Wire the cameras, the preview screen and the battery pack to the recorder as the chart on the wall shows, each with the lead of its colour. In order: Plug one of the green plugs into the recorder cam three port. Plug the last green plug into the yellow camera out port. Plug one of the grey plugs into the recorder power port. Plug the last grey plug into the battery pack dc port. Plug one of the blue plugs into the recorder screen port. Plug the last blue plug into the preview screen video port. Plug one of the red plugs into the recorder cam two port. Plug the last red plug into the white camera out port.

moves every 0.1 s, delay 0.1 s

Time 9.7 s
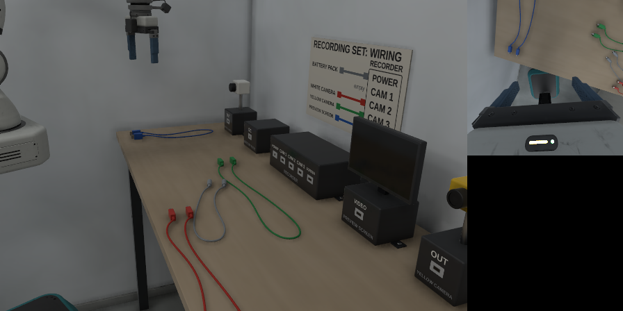C519 R430537579501600501570500429110e364436529

hold
B500500498
B500500494
B500500486
B501500475
R500500499 B501500465
B501500456
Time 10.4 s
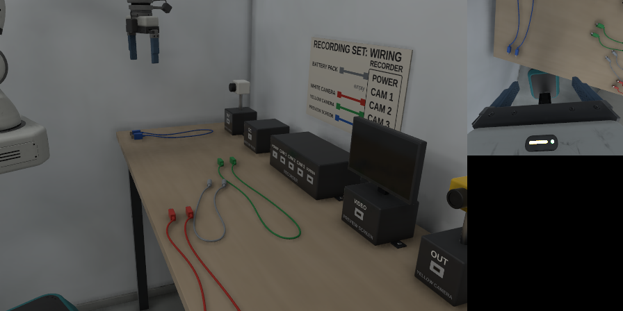C519 R431537578501600501569500428110e365436528

B501499447
R500499499 B501499437
B501498429
B501498422
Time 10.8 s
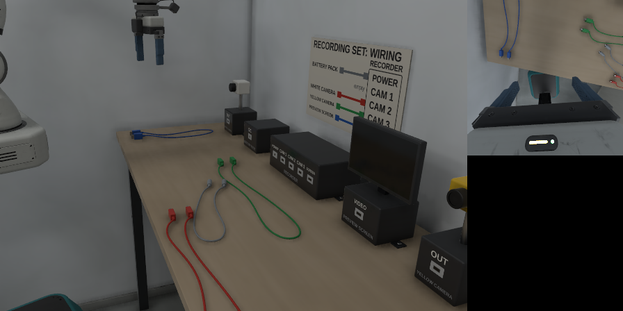C519 R438537568501600501562500421110e367436525

R500500500 B501497414
B502496406
B501496398
R499499499 B502494392
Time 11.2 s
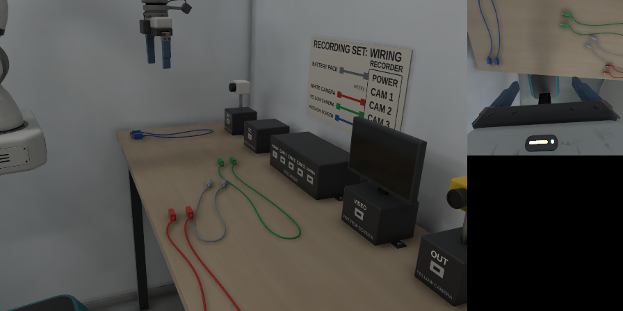C519 R447538551501600500549500413110e370436520

R500500499500501500500 B503492389
B501492385
B500491379
R498499500 B501488379
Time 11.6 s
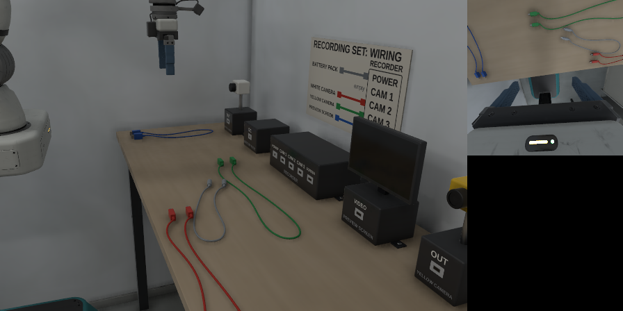C519 R456538526501600500527500404110e374436513

B501486377
B500488372
R496497503 B502484374
B507478387
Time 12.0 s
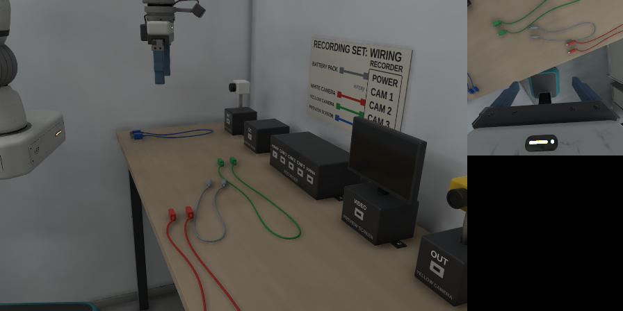C519 R457538495501600500500500400110e375436504

B505483396
B504484394
B508477405
B506478409
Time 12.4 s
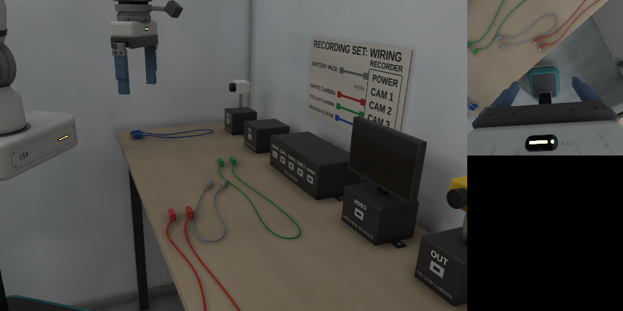C519 R450537463501600499472499404110e375436493

B503481407
B504477411
R500500499 B506472423
B502476429
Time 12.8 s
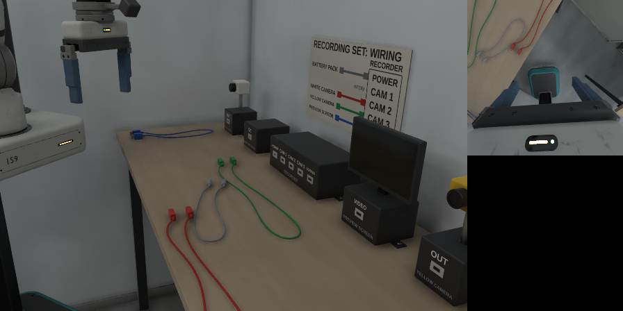C519 R438537432501600499449500414110e373436482

B501475426
B504470441
B502471449
R501500502500499500500 B500472449
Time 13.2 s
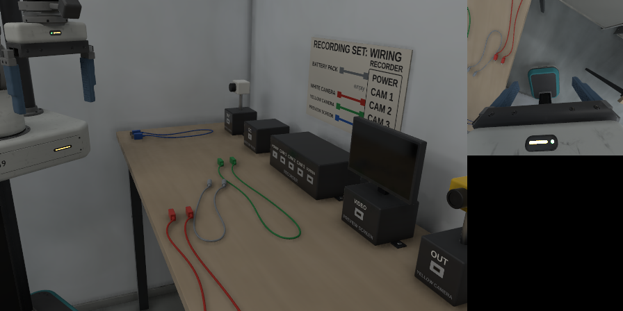C519 R427537417501600499436500423110e371436477

B500469457
B500467465
B498468467
B498467474
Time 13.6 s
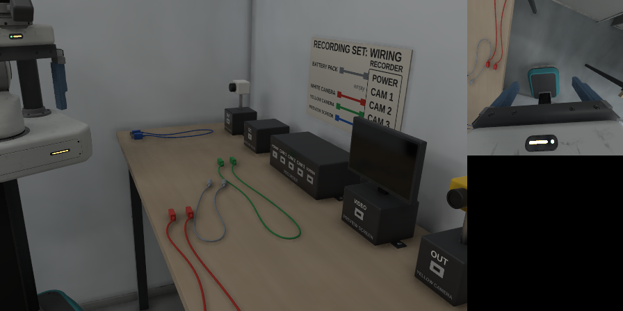C519 R419538407501600499428500431110e369436474

R500499502 B498466481
hold
B501466495
B508466498
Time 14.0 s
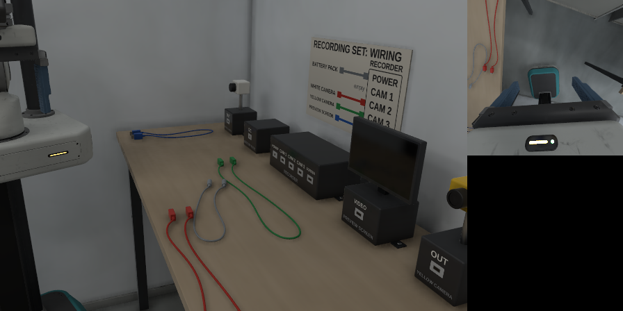C519 R415538403501600499425500434110e368436472

B517466505
R502502497 B525467514
R503500501 B533468517
B539469518
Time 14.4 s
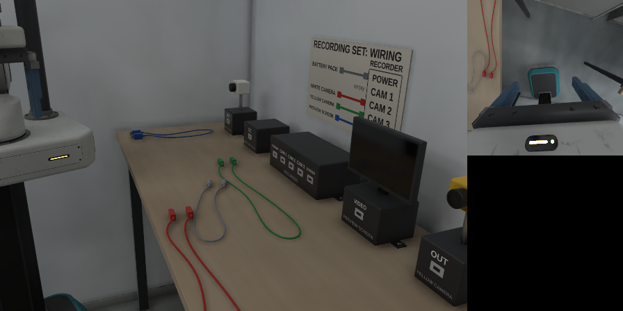C519 R416537395501600499422500437110e372436465

B543470518
B546470518
B548471519
B549472519
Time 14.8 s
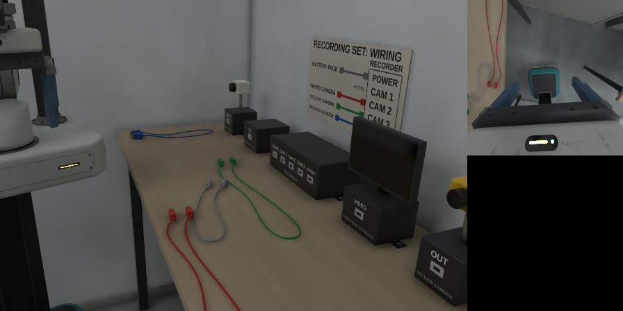C519 R427537381501600499422500437110e383436451

B547472519
B544473519
B539473519
B534474519
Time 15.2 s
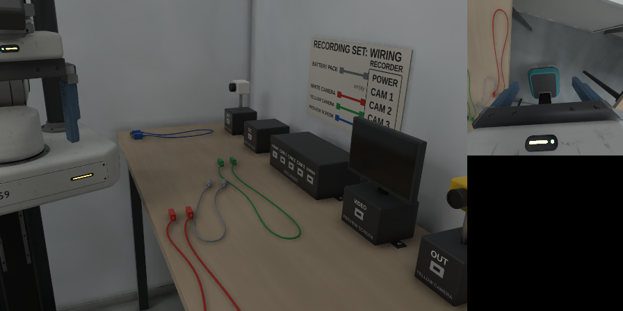C519 R440538366501600499422500437110e396436436

B526474519
B518474519
B509474519
B502474521
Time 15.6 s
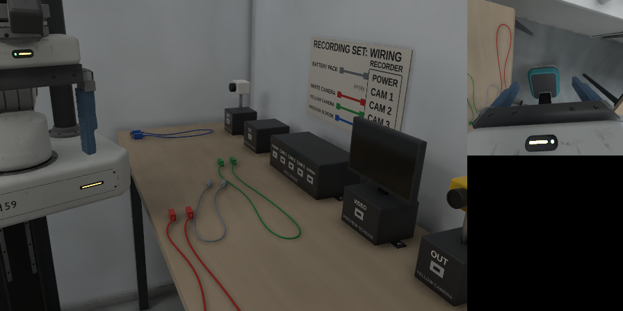C519 R448538356500600499422500437110e404436426

B498474527
B497475533
B497475541
R501501500 B496476551
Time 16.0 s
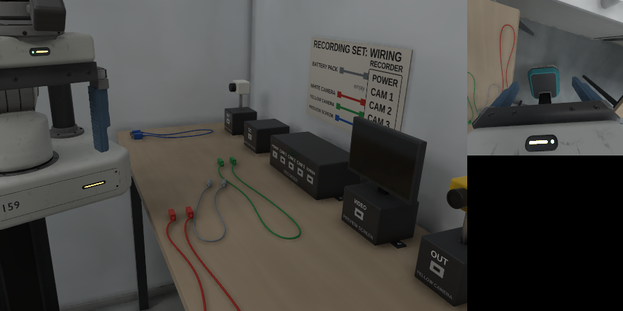C519 R452537358501600499425500434110e405436426

R500500501 B496476563
B497477573
R501500500 B497478584
R501500500 B497478595
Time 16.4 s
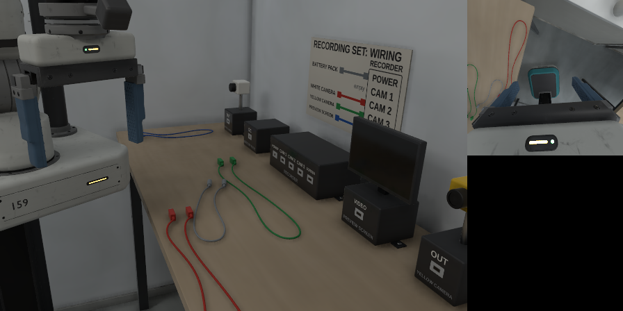C519 R462537367501600499432500426110e408436429

B498480603
R501500501 B498482608
B497482615
R498499501500499500500 B498484618
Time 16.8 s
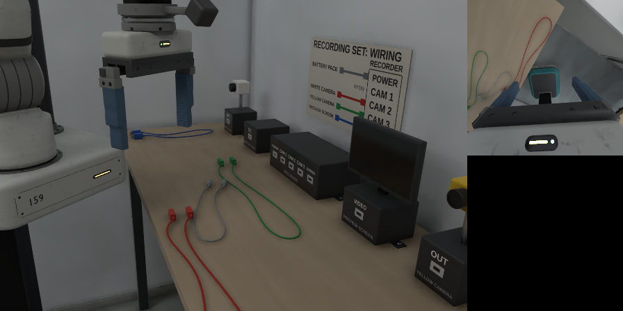C519 R478538385501600499448500414110e412436435

B501488614
B500487619
B497485618
R494497497 B500492604
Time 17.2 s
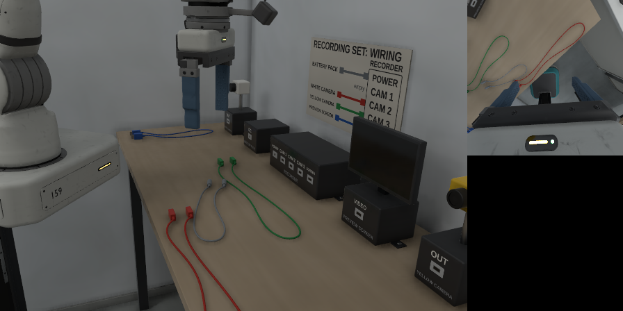C519 R493538413500600499473499404110e415436444

B502495596
B501491591
B502492585
B504496572
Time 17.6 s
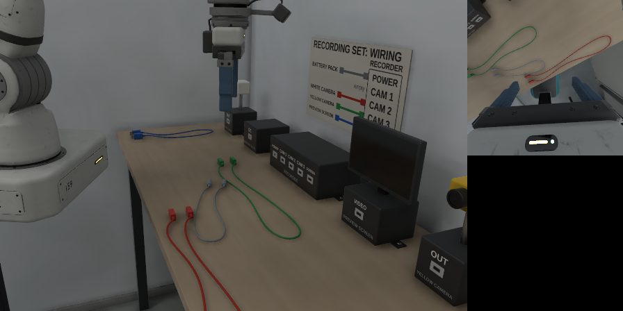C519 R498538439501600499495499400110e416436452

R505503505 B503495566
B502494556
R497498495 B503497541
R502500501500501500500 B503497530
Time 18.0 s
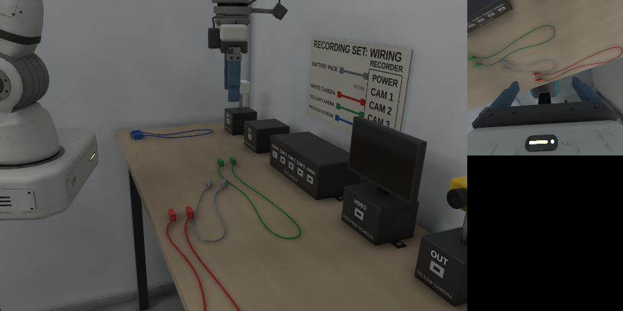C519 R499537454501600500509500400110e417436458

R502501501
hold
R499500499
hold
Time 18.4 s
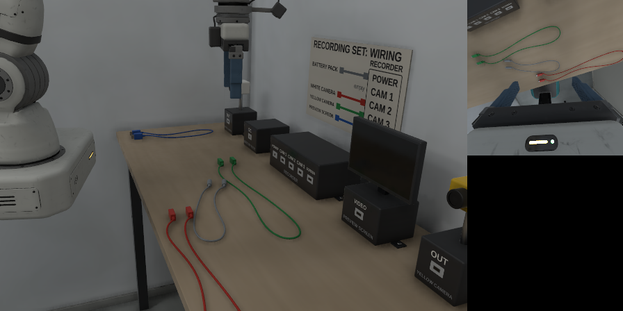C519 R499537459501600500512500401110e417436459

hold
R499499499
hold
hold
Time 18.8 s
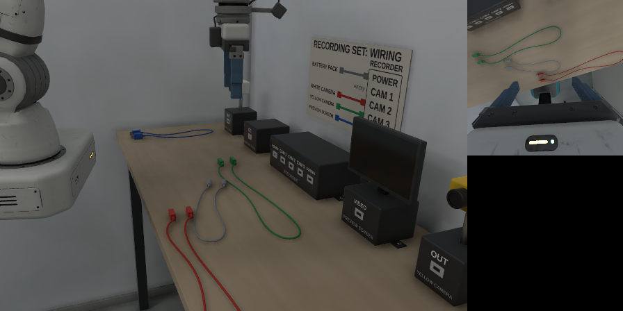C519 R499537460501600500513500401110e417436459

hold
hold
B500500500
R500503500
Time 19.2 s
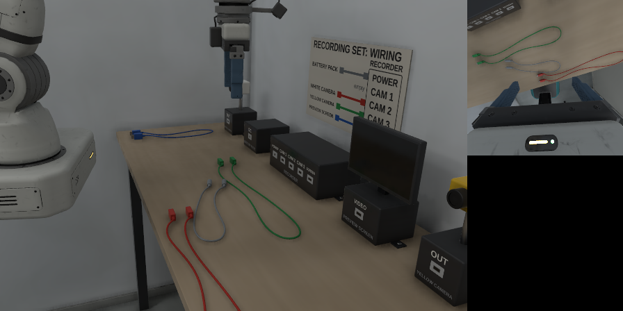C519 R500537460501600500513500401110e417436459

R500509500e500509500
R500517500e499518500
R500524500e500524500
R500527500e502524500
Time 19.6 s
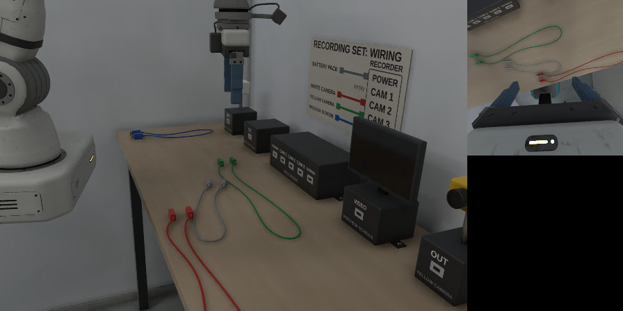C519 R500541460501600500513500401110e417440459

R500527500e502523500
R500524500e501523500
R499521500e499522500
R499522500e500522500
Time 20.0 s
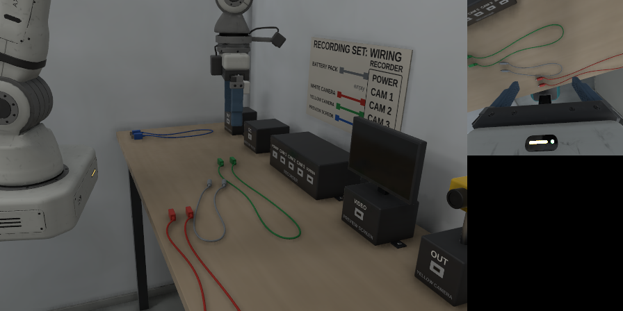C519 R500552460501600500513500401110e418449459

R500521500e500522500
R500522500e500522500
R500521500e499522500
R500520500e499522500
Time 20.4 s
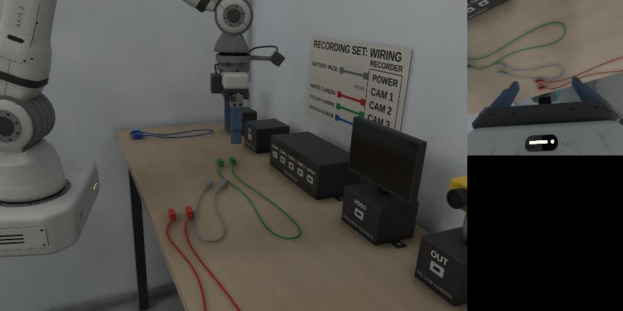C519 R500561460501600500513500401110e418458459

R500515500e497521500
R500508500e497513500
hold
hold
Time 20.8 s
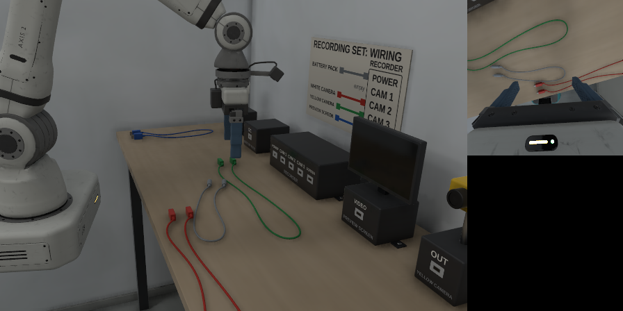C519 R500567460501600500513500401110e417466459

R500501500
hold
hold
R499504510500500500460
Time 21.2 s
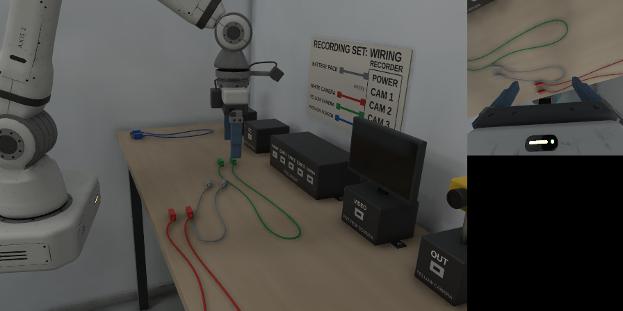C519 R500567460501600500513500401110e417466459

R499508522500499500460
R499511536500494499460
R499511545501489498460
R499512549501480496460
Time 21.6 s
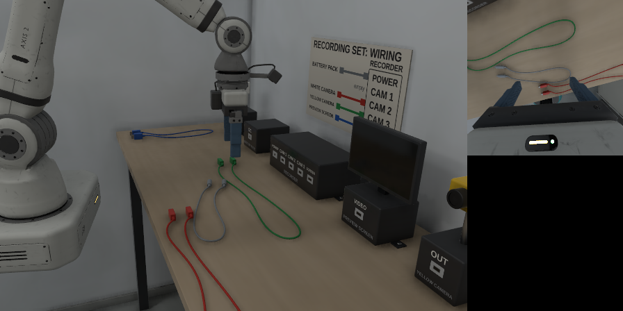C519 R500570468502600500516500401096e418466462

R499513549502473495460
R499513547503469494460
R499512544504468495460
R499511543504468495460
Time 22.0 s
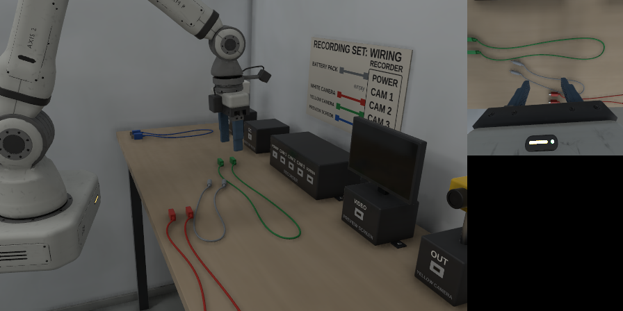C519 R499575488507600503547500412060e419467467

R499511544505468495460
R499511544506468496468
R499512544506468497500
R499512544506468497500
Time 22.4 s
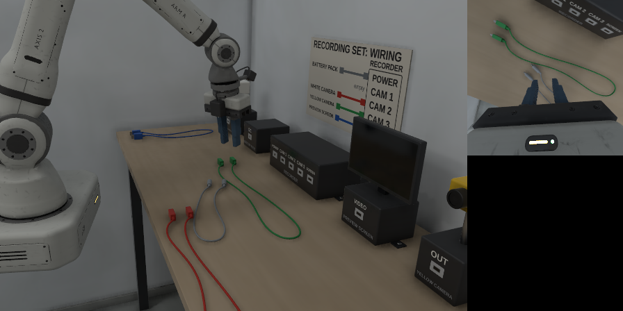C519 R498579505510599513581500441024e422468471

R497513545506468497500
R498512545507468498500
R499513546507468499500
R500513545507469500500
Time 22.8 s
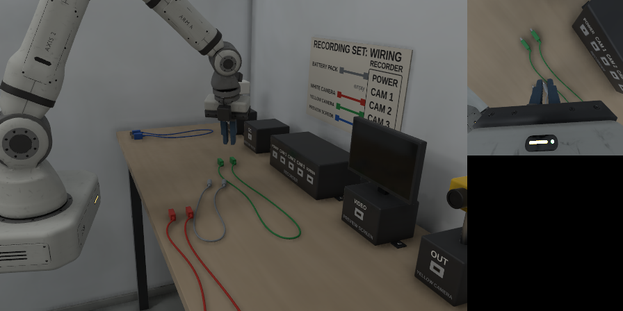C519 R497584523505597525598500482010e428472478

R500514543506471501500
R500516542505476501500
R500518541504482501500
R500518535503489501500
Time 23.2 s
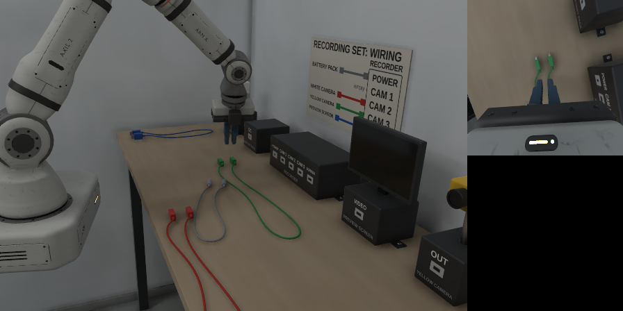C519 R497590541492595531597500523010e438479487

R502518526502494500500
R502517515
R501514507
R500507501
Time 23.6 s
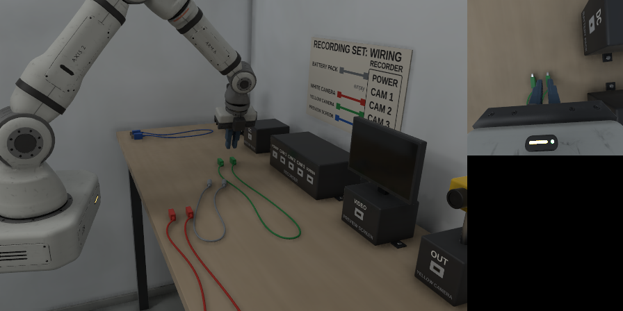C519 R497598552488594533594500533010e443485494

hold
hold
R500500500
hold
R501502500500501500500
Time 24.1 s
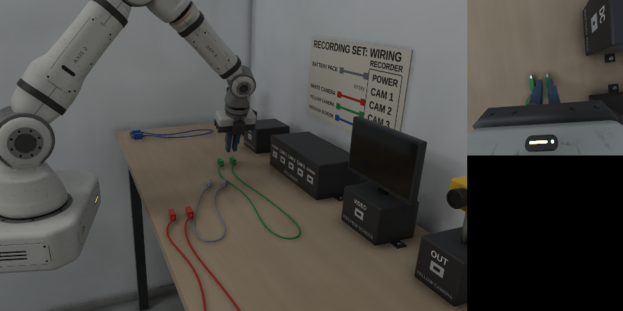C519 R497600553488594533594500533010e444486495

R501506500500502500500
R501510500500503500500
R500511500500503500500
R500510500
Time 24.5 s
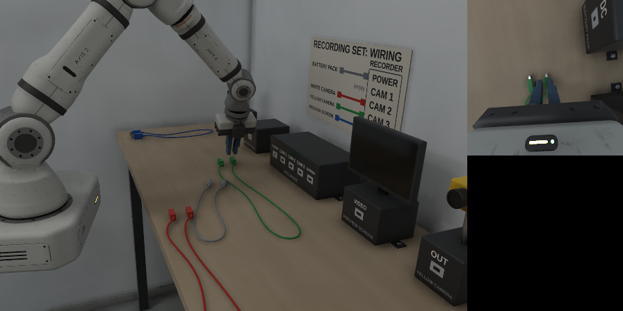C519 R498603553489594533595500530010e445487495

R500509500
R502507501
R504503501
R507502502
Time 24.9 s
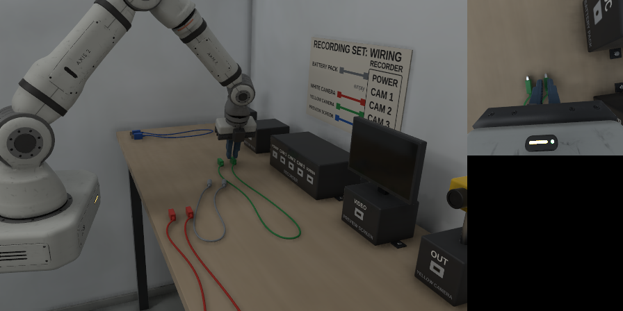C519 R498605553490594534596500529010e446488496

R509502503
R510503503
R508504503
R507504503
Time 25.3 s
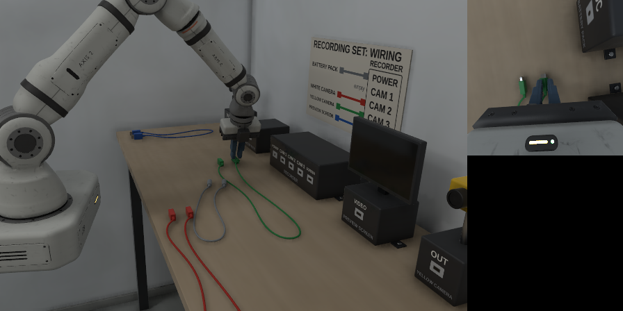C519 R502606554490594534596500529010e448490497

R504504502
R502501501
R501495500
R500492498501500500520
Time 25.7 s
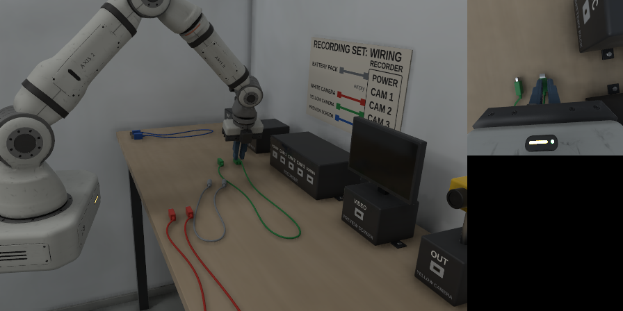C519 R503606555490594533596500529010e450492497

R497491493
R495495492
R497498495
hold
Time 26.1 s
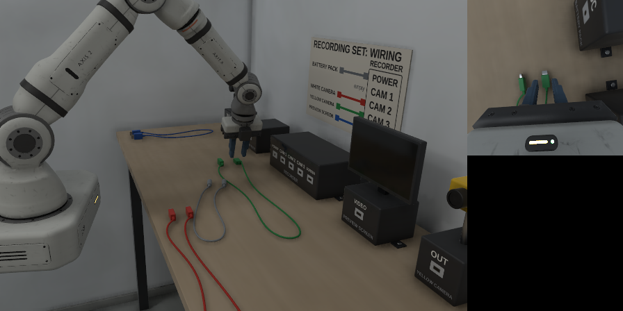C519 R502604552490593534596500529030e448490496

hold
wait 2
R501507502499499500500
R502514503
R501516503
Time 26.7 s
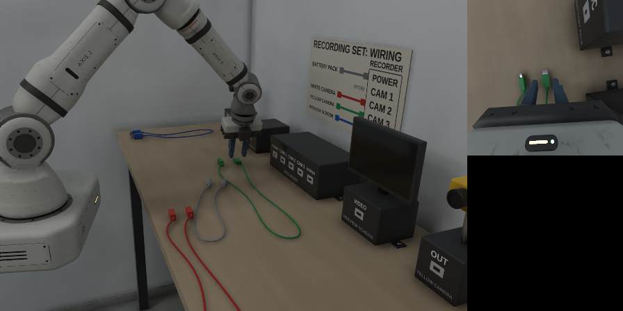C519 R502605552490594534595500530030e449490496

R500512501
hold
hold
hold
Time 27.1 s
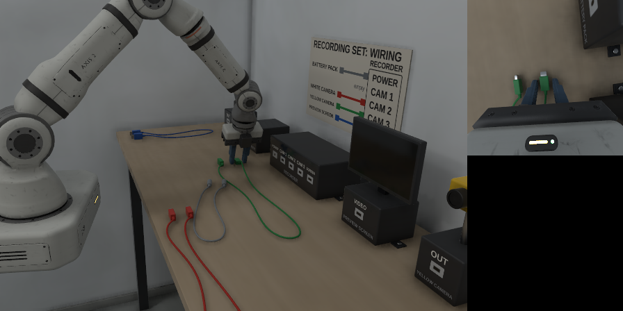C519 R502610553489594533595500530030e451493498

R500500500500500500470
hold
hold
hold
R499500500
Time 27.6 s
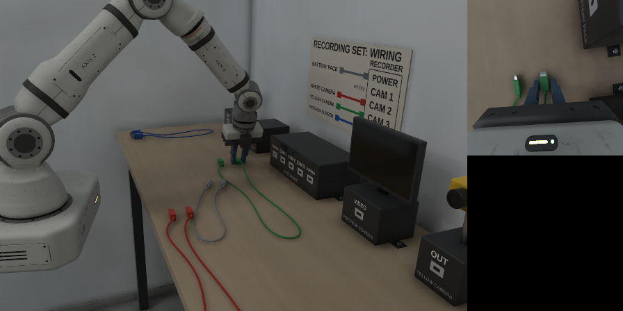C519 R503610553489594533595500530018e451493498

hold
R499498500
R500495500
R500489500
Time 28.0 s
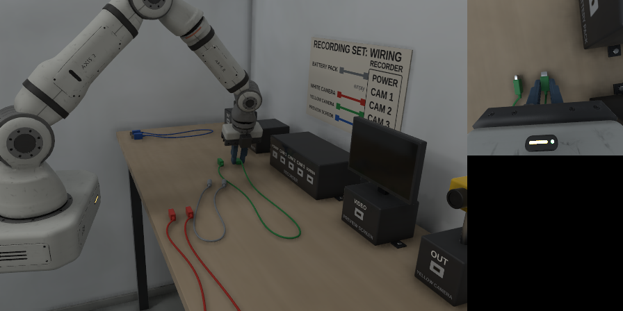C519 R502610553489594533595500530017e451492498

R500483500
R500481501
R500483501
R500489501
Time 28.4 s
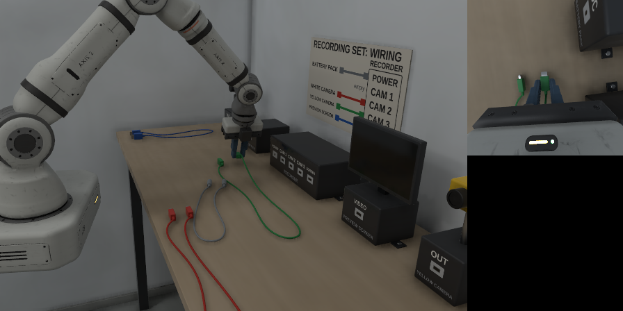C519 R502604553490594533595500530018e448490496

R500494500
hold
hold
hold
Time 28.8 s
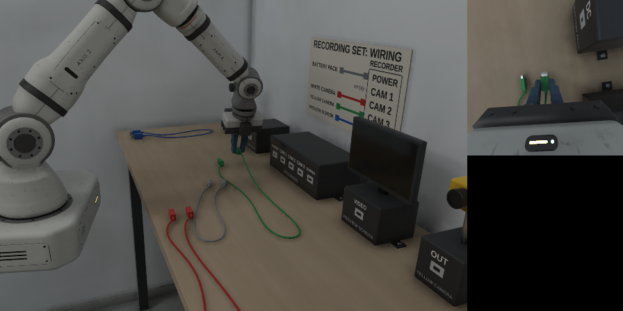C519 R502601553489594533595500530017e447489496

R503495491500501500500
R507490482500503500500
R510485470500510500500
R512485464500519500500
R513485461500527500500
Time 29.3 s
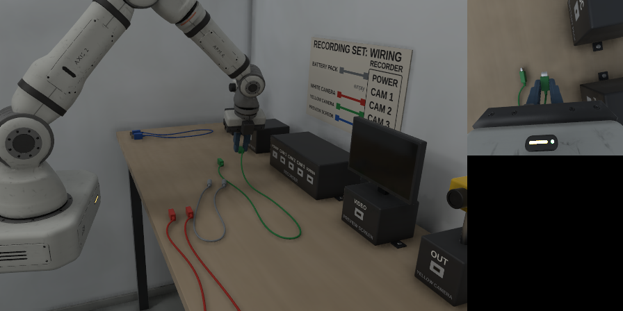C519 R505598547491594534597500524017e446486491

R512488462500531500500
R511491463499533500500
R510493464499533500500
R512496464500533500500
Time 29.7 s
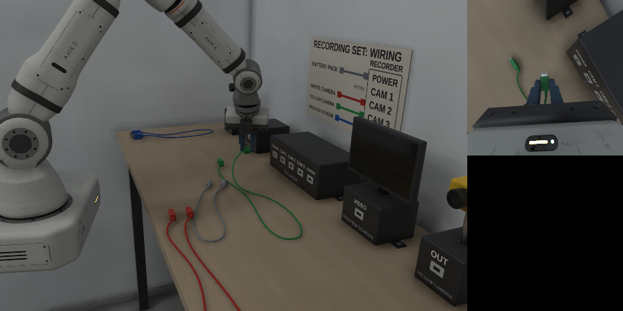C519 R510593532506594535599500483017e441479482

R513500464500533500500
R513501462500534500500
R512502460499534500500
R512502462499533500500
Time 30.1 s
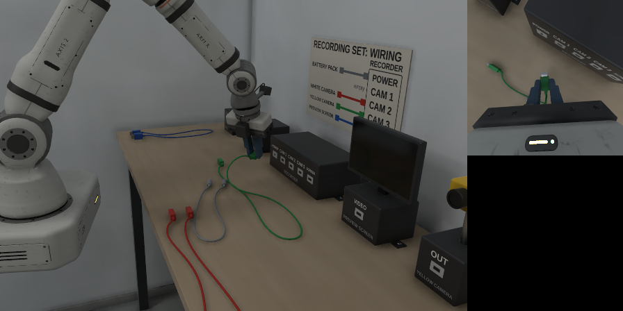C519 R515592517521594529580501440017e438476477

R513504465499531500500
R515507467500528500500
R518509469500523499500
R522513479500515499500
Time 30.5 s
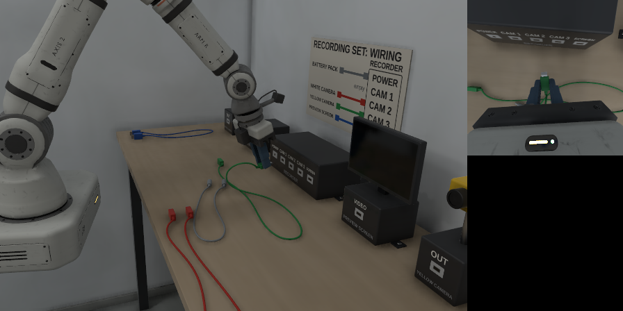C519 R521594502531594517548500412017e438476473

R523514491499508500500
R520512500499504500500
R514507503
hold
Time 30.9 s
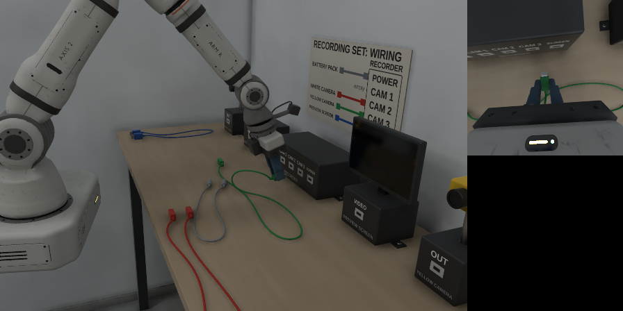C519 R530599497533594511533500406017e446481474

R502500501
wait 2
R500500500
R501500503
R503500508500499500500
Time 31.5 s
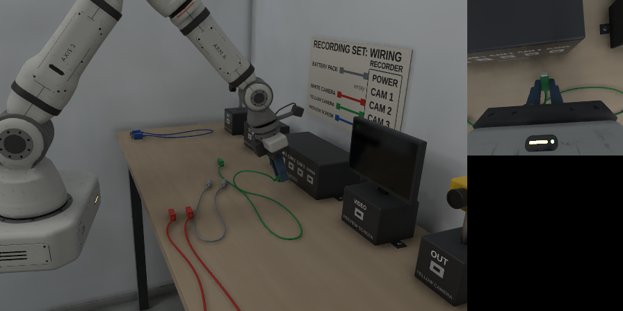C519 R531600498533594511533499406017e447481474

R504500512
R505500512501499500500
R506500510501499500500
R506500509
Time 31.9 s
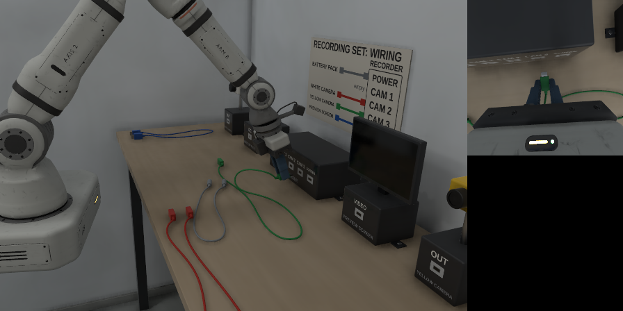C519 R533600502533593512535500406017e448483476

R507500508500499500500
R508499507
R508500504
R506500502
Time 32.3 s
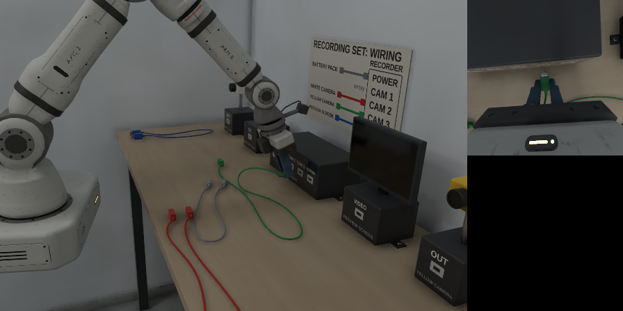C519 R535600505533594513536500407017e450484477

R505499501
R505498501
R506499501
R507499502
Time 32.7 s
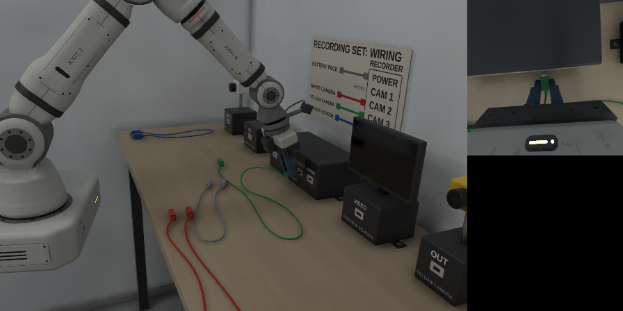C519 R538599506533594513536500407017e451485478

R508499502
R511499504
R512498504
R509498502
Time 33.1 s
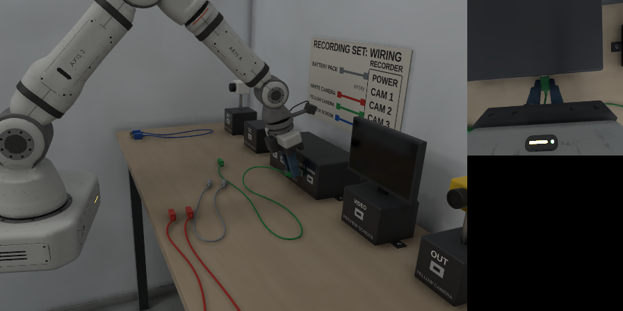C519 R540600506531594512536501407017e453487478

hold
hold
R508498502
R509498502
R510498502
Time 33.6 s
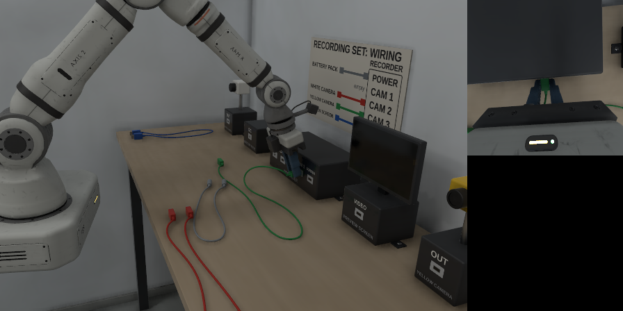C519 R540600507531594512536501407017e453487478

hold
hold
R506498501
R503498500
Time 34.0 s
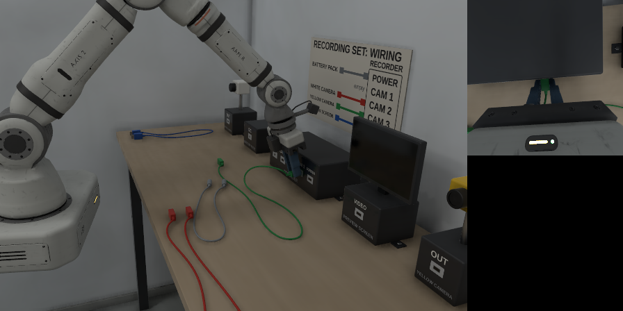C519 R540600507530595512536501407017e454487478

R501498499
R500499498
hold
hold
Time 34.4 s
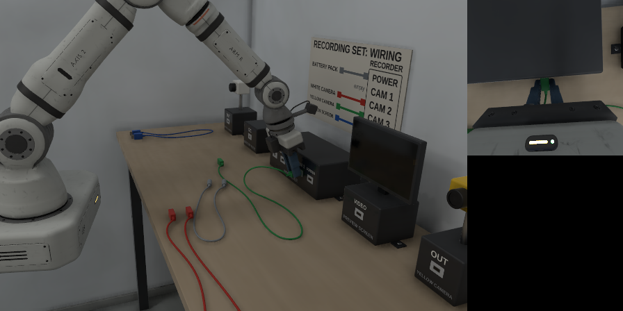C519 R540600507532594513536501407017e453487478

R500498498500500500515
R500498498500500500513
hold
hold
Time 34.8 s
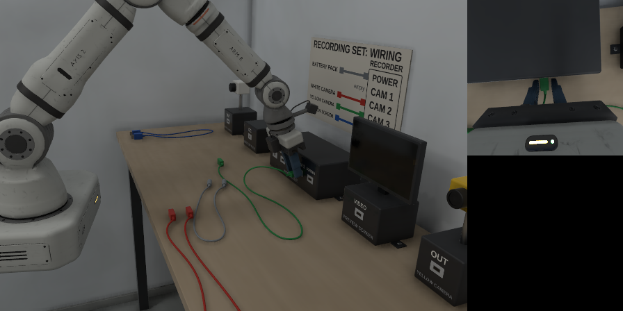C519 R540599506532594513536501407030e453486478

R498499501
R494492502
R487484505500499499480
R475481514500493499500
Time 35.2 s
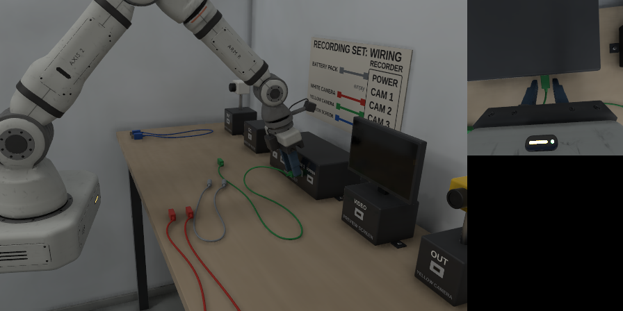C519 R539598507532594513536501407026e452486478

R465485524500485500500
R463492530499476500500
R467497531500469500500
R470499529500466501500
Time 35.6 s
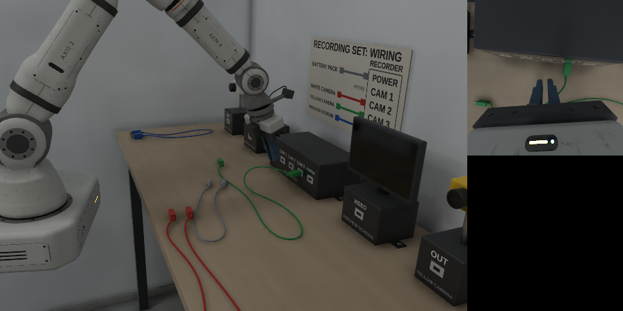C519 R526593516529593520557499418010e443479479

R471498528500465501500
R470498529500465500500
R469499528501465500500
R470501526500465500500
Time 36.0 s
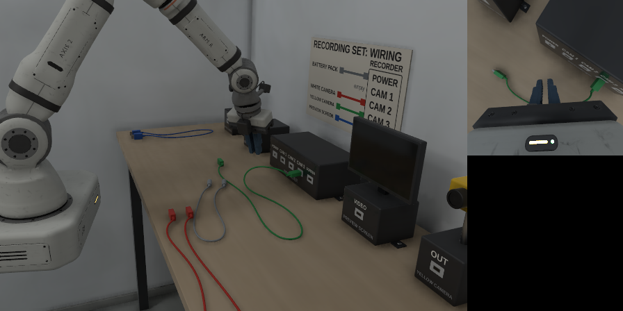C519 R513592528517594531589499454010e439478481

R471502524500465501500
R473503525500466501500
R473503525501467500500
R473504525501470500500
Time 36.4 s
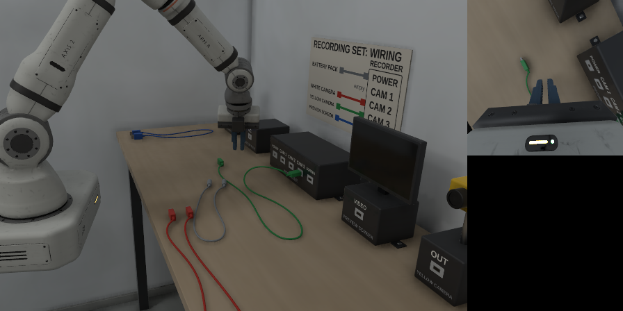C519 R502593538499594535600500501010e439479484

R473505524500474500500
R476508522500481500500
R479510519500489500500
R486512513500495501500
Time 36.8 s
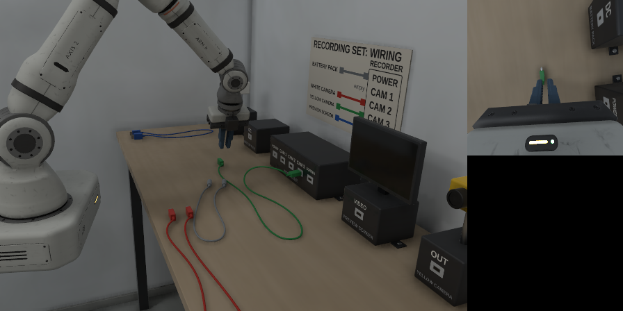C519 R491596547489594533594500533010e439480490

R492512506
R498508501
R499503500
hold
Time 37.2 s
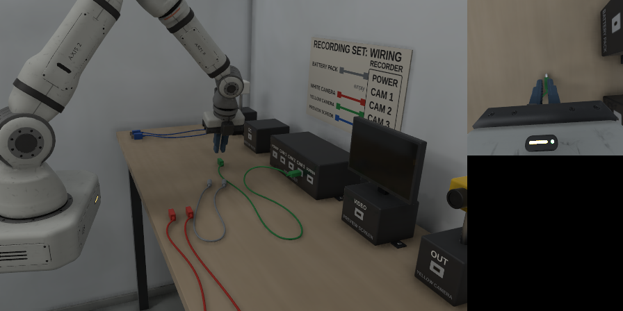C519 R488600549487594533593500536010e439482493

R500500500
hold
R500502500500501500500
R499506500500502499500
R499509500500503499500
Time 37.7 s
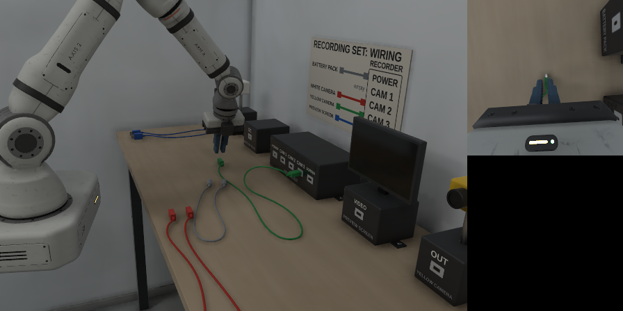C519 R488600549487594533594500535010e440482493

R499510500
R500510500
R500509500
R502507500
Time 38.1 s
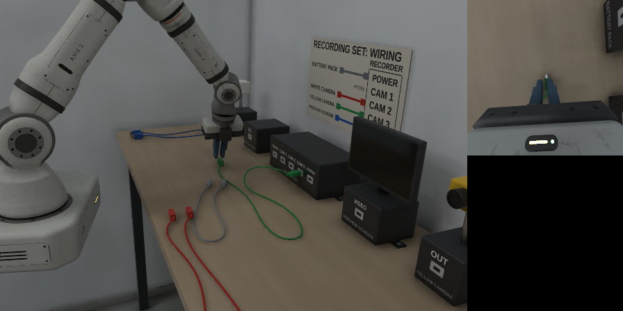C519 R488604549489594533594500533010e441483494

R504504501
R507502502
R508503502500501501500
R509504502
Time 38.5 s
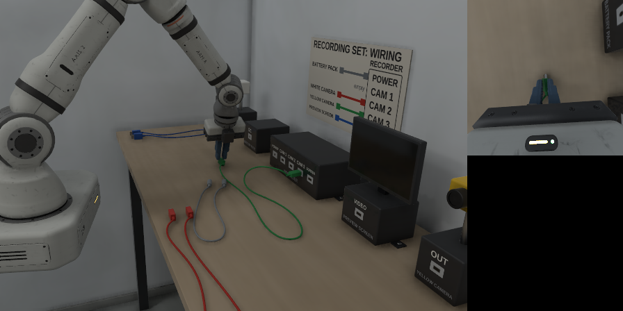C519 R490605550489594533594499533010e442485495

R509504502
R507504502500500500500
R505504502
R502503501
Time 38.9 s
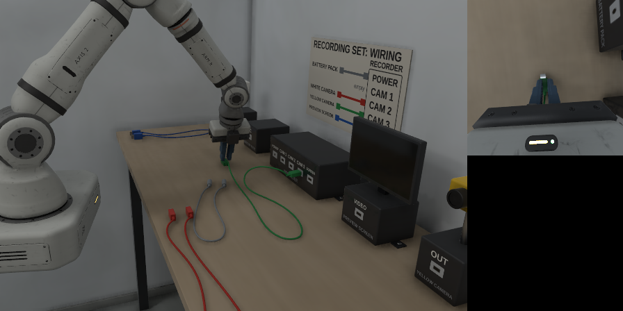C519 R493607551489593534595500532010e445487496

hold
R501501501
R501499501
R501496501
R501492500
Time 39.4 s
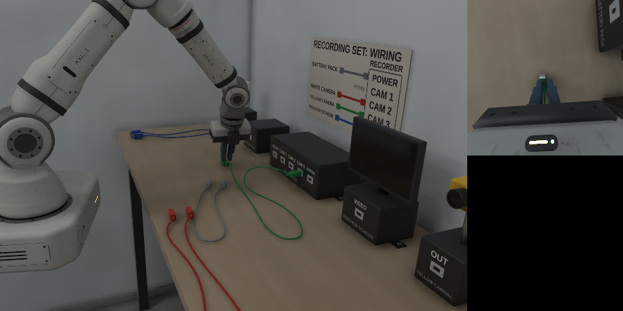C519 R494607551488593534595500532010e445487496

R500491497500500499521
R497493493
R496496493500500500500
hold
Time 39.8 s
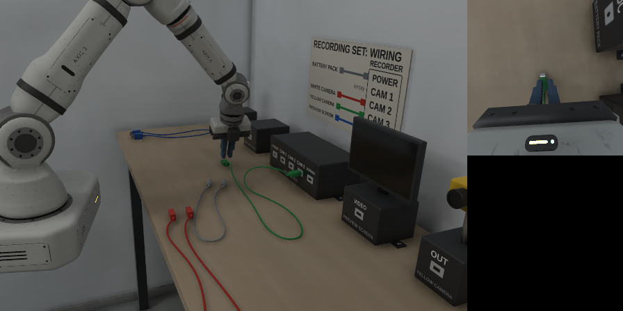C519 R493604550489594534595499532010e444485494

R499499499
hold
hold
hold
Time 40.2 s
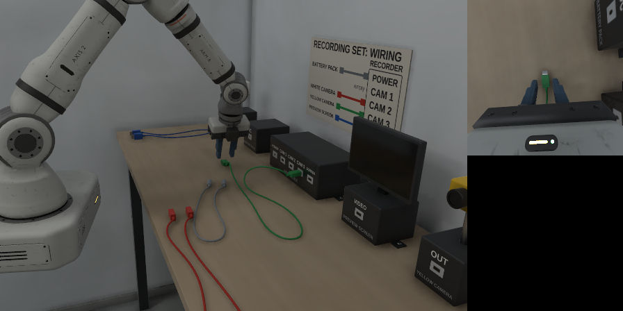C519 R493603549489594534595500532031e443485494

hold
R500508500500501500500
R500516501500503500500
R500517501
R500512501
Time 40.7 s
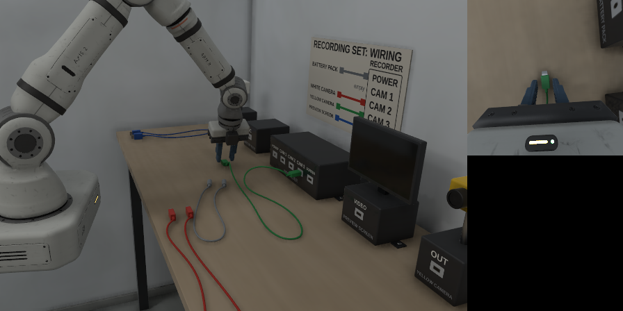C519 R493607549490594534595500530031e444486495

hold
hold
hold
R500500500500500500470
hold
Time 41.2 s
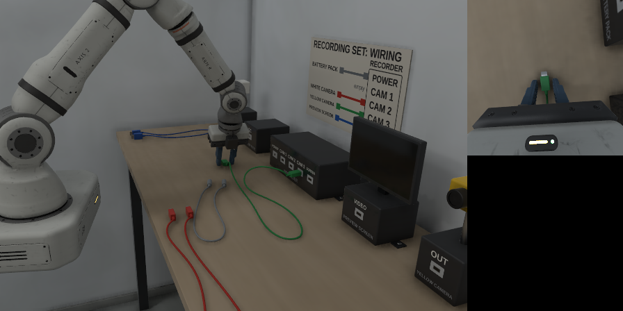C519 R493610549490594534595500530031e446487496

hold
hold
hold
hold
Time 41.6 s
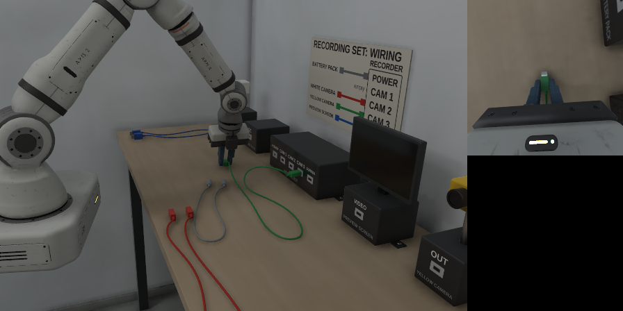C519 R493610550490594534595500530017e446488496

R500498500
R500495501
R500489501
R500484501
R500482500
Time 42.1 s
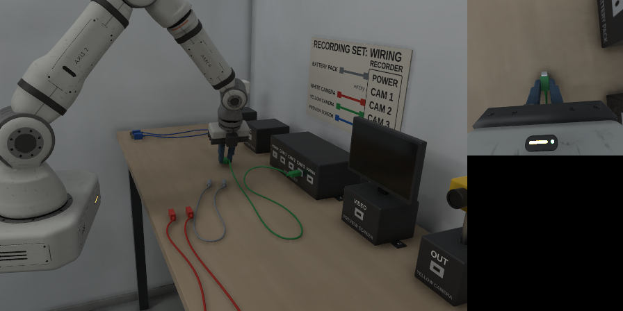C519 R493607550490594534595500530017e445487495

R499484500
R499488500
hold
hold
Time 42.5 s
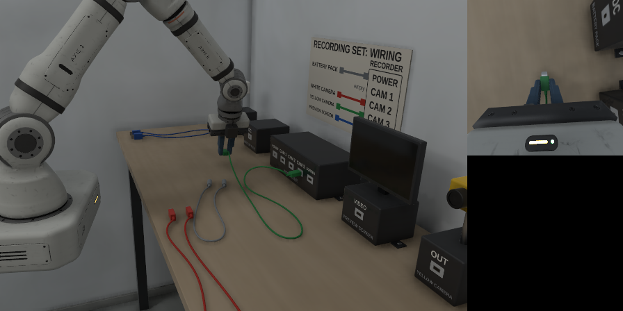C519 R492601550490594534595500530017e442484493

hold
R505494492
R510488483
R516483471500502500500
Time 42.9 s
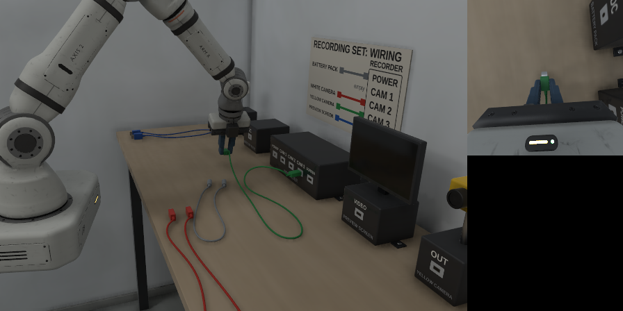C519 R494600548490594534595500530017e442483493

R519484461500504500500
R522486450500506500500
R524489443500509500500
R527491440499514500500
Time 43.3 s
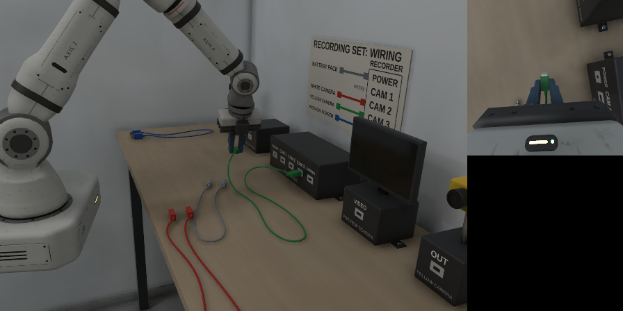C519 R502594531492593535597499524017e442480484

R529493440499517500500
R531497439499519500500
R531501439500520500500
R530502438500521500500
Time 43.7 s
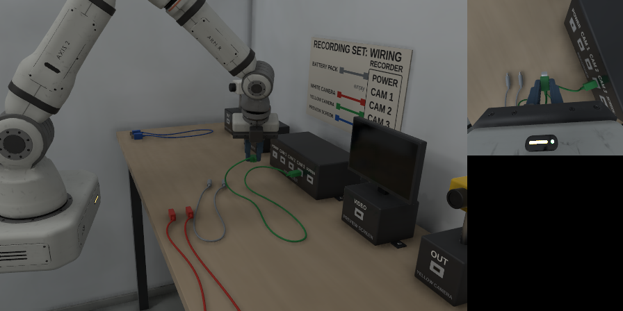C519 R514591507500593536600500500017e443479472

R530500438499521500500
R531498439499521500500
R531498440499521500500
R527500440500521500500
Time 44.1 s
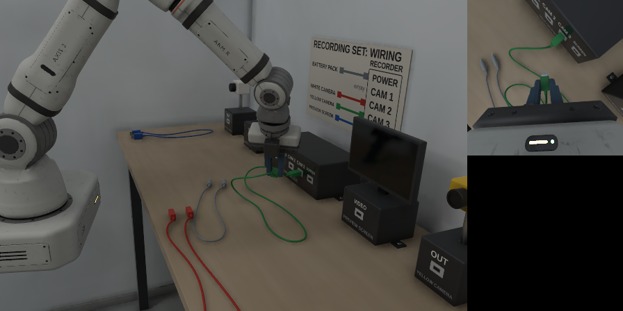C519 R526591482510593534596500471017e447480462

R525500440500521500500
R526500439499521499500
R528501439499521500500
R528500439499522500500
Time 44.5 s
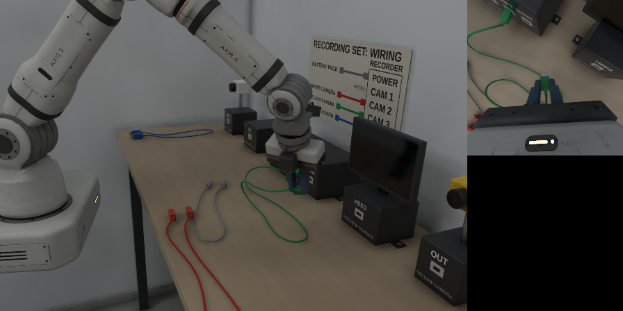C519 R537592458520594530583500444017e451483452

R528499440500522500500
R529498440499521499500
R531499439499521499500
R530501437499520500500
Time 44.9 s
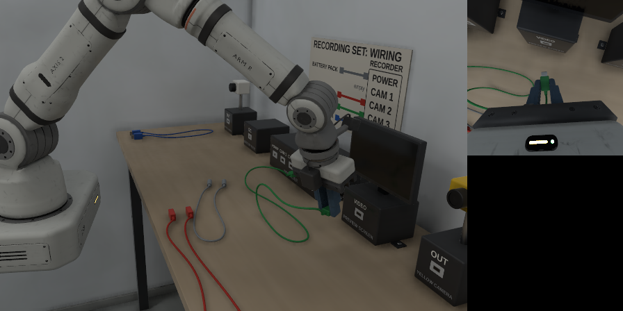C519 R549591433527594522563500422017e456489442

R528503436500519500500
R526504440500515499500
R525505447500512499500
R526508458499508500500
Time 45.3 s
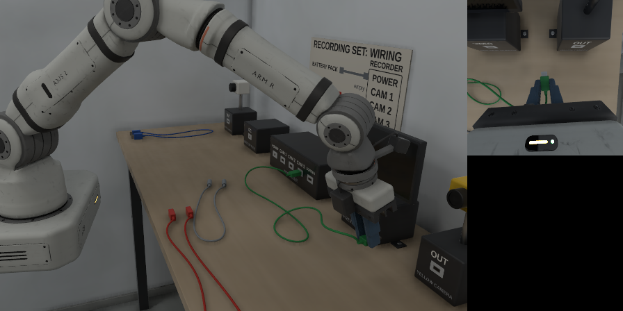C519 R561592408532594515543500409017e463499432

R527513467499505500500
R527515481
R526513493500501499500
R522510502
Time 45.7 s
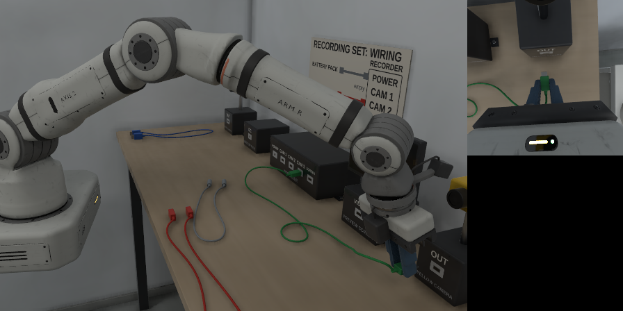C519 R571597397532594513537500407017e470514424

R516508504
R509504503
hold
hold
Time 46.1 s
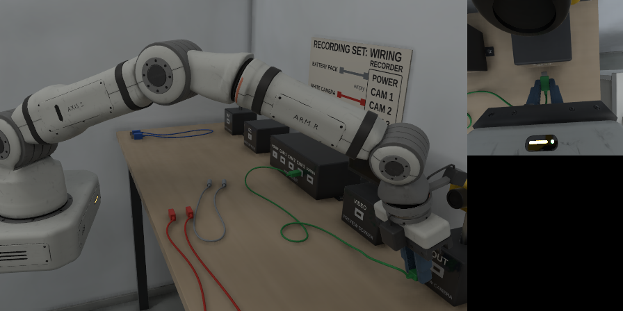C519 R577600398533594513536500407017e475523424

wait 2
R502499500500501500500
R505498501
R506498502
R505500502
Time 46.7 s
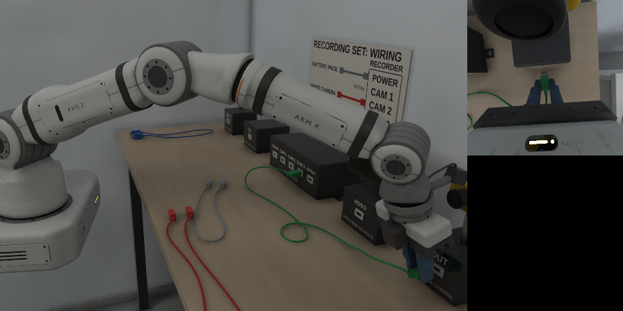C519 R578600398533594512536500407017e476524424

R505500502
R506500502
R507499502
R507498503
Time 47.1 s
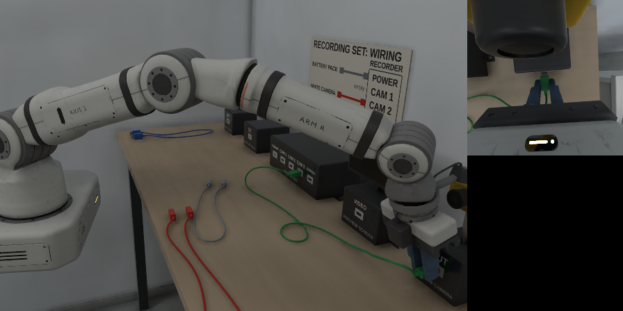C519 R580600399533594512536500407017e477527425

R509498503
R511498504
hold
hold
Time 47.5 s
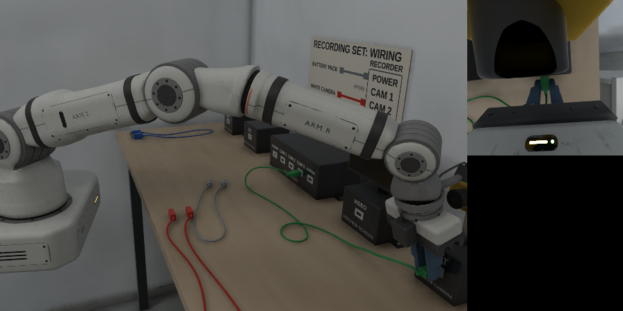C519 R582600400531594513536500407017e479532425

hold
R504499501
R501499500
R500499499
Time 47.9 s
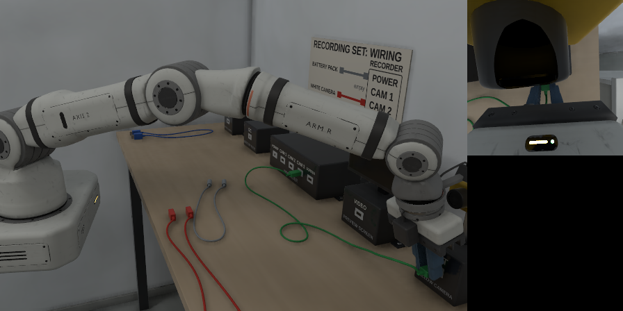C519 R582600400531594512536500407017e479532425

R499499499
hold
hold
R499499499500500500514
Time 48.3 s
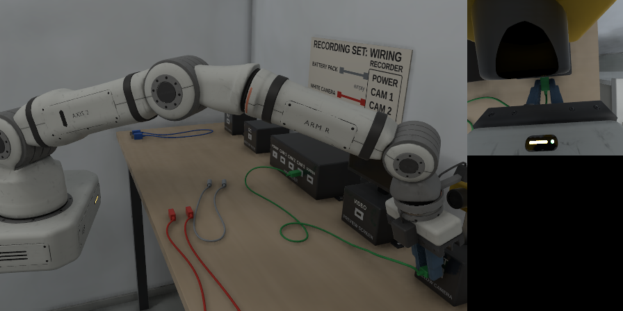C519 R582600400533594513536500407017e478530425

hold
hold
hold
hold
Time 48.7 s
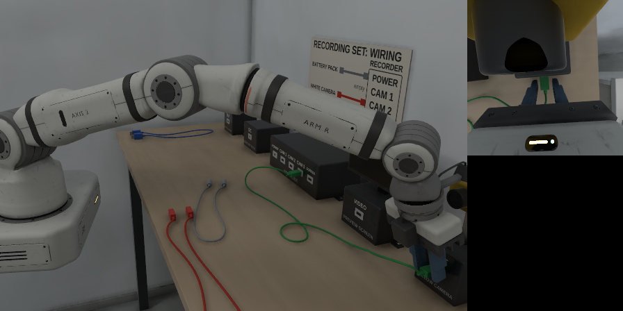C519 R582600399533594513536500407031e478530425

hold
R499498500
R494490502
R488482506500500500493
R479480519500499500500
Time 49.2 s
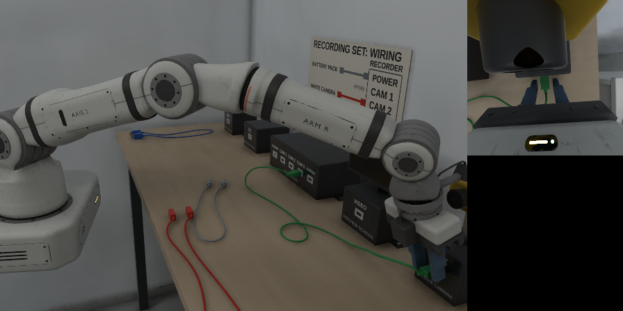C519 R581599400533594513536500407031e477528425

R470485533500497500500
R463492546500493500500
R458496553499488501500
R456500556499483502500
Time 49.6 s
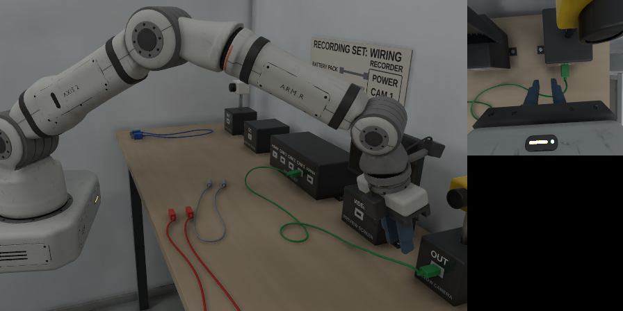C519 R570593411533593514540500408024e469507432

R456500557499480502500
R455501556500479502500
R455502557500478502500
R456501557499477502500
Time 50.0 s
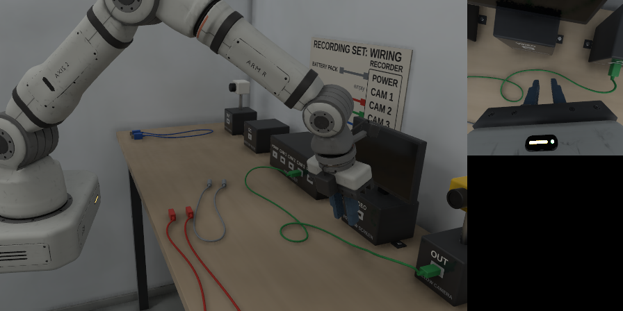C519 R552593434527594520562499421024e459492442

R458499557499477502500
R458498556499477502500
R458498554499477502500
R458498555499477501500
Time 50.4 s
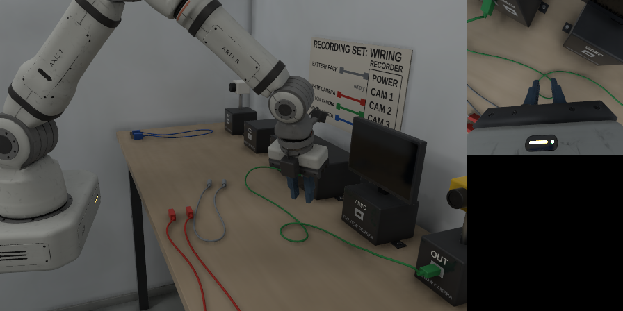C519 R535593456518595525583499444024e450483451

R458498557499477501500
R458499558499478501500
R459501558499478501500
R460503557499480501500
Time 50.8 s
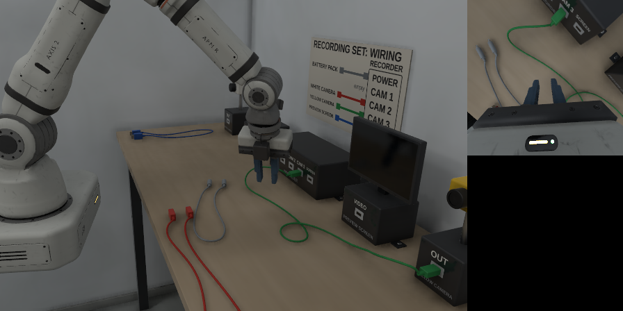C519 R517592479509596527596499473024e442477461

R462505554499483501500
R465506548500487501500
R469506541500491501500
R476511531
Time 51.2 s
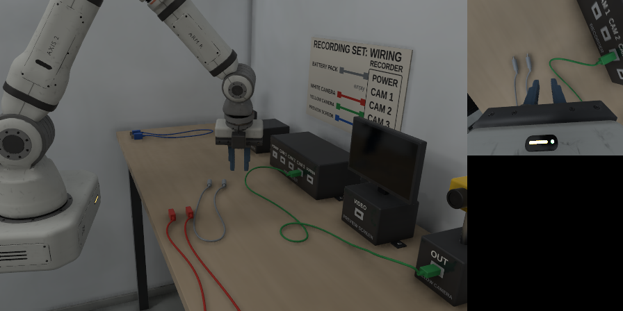C519 R502594500502596527600499497024e436474470

R483517522500498500500
R491519512
R496515506
R499508502
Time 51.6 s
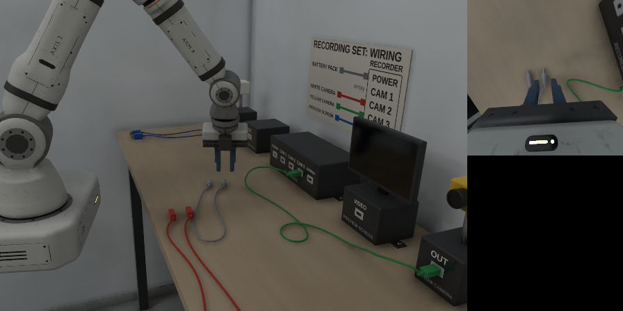C519 R494600510500596526600500501024e436475475

hold
hold
hold
R500508497
R500516495500499500500
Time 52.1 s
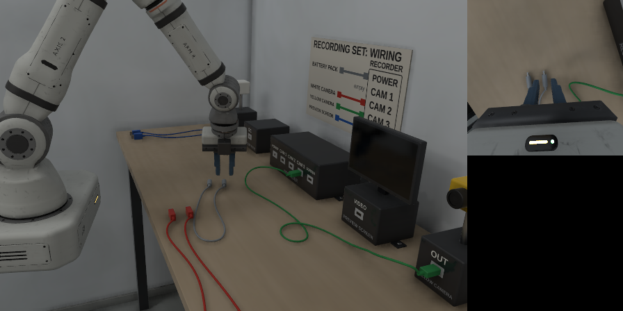C519 R494602511500596527600500501024e437475476

R500518496
R500513499
R499509500
R499507500
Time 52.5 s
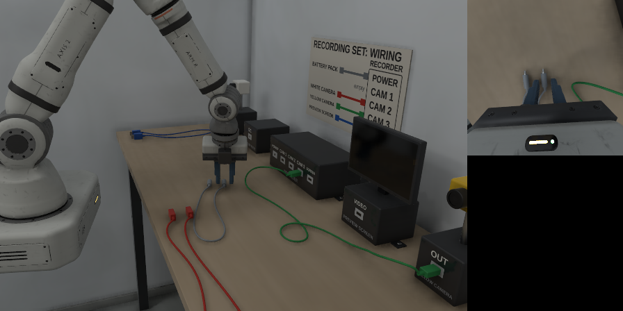C519 R494608509500596527600500502024e441478476

R500504500
hold
hold
R500500500500500500476
hold
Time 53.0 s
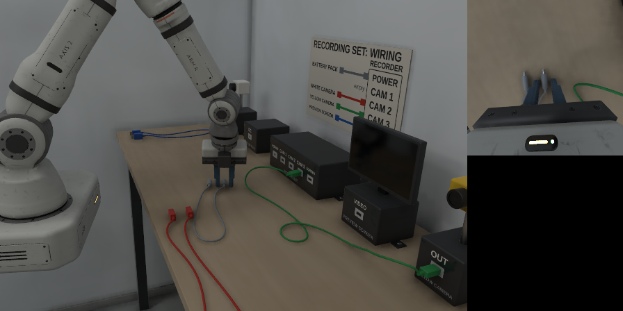C519 R494610509500596527600500502024e442479477

hold
hold
hold
hold
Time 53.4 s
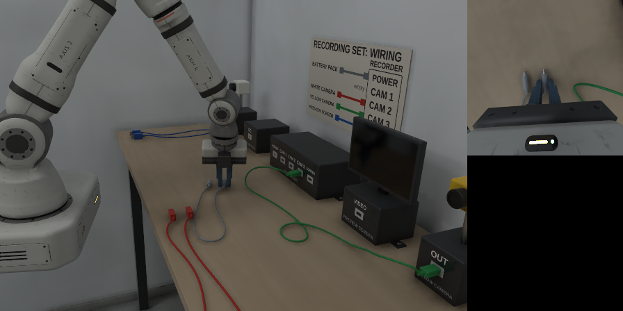C519 R494610509500596527600500502011e442479477

R500498500
R499495500
R499489500
R499484500
R500482500
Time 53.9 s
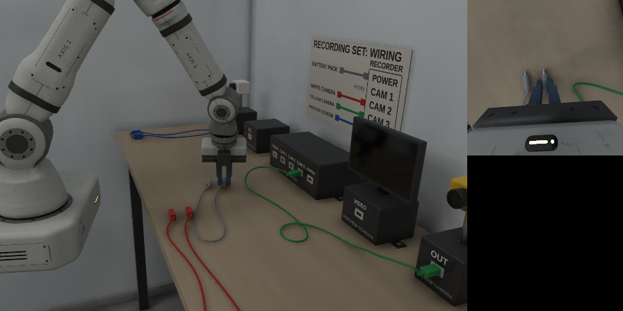C519 R493608509500596527600500502011e441478476

R500484499
R501489499
hold
hold
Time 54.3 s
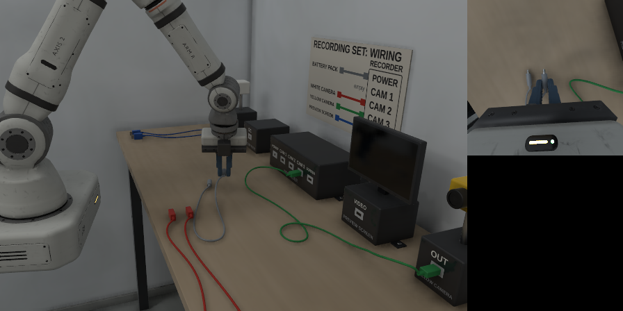C519 R494602509500596527600500502011e437475475

hold
R504492506500502500500
R508485512500506500500
R512480517500515500500
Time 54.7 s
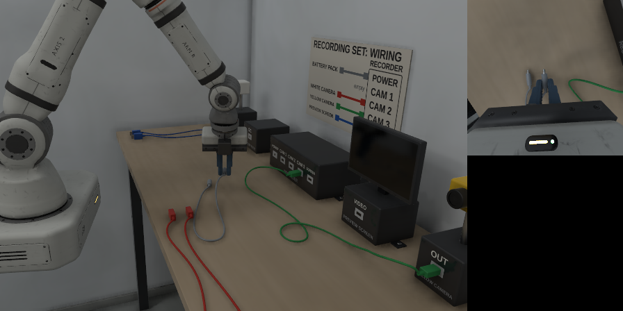C519 R494601510500596527600500501011e436475475

R514481518501524500500
R515483521501530500500
R515488523500533500500
R516494525500535500500
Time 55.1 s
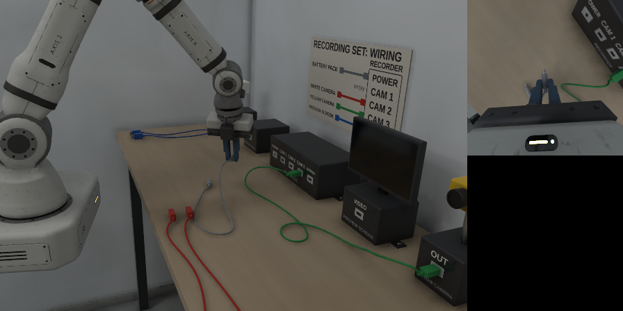C519 R500593517508596526596500472011e433474477

R518500526500535500500
R518505526500535500500
R518507525500534500500
R517509522501531499500
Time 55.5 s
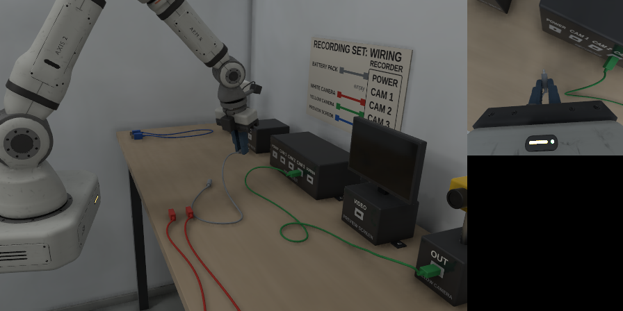C519 R507593528519596519572500431011e434476483

R517509519501527499500
R520512516500520500500
R523513513500513500500
R521512510500507500500
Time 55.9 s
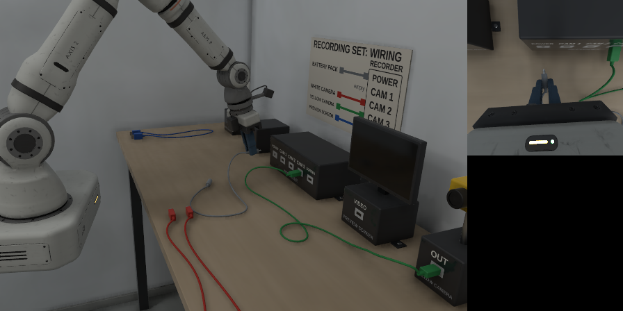C519 R514596536525596511542500409011e440481491

R515507507
R508503504
hold
hold
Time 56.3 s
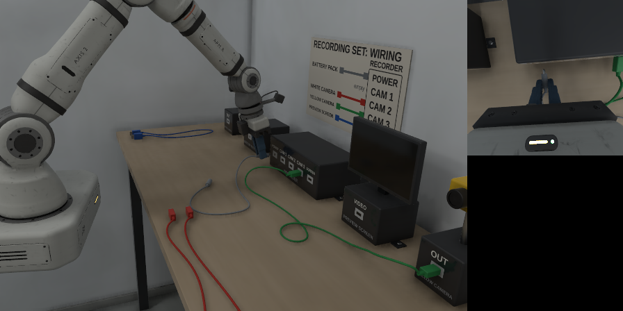C519 R521600539525596509536500407011e445486494

hold
hold
R503500501
R506500503
R506501503
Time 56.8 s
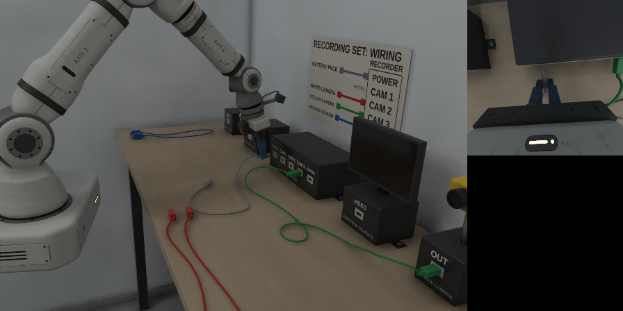C519 R522600539525596509536500407011e445487494

R505500503
R504500502
R505500502
R507500503
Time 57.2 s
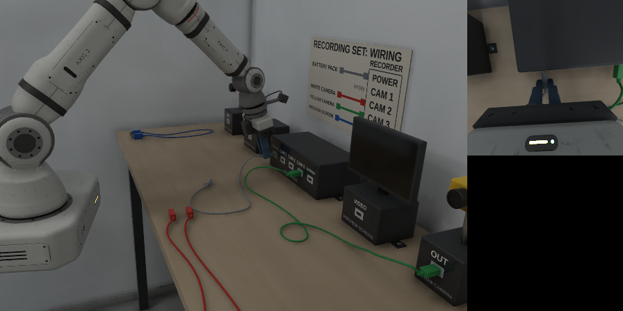C519 R524600540525596509536500407011e447488495

R508500504
R510500505
R512500506501500499500
hold
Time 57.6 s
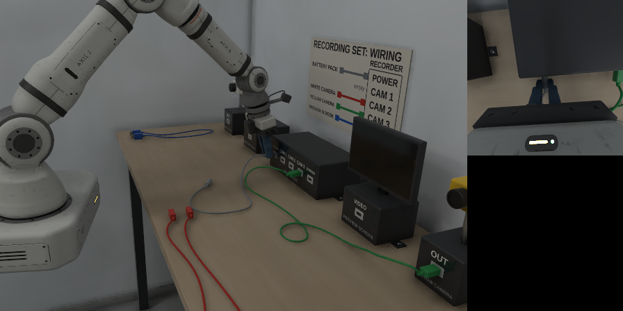C519 R526600541524597509536499407011e448489496

hold
R505500503
R501499502
R499499501
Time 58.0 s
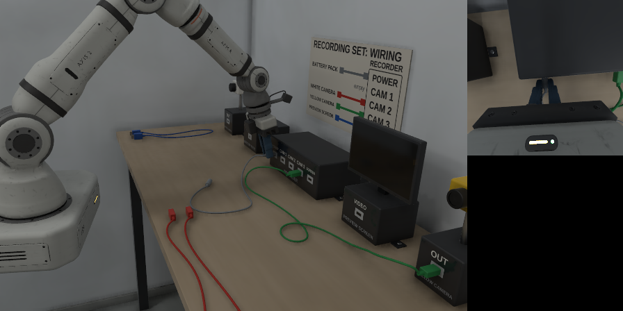C519 R526600541524597509536500407011e448490496

R498499501
R497499500
hold
hold
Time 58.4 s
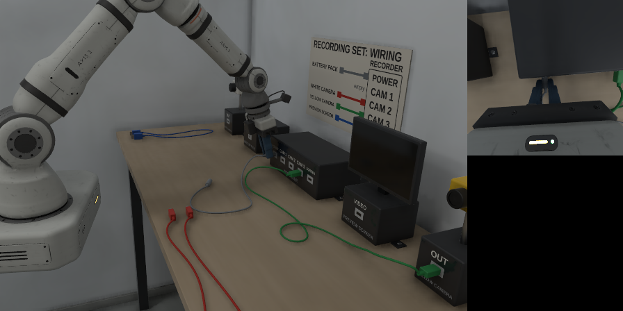C519 R526600541526596510536500407011e448489496

R498499500500500501515
R497499500500500501513
R498499501
hold
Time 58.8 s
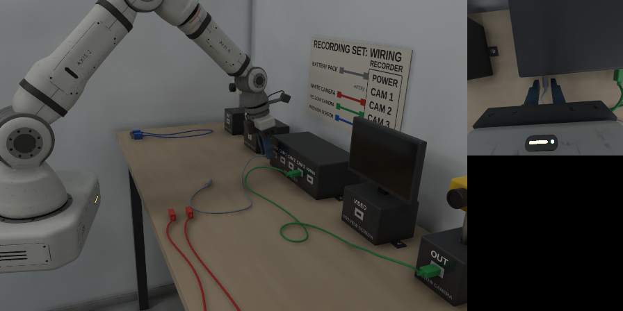C519 R525600541525596509535500406024e447489496

R500499500
R496491496
R490483492500498500500
R479480485500493500500
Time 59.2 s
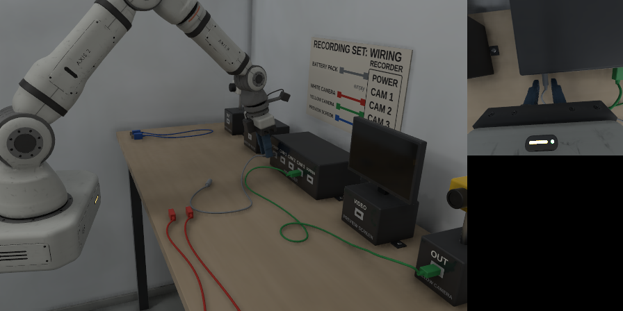C519 R524598541525596510536500407024e447488495

R469483478500487500500
R466489475500478500500
R467494476500471500500
R470498478500468500500
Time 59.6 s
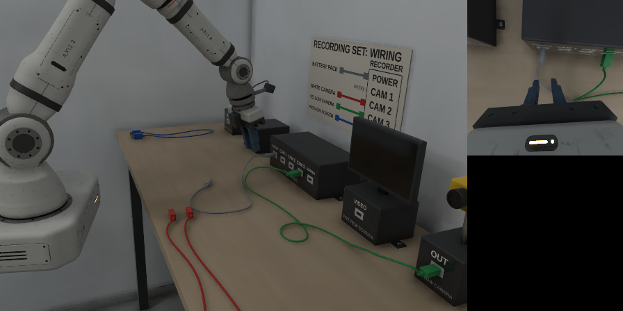C519 R512592532523596515556500417024e438479488

R471499478500468500500
R471500478500467500500
R472502478499467500500
R472503478499468500500
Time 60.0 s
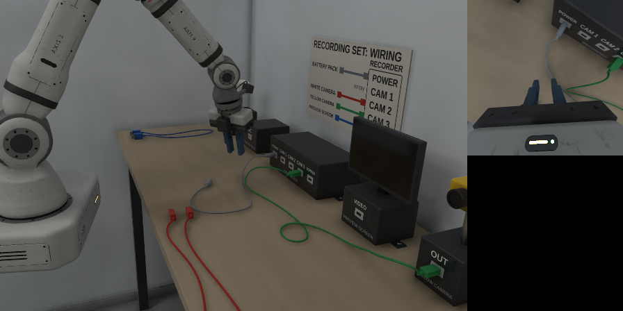C519 R500592523514596524587500450024e431474480

R473504479500470501500
R474506480500473501500
R477509482500476500500
R479514484499483500500
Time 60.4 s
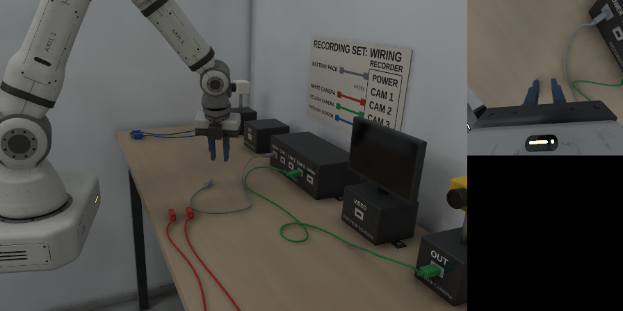C519 R489594514503596527599500488024e428471475

R482519486499489500500
R489519491
R495516496500498500500
R499509499
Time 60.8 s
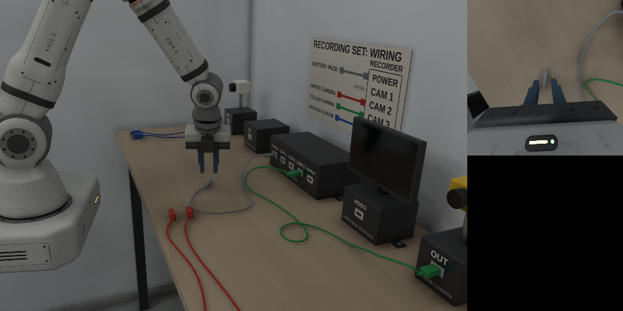C519 R483601510500596527600500502024e430472474

hold
hold
hold
hold
R499503500500506500500
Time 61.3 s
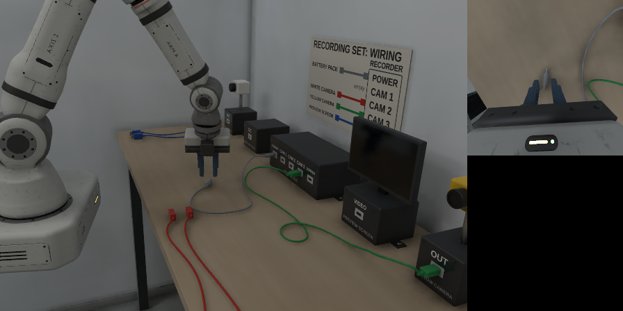C519 R483603510500596527600500502024e431472475

R499507500500511500500
R499509501500514500500
R501509501500514500500
R501509501500509500500
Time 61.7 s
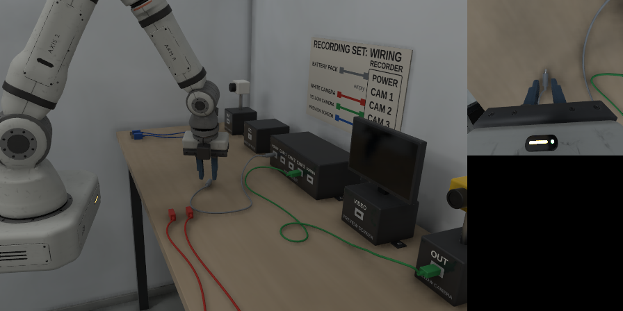C519 R483606510504596526599500485024e432473476

R500510500
R500509500
R499507500
hold
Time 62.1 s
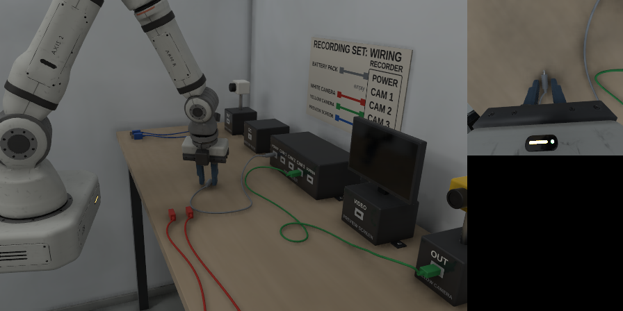C519 R483609510505596526598500482024e434474477

hold
R500500500
R500500500500500500476
hold
hold
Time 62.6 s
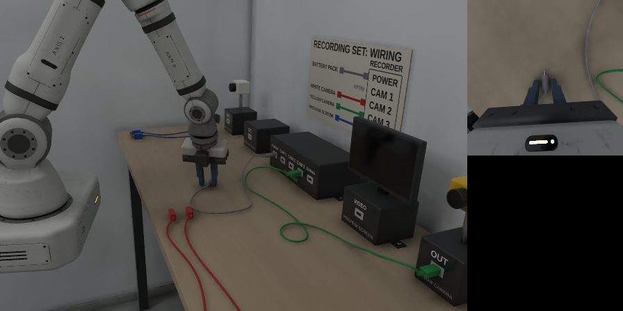C519 R483610510505596526598500482021e435475477

hold
hold
hold
R500498500
R500495500
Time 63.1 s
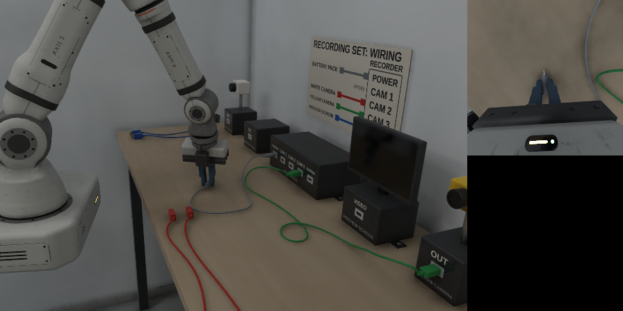C519 R483610510505596526598500482011e435475477

R501490500
R501484500
R500482499
R500483499
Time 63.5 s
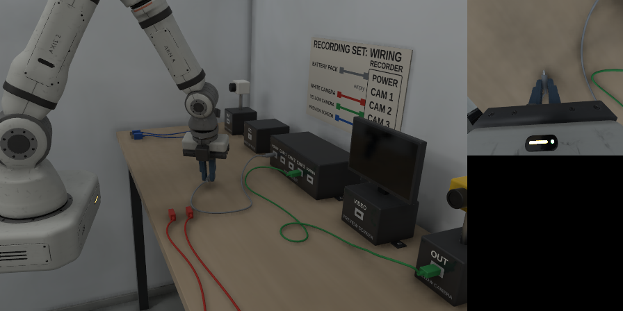C519 R483605510505596526598500482011e432473476

R500489500
hold
R500499500
hold
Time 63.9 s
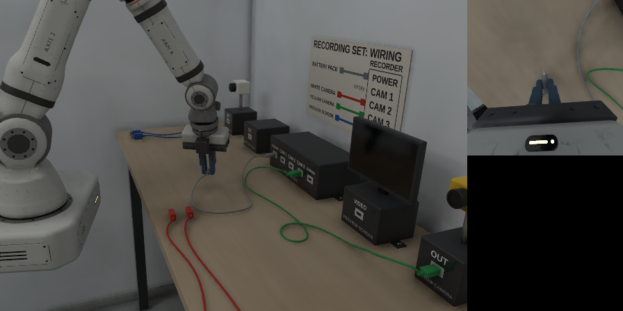C519 R483601510505596526598500482011e429471474

R500499500
R500499502
R502496509
R503493518500502500500
R504488529500506500500
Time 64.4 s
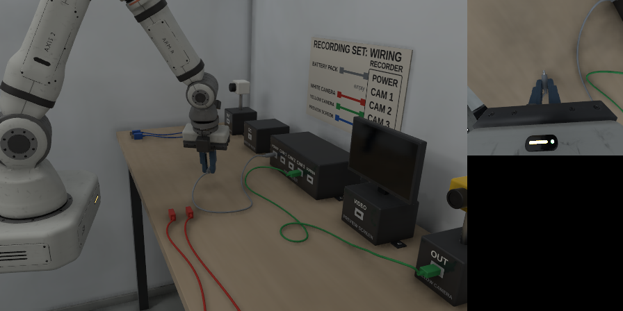C519 R484600512505596526598500482011e428471475

R504484538500511500500
R507482548501518500500
R509483555501526500500
R510489560501530500500
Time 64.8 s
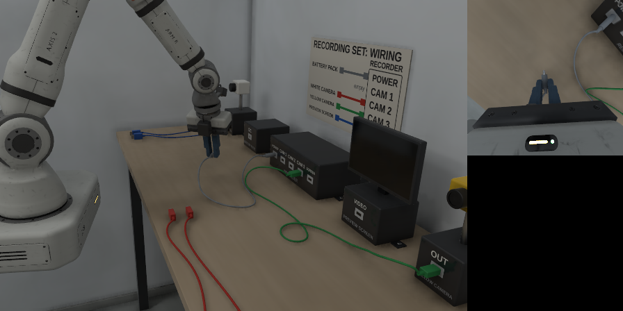C519 R486594529510596525593500464011e426471480

R510495563500531500500
R512500561500532500500
R513502558501532500500
R513504555501530500500
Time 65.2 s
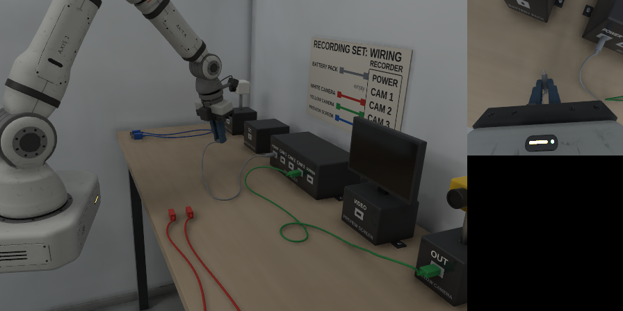C519 R491592553519597518569499428011e427475493

R513506553501527500500
R515509548500521499500
R517511539501515499500
R519511528501508500500
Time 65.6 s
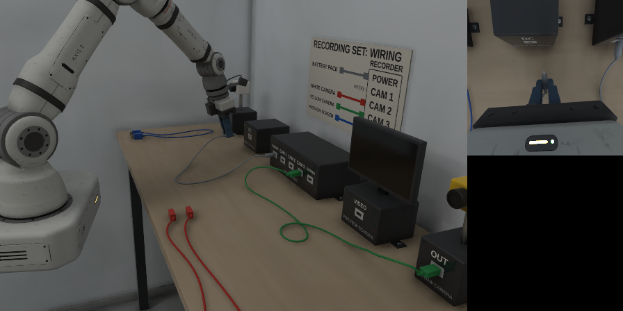C519 R496595574525596510541499409011e432485508

R520510518501504500500
R517509511
R512508507
R507505503
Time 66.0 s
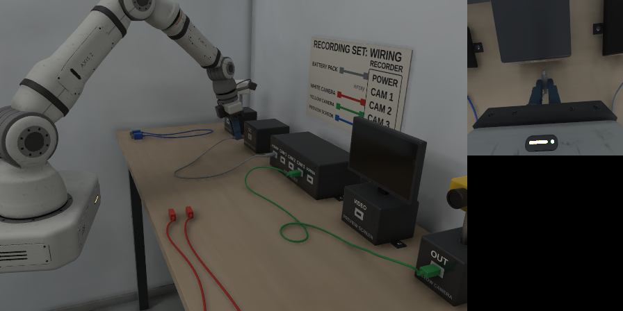C519 R504599581525596510536500407011e437494515

hold
hold
R499499500
hold
hold
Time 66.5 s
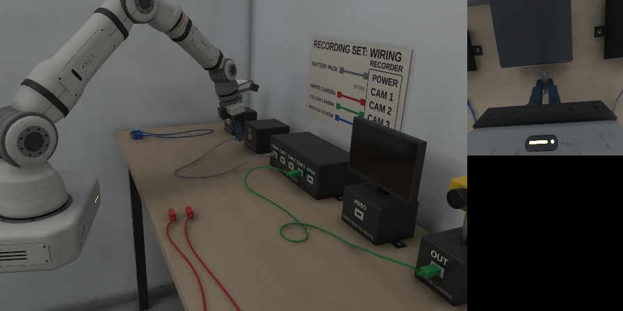C519 R505600582525596510536500407011e439495516

R500499503
R501499507
R502500508
R503500506
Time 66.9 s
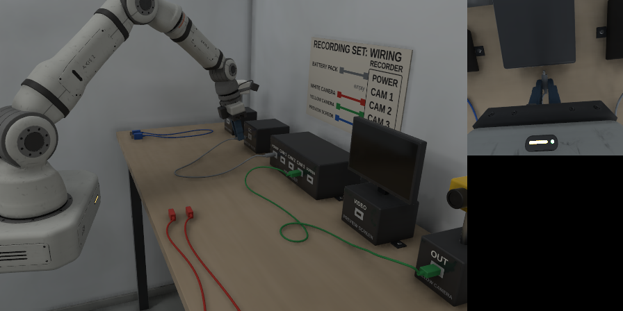C519 R505600584525596510536500407011e439496517

R503500503
R503500502
R504501502
R505501502
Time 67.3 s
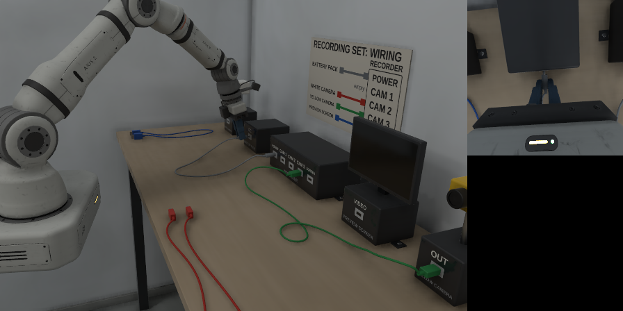C519 R506600585525596510536500407011e440498518

R507500503
R509500504
R511500505
R512500505
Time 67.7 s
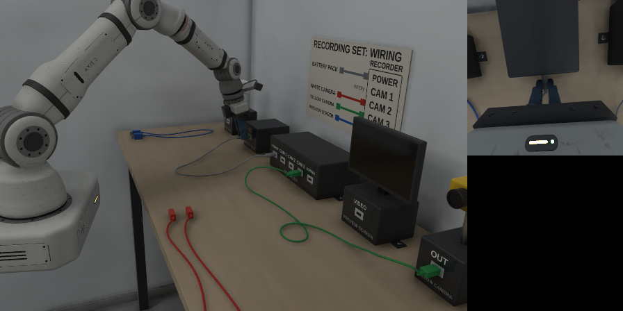C519 R508600585524597509536500407011e441499518

R509500504
hold
R508500504501500498500
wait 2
R505500503
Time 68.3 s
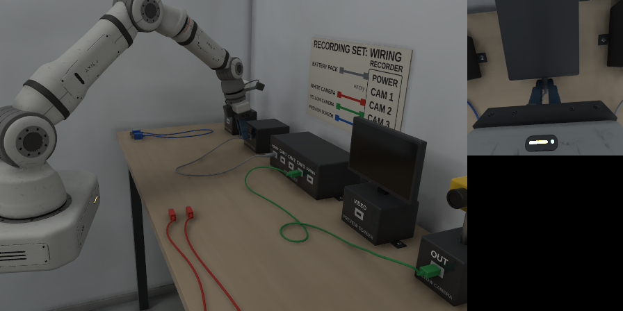C519 R509600586523597508536499407011e442501519

R501500502
R499500501
R497500501
hold
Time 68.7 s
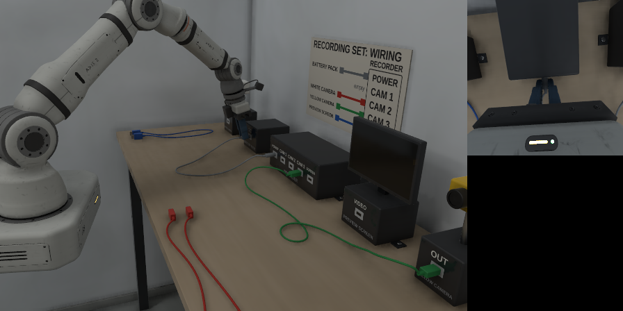C519 R509600586525596509536500407011e441500518

hold
R497500501500499501515
R497500501500499501513
hold
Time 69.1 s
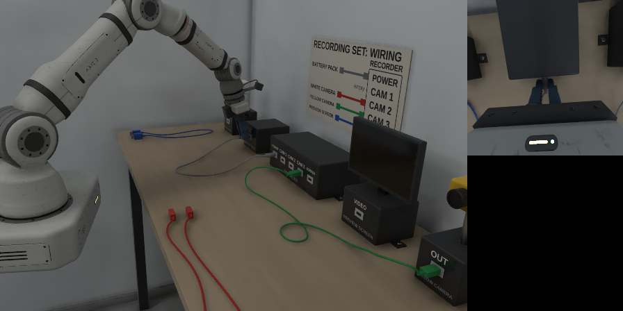C519 R508600586525596509536500407016e441499518

hold
R499498499
R494491499
R486484499500499499487
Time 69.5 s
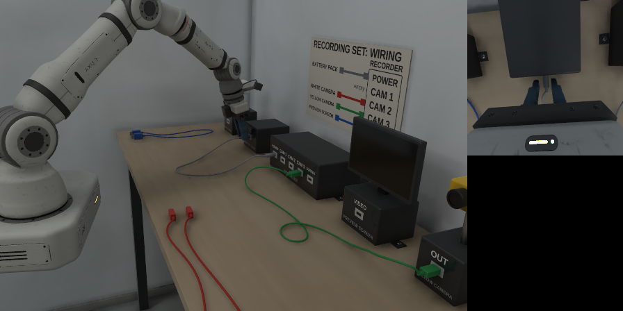C519 R508600586525596509536500407024e441499518

R472481504500494499500
R459483509500488500500
R454489512500479500500
R458494511501471499500
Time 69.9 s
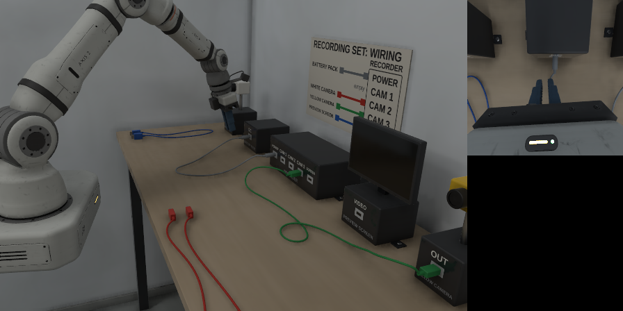C519 R493593589524596513551499414011e431491516

R464498511501467500500
R469499512501466500500
R471500512500466500500
R472499512501466500500
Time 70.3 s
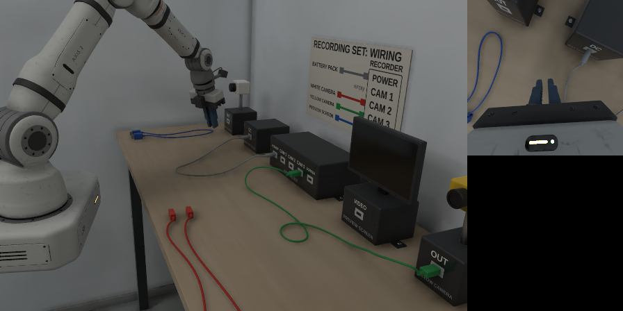C519 R481592593517596523581500441011e427487514

R472499512501466500500
R473499512501467500500
R473500511501466500500
R473500510501466500500
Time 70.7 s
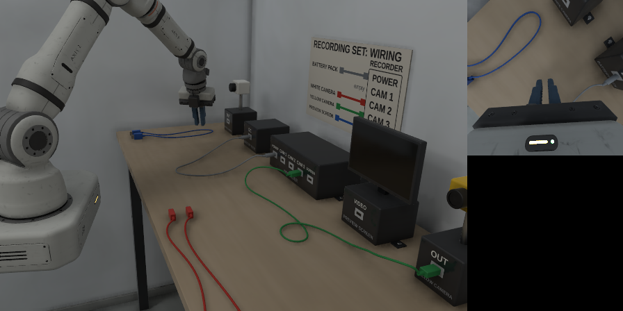C519 R469592597505596529599500484011e425486514

R473500510501466500500
R473500510501466500500
R472500509501466501500
R470500509501466501500
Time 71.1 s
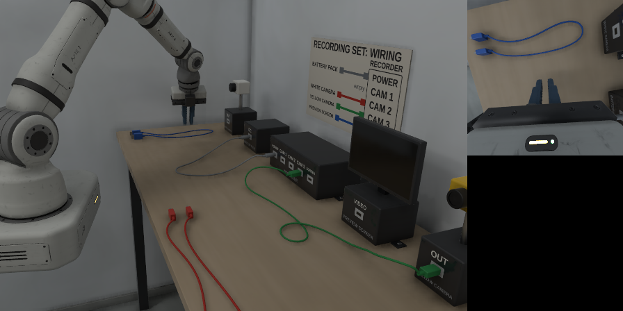C519 R458592601491595529595499532011e424487516

R470499510501467501500
R472499509501467501500
R473499509501466501500
R473499509501466501500
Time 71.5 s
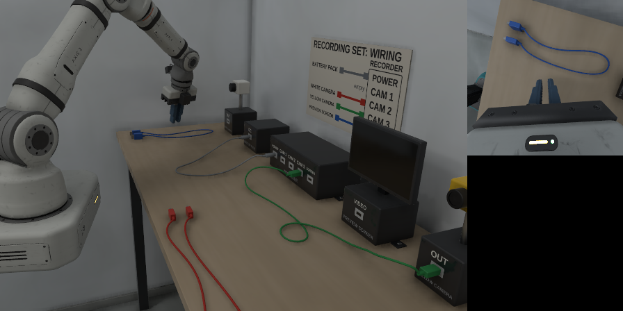C519 R446592604477595523570500571011e422489520

R472500509500466501500
R473500509500467501500
R473501508500467501500
R472501508501467501500
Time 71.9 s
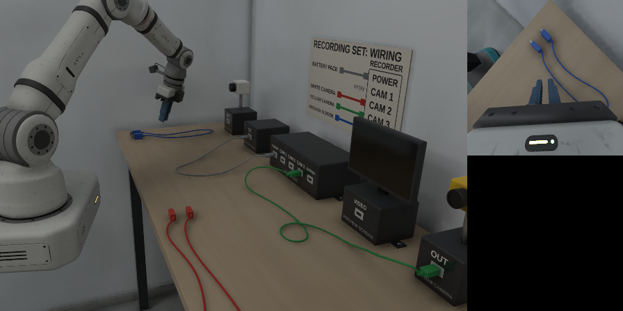C519 R435592608468594510530500595011e420494526

R471503508500467501500
R469503510500469501500
R466504513500472501500
R464504513500477501500
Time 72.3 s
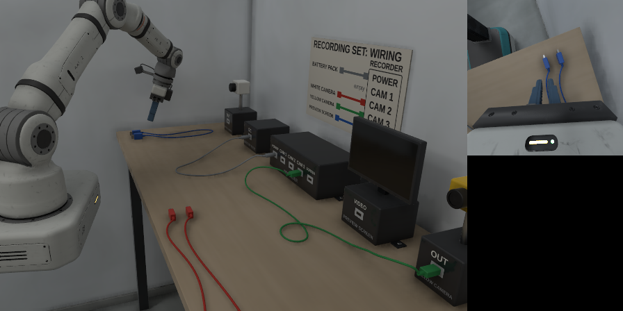C519 R424593611466594495485500599011e416500533

R466506511500484501500
R472509508500491501500
R482512505
R491513503500499500500
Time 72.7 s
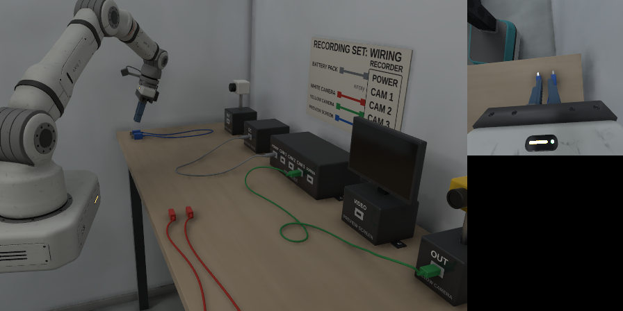C519 R411596616467593488465500594011e410505539

R498508501
R500503500
hold
hold
hold
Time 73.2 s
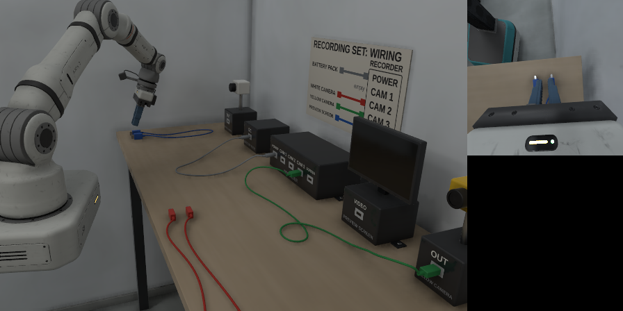C519 R410599616467594487465500594011e409507541

R499502504
R499505508
R499510509500501500500
R499513506
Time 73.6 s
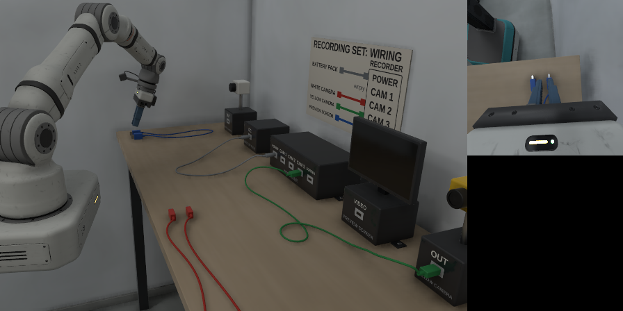C519 R409600618467594488465500594011e409509542

R500512503
R500509502
R500504503
R499502506
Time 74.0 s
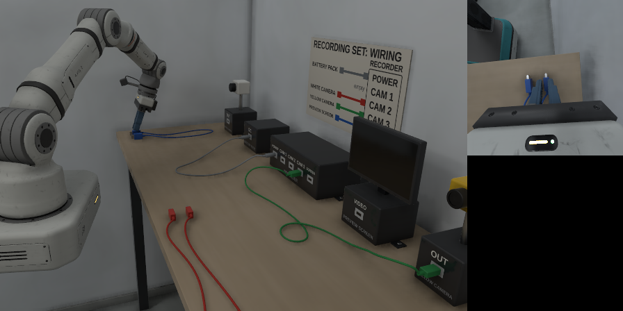C519 R409604619467594488466500594011e409512544

R498502509
R497503511
R496505511
R495506510
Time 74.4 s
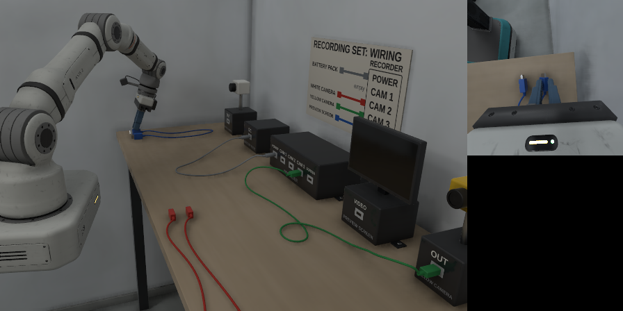C519 R408605623467594488466500594011e409515546

R496506508
R498504504
R500499501
R501494500500500500523
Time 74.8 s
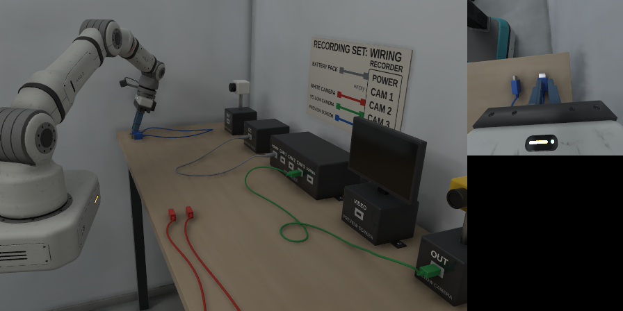C519 R407606626467594488466500594011e408519548

R504492498
R507492496
R506496496
hold
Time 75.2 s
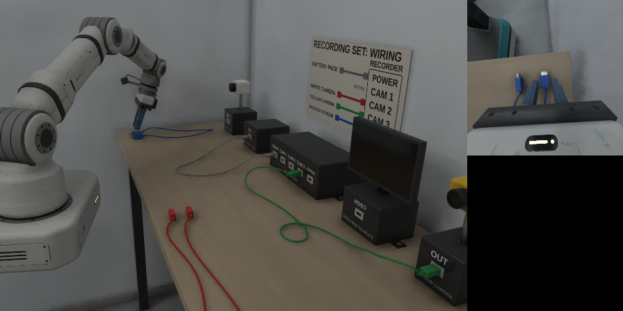C519 R409604625467594488466500594033e409518547

hold
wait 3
R499508501500501500500
R498515501500502500500
R498517500
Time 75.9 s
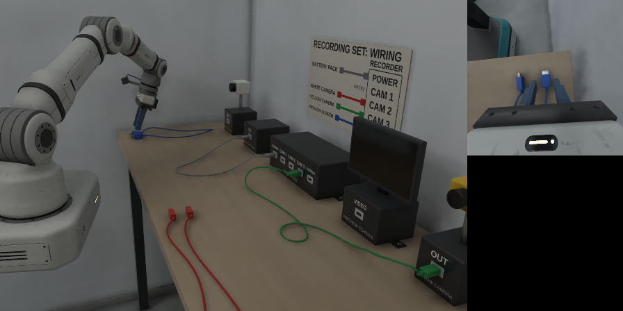C519 R409605625467594488466500594034e409518547

R499511499
R499505499
hold
hold
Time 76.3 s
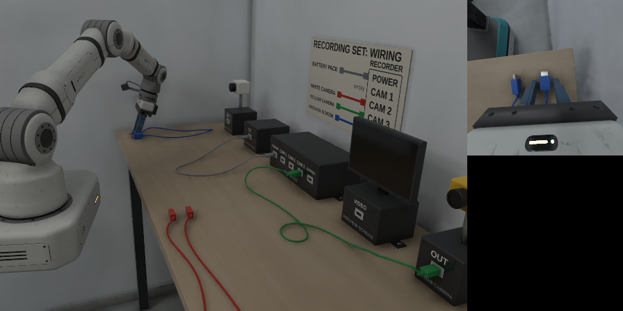C519 R409610625467594488467500594034e409519548

R500500500500500500466
hold
hold
hold
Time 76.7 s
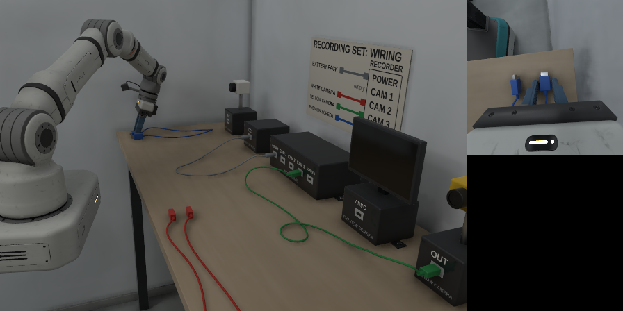C519 R408610625467594488467500594024e409519548

hold
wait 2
R500496500
R500492499
R500485500
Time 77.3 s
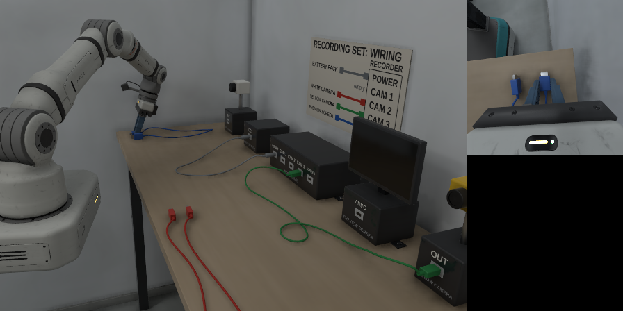C519 R408609625467594488467500594021e409519548

R500482500
R499482500
R499486500
R499492500
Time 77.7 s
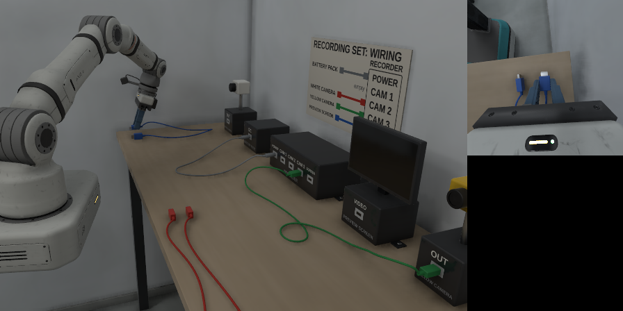C519 R408603625467594488467500595021e409516546

hold
hold
R507495492
R515490483500501500500
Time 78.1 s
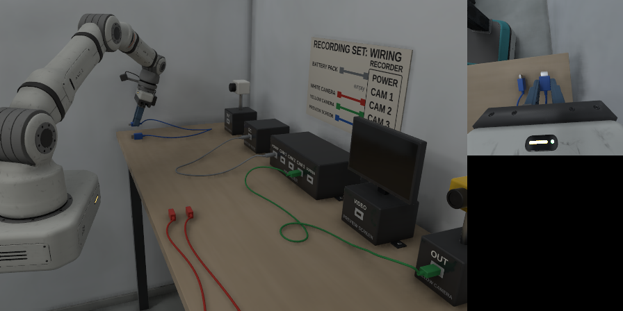C519 R408601625467594488467500594021e408515546

R525483472501504500500
R531481464500507500500
R537483457500513500500
R541488453499519500500
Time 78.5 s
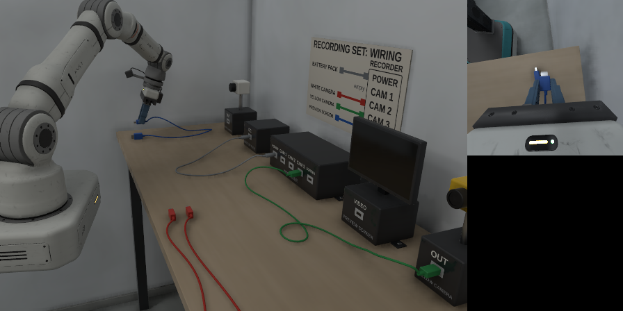C519 R417596615466594491472499596021e412505538

R543493450499526500500
R545495450499530500500
R542498452500533500500
R539500455500534499500
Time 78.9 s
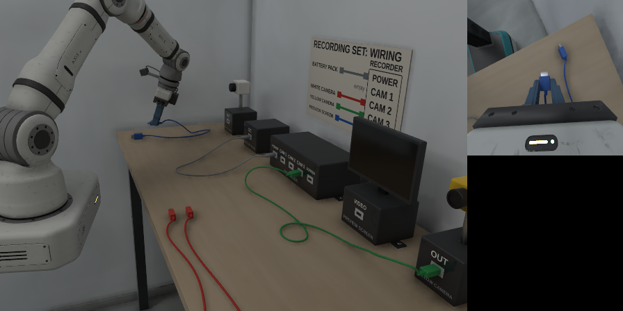C519 R434592595464593502506500600021e420490522

R536500458499534499500
R536499459499534500500
R536498460500534500500
R536498459500534500500
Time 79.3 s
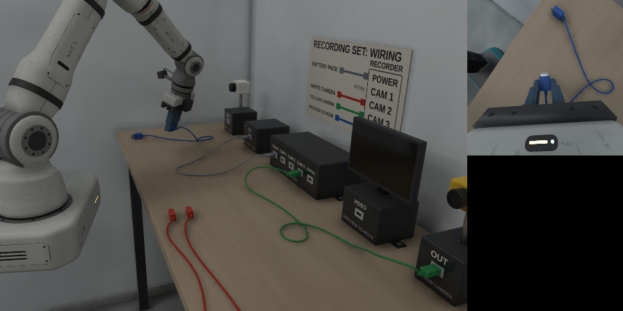C519 R449592578470593518551500586021e424481508

R537498460499534500500
R538500461499534500500
R539501460499535500500
R538501459500535499500
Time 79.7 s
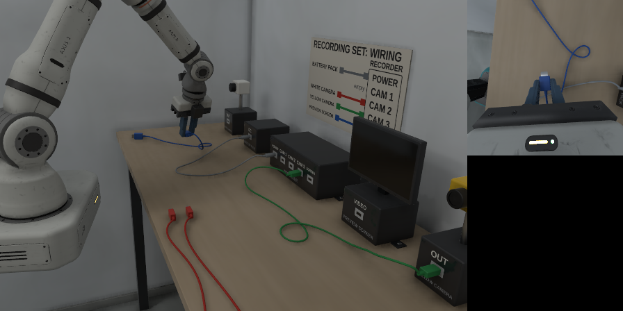C519 R464592562481593530585500552021e426476495

R538500458500534499500
R538499458499534500500
R538500459499534500500
R538501460499534500500
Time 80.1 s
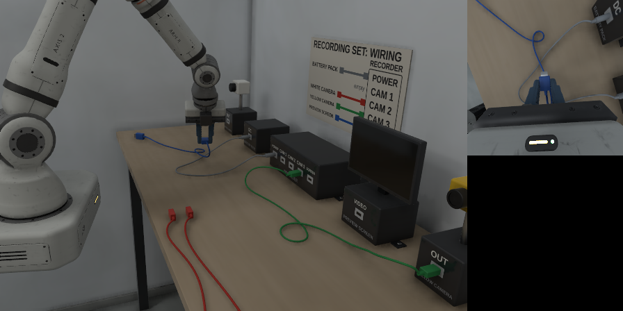C519 R480592545498593536600500506021e427473486

R539500458499534499500
R540499455499535500500
R539500455500535500500
R539502457500534499500
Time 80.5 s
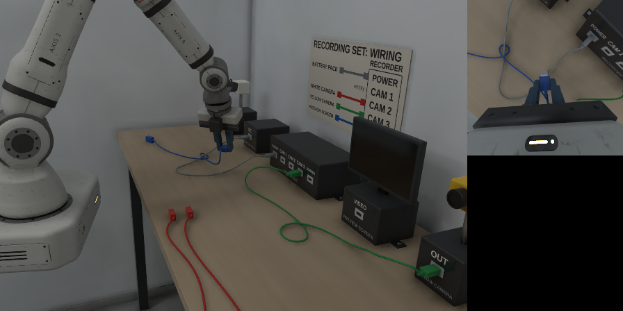C519 R496592528514594532591500458021e429472479

R540502456499534499500
R542501454499534500500
R543501451499530500500
R543504450499524500500
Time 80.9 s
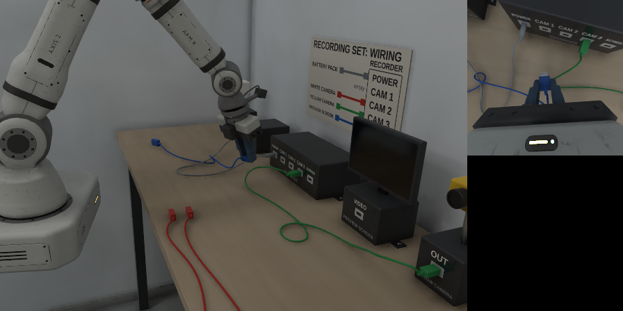C519 R512592510528594522561500421021e433473475

R542509457499517499500
R540513468500511499500
R535514483500506500500
R529513494
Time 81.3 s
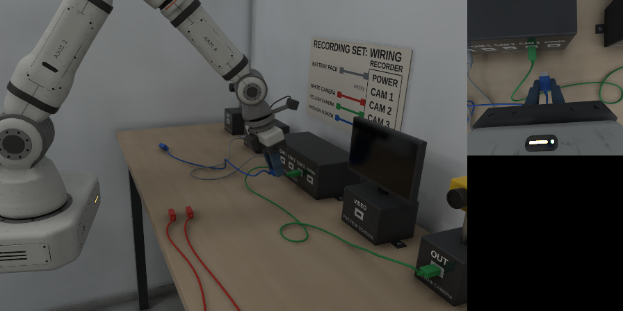C519 R529595493533594514538500408021e443478471

R522510502499501499500
R516507505
R509503504
hold
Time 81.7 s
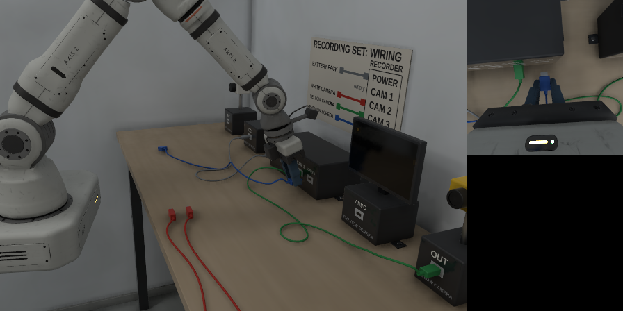C519 R539600492533594512535500406021e451484471

hold
hold
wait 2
R502499502
R505499504
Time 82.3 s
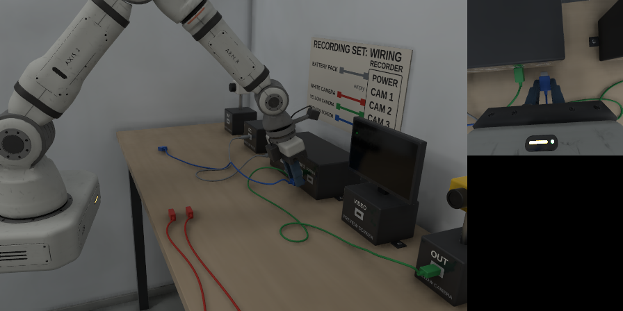C519 R540600493533593512536500407021e452485472

R506499503
R505499502
R504499501
R505500502
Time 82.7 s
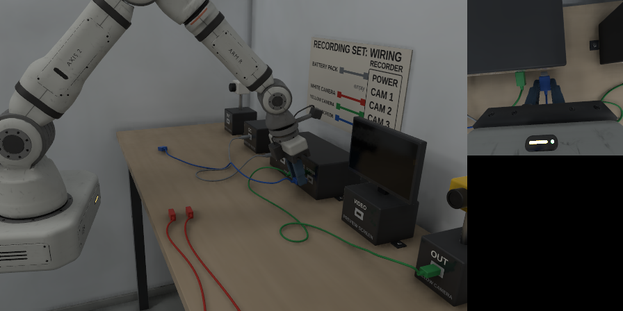C519 R542600494533593512536500407021e453486472

R507501503
R508500503
R509500504
R511500505
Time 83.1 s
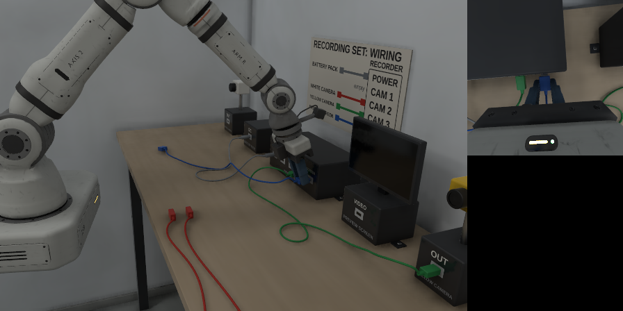C519 R544600495533594512536500407021e455487473

R510500504501500499500
hold
hold
R503500502
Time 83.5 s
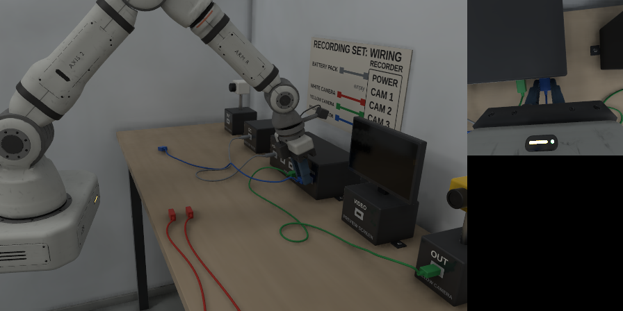C519 R545600495532594512536500407021e456488473

R501500501
R500500500
R499499500
hold
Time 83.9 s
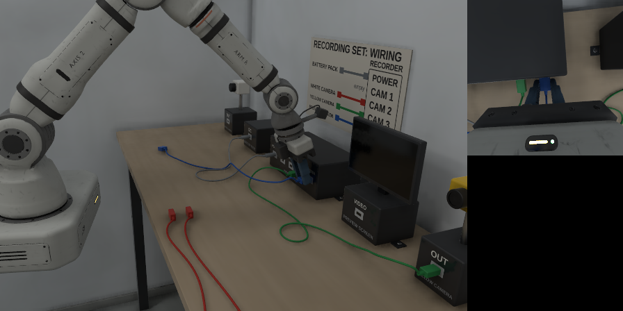C519 R545600495533594513536500407021e455487473

hold
R499499499500499500515
R499499499500499500513
R499499500500500500500
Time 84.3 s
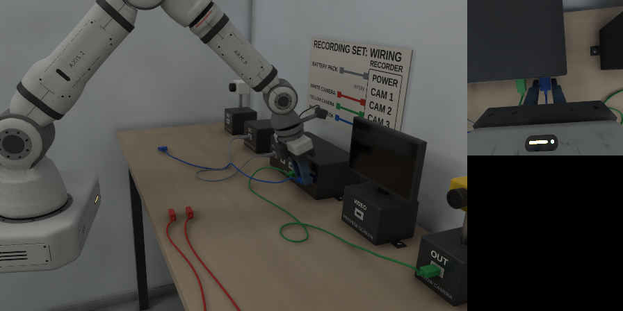C519 R545600495533594513536500407029e455487473

hold
R496495501
R490486501
R479481508500499500500
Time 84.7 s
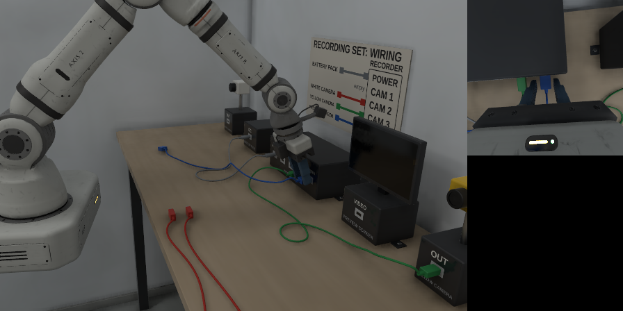C519 R544599495533594513536500407034e454487473

R466483519500497500500
R455488532500491500500
R448493540500484500500
R446498544500476501500
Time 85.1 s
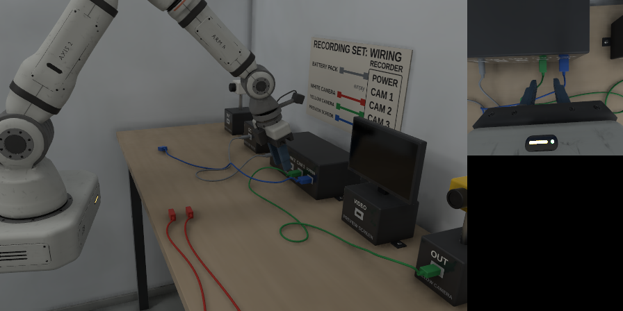C519 R529592504532593515543500410034e444479474

R447501545500470501500
R447503545500466501500
R445504545500465500500
R445504547500465500500
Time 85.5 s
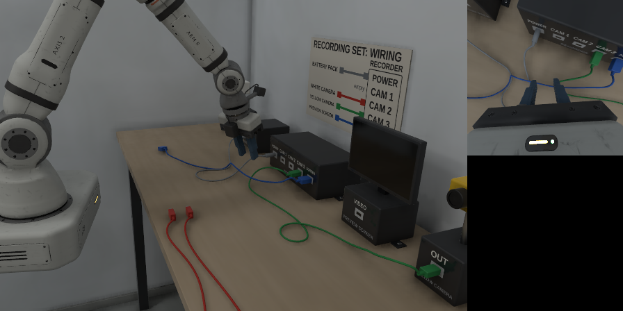C519 R507593522523594526576500435034e434474478

R445504548500465501500
R446504549501464501500
R445503549501464501500
R445502549501465500500
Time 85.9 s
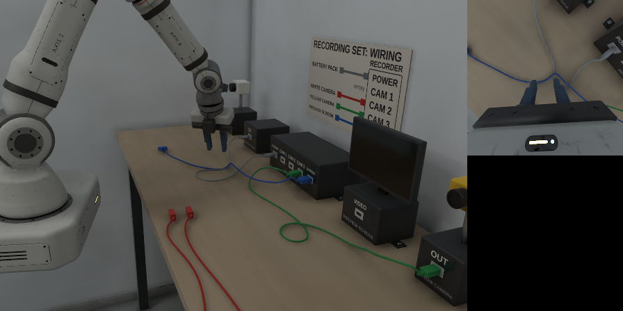C519 R485595541508594534598499479034e428473484

R444502548500465500500
R445502547500466501500
R448501546500469501500
R452501542501475501500
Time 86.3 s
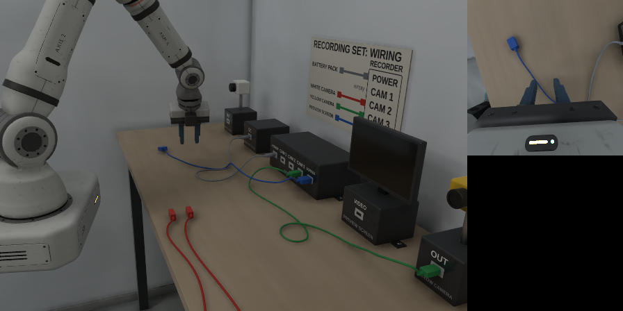C519 R460596562490594533595500530034e422474495

R456501538501481501500
R463504531501488501500
R471509526500494500500
R480513518500497500500
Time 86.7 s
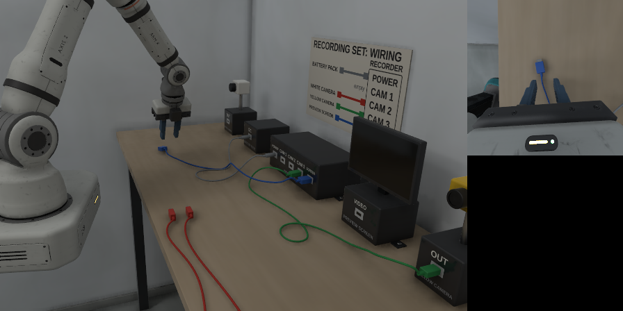C519 R445597575484594531588500548034e418477503

R487514511
R494512505
hold
hold
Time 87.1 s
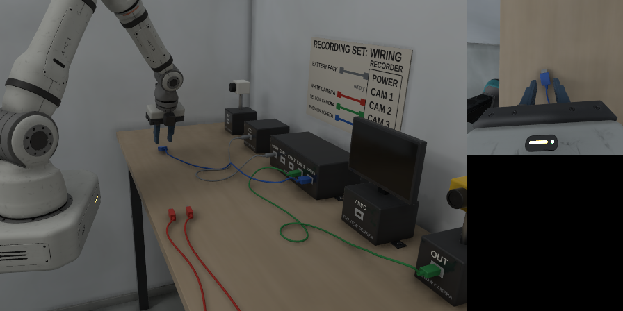C519 R441602577483594530587500549034e418479506

hold
R499502502496499498500
R498504503491497495500
R499508503488496492500
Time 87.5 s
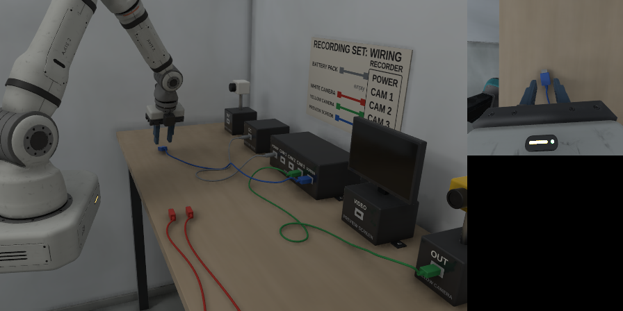C519 R441602578484595527587500550034e418479507

R500511500488496492500
R501513499492497495500
R500513500
R500510499
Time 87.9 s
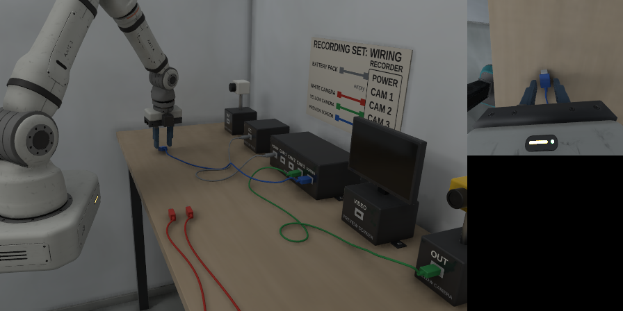C519 R441607578492599513584500554034e417482513

R500507499
hold
R500501500
R500500500
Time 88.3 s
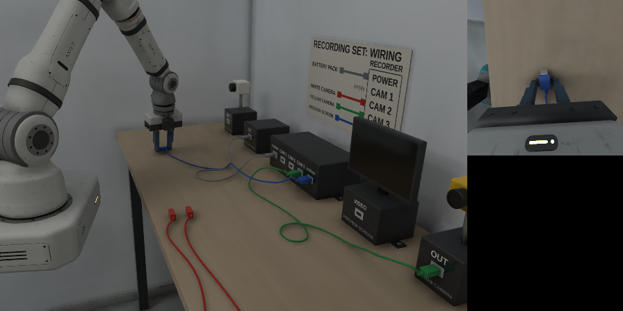C519 R441609578492599513584500554034e418483515

R500500500500500500466
hold
hold
hold
hold
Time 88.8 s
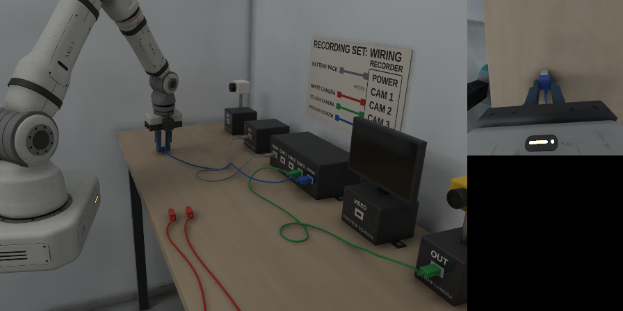C519 R441609578492599513584500554021e418484515

hold
R500498500
R500495501
R500489501
R500483501
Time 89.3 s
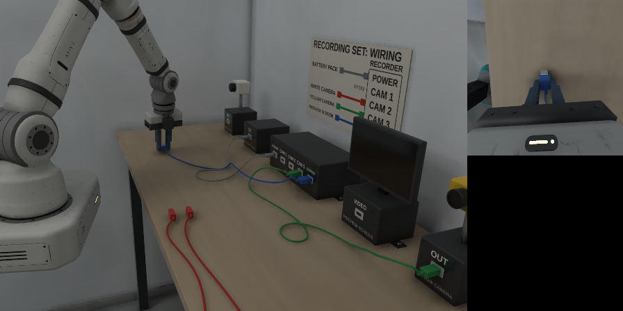C519 R441608578492599513584500554021e417483514

R501481500
R501484500
R501489500
hold
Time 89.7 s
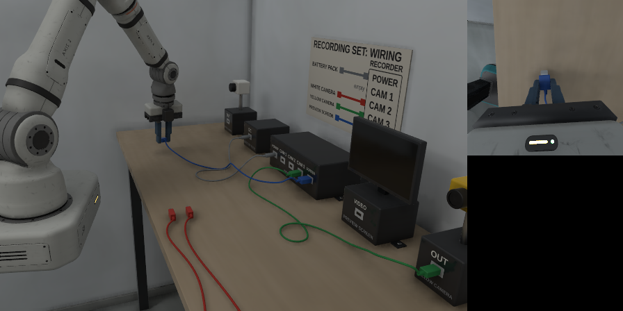C519 R441601578492599513584500554021e416480511

hold
hold
R506495492
R512490482500501500500
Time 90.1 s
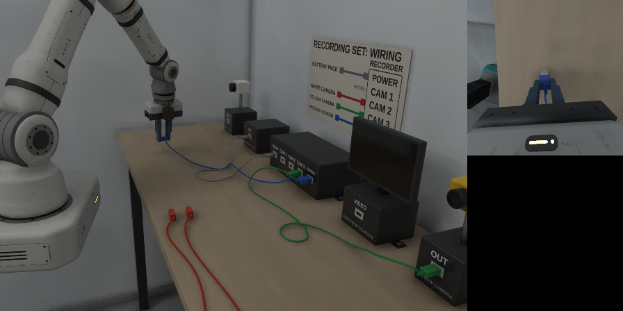C519 R441601578492599513584500554021e416480511

R520485472500502500500
R525483466500504500500
R533483459501508500500
R538485453501512501500
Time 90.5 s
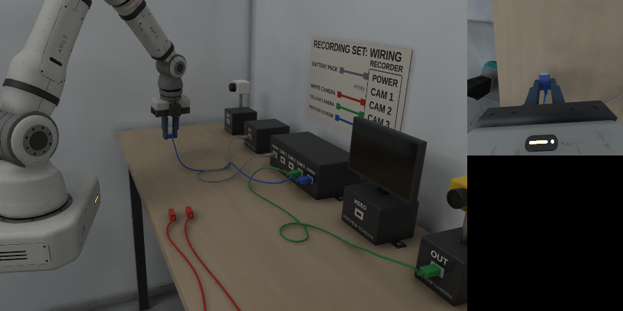C519 R450595567492599514586500550021e417476503

R540490449501516501500
R540495447501519501500
R540499446502522500500
R542501446502524500500
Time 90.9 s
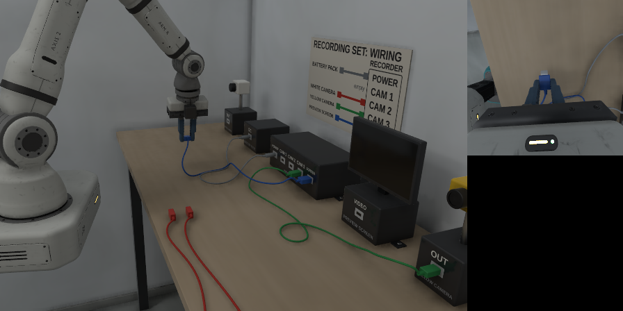C519 R466591546494598518596500529021e420472490

R543501448502525500500
R543500449502525500500
R541501447502524499500
R540502445502524499500
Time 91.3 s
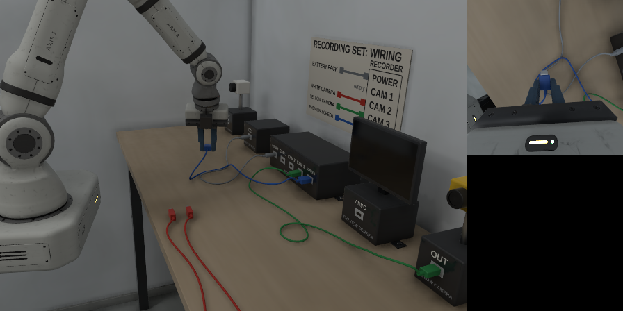C519 R484591525501597523600500495021e424471480

R540502444502525499500
R542501445502526499500
R541500446502525499500
R541499447502525499500
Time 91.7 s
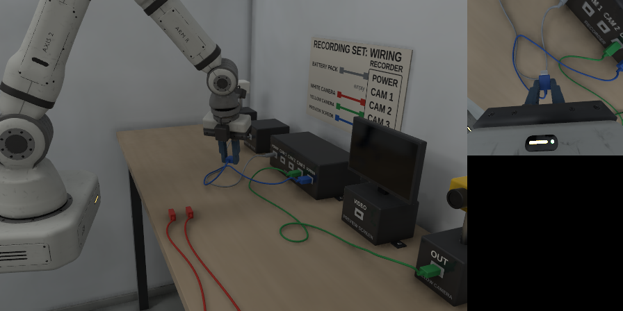C519 R500592503510596525592500461021e429471472

R542500446502525498500
R543502445502525498500
R543503445501525497500
R543503445501526497500
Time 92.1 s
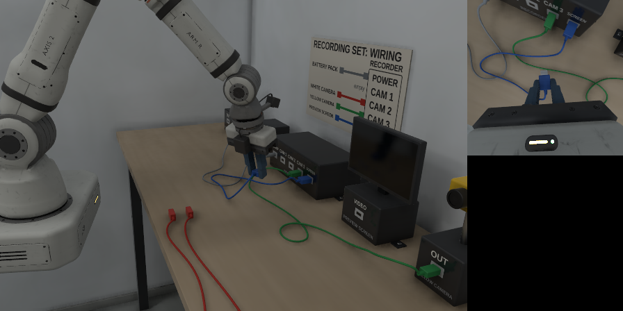C519 R517592481520595523574501433021e436474464

R542501446501525497500
R542501446501522498500
R541503447501518498500
R541506451500515498500
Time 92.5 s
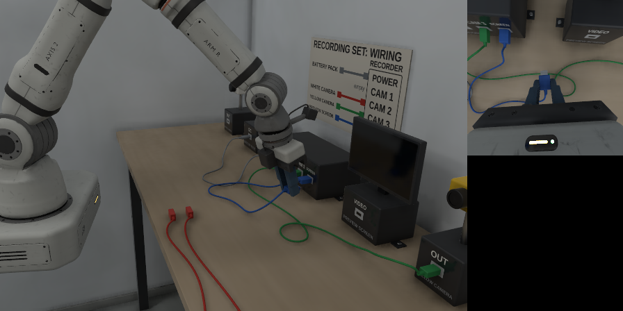C519 R534593459529594517548500413021e444478456

R540509460500510498500
R538511472500506499500
R533513486500503499500
R528514497
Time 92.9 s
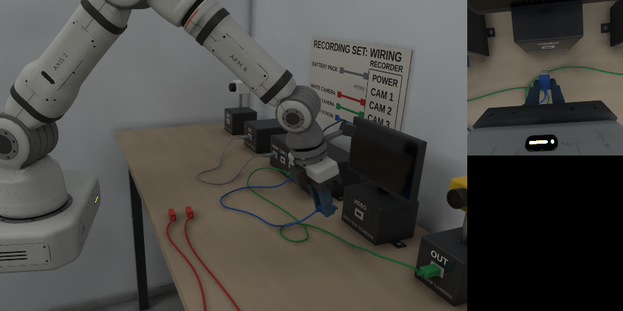C519 R549597445532594513537500407021e455487449

R521511503
R515508504
R507504503
R502501502
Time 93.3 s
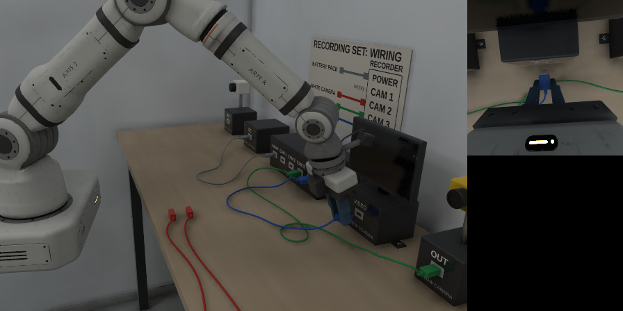C519 R557601445533594513536500407021e462494449

hold
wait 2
R503499503500501500500
R506498505
R506499505
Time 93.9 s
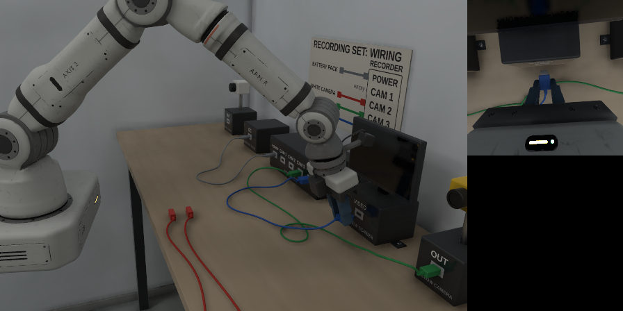C519 R558601446533593513536500407021e463494449

R505499502
R504499502
R505499503
R507499503
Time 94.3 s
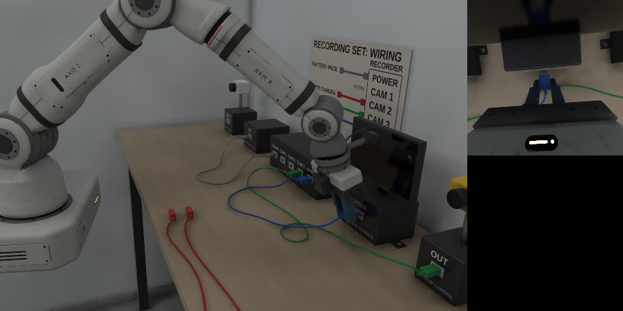C519 R560600447533594513535500407021e464496450

R508499503
R510499504
R511499505
R509499505
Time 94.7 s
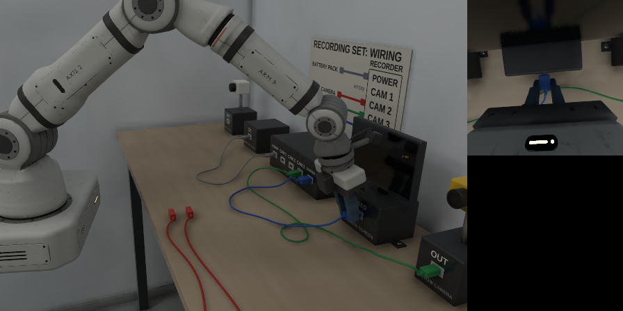C519 R562601448532594512535500406021e465497450

R508499504
hold
hold
R505499502
R502500501
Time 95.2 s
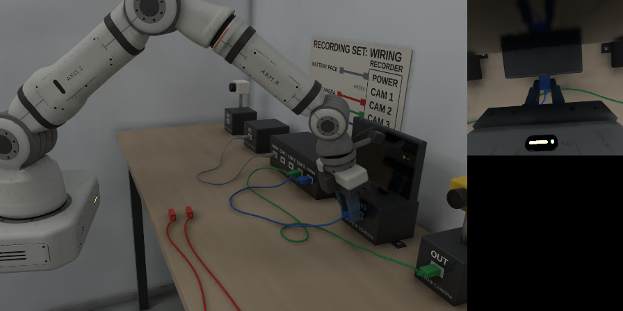C519 R562601448532594512536500407021e466498450

R500500501
R498500500
hold
hold
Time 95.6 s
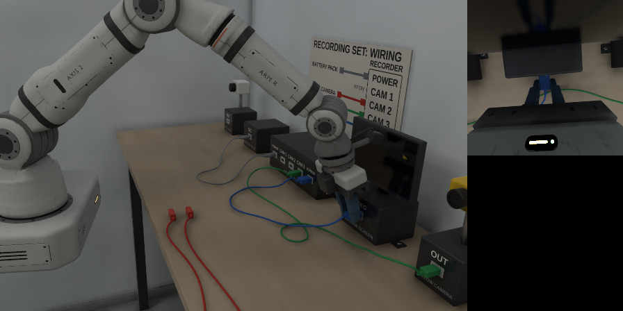C519 R562601448534593512535500406021e465497450

R498499500500500501515
R498499500500500501513
hold
hold
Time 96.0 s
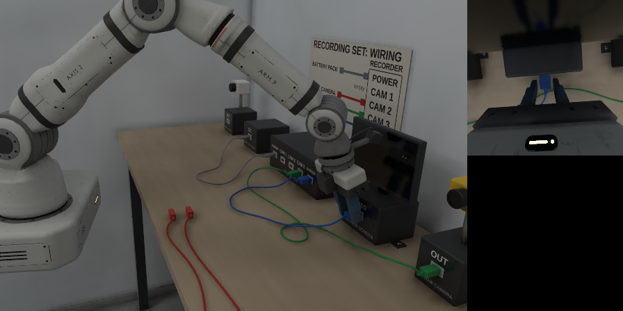C519 R562600448533594512535500406036e465497450

R499499500
R494491499
R487483499500499500474
R473481503500497500500
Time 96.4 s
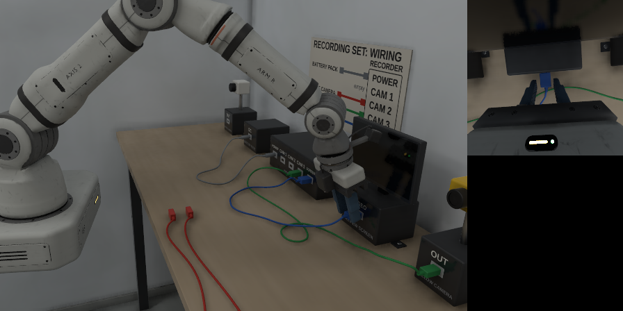C519 R561598448533594512535500407030e464496450

R461485507500493500500
R450490511500485500500
R446493511500476500500
R445497512500471500500
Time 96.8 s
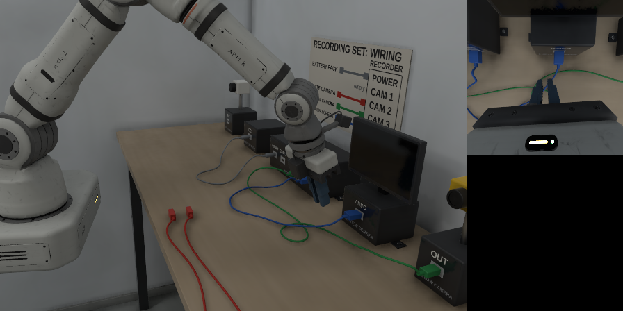C519 R544593451531593517549500413010e453485451

R447499512500468501500
R448501512500467501500
R449501511500467501500
R450501511500468500500
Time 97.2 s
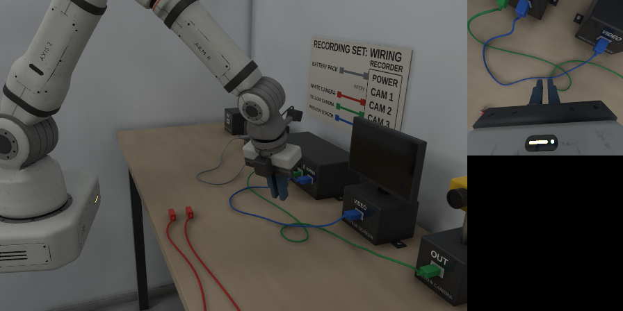C519 R523593456521594528581499442010e443478451

R450500511500468500500
R450499512500468501500
R450498512500468501500
R451500512500469501500
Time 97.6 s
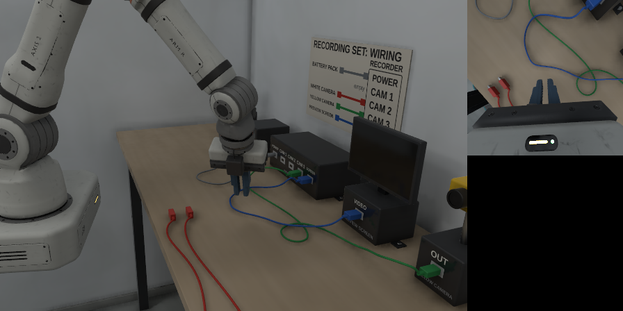C519 R502592460507594534599499483010e435473451

R453502512500471501500
R455504512500476501500
R458506511500482501500
R464509510500489500500
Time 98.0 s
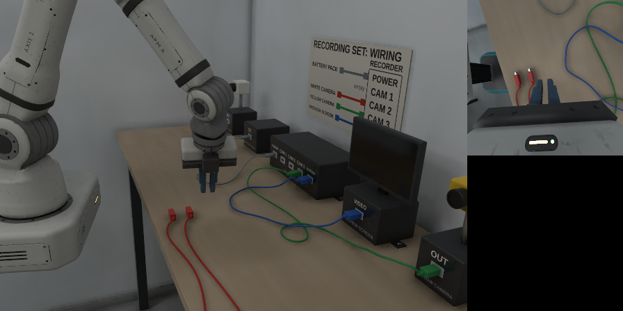C519 R483594465493594534598500520010e427470454

R473511508500494500500
R483512505
R492512502
R497509500
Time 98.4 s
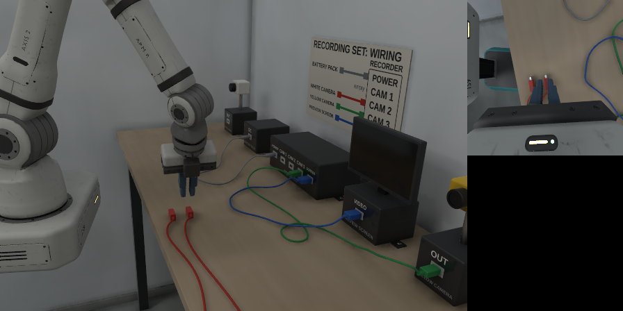C519 R473598468491594534596500528010e424468455

hold
hold
hold
R501504498500499500500
R502508497
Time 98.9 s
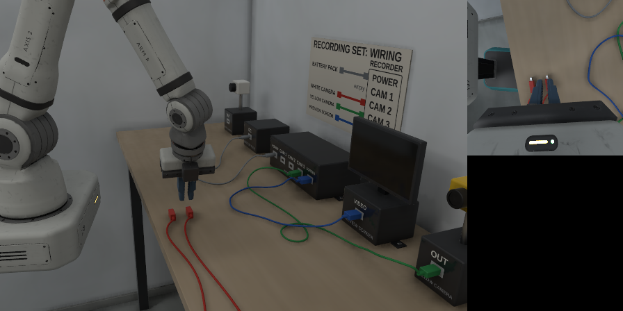C519 R473600468491594534596500528010e426469455

R502511497500499501500
R502510498500499500500
R501509499
R501508500
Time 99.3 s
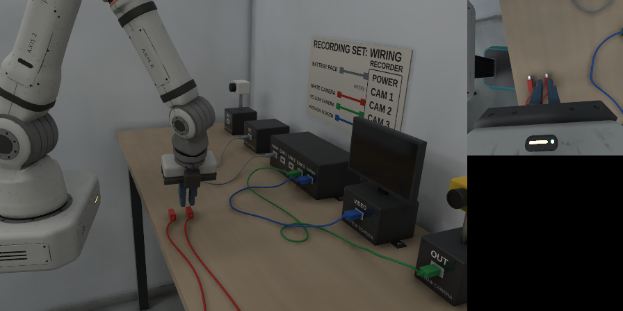C519 R474603466490594534596500529010e430471454

R503505501
R506502502
R508502502
R509502502
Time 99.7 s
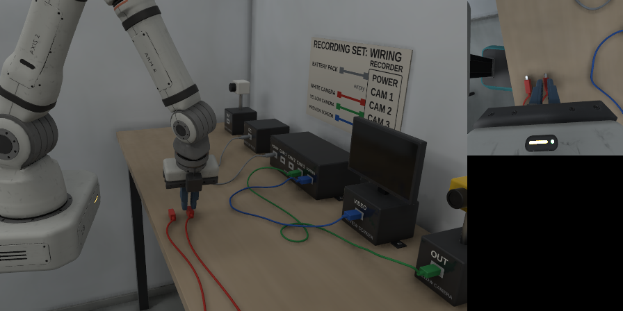C519 R475605467490594534596500529010e432472454

R509503502
R508503503
R506503503
R503502502
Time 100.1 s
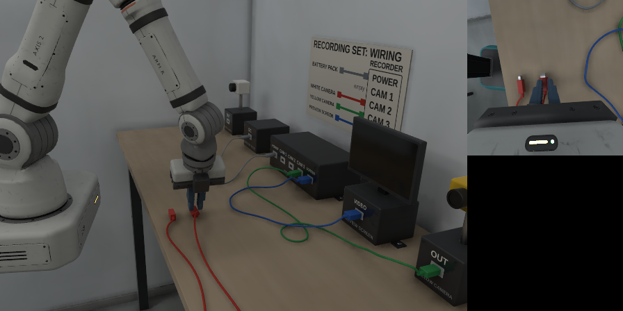C519 R478606468490594534596500530010e435473454

R501498500
R500493498500500500521
R498491495
R496492494
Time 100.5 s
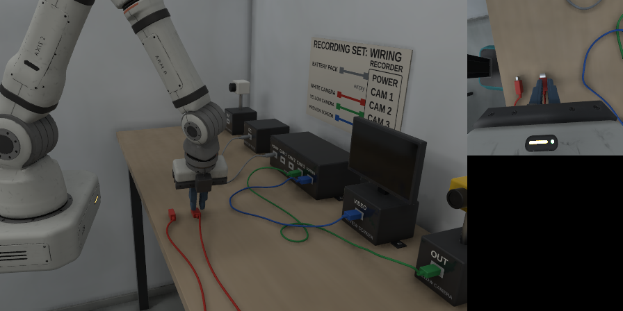C519 R479606468490594534596500529010e435473454

R497496495
hold
hold
hold
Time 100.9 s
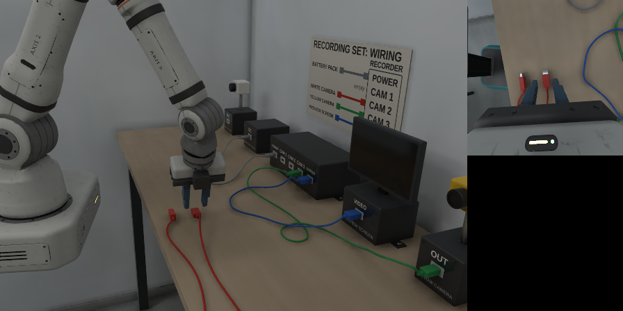C519 R478604466490594534596500529031e433472454

hold
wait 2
R500507502
R501515503
R501516502
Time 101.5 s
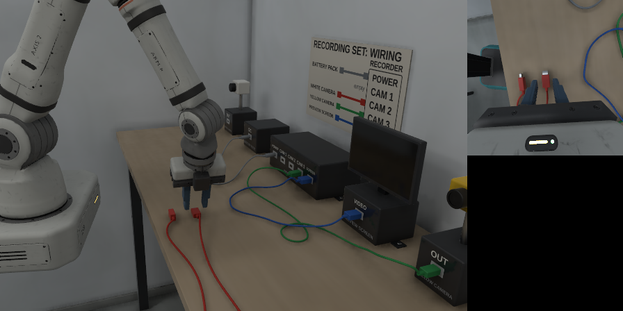C519 R478605467490594534596500530031e434472454

R501511500
hold
hold
hold
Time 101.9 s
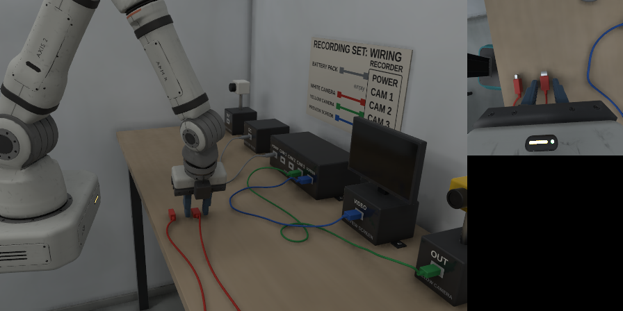C519 R479609467490594534596500530031e438475453

R500500500501501500470
hold
R500500500500500500500
hold
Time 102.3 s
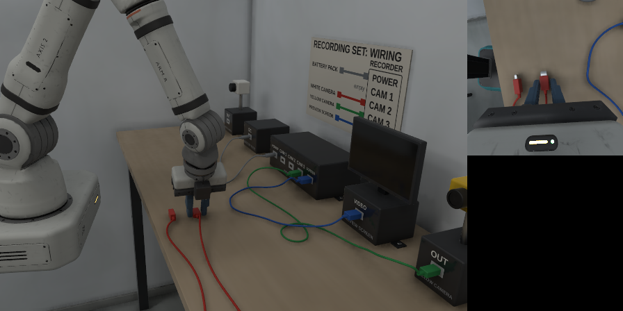C519 R479609467490593534596500529018e438475453

hold
hold
R500498500
R499495500
R499490500
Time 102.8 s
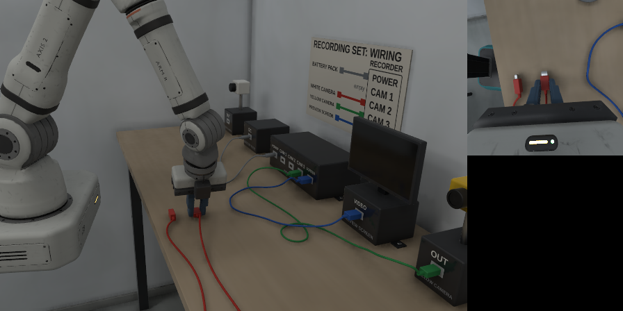C519 R479609467490594534596500529017e438475453

R499484499
R500482499
R499484499
R499490500
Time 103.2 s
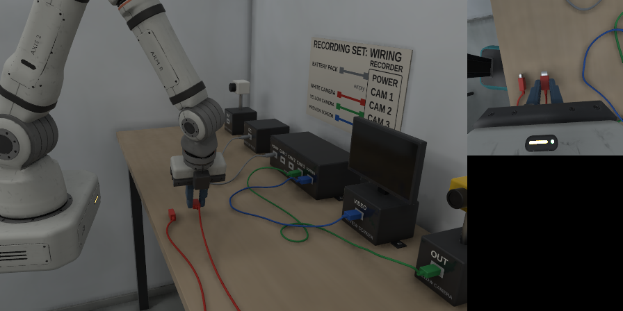C519 R478603467490594534596500529017e433472454

hold
R500499500
hold
hold
R506495507500501500500
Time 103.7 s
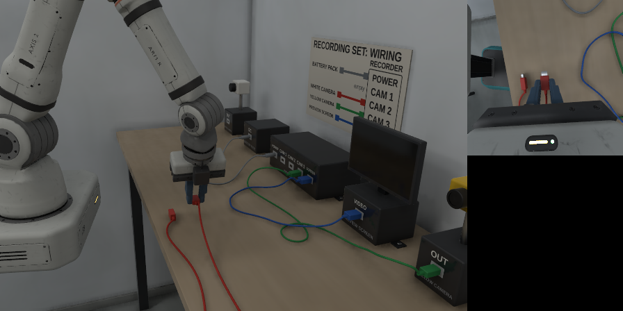C519 R478601467490594534596500529017e431471454

R514490516500503500500
R523486525500510500500
R527485530500518500500
R530484531501526500500
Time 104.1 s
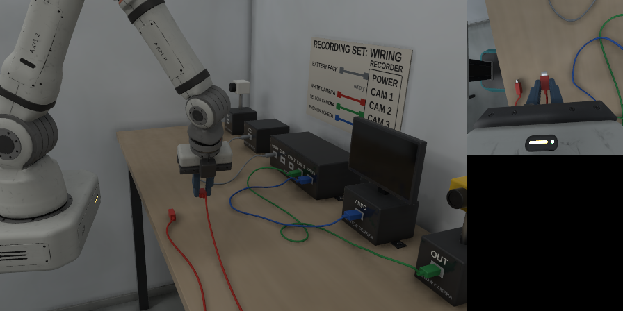C519 R485597474493594534598500520017e430471458

R529486530501531500500
R528490528500533500500
R528493527500533499500
R529496528500533499500
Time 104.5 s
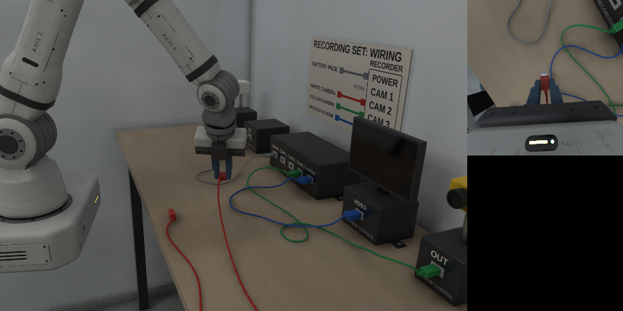C519 R495593484505594535599501483017e429470461

R529499530500534500500
R529501532500534500500
R529502532501533500500
R528502531501532499500
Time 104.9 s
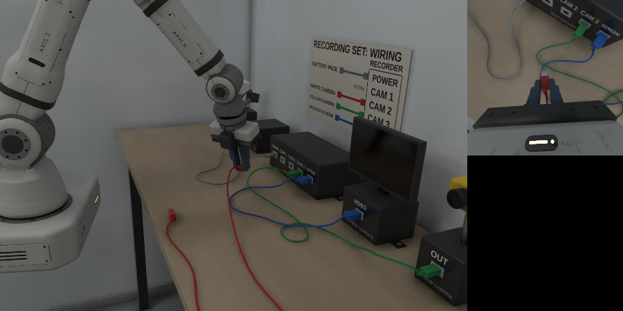C519 R507592497521594528580500441017e431471468

R528503530500531499500
R529507529500528500500
R531511525500523500500
R529513519501515500500
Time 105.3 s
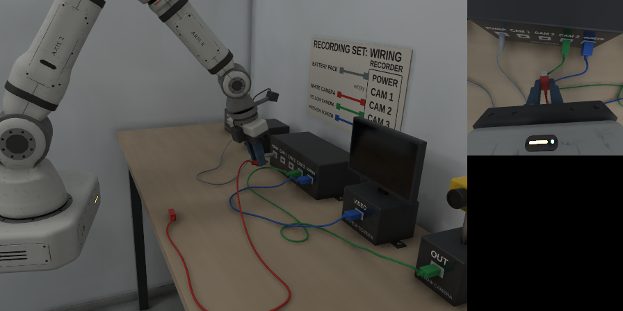C519 R518594509531594517549499413017e437476476

R525512515501508499500
R519509510
R514507506500501500500
R507503502
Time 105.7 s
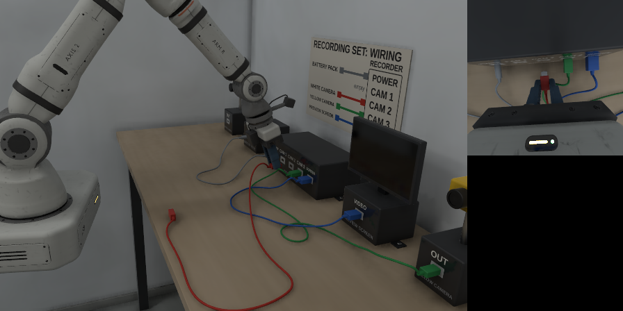C519 R529599516533593513536500407017e446482482

hold
R500500500
R500500500
hold
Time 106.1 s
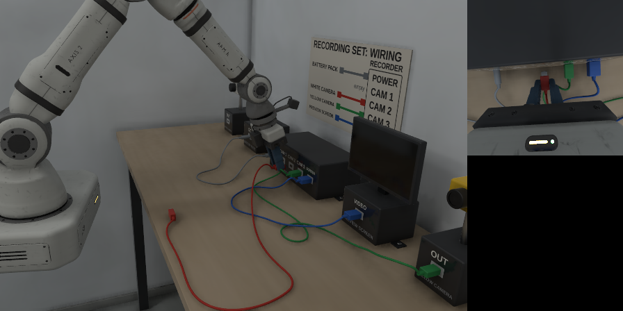C519 R531599516533594513536500407017e447484483

R501500500
R504500501
R506501502
R506501503
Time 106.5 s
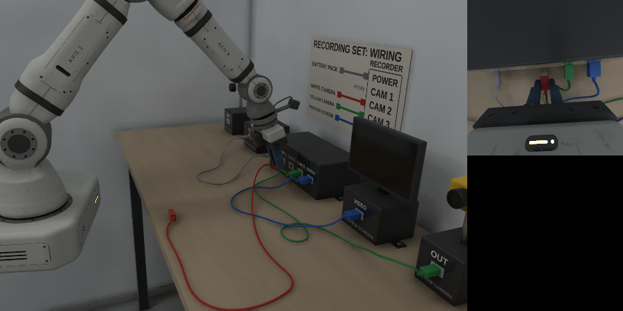C519 R531600517533594513536500407017e448484483

R505501502
R504499502
R505499503
R507500504
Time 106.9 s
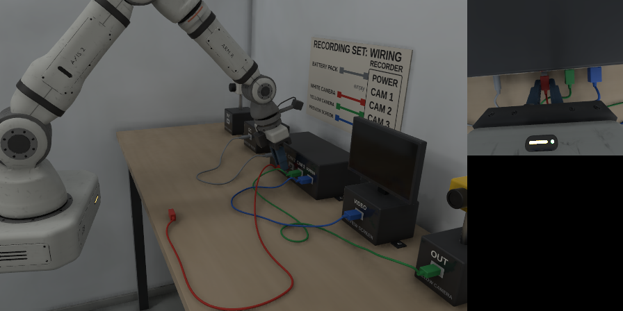C519 R534600518533594513536500407017e449485483

R509501504
R511501505
R511501505
hold
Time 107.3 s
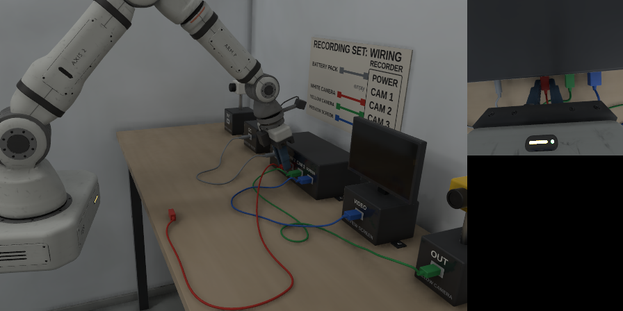C519 R536600518532594512536500407017e451487484

hold
R505501502
R502501501
R500501500
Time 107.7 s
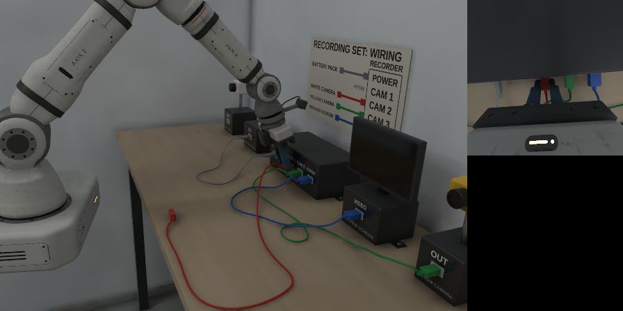C519 R536600518531594512536500407017e451487484

R498501499
R498501499500500499500
hold
hold
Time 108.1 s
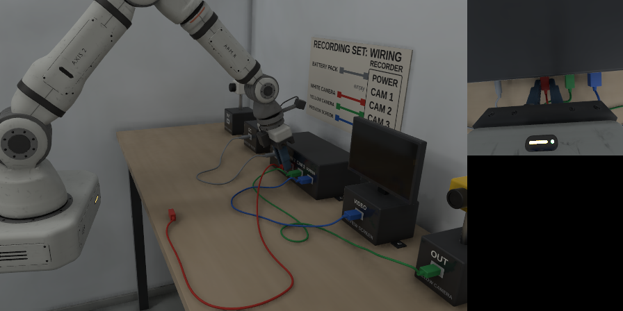C519 R536600518534593513536500407017e450486484

R498500499500500501515
R498500499500500501513
hold
hold
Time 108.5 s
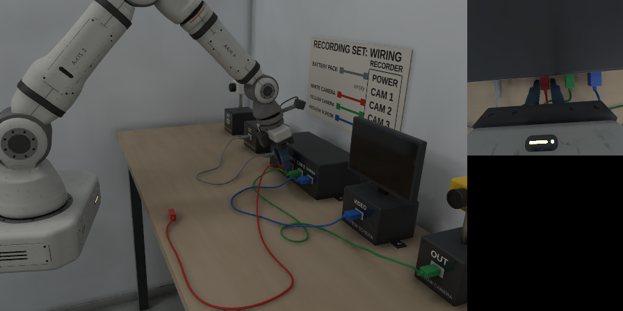C519 R535600518533593513536500407025e450486484

R499499499
R496492496
R489485492500499500480
R476482484500496500500
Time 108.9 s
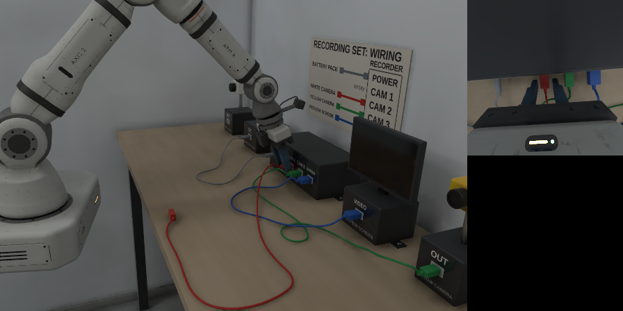C519 R535599518533594513536500407030e449485483

R464485475500492500500
R457490469500483500500
R456494466500474500500
R458497467499468500500
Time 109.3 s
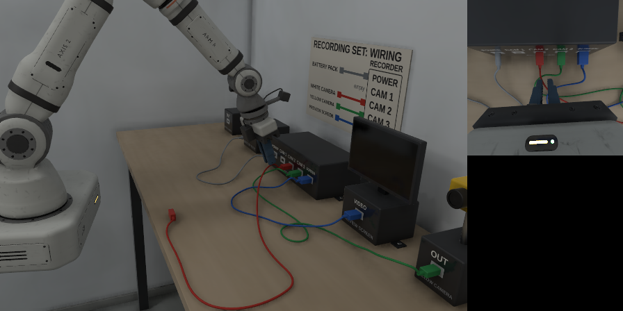C519 R522593509532593517547500412010e439476476

R460498469500467500500
R461499470500467501500
R462500470500467501500
R462501470499466500500
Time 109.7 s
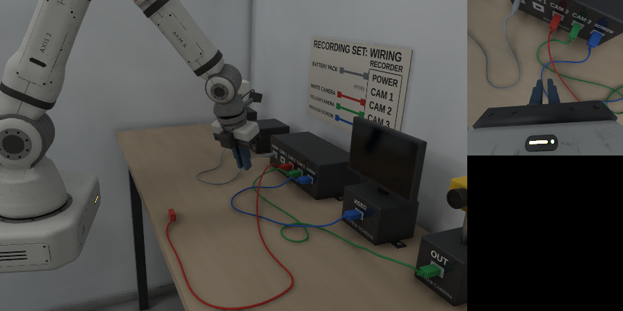C519 R505592496521593529580500440010e430471467

R461501471499466500500
R461501470499466500500
R462501470500466501500
R462502470500467501500
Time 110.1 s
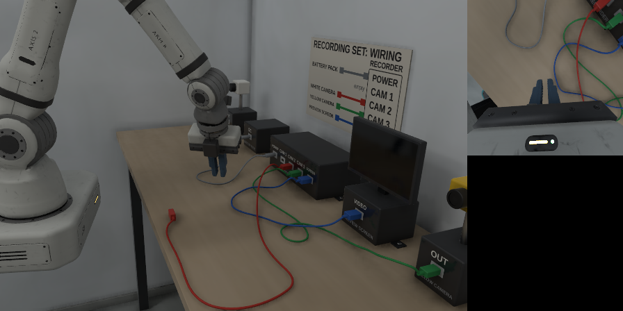C519 R489592483507593535599499483010e424468461

R462503470499469501500
R463503470499474500500
R465505471499479500500
R471508475499487500500
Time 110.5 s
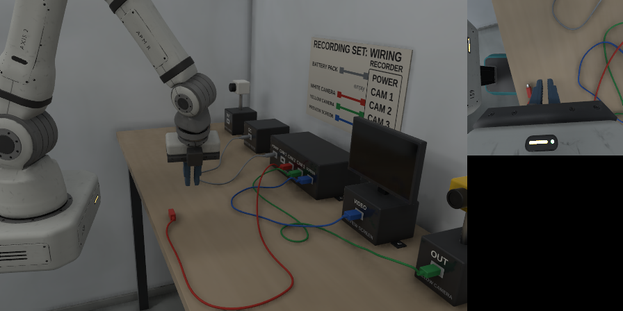C519 R474593471492593535597499525010e421467457

R477512481499493501500
R486514489499497501500
R493513495
R498508498
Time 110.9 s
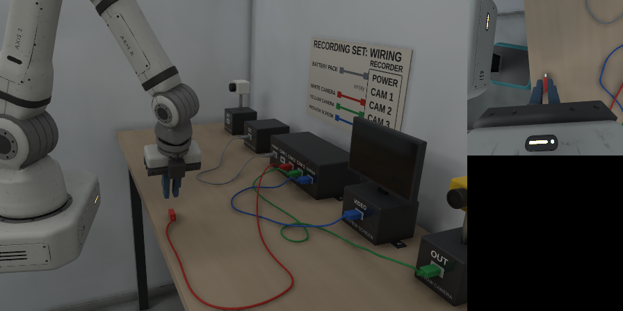C519 R464598463487594533593500537010e421467454

hold
hold
hold
R500504501500502500500
R500508502500505500500
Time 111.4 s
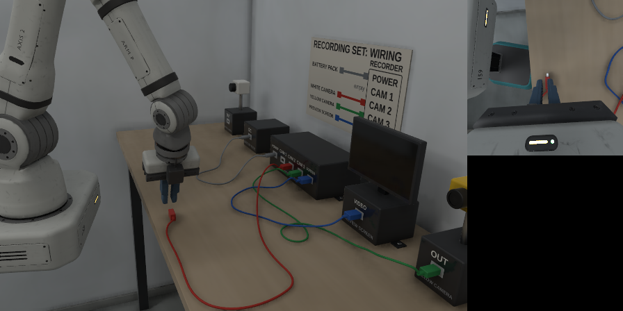C519 R464599463487594532593500537010e422467454

R500510501500505500500
R501510500500504500500
R500510500
R500510501
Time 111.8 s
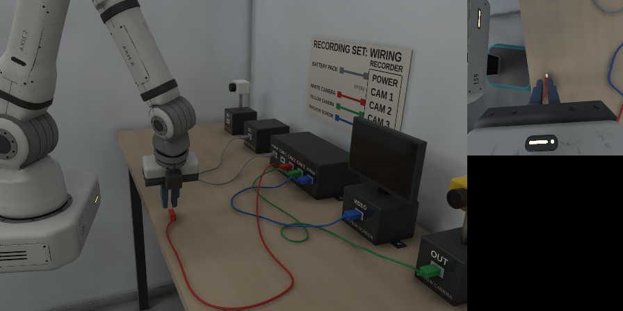C519 R464603463489594533595500532010e424468453

R503506502
R506502503
R508502504
R509503504
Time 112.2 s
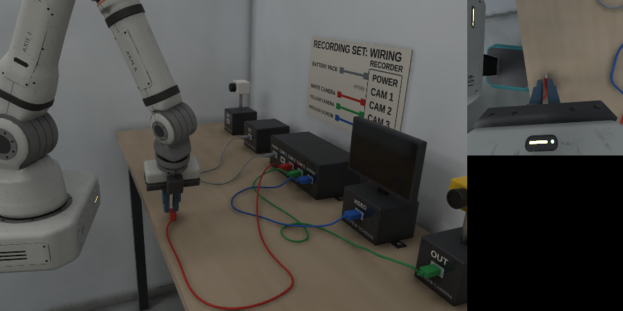C519 R466605464489594533595500531010e428470453

R508504504
R507504504
R506504502
R504504501
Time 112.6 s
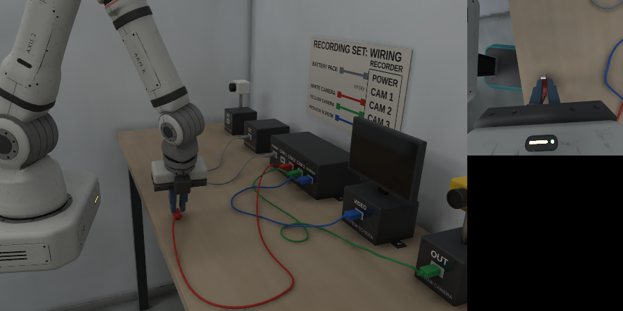C519 R469606465489594533595500531010e430471453

R501503500
R501502500
R501500500
R501497500
R501494499
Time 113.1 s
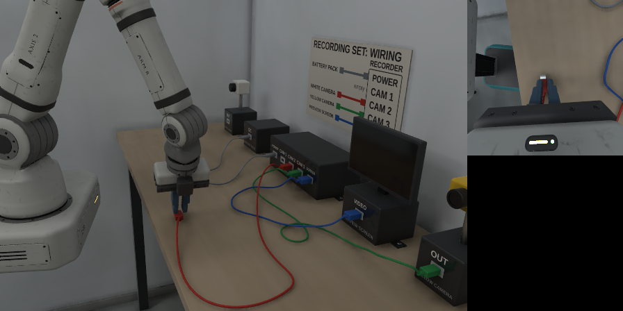C519 R470607465489594533595500531010e431471453

R499492499500500499521
R497493495
R496495493
R498497494
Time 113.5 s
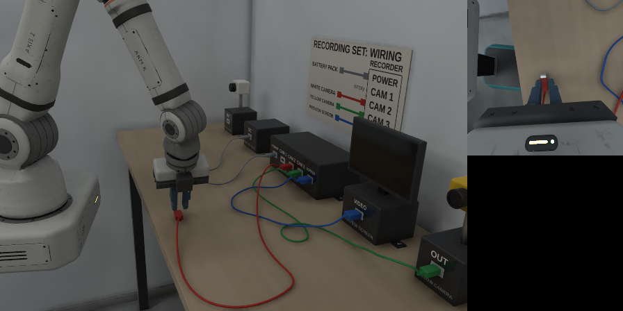C519 R469604464490594533595500531023e428470453

hold
hold
hold
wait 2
R500508500500502501500
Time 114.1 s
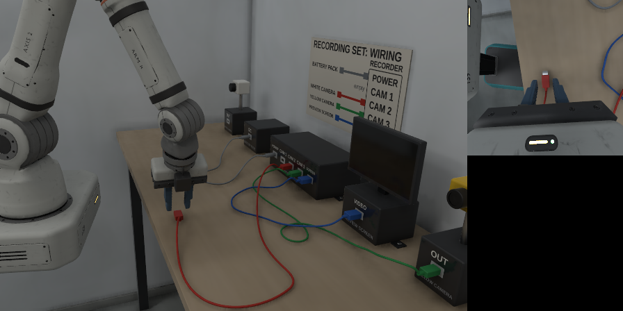C519 R469604463489594533595500531031e427470453

R500515500501503501500
R500516500
R500511500500501500500
R500506500
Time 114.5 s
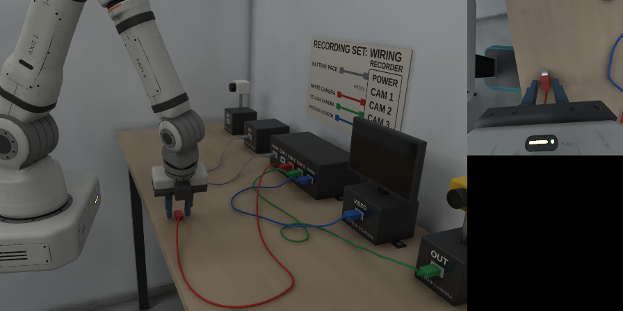C519 R469609463489593535596500529031e432472452

hold
hold
R500500499500500500470
hold
R500500500
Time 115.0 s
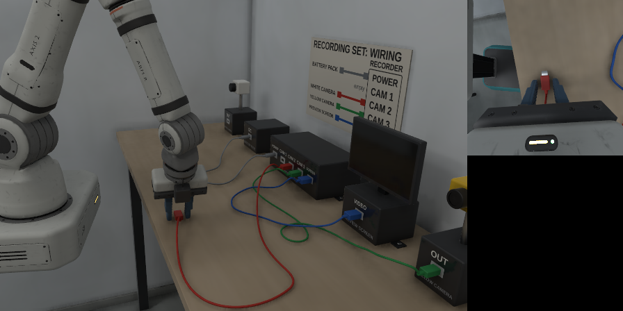C519 R469610463490593534596500528031e433472451

hold
hold
hold
R500499500
R500496500
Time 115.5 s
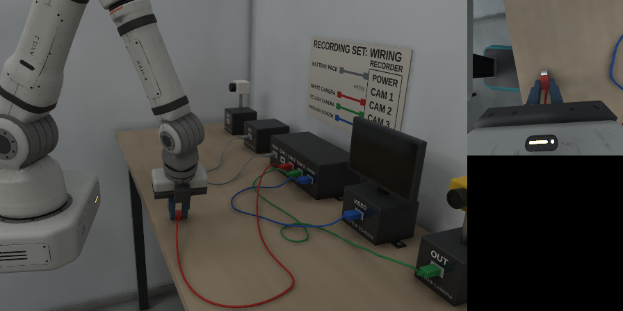C519 R469610463490593534596500528017e433472451

R501492500
R501487501
R501483501
R501483500
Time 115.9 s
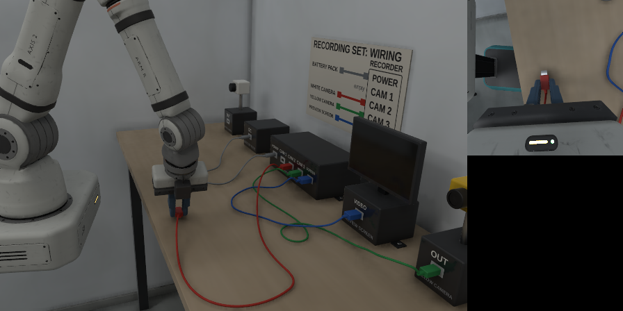C519 R469607463490593534596500528017e431471452

R500486500
R500492500
hold
hold
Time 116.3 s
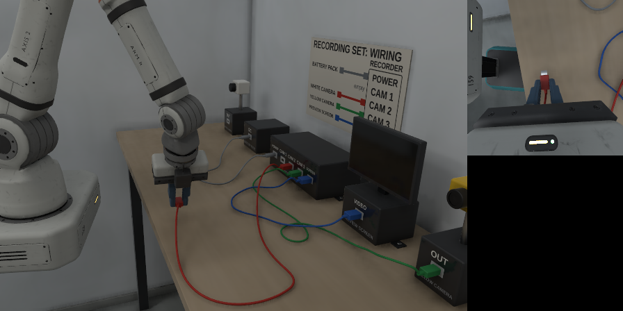C519 R469601464490593534596500528017e426469453

hold
R500495509
R501489521
R502484536500502499500
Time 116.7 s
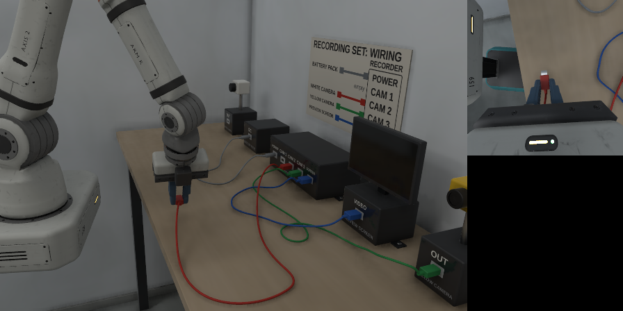C519 R469600466490593534596500528017e425469453

R503483547500505500500
R503484558501509500500
R503487565501512500500
R503492570501516500500
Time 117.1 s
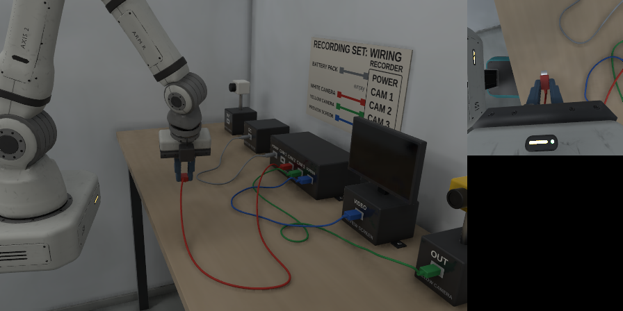C519 R470594486493594534598500520017e418466461

R503495571501519500500
R502498571501522500500
R502498571501523500500
R502498570501523500500
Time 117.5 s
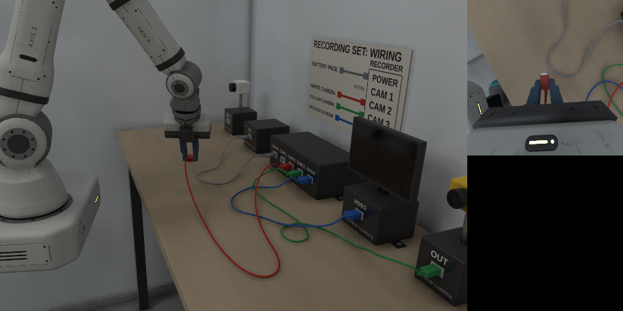C519 R471592514502594535600500493017e416466469

R503497570501522499500
R503497570501522500500
R503498571501523500500
R503499571501523500500
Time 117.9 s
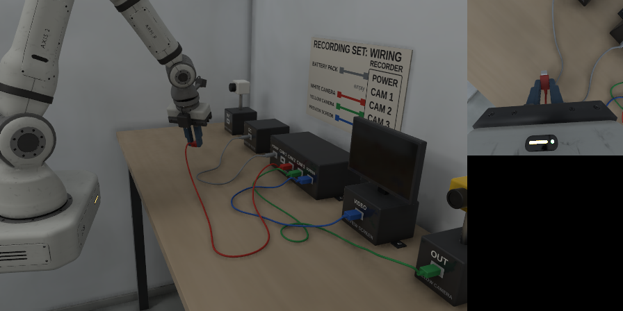C519 R472591542513594532593500463017e417468481

R502500570501522500500
R503500569501522500500
R503501568500522500500
R504501569500522499500
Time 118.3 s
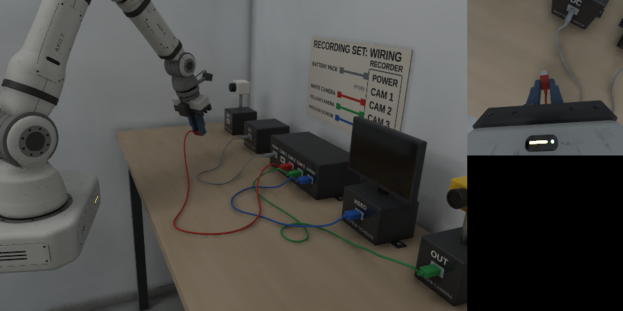C519 R473591570522594527577500436017e419474497

R504501569501522499500
R505502567501522500500
R505502566501521500500
R505503566501518500500
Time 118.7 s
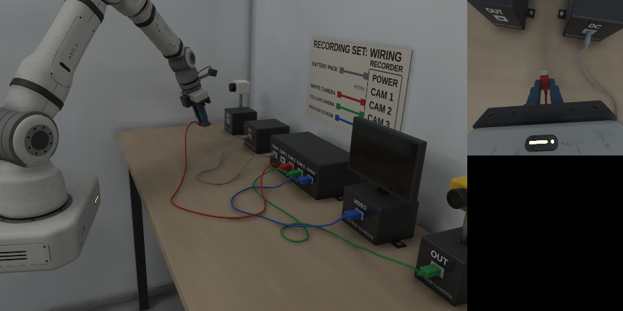C519 R475592598529594518554500416017e421485515

R504504565501514499500
R505508558500509499500
R507510549500506500500
R514513536501503500500
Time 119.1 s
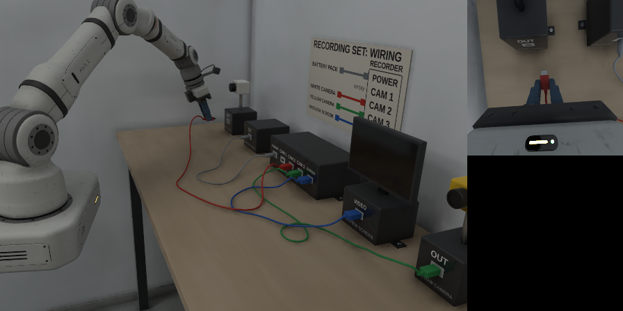C519 R477594622533594512538499408017e423504534

R519513525
R519512515
R514509510
R508505504
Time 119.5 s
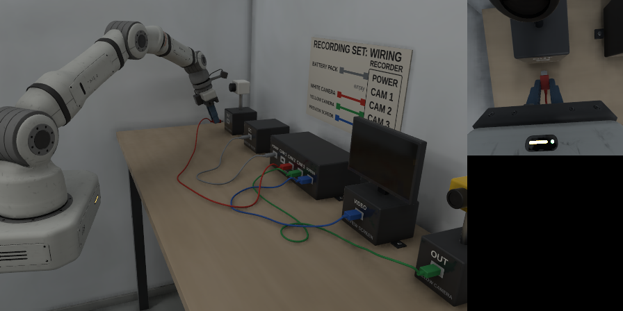C519 R483599632533594512536500407017e427520542

hold
hold
R499499500500501500500
hold
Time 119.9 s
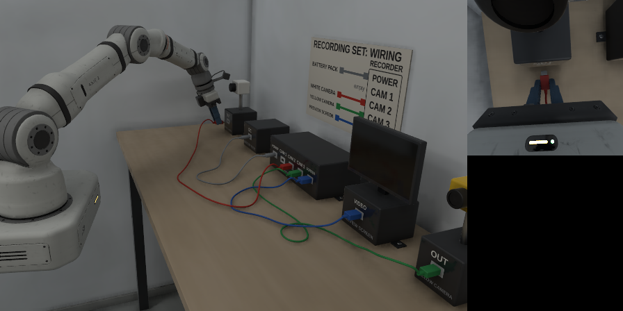C519 R485600633533594513536500407017e428523543

hold
hold
R504499501
R507498502
R508498502
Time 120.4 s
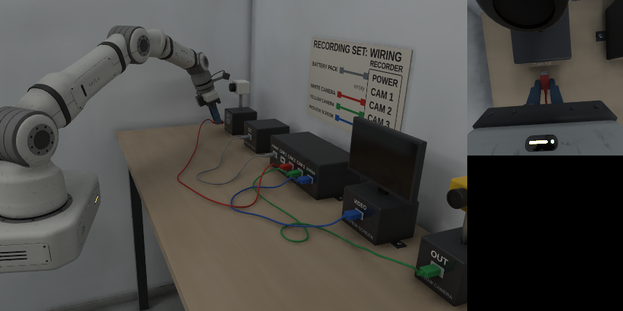C519 R485600633533594512536500407017e428523543

R505500502500499500500
R505500502
R506500502
R507500503
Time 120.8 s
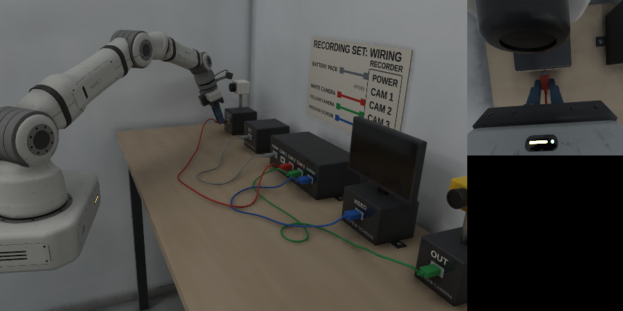C519 R488600634533594513536500407017e430526544

R508500503
R511501504
R512501504
R510501503
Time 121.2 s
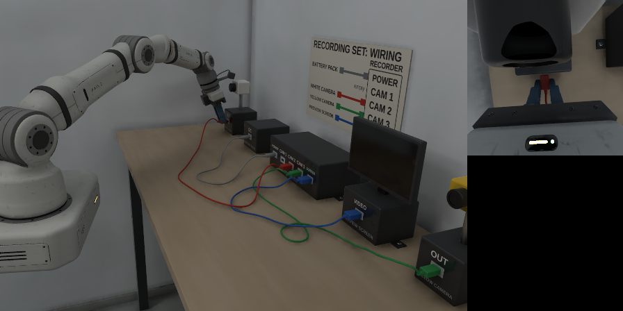C519 R489600634532594512536499407017e431530545

hold
hold
R505501502
R501501500
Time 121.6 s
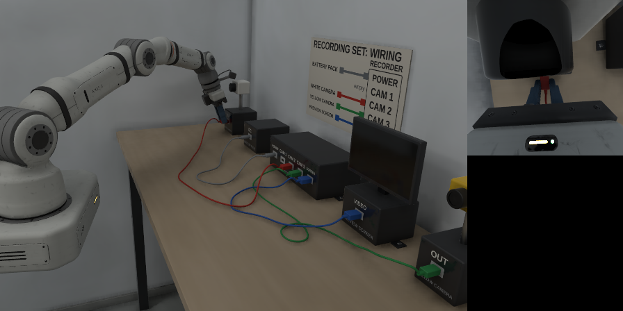C519 R490600635532594512536499407017e432532545

R499501500
R498501499
hold
hold
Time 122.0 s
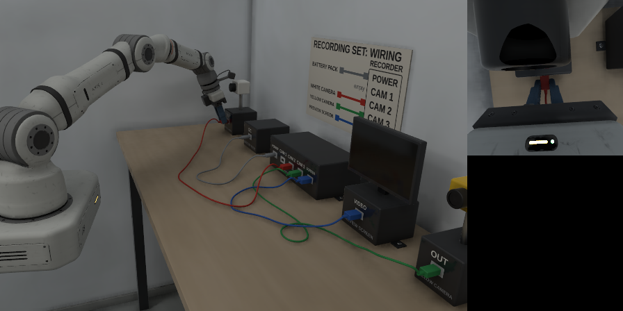C519 R490600635534593513536500407017e431529544

R498500499500500501514
hold
R498500499
hold
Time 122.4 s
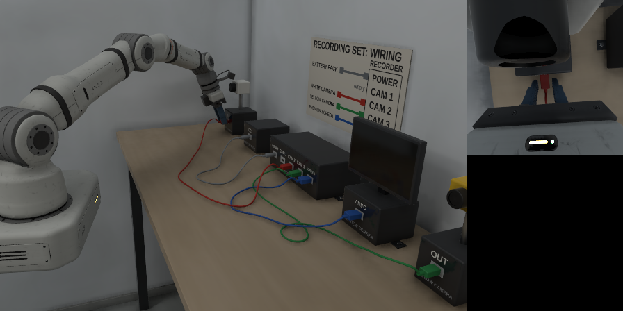C519 R489600634533593513536500407031e431528544

R499498500
R497491499
R493483497500500500519
R486474491
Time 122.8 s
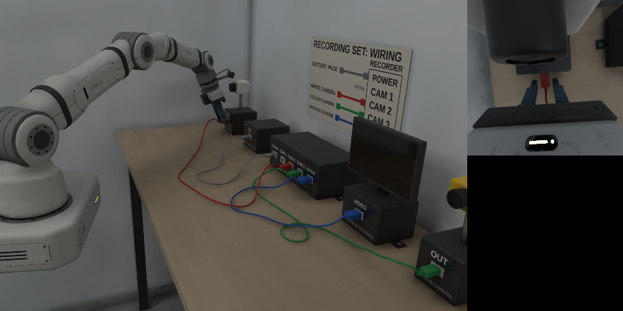C519 R488597634533594513536500407031e430525543

R479468485
R473464478
R470464473
R471469472
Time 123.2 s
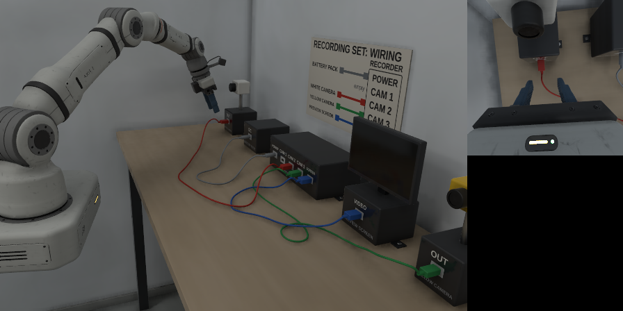C519 R480585627533593513537500407050e425511538

R474473475
R478479479
R481481483
R485485486
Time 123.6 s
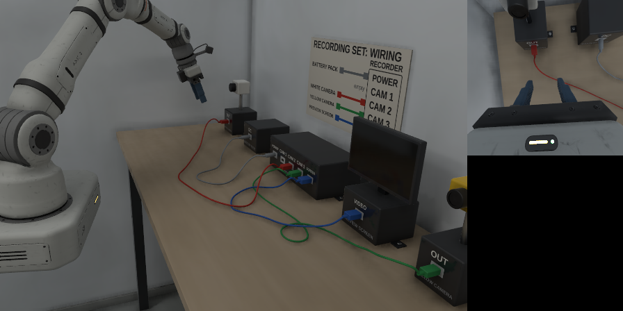C519 R470575618533593514537501407050e418495528

R489489490
R494494495
hold
hold
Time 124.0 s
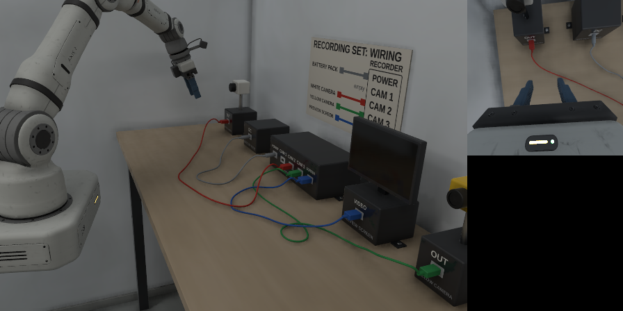C519 R466571614533594513536500407050e415489523

hold
hold
hold
hold
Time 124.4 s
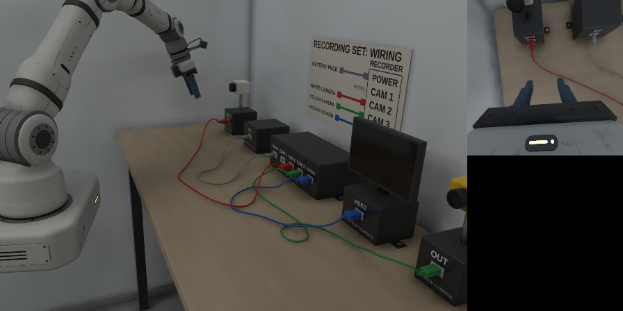C519 R466571614533594513536500407050e415489523

hold
hold
hold
hold
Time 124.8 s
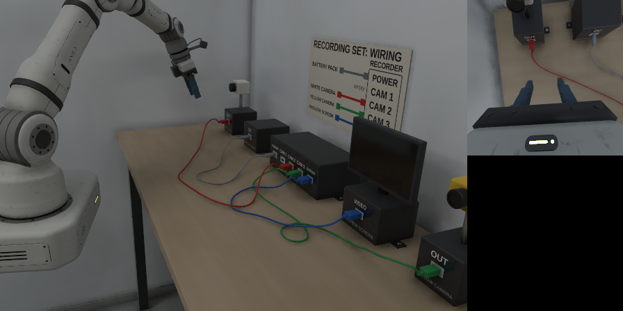C519 R466571614533594513536500407050e415489523

done
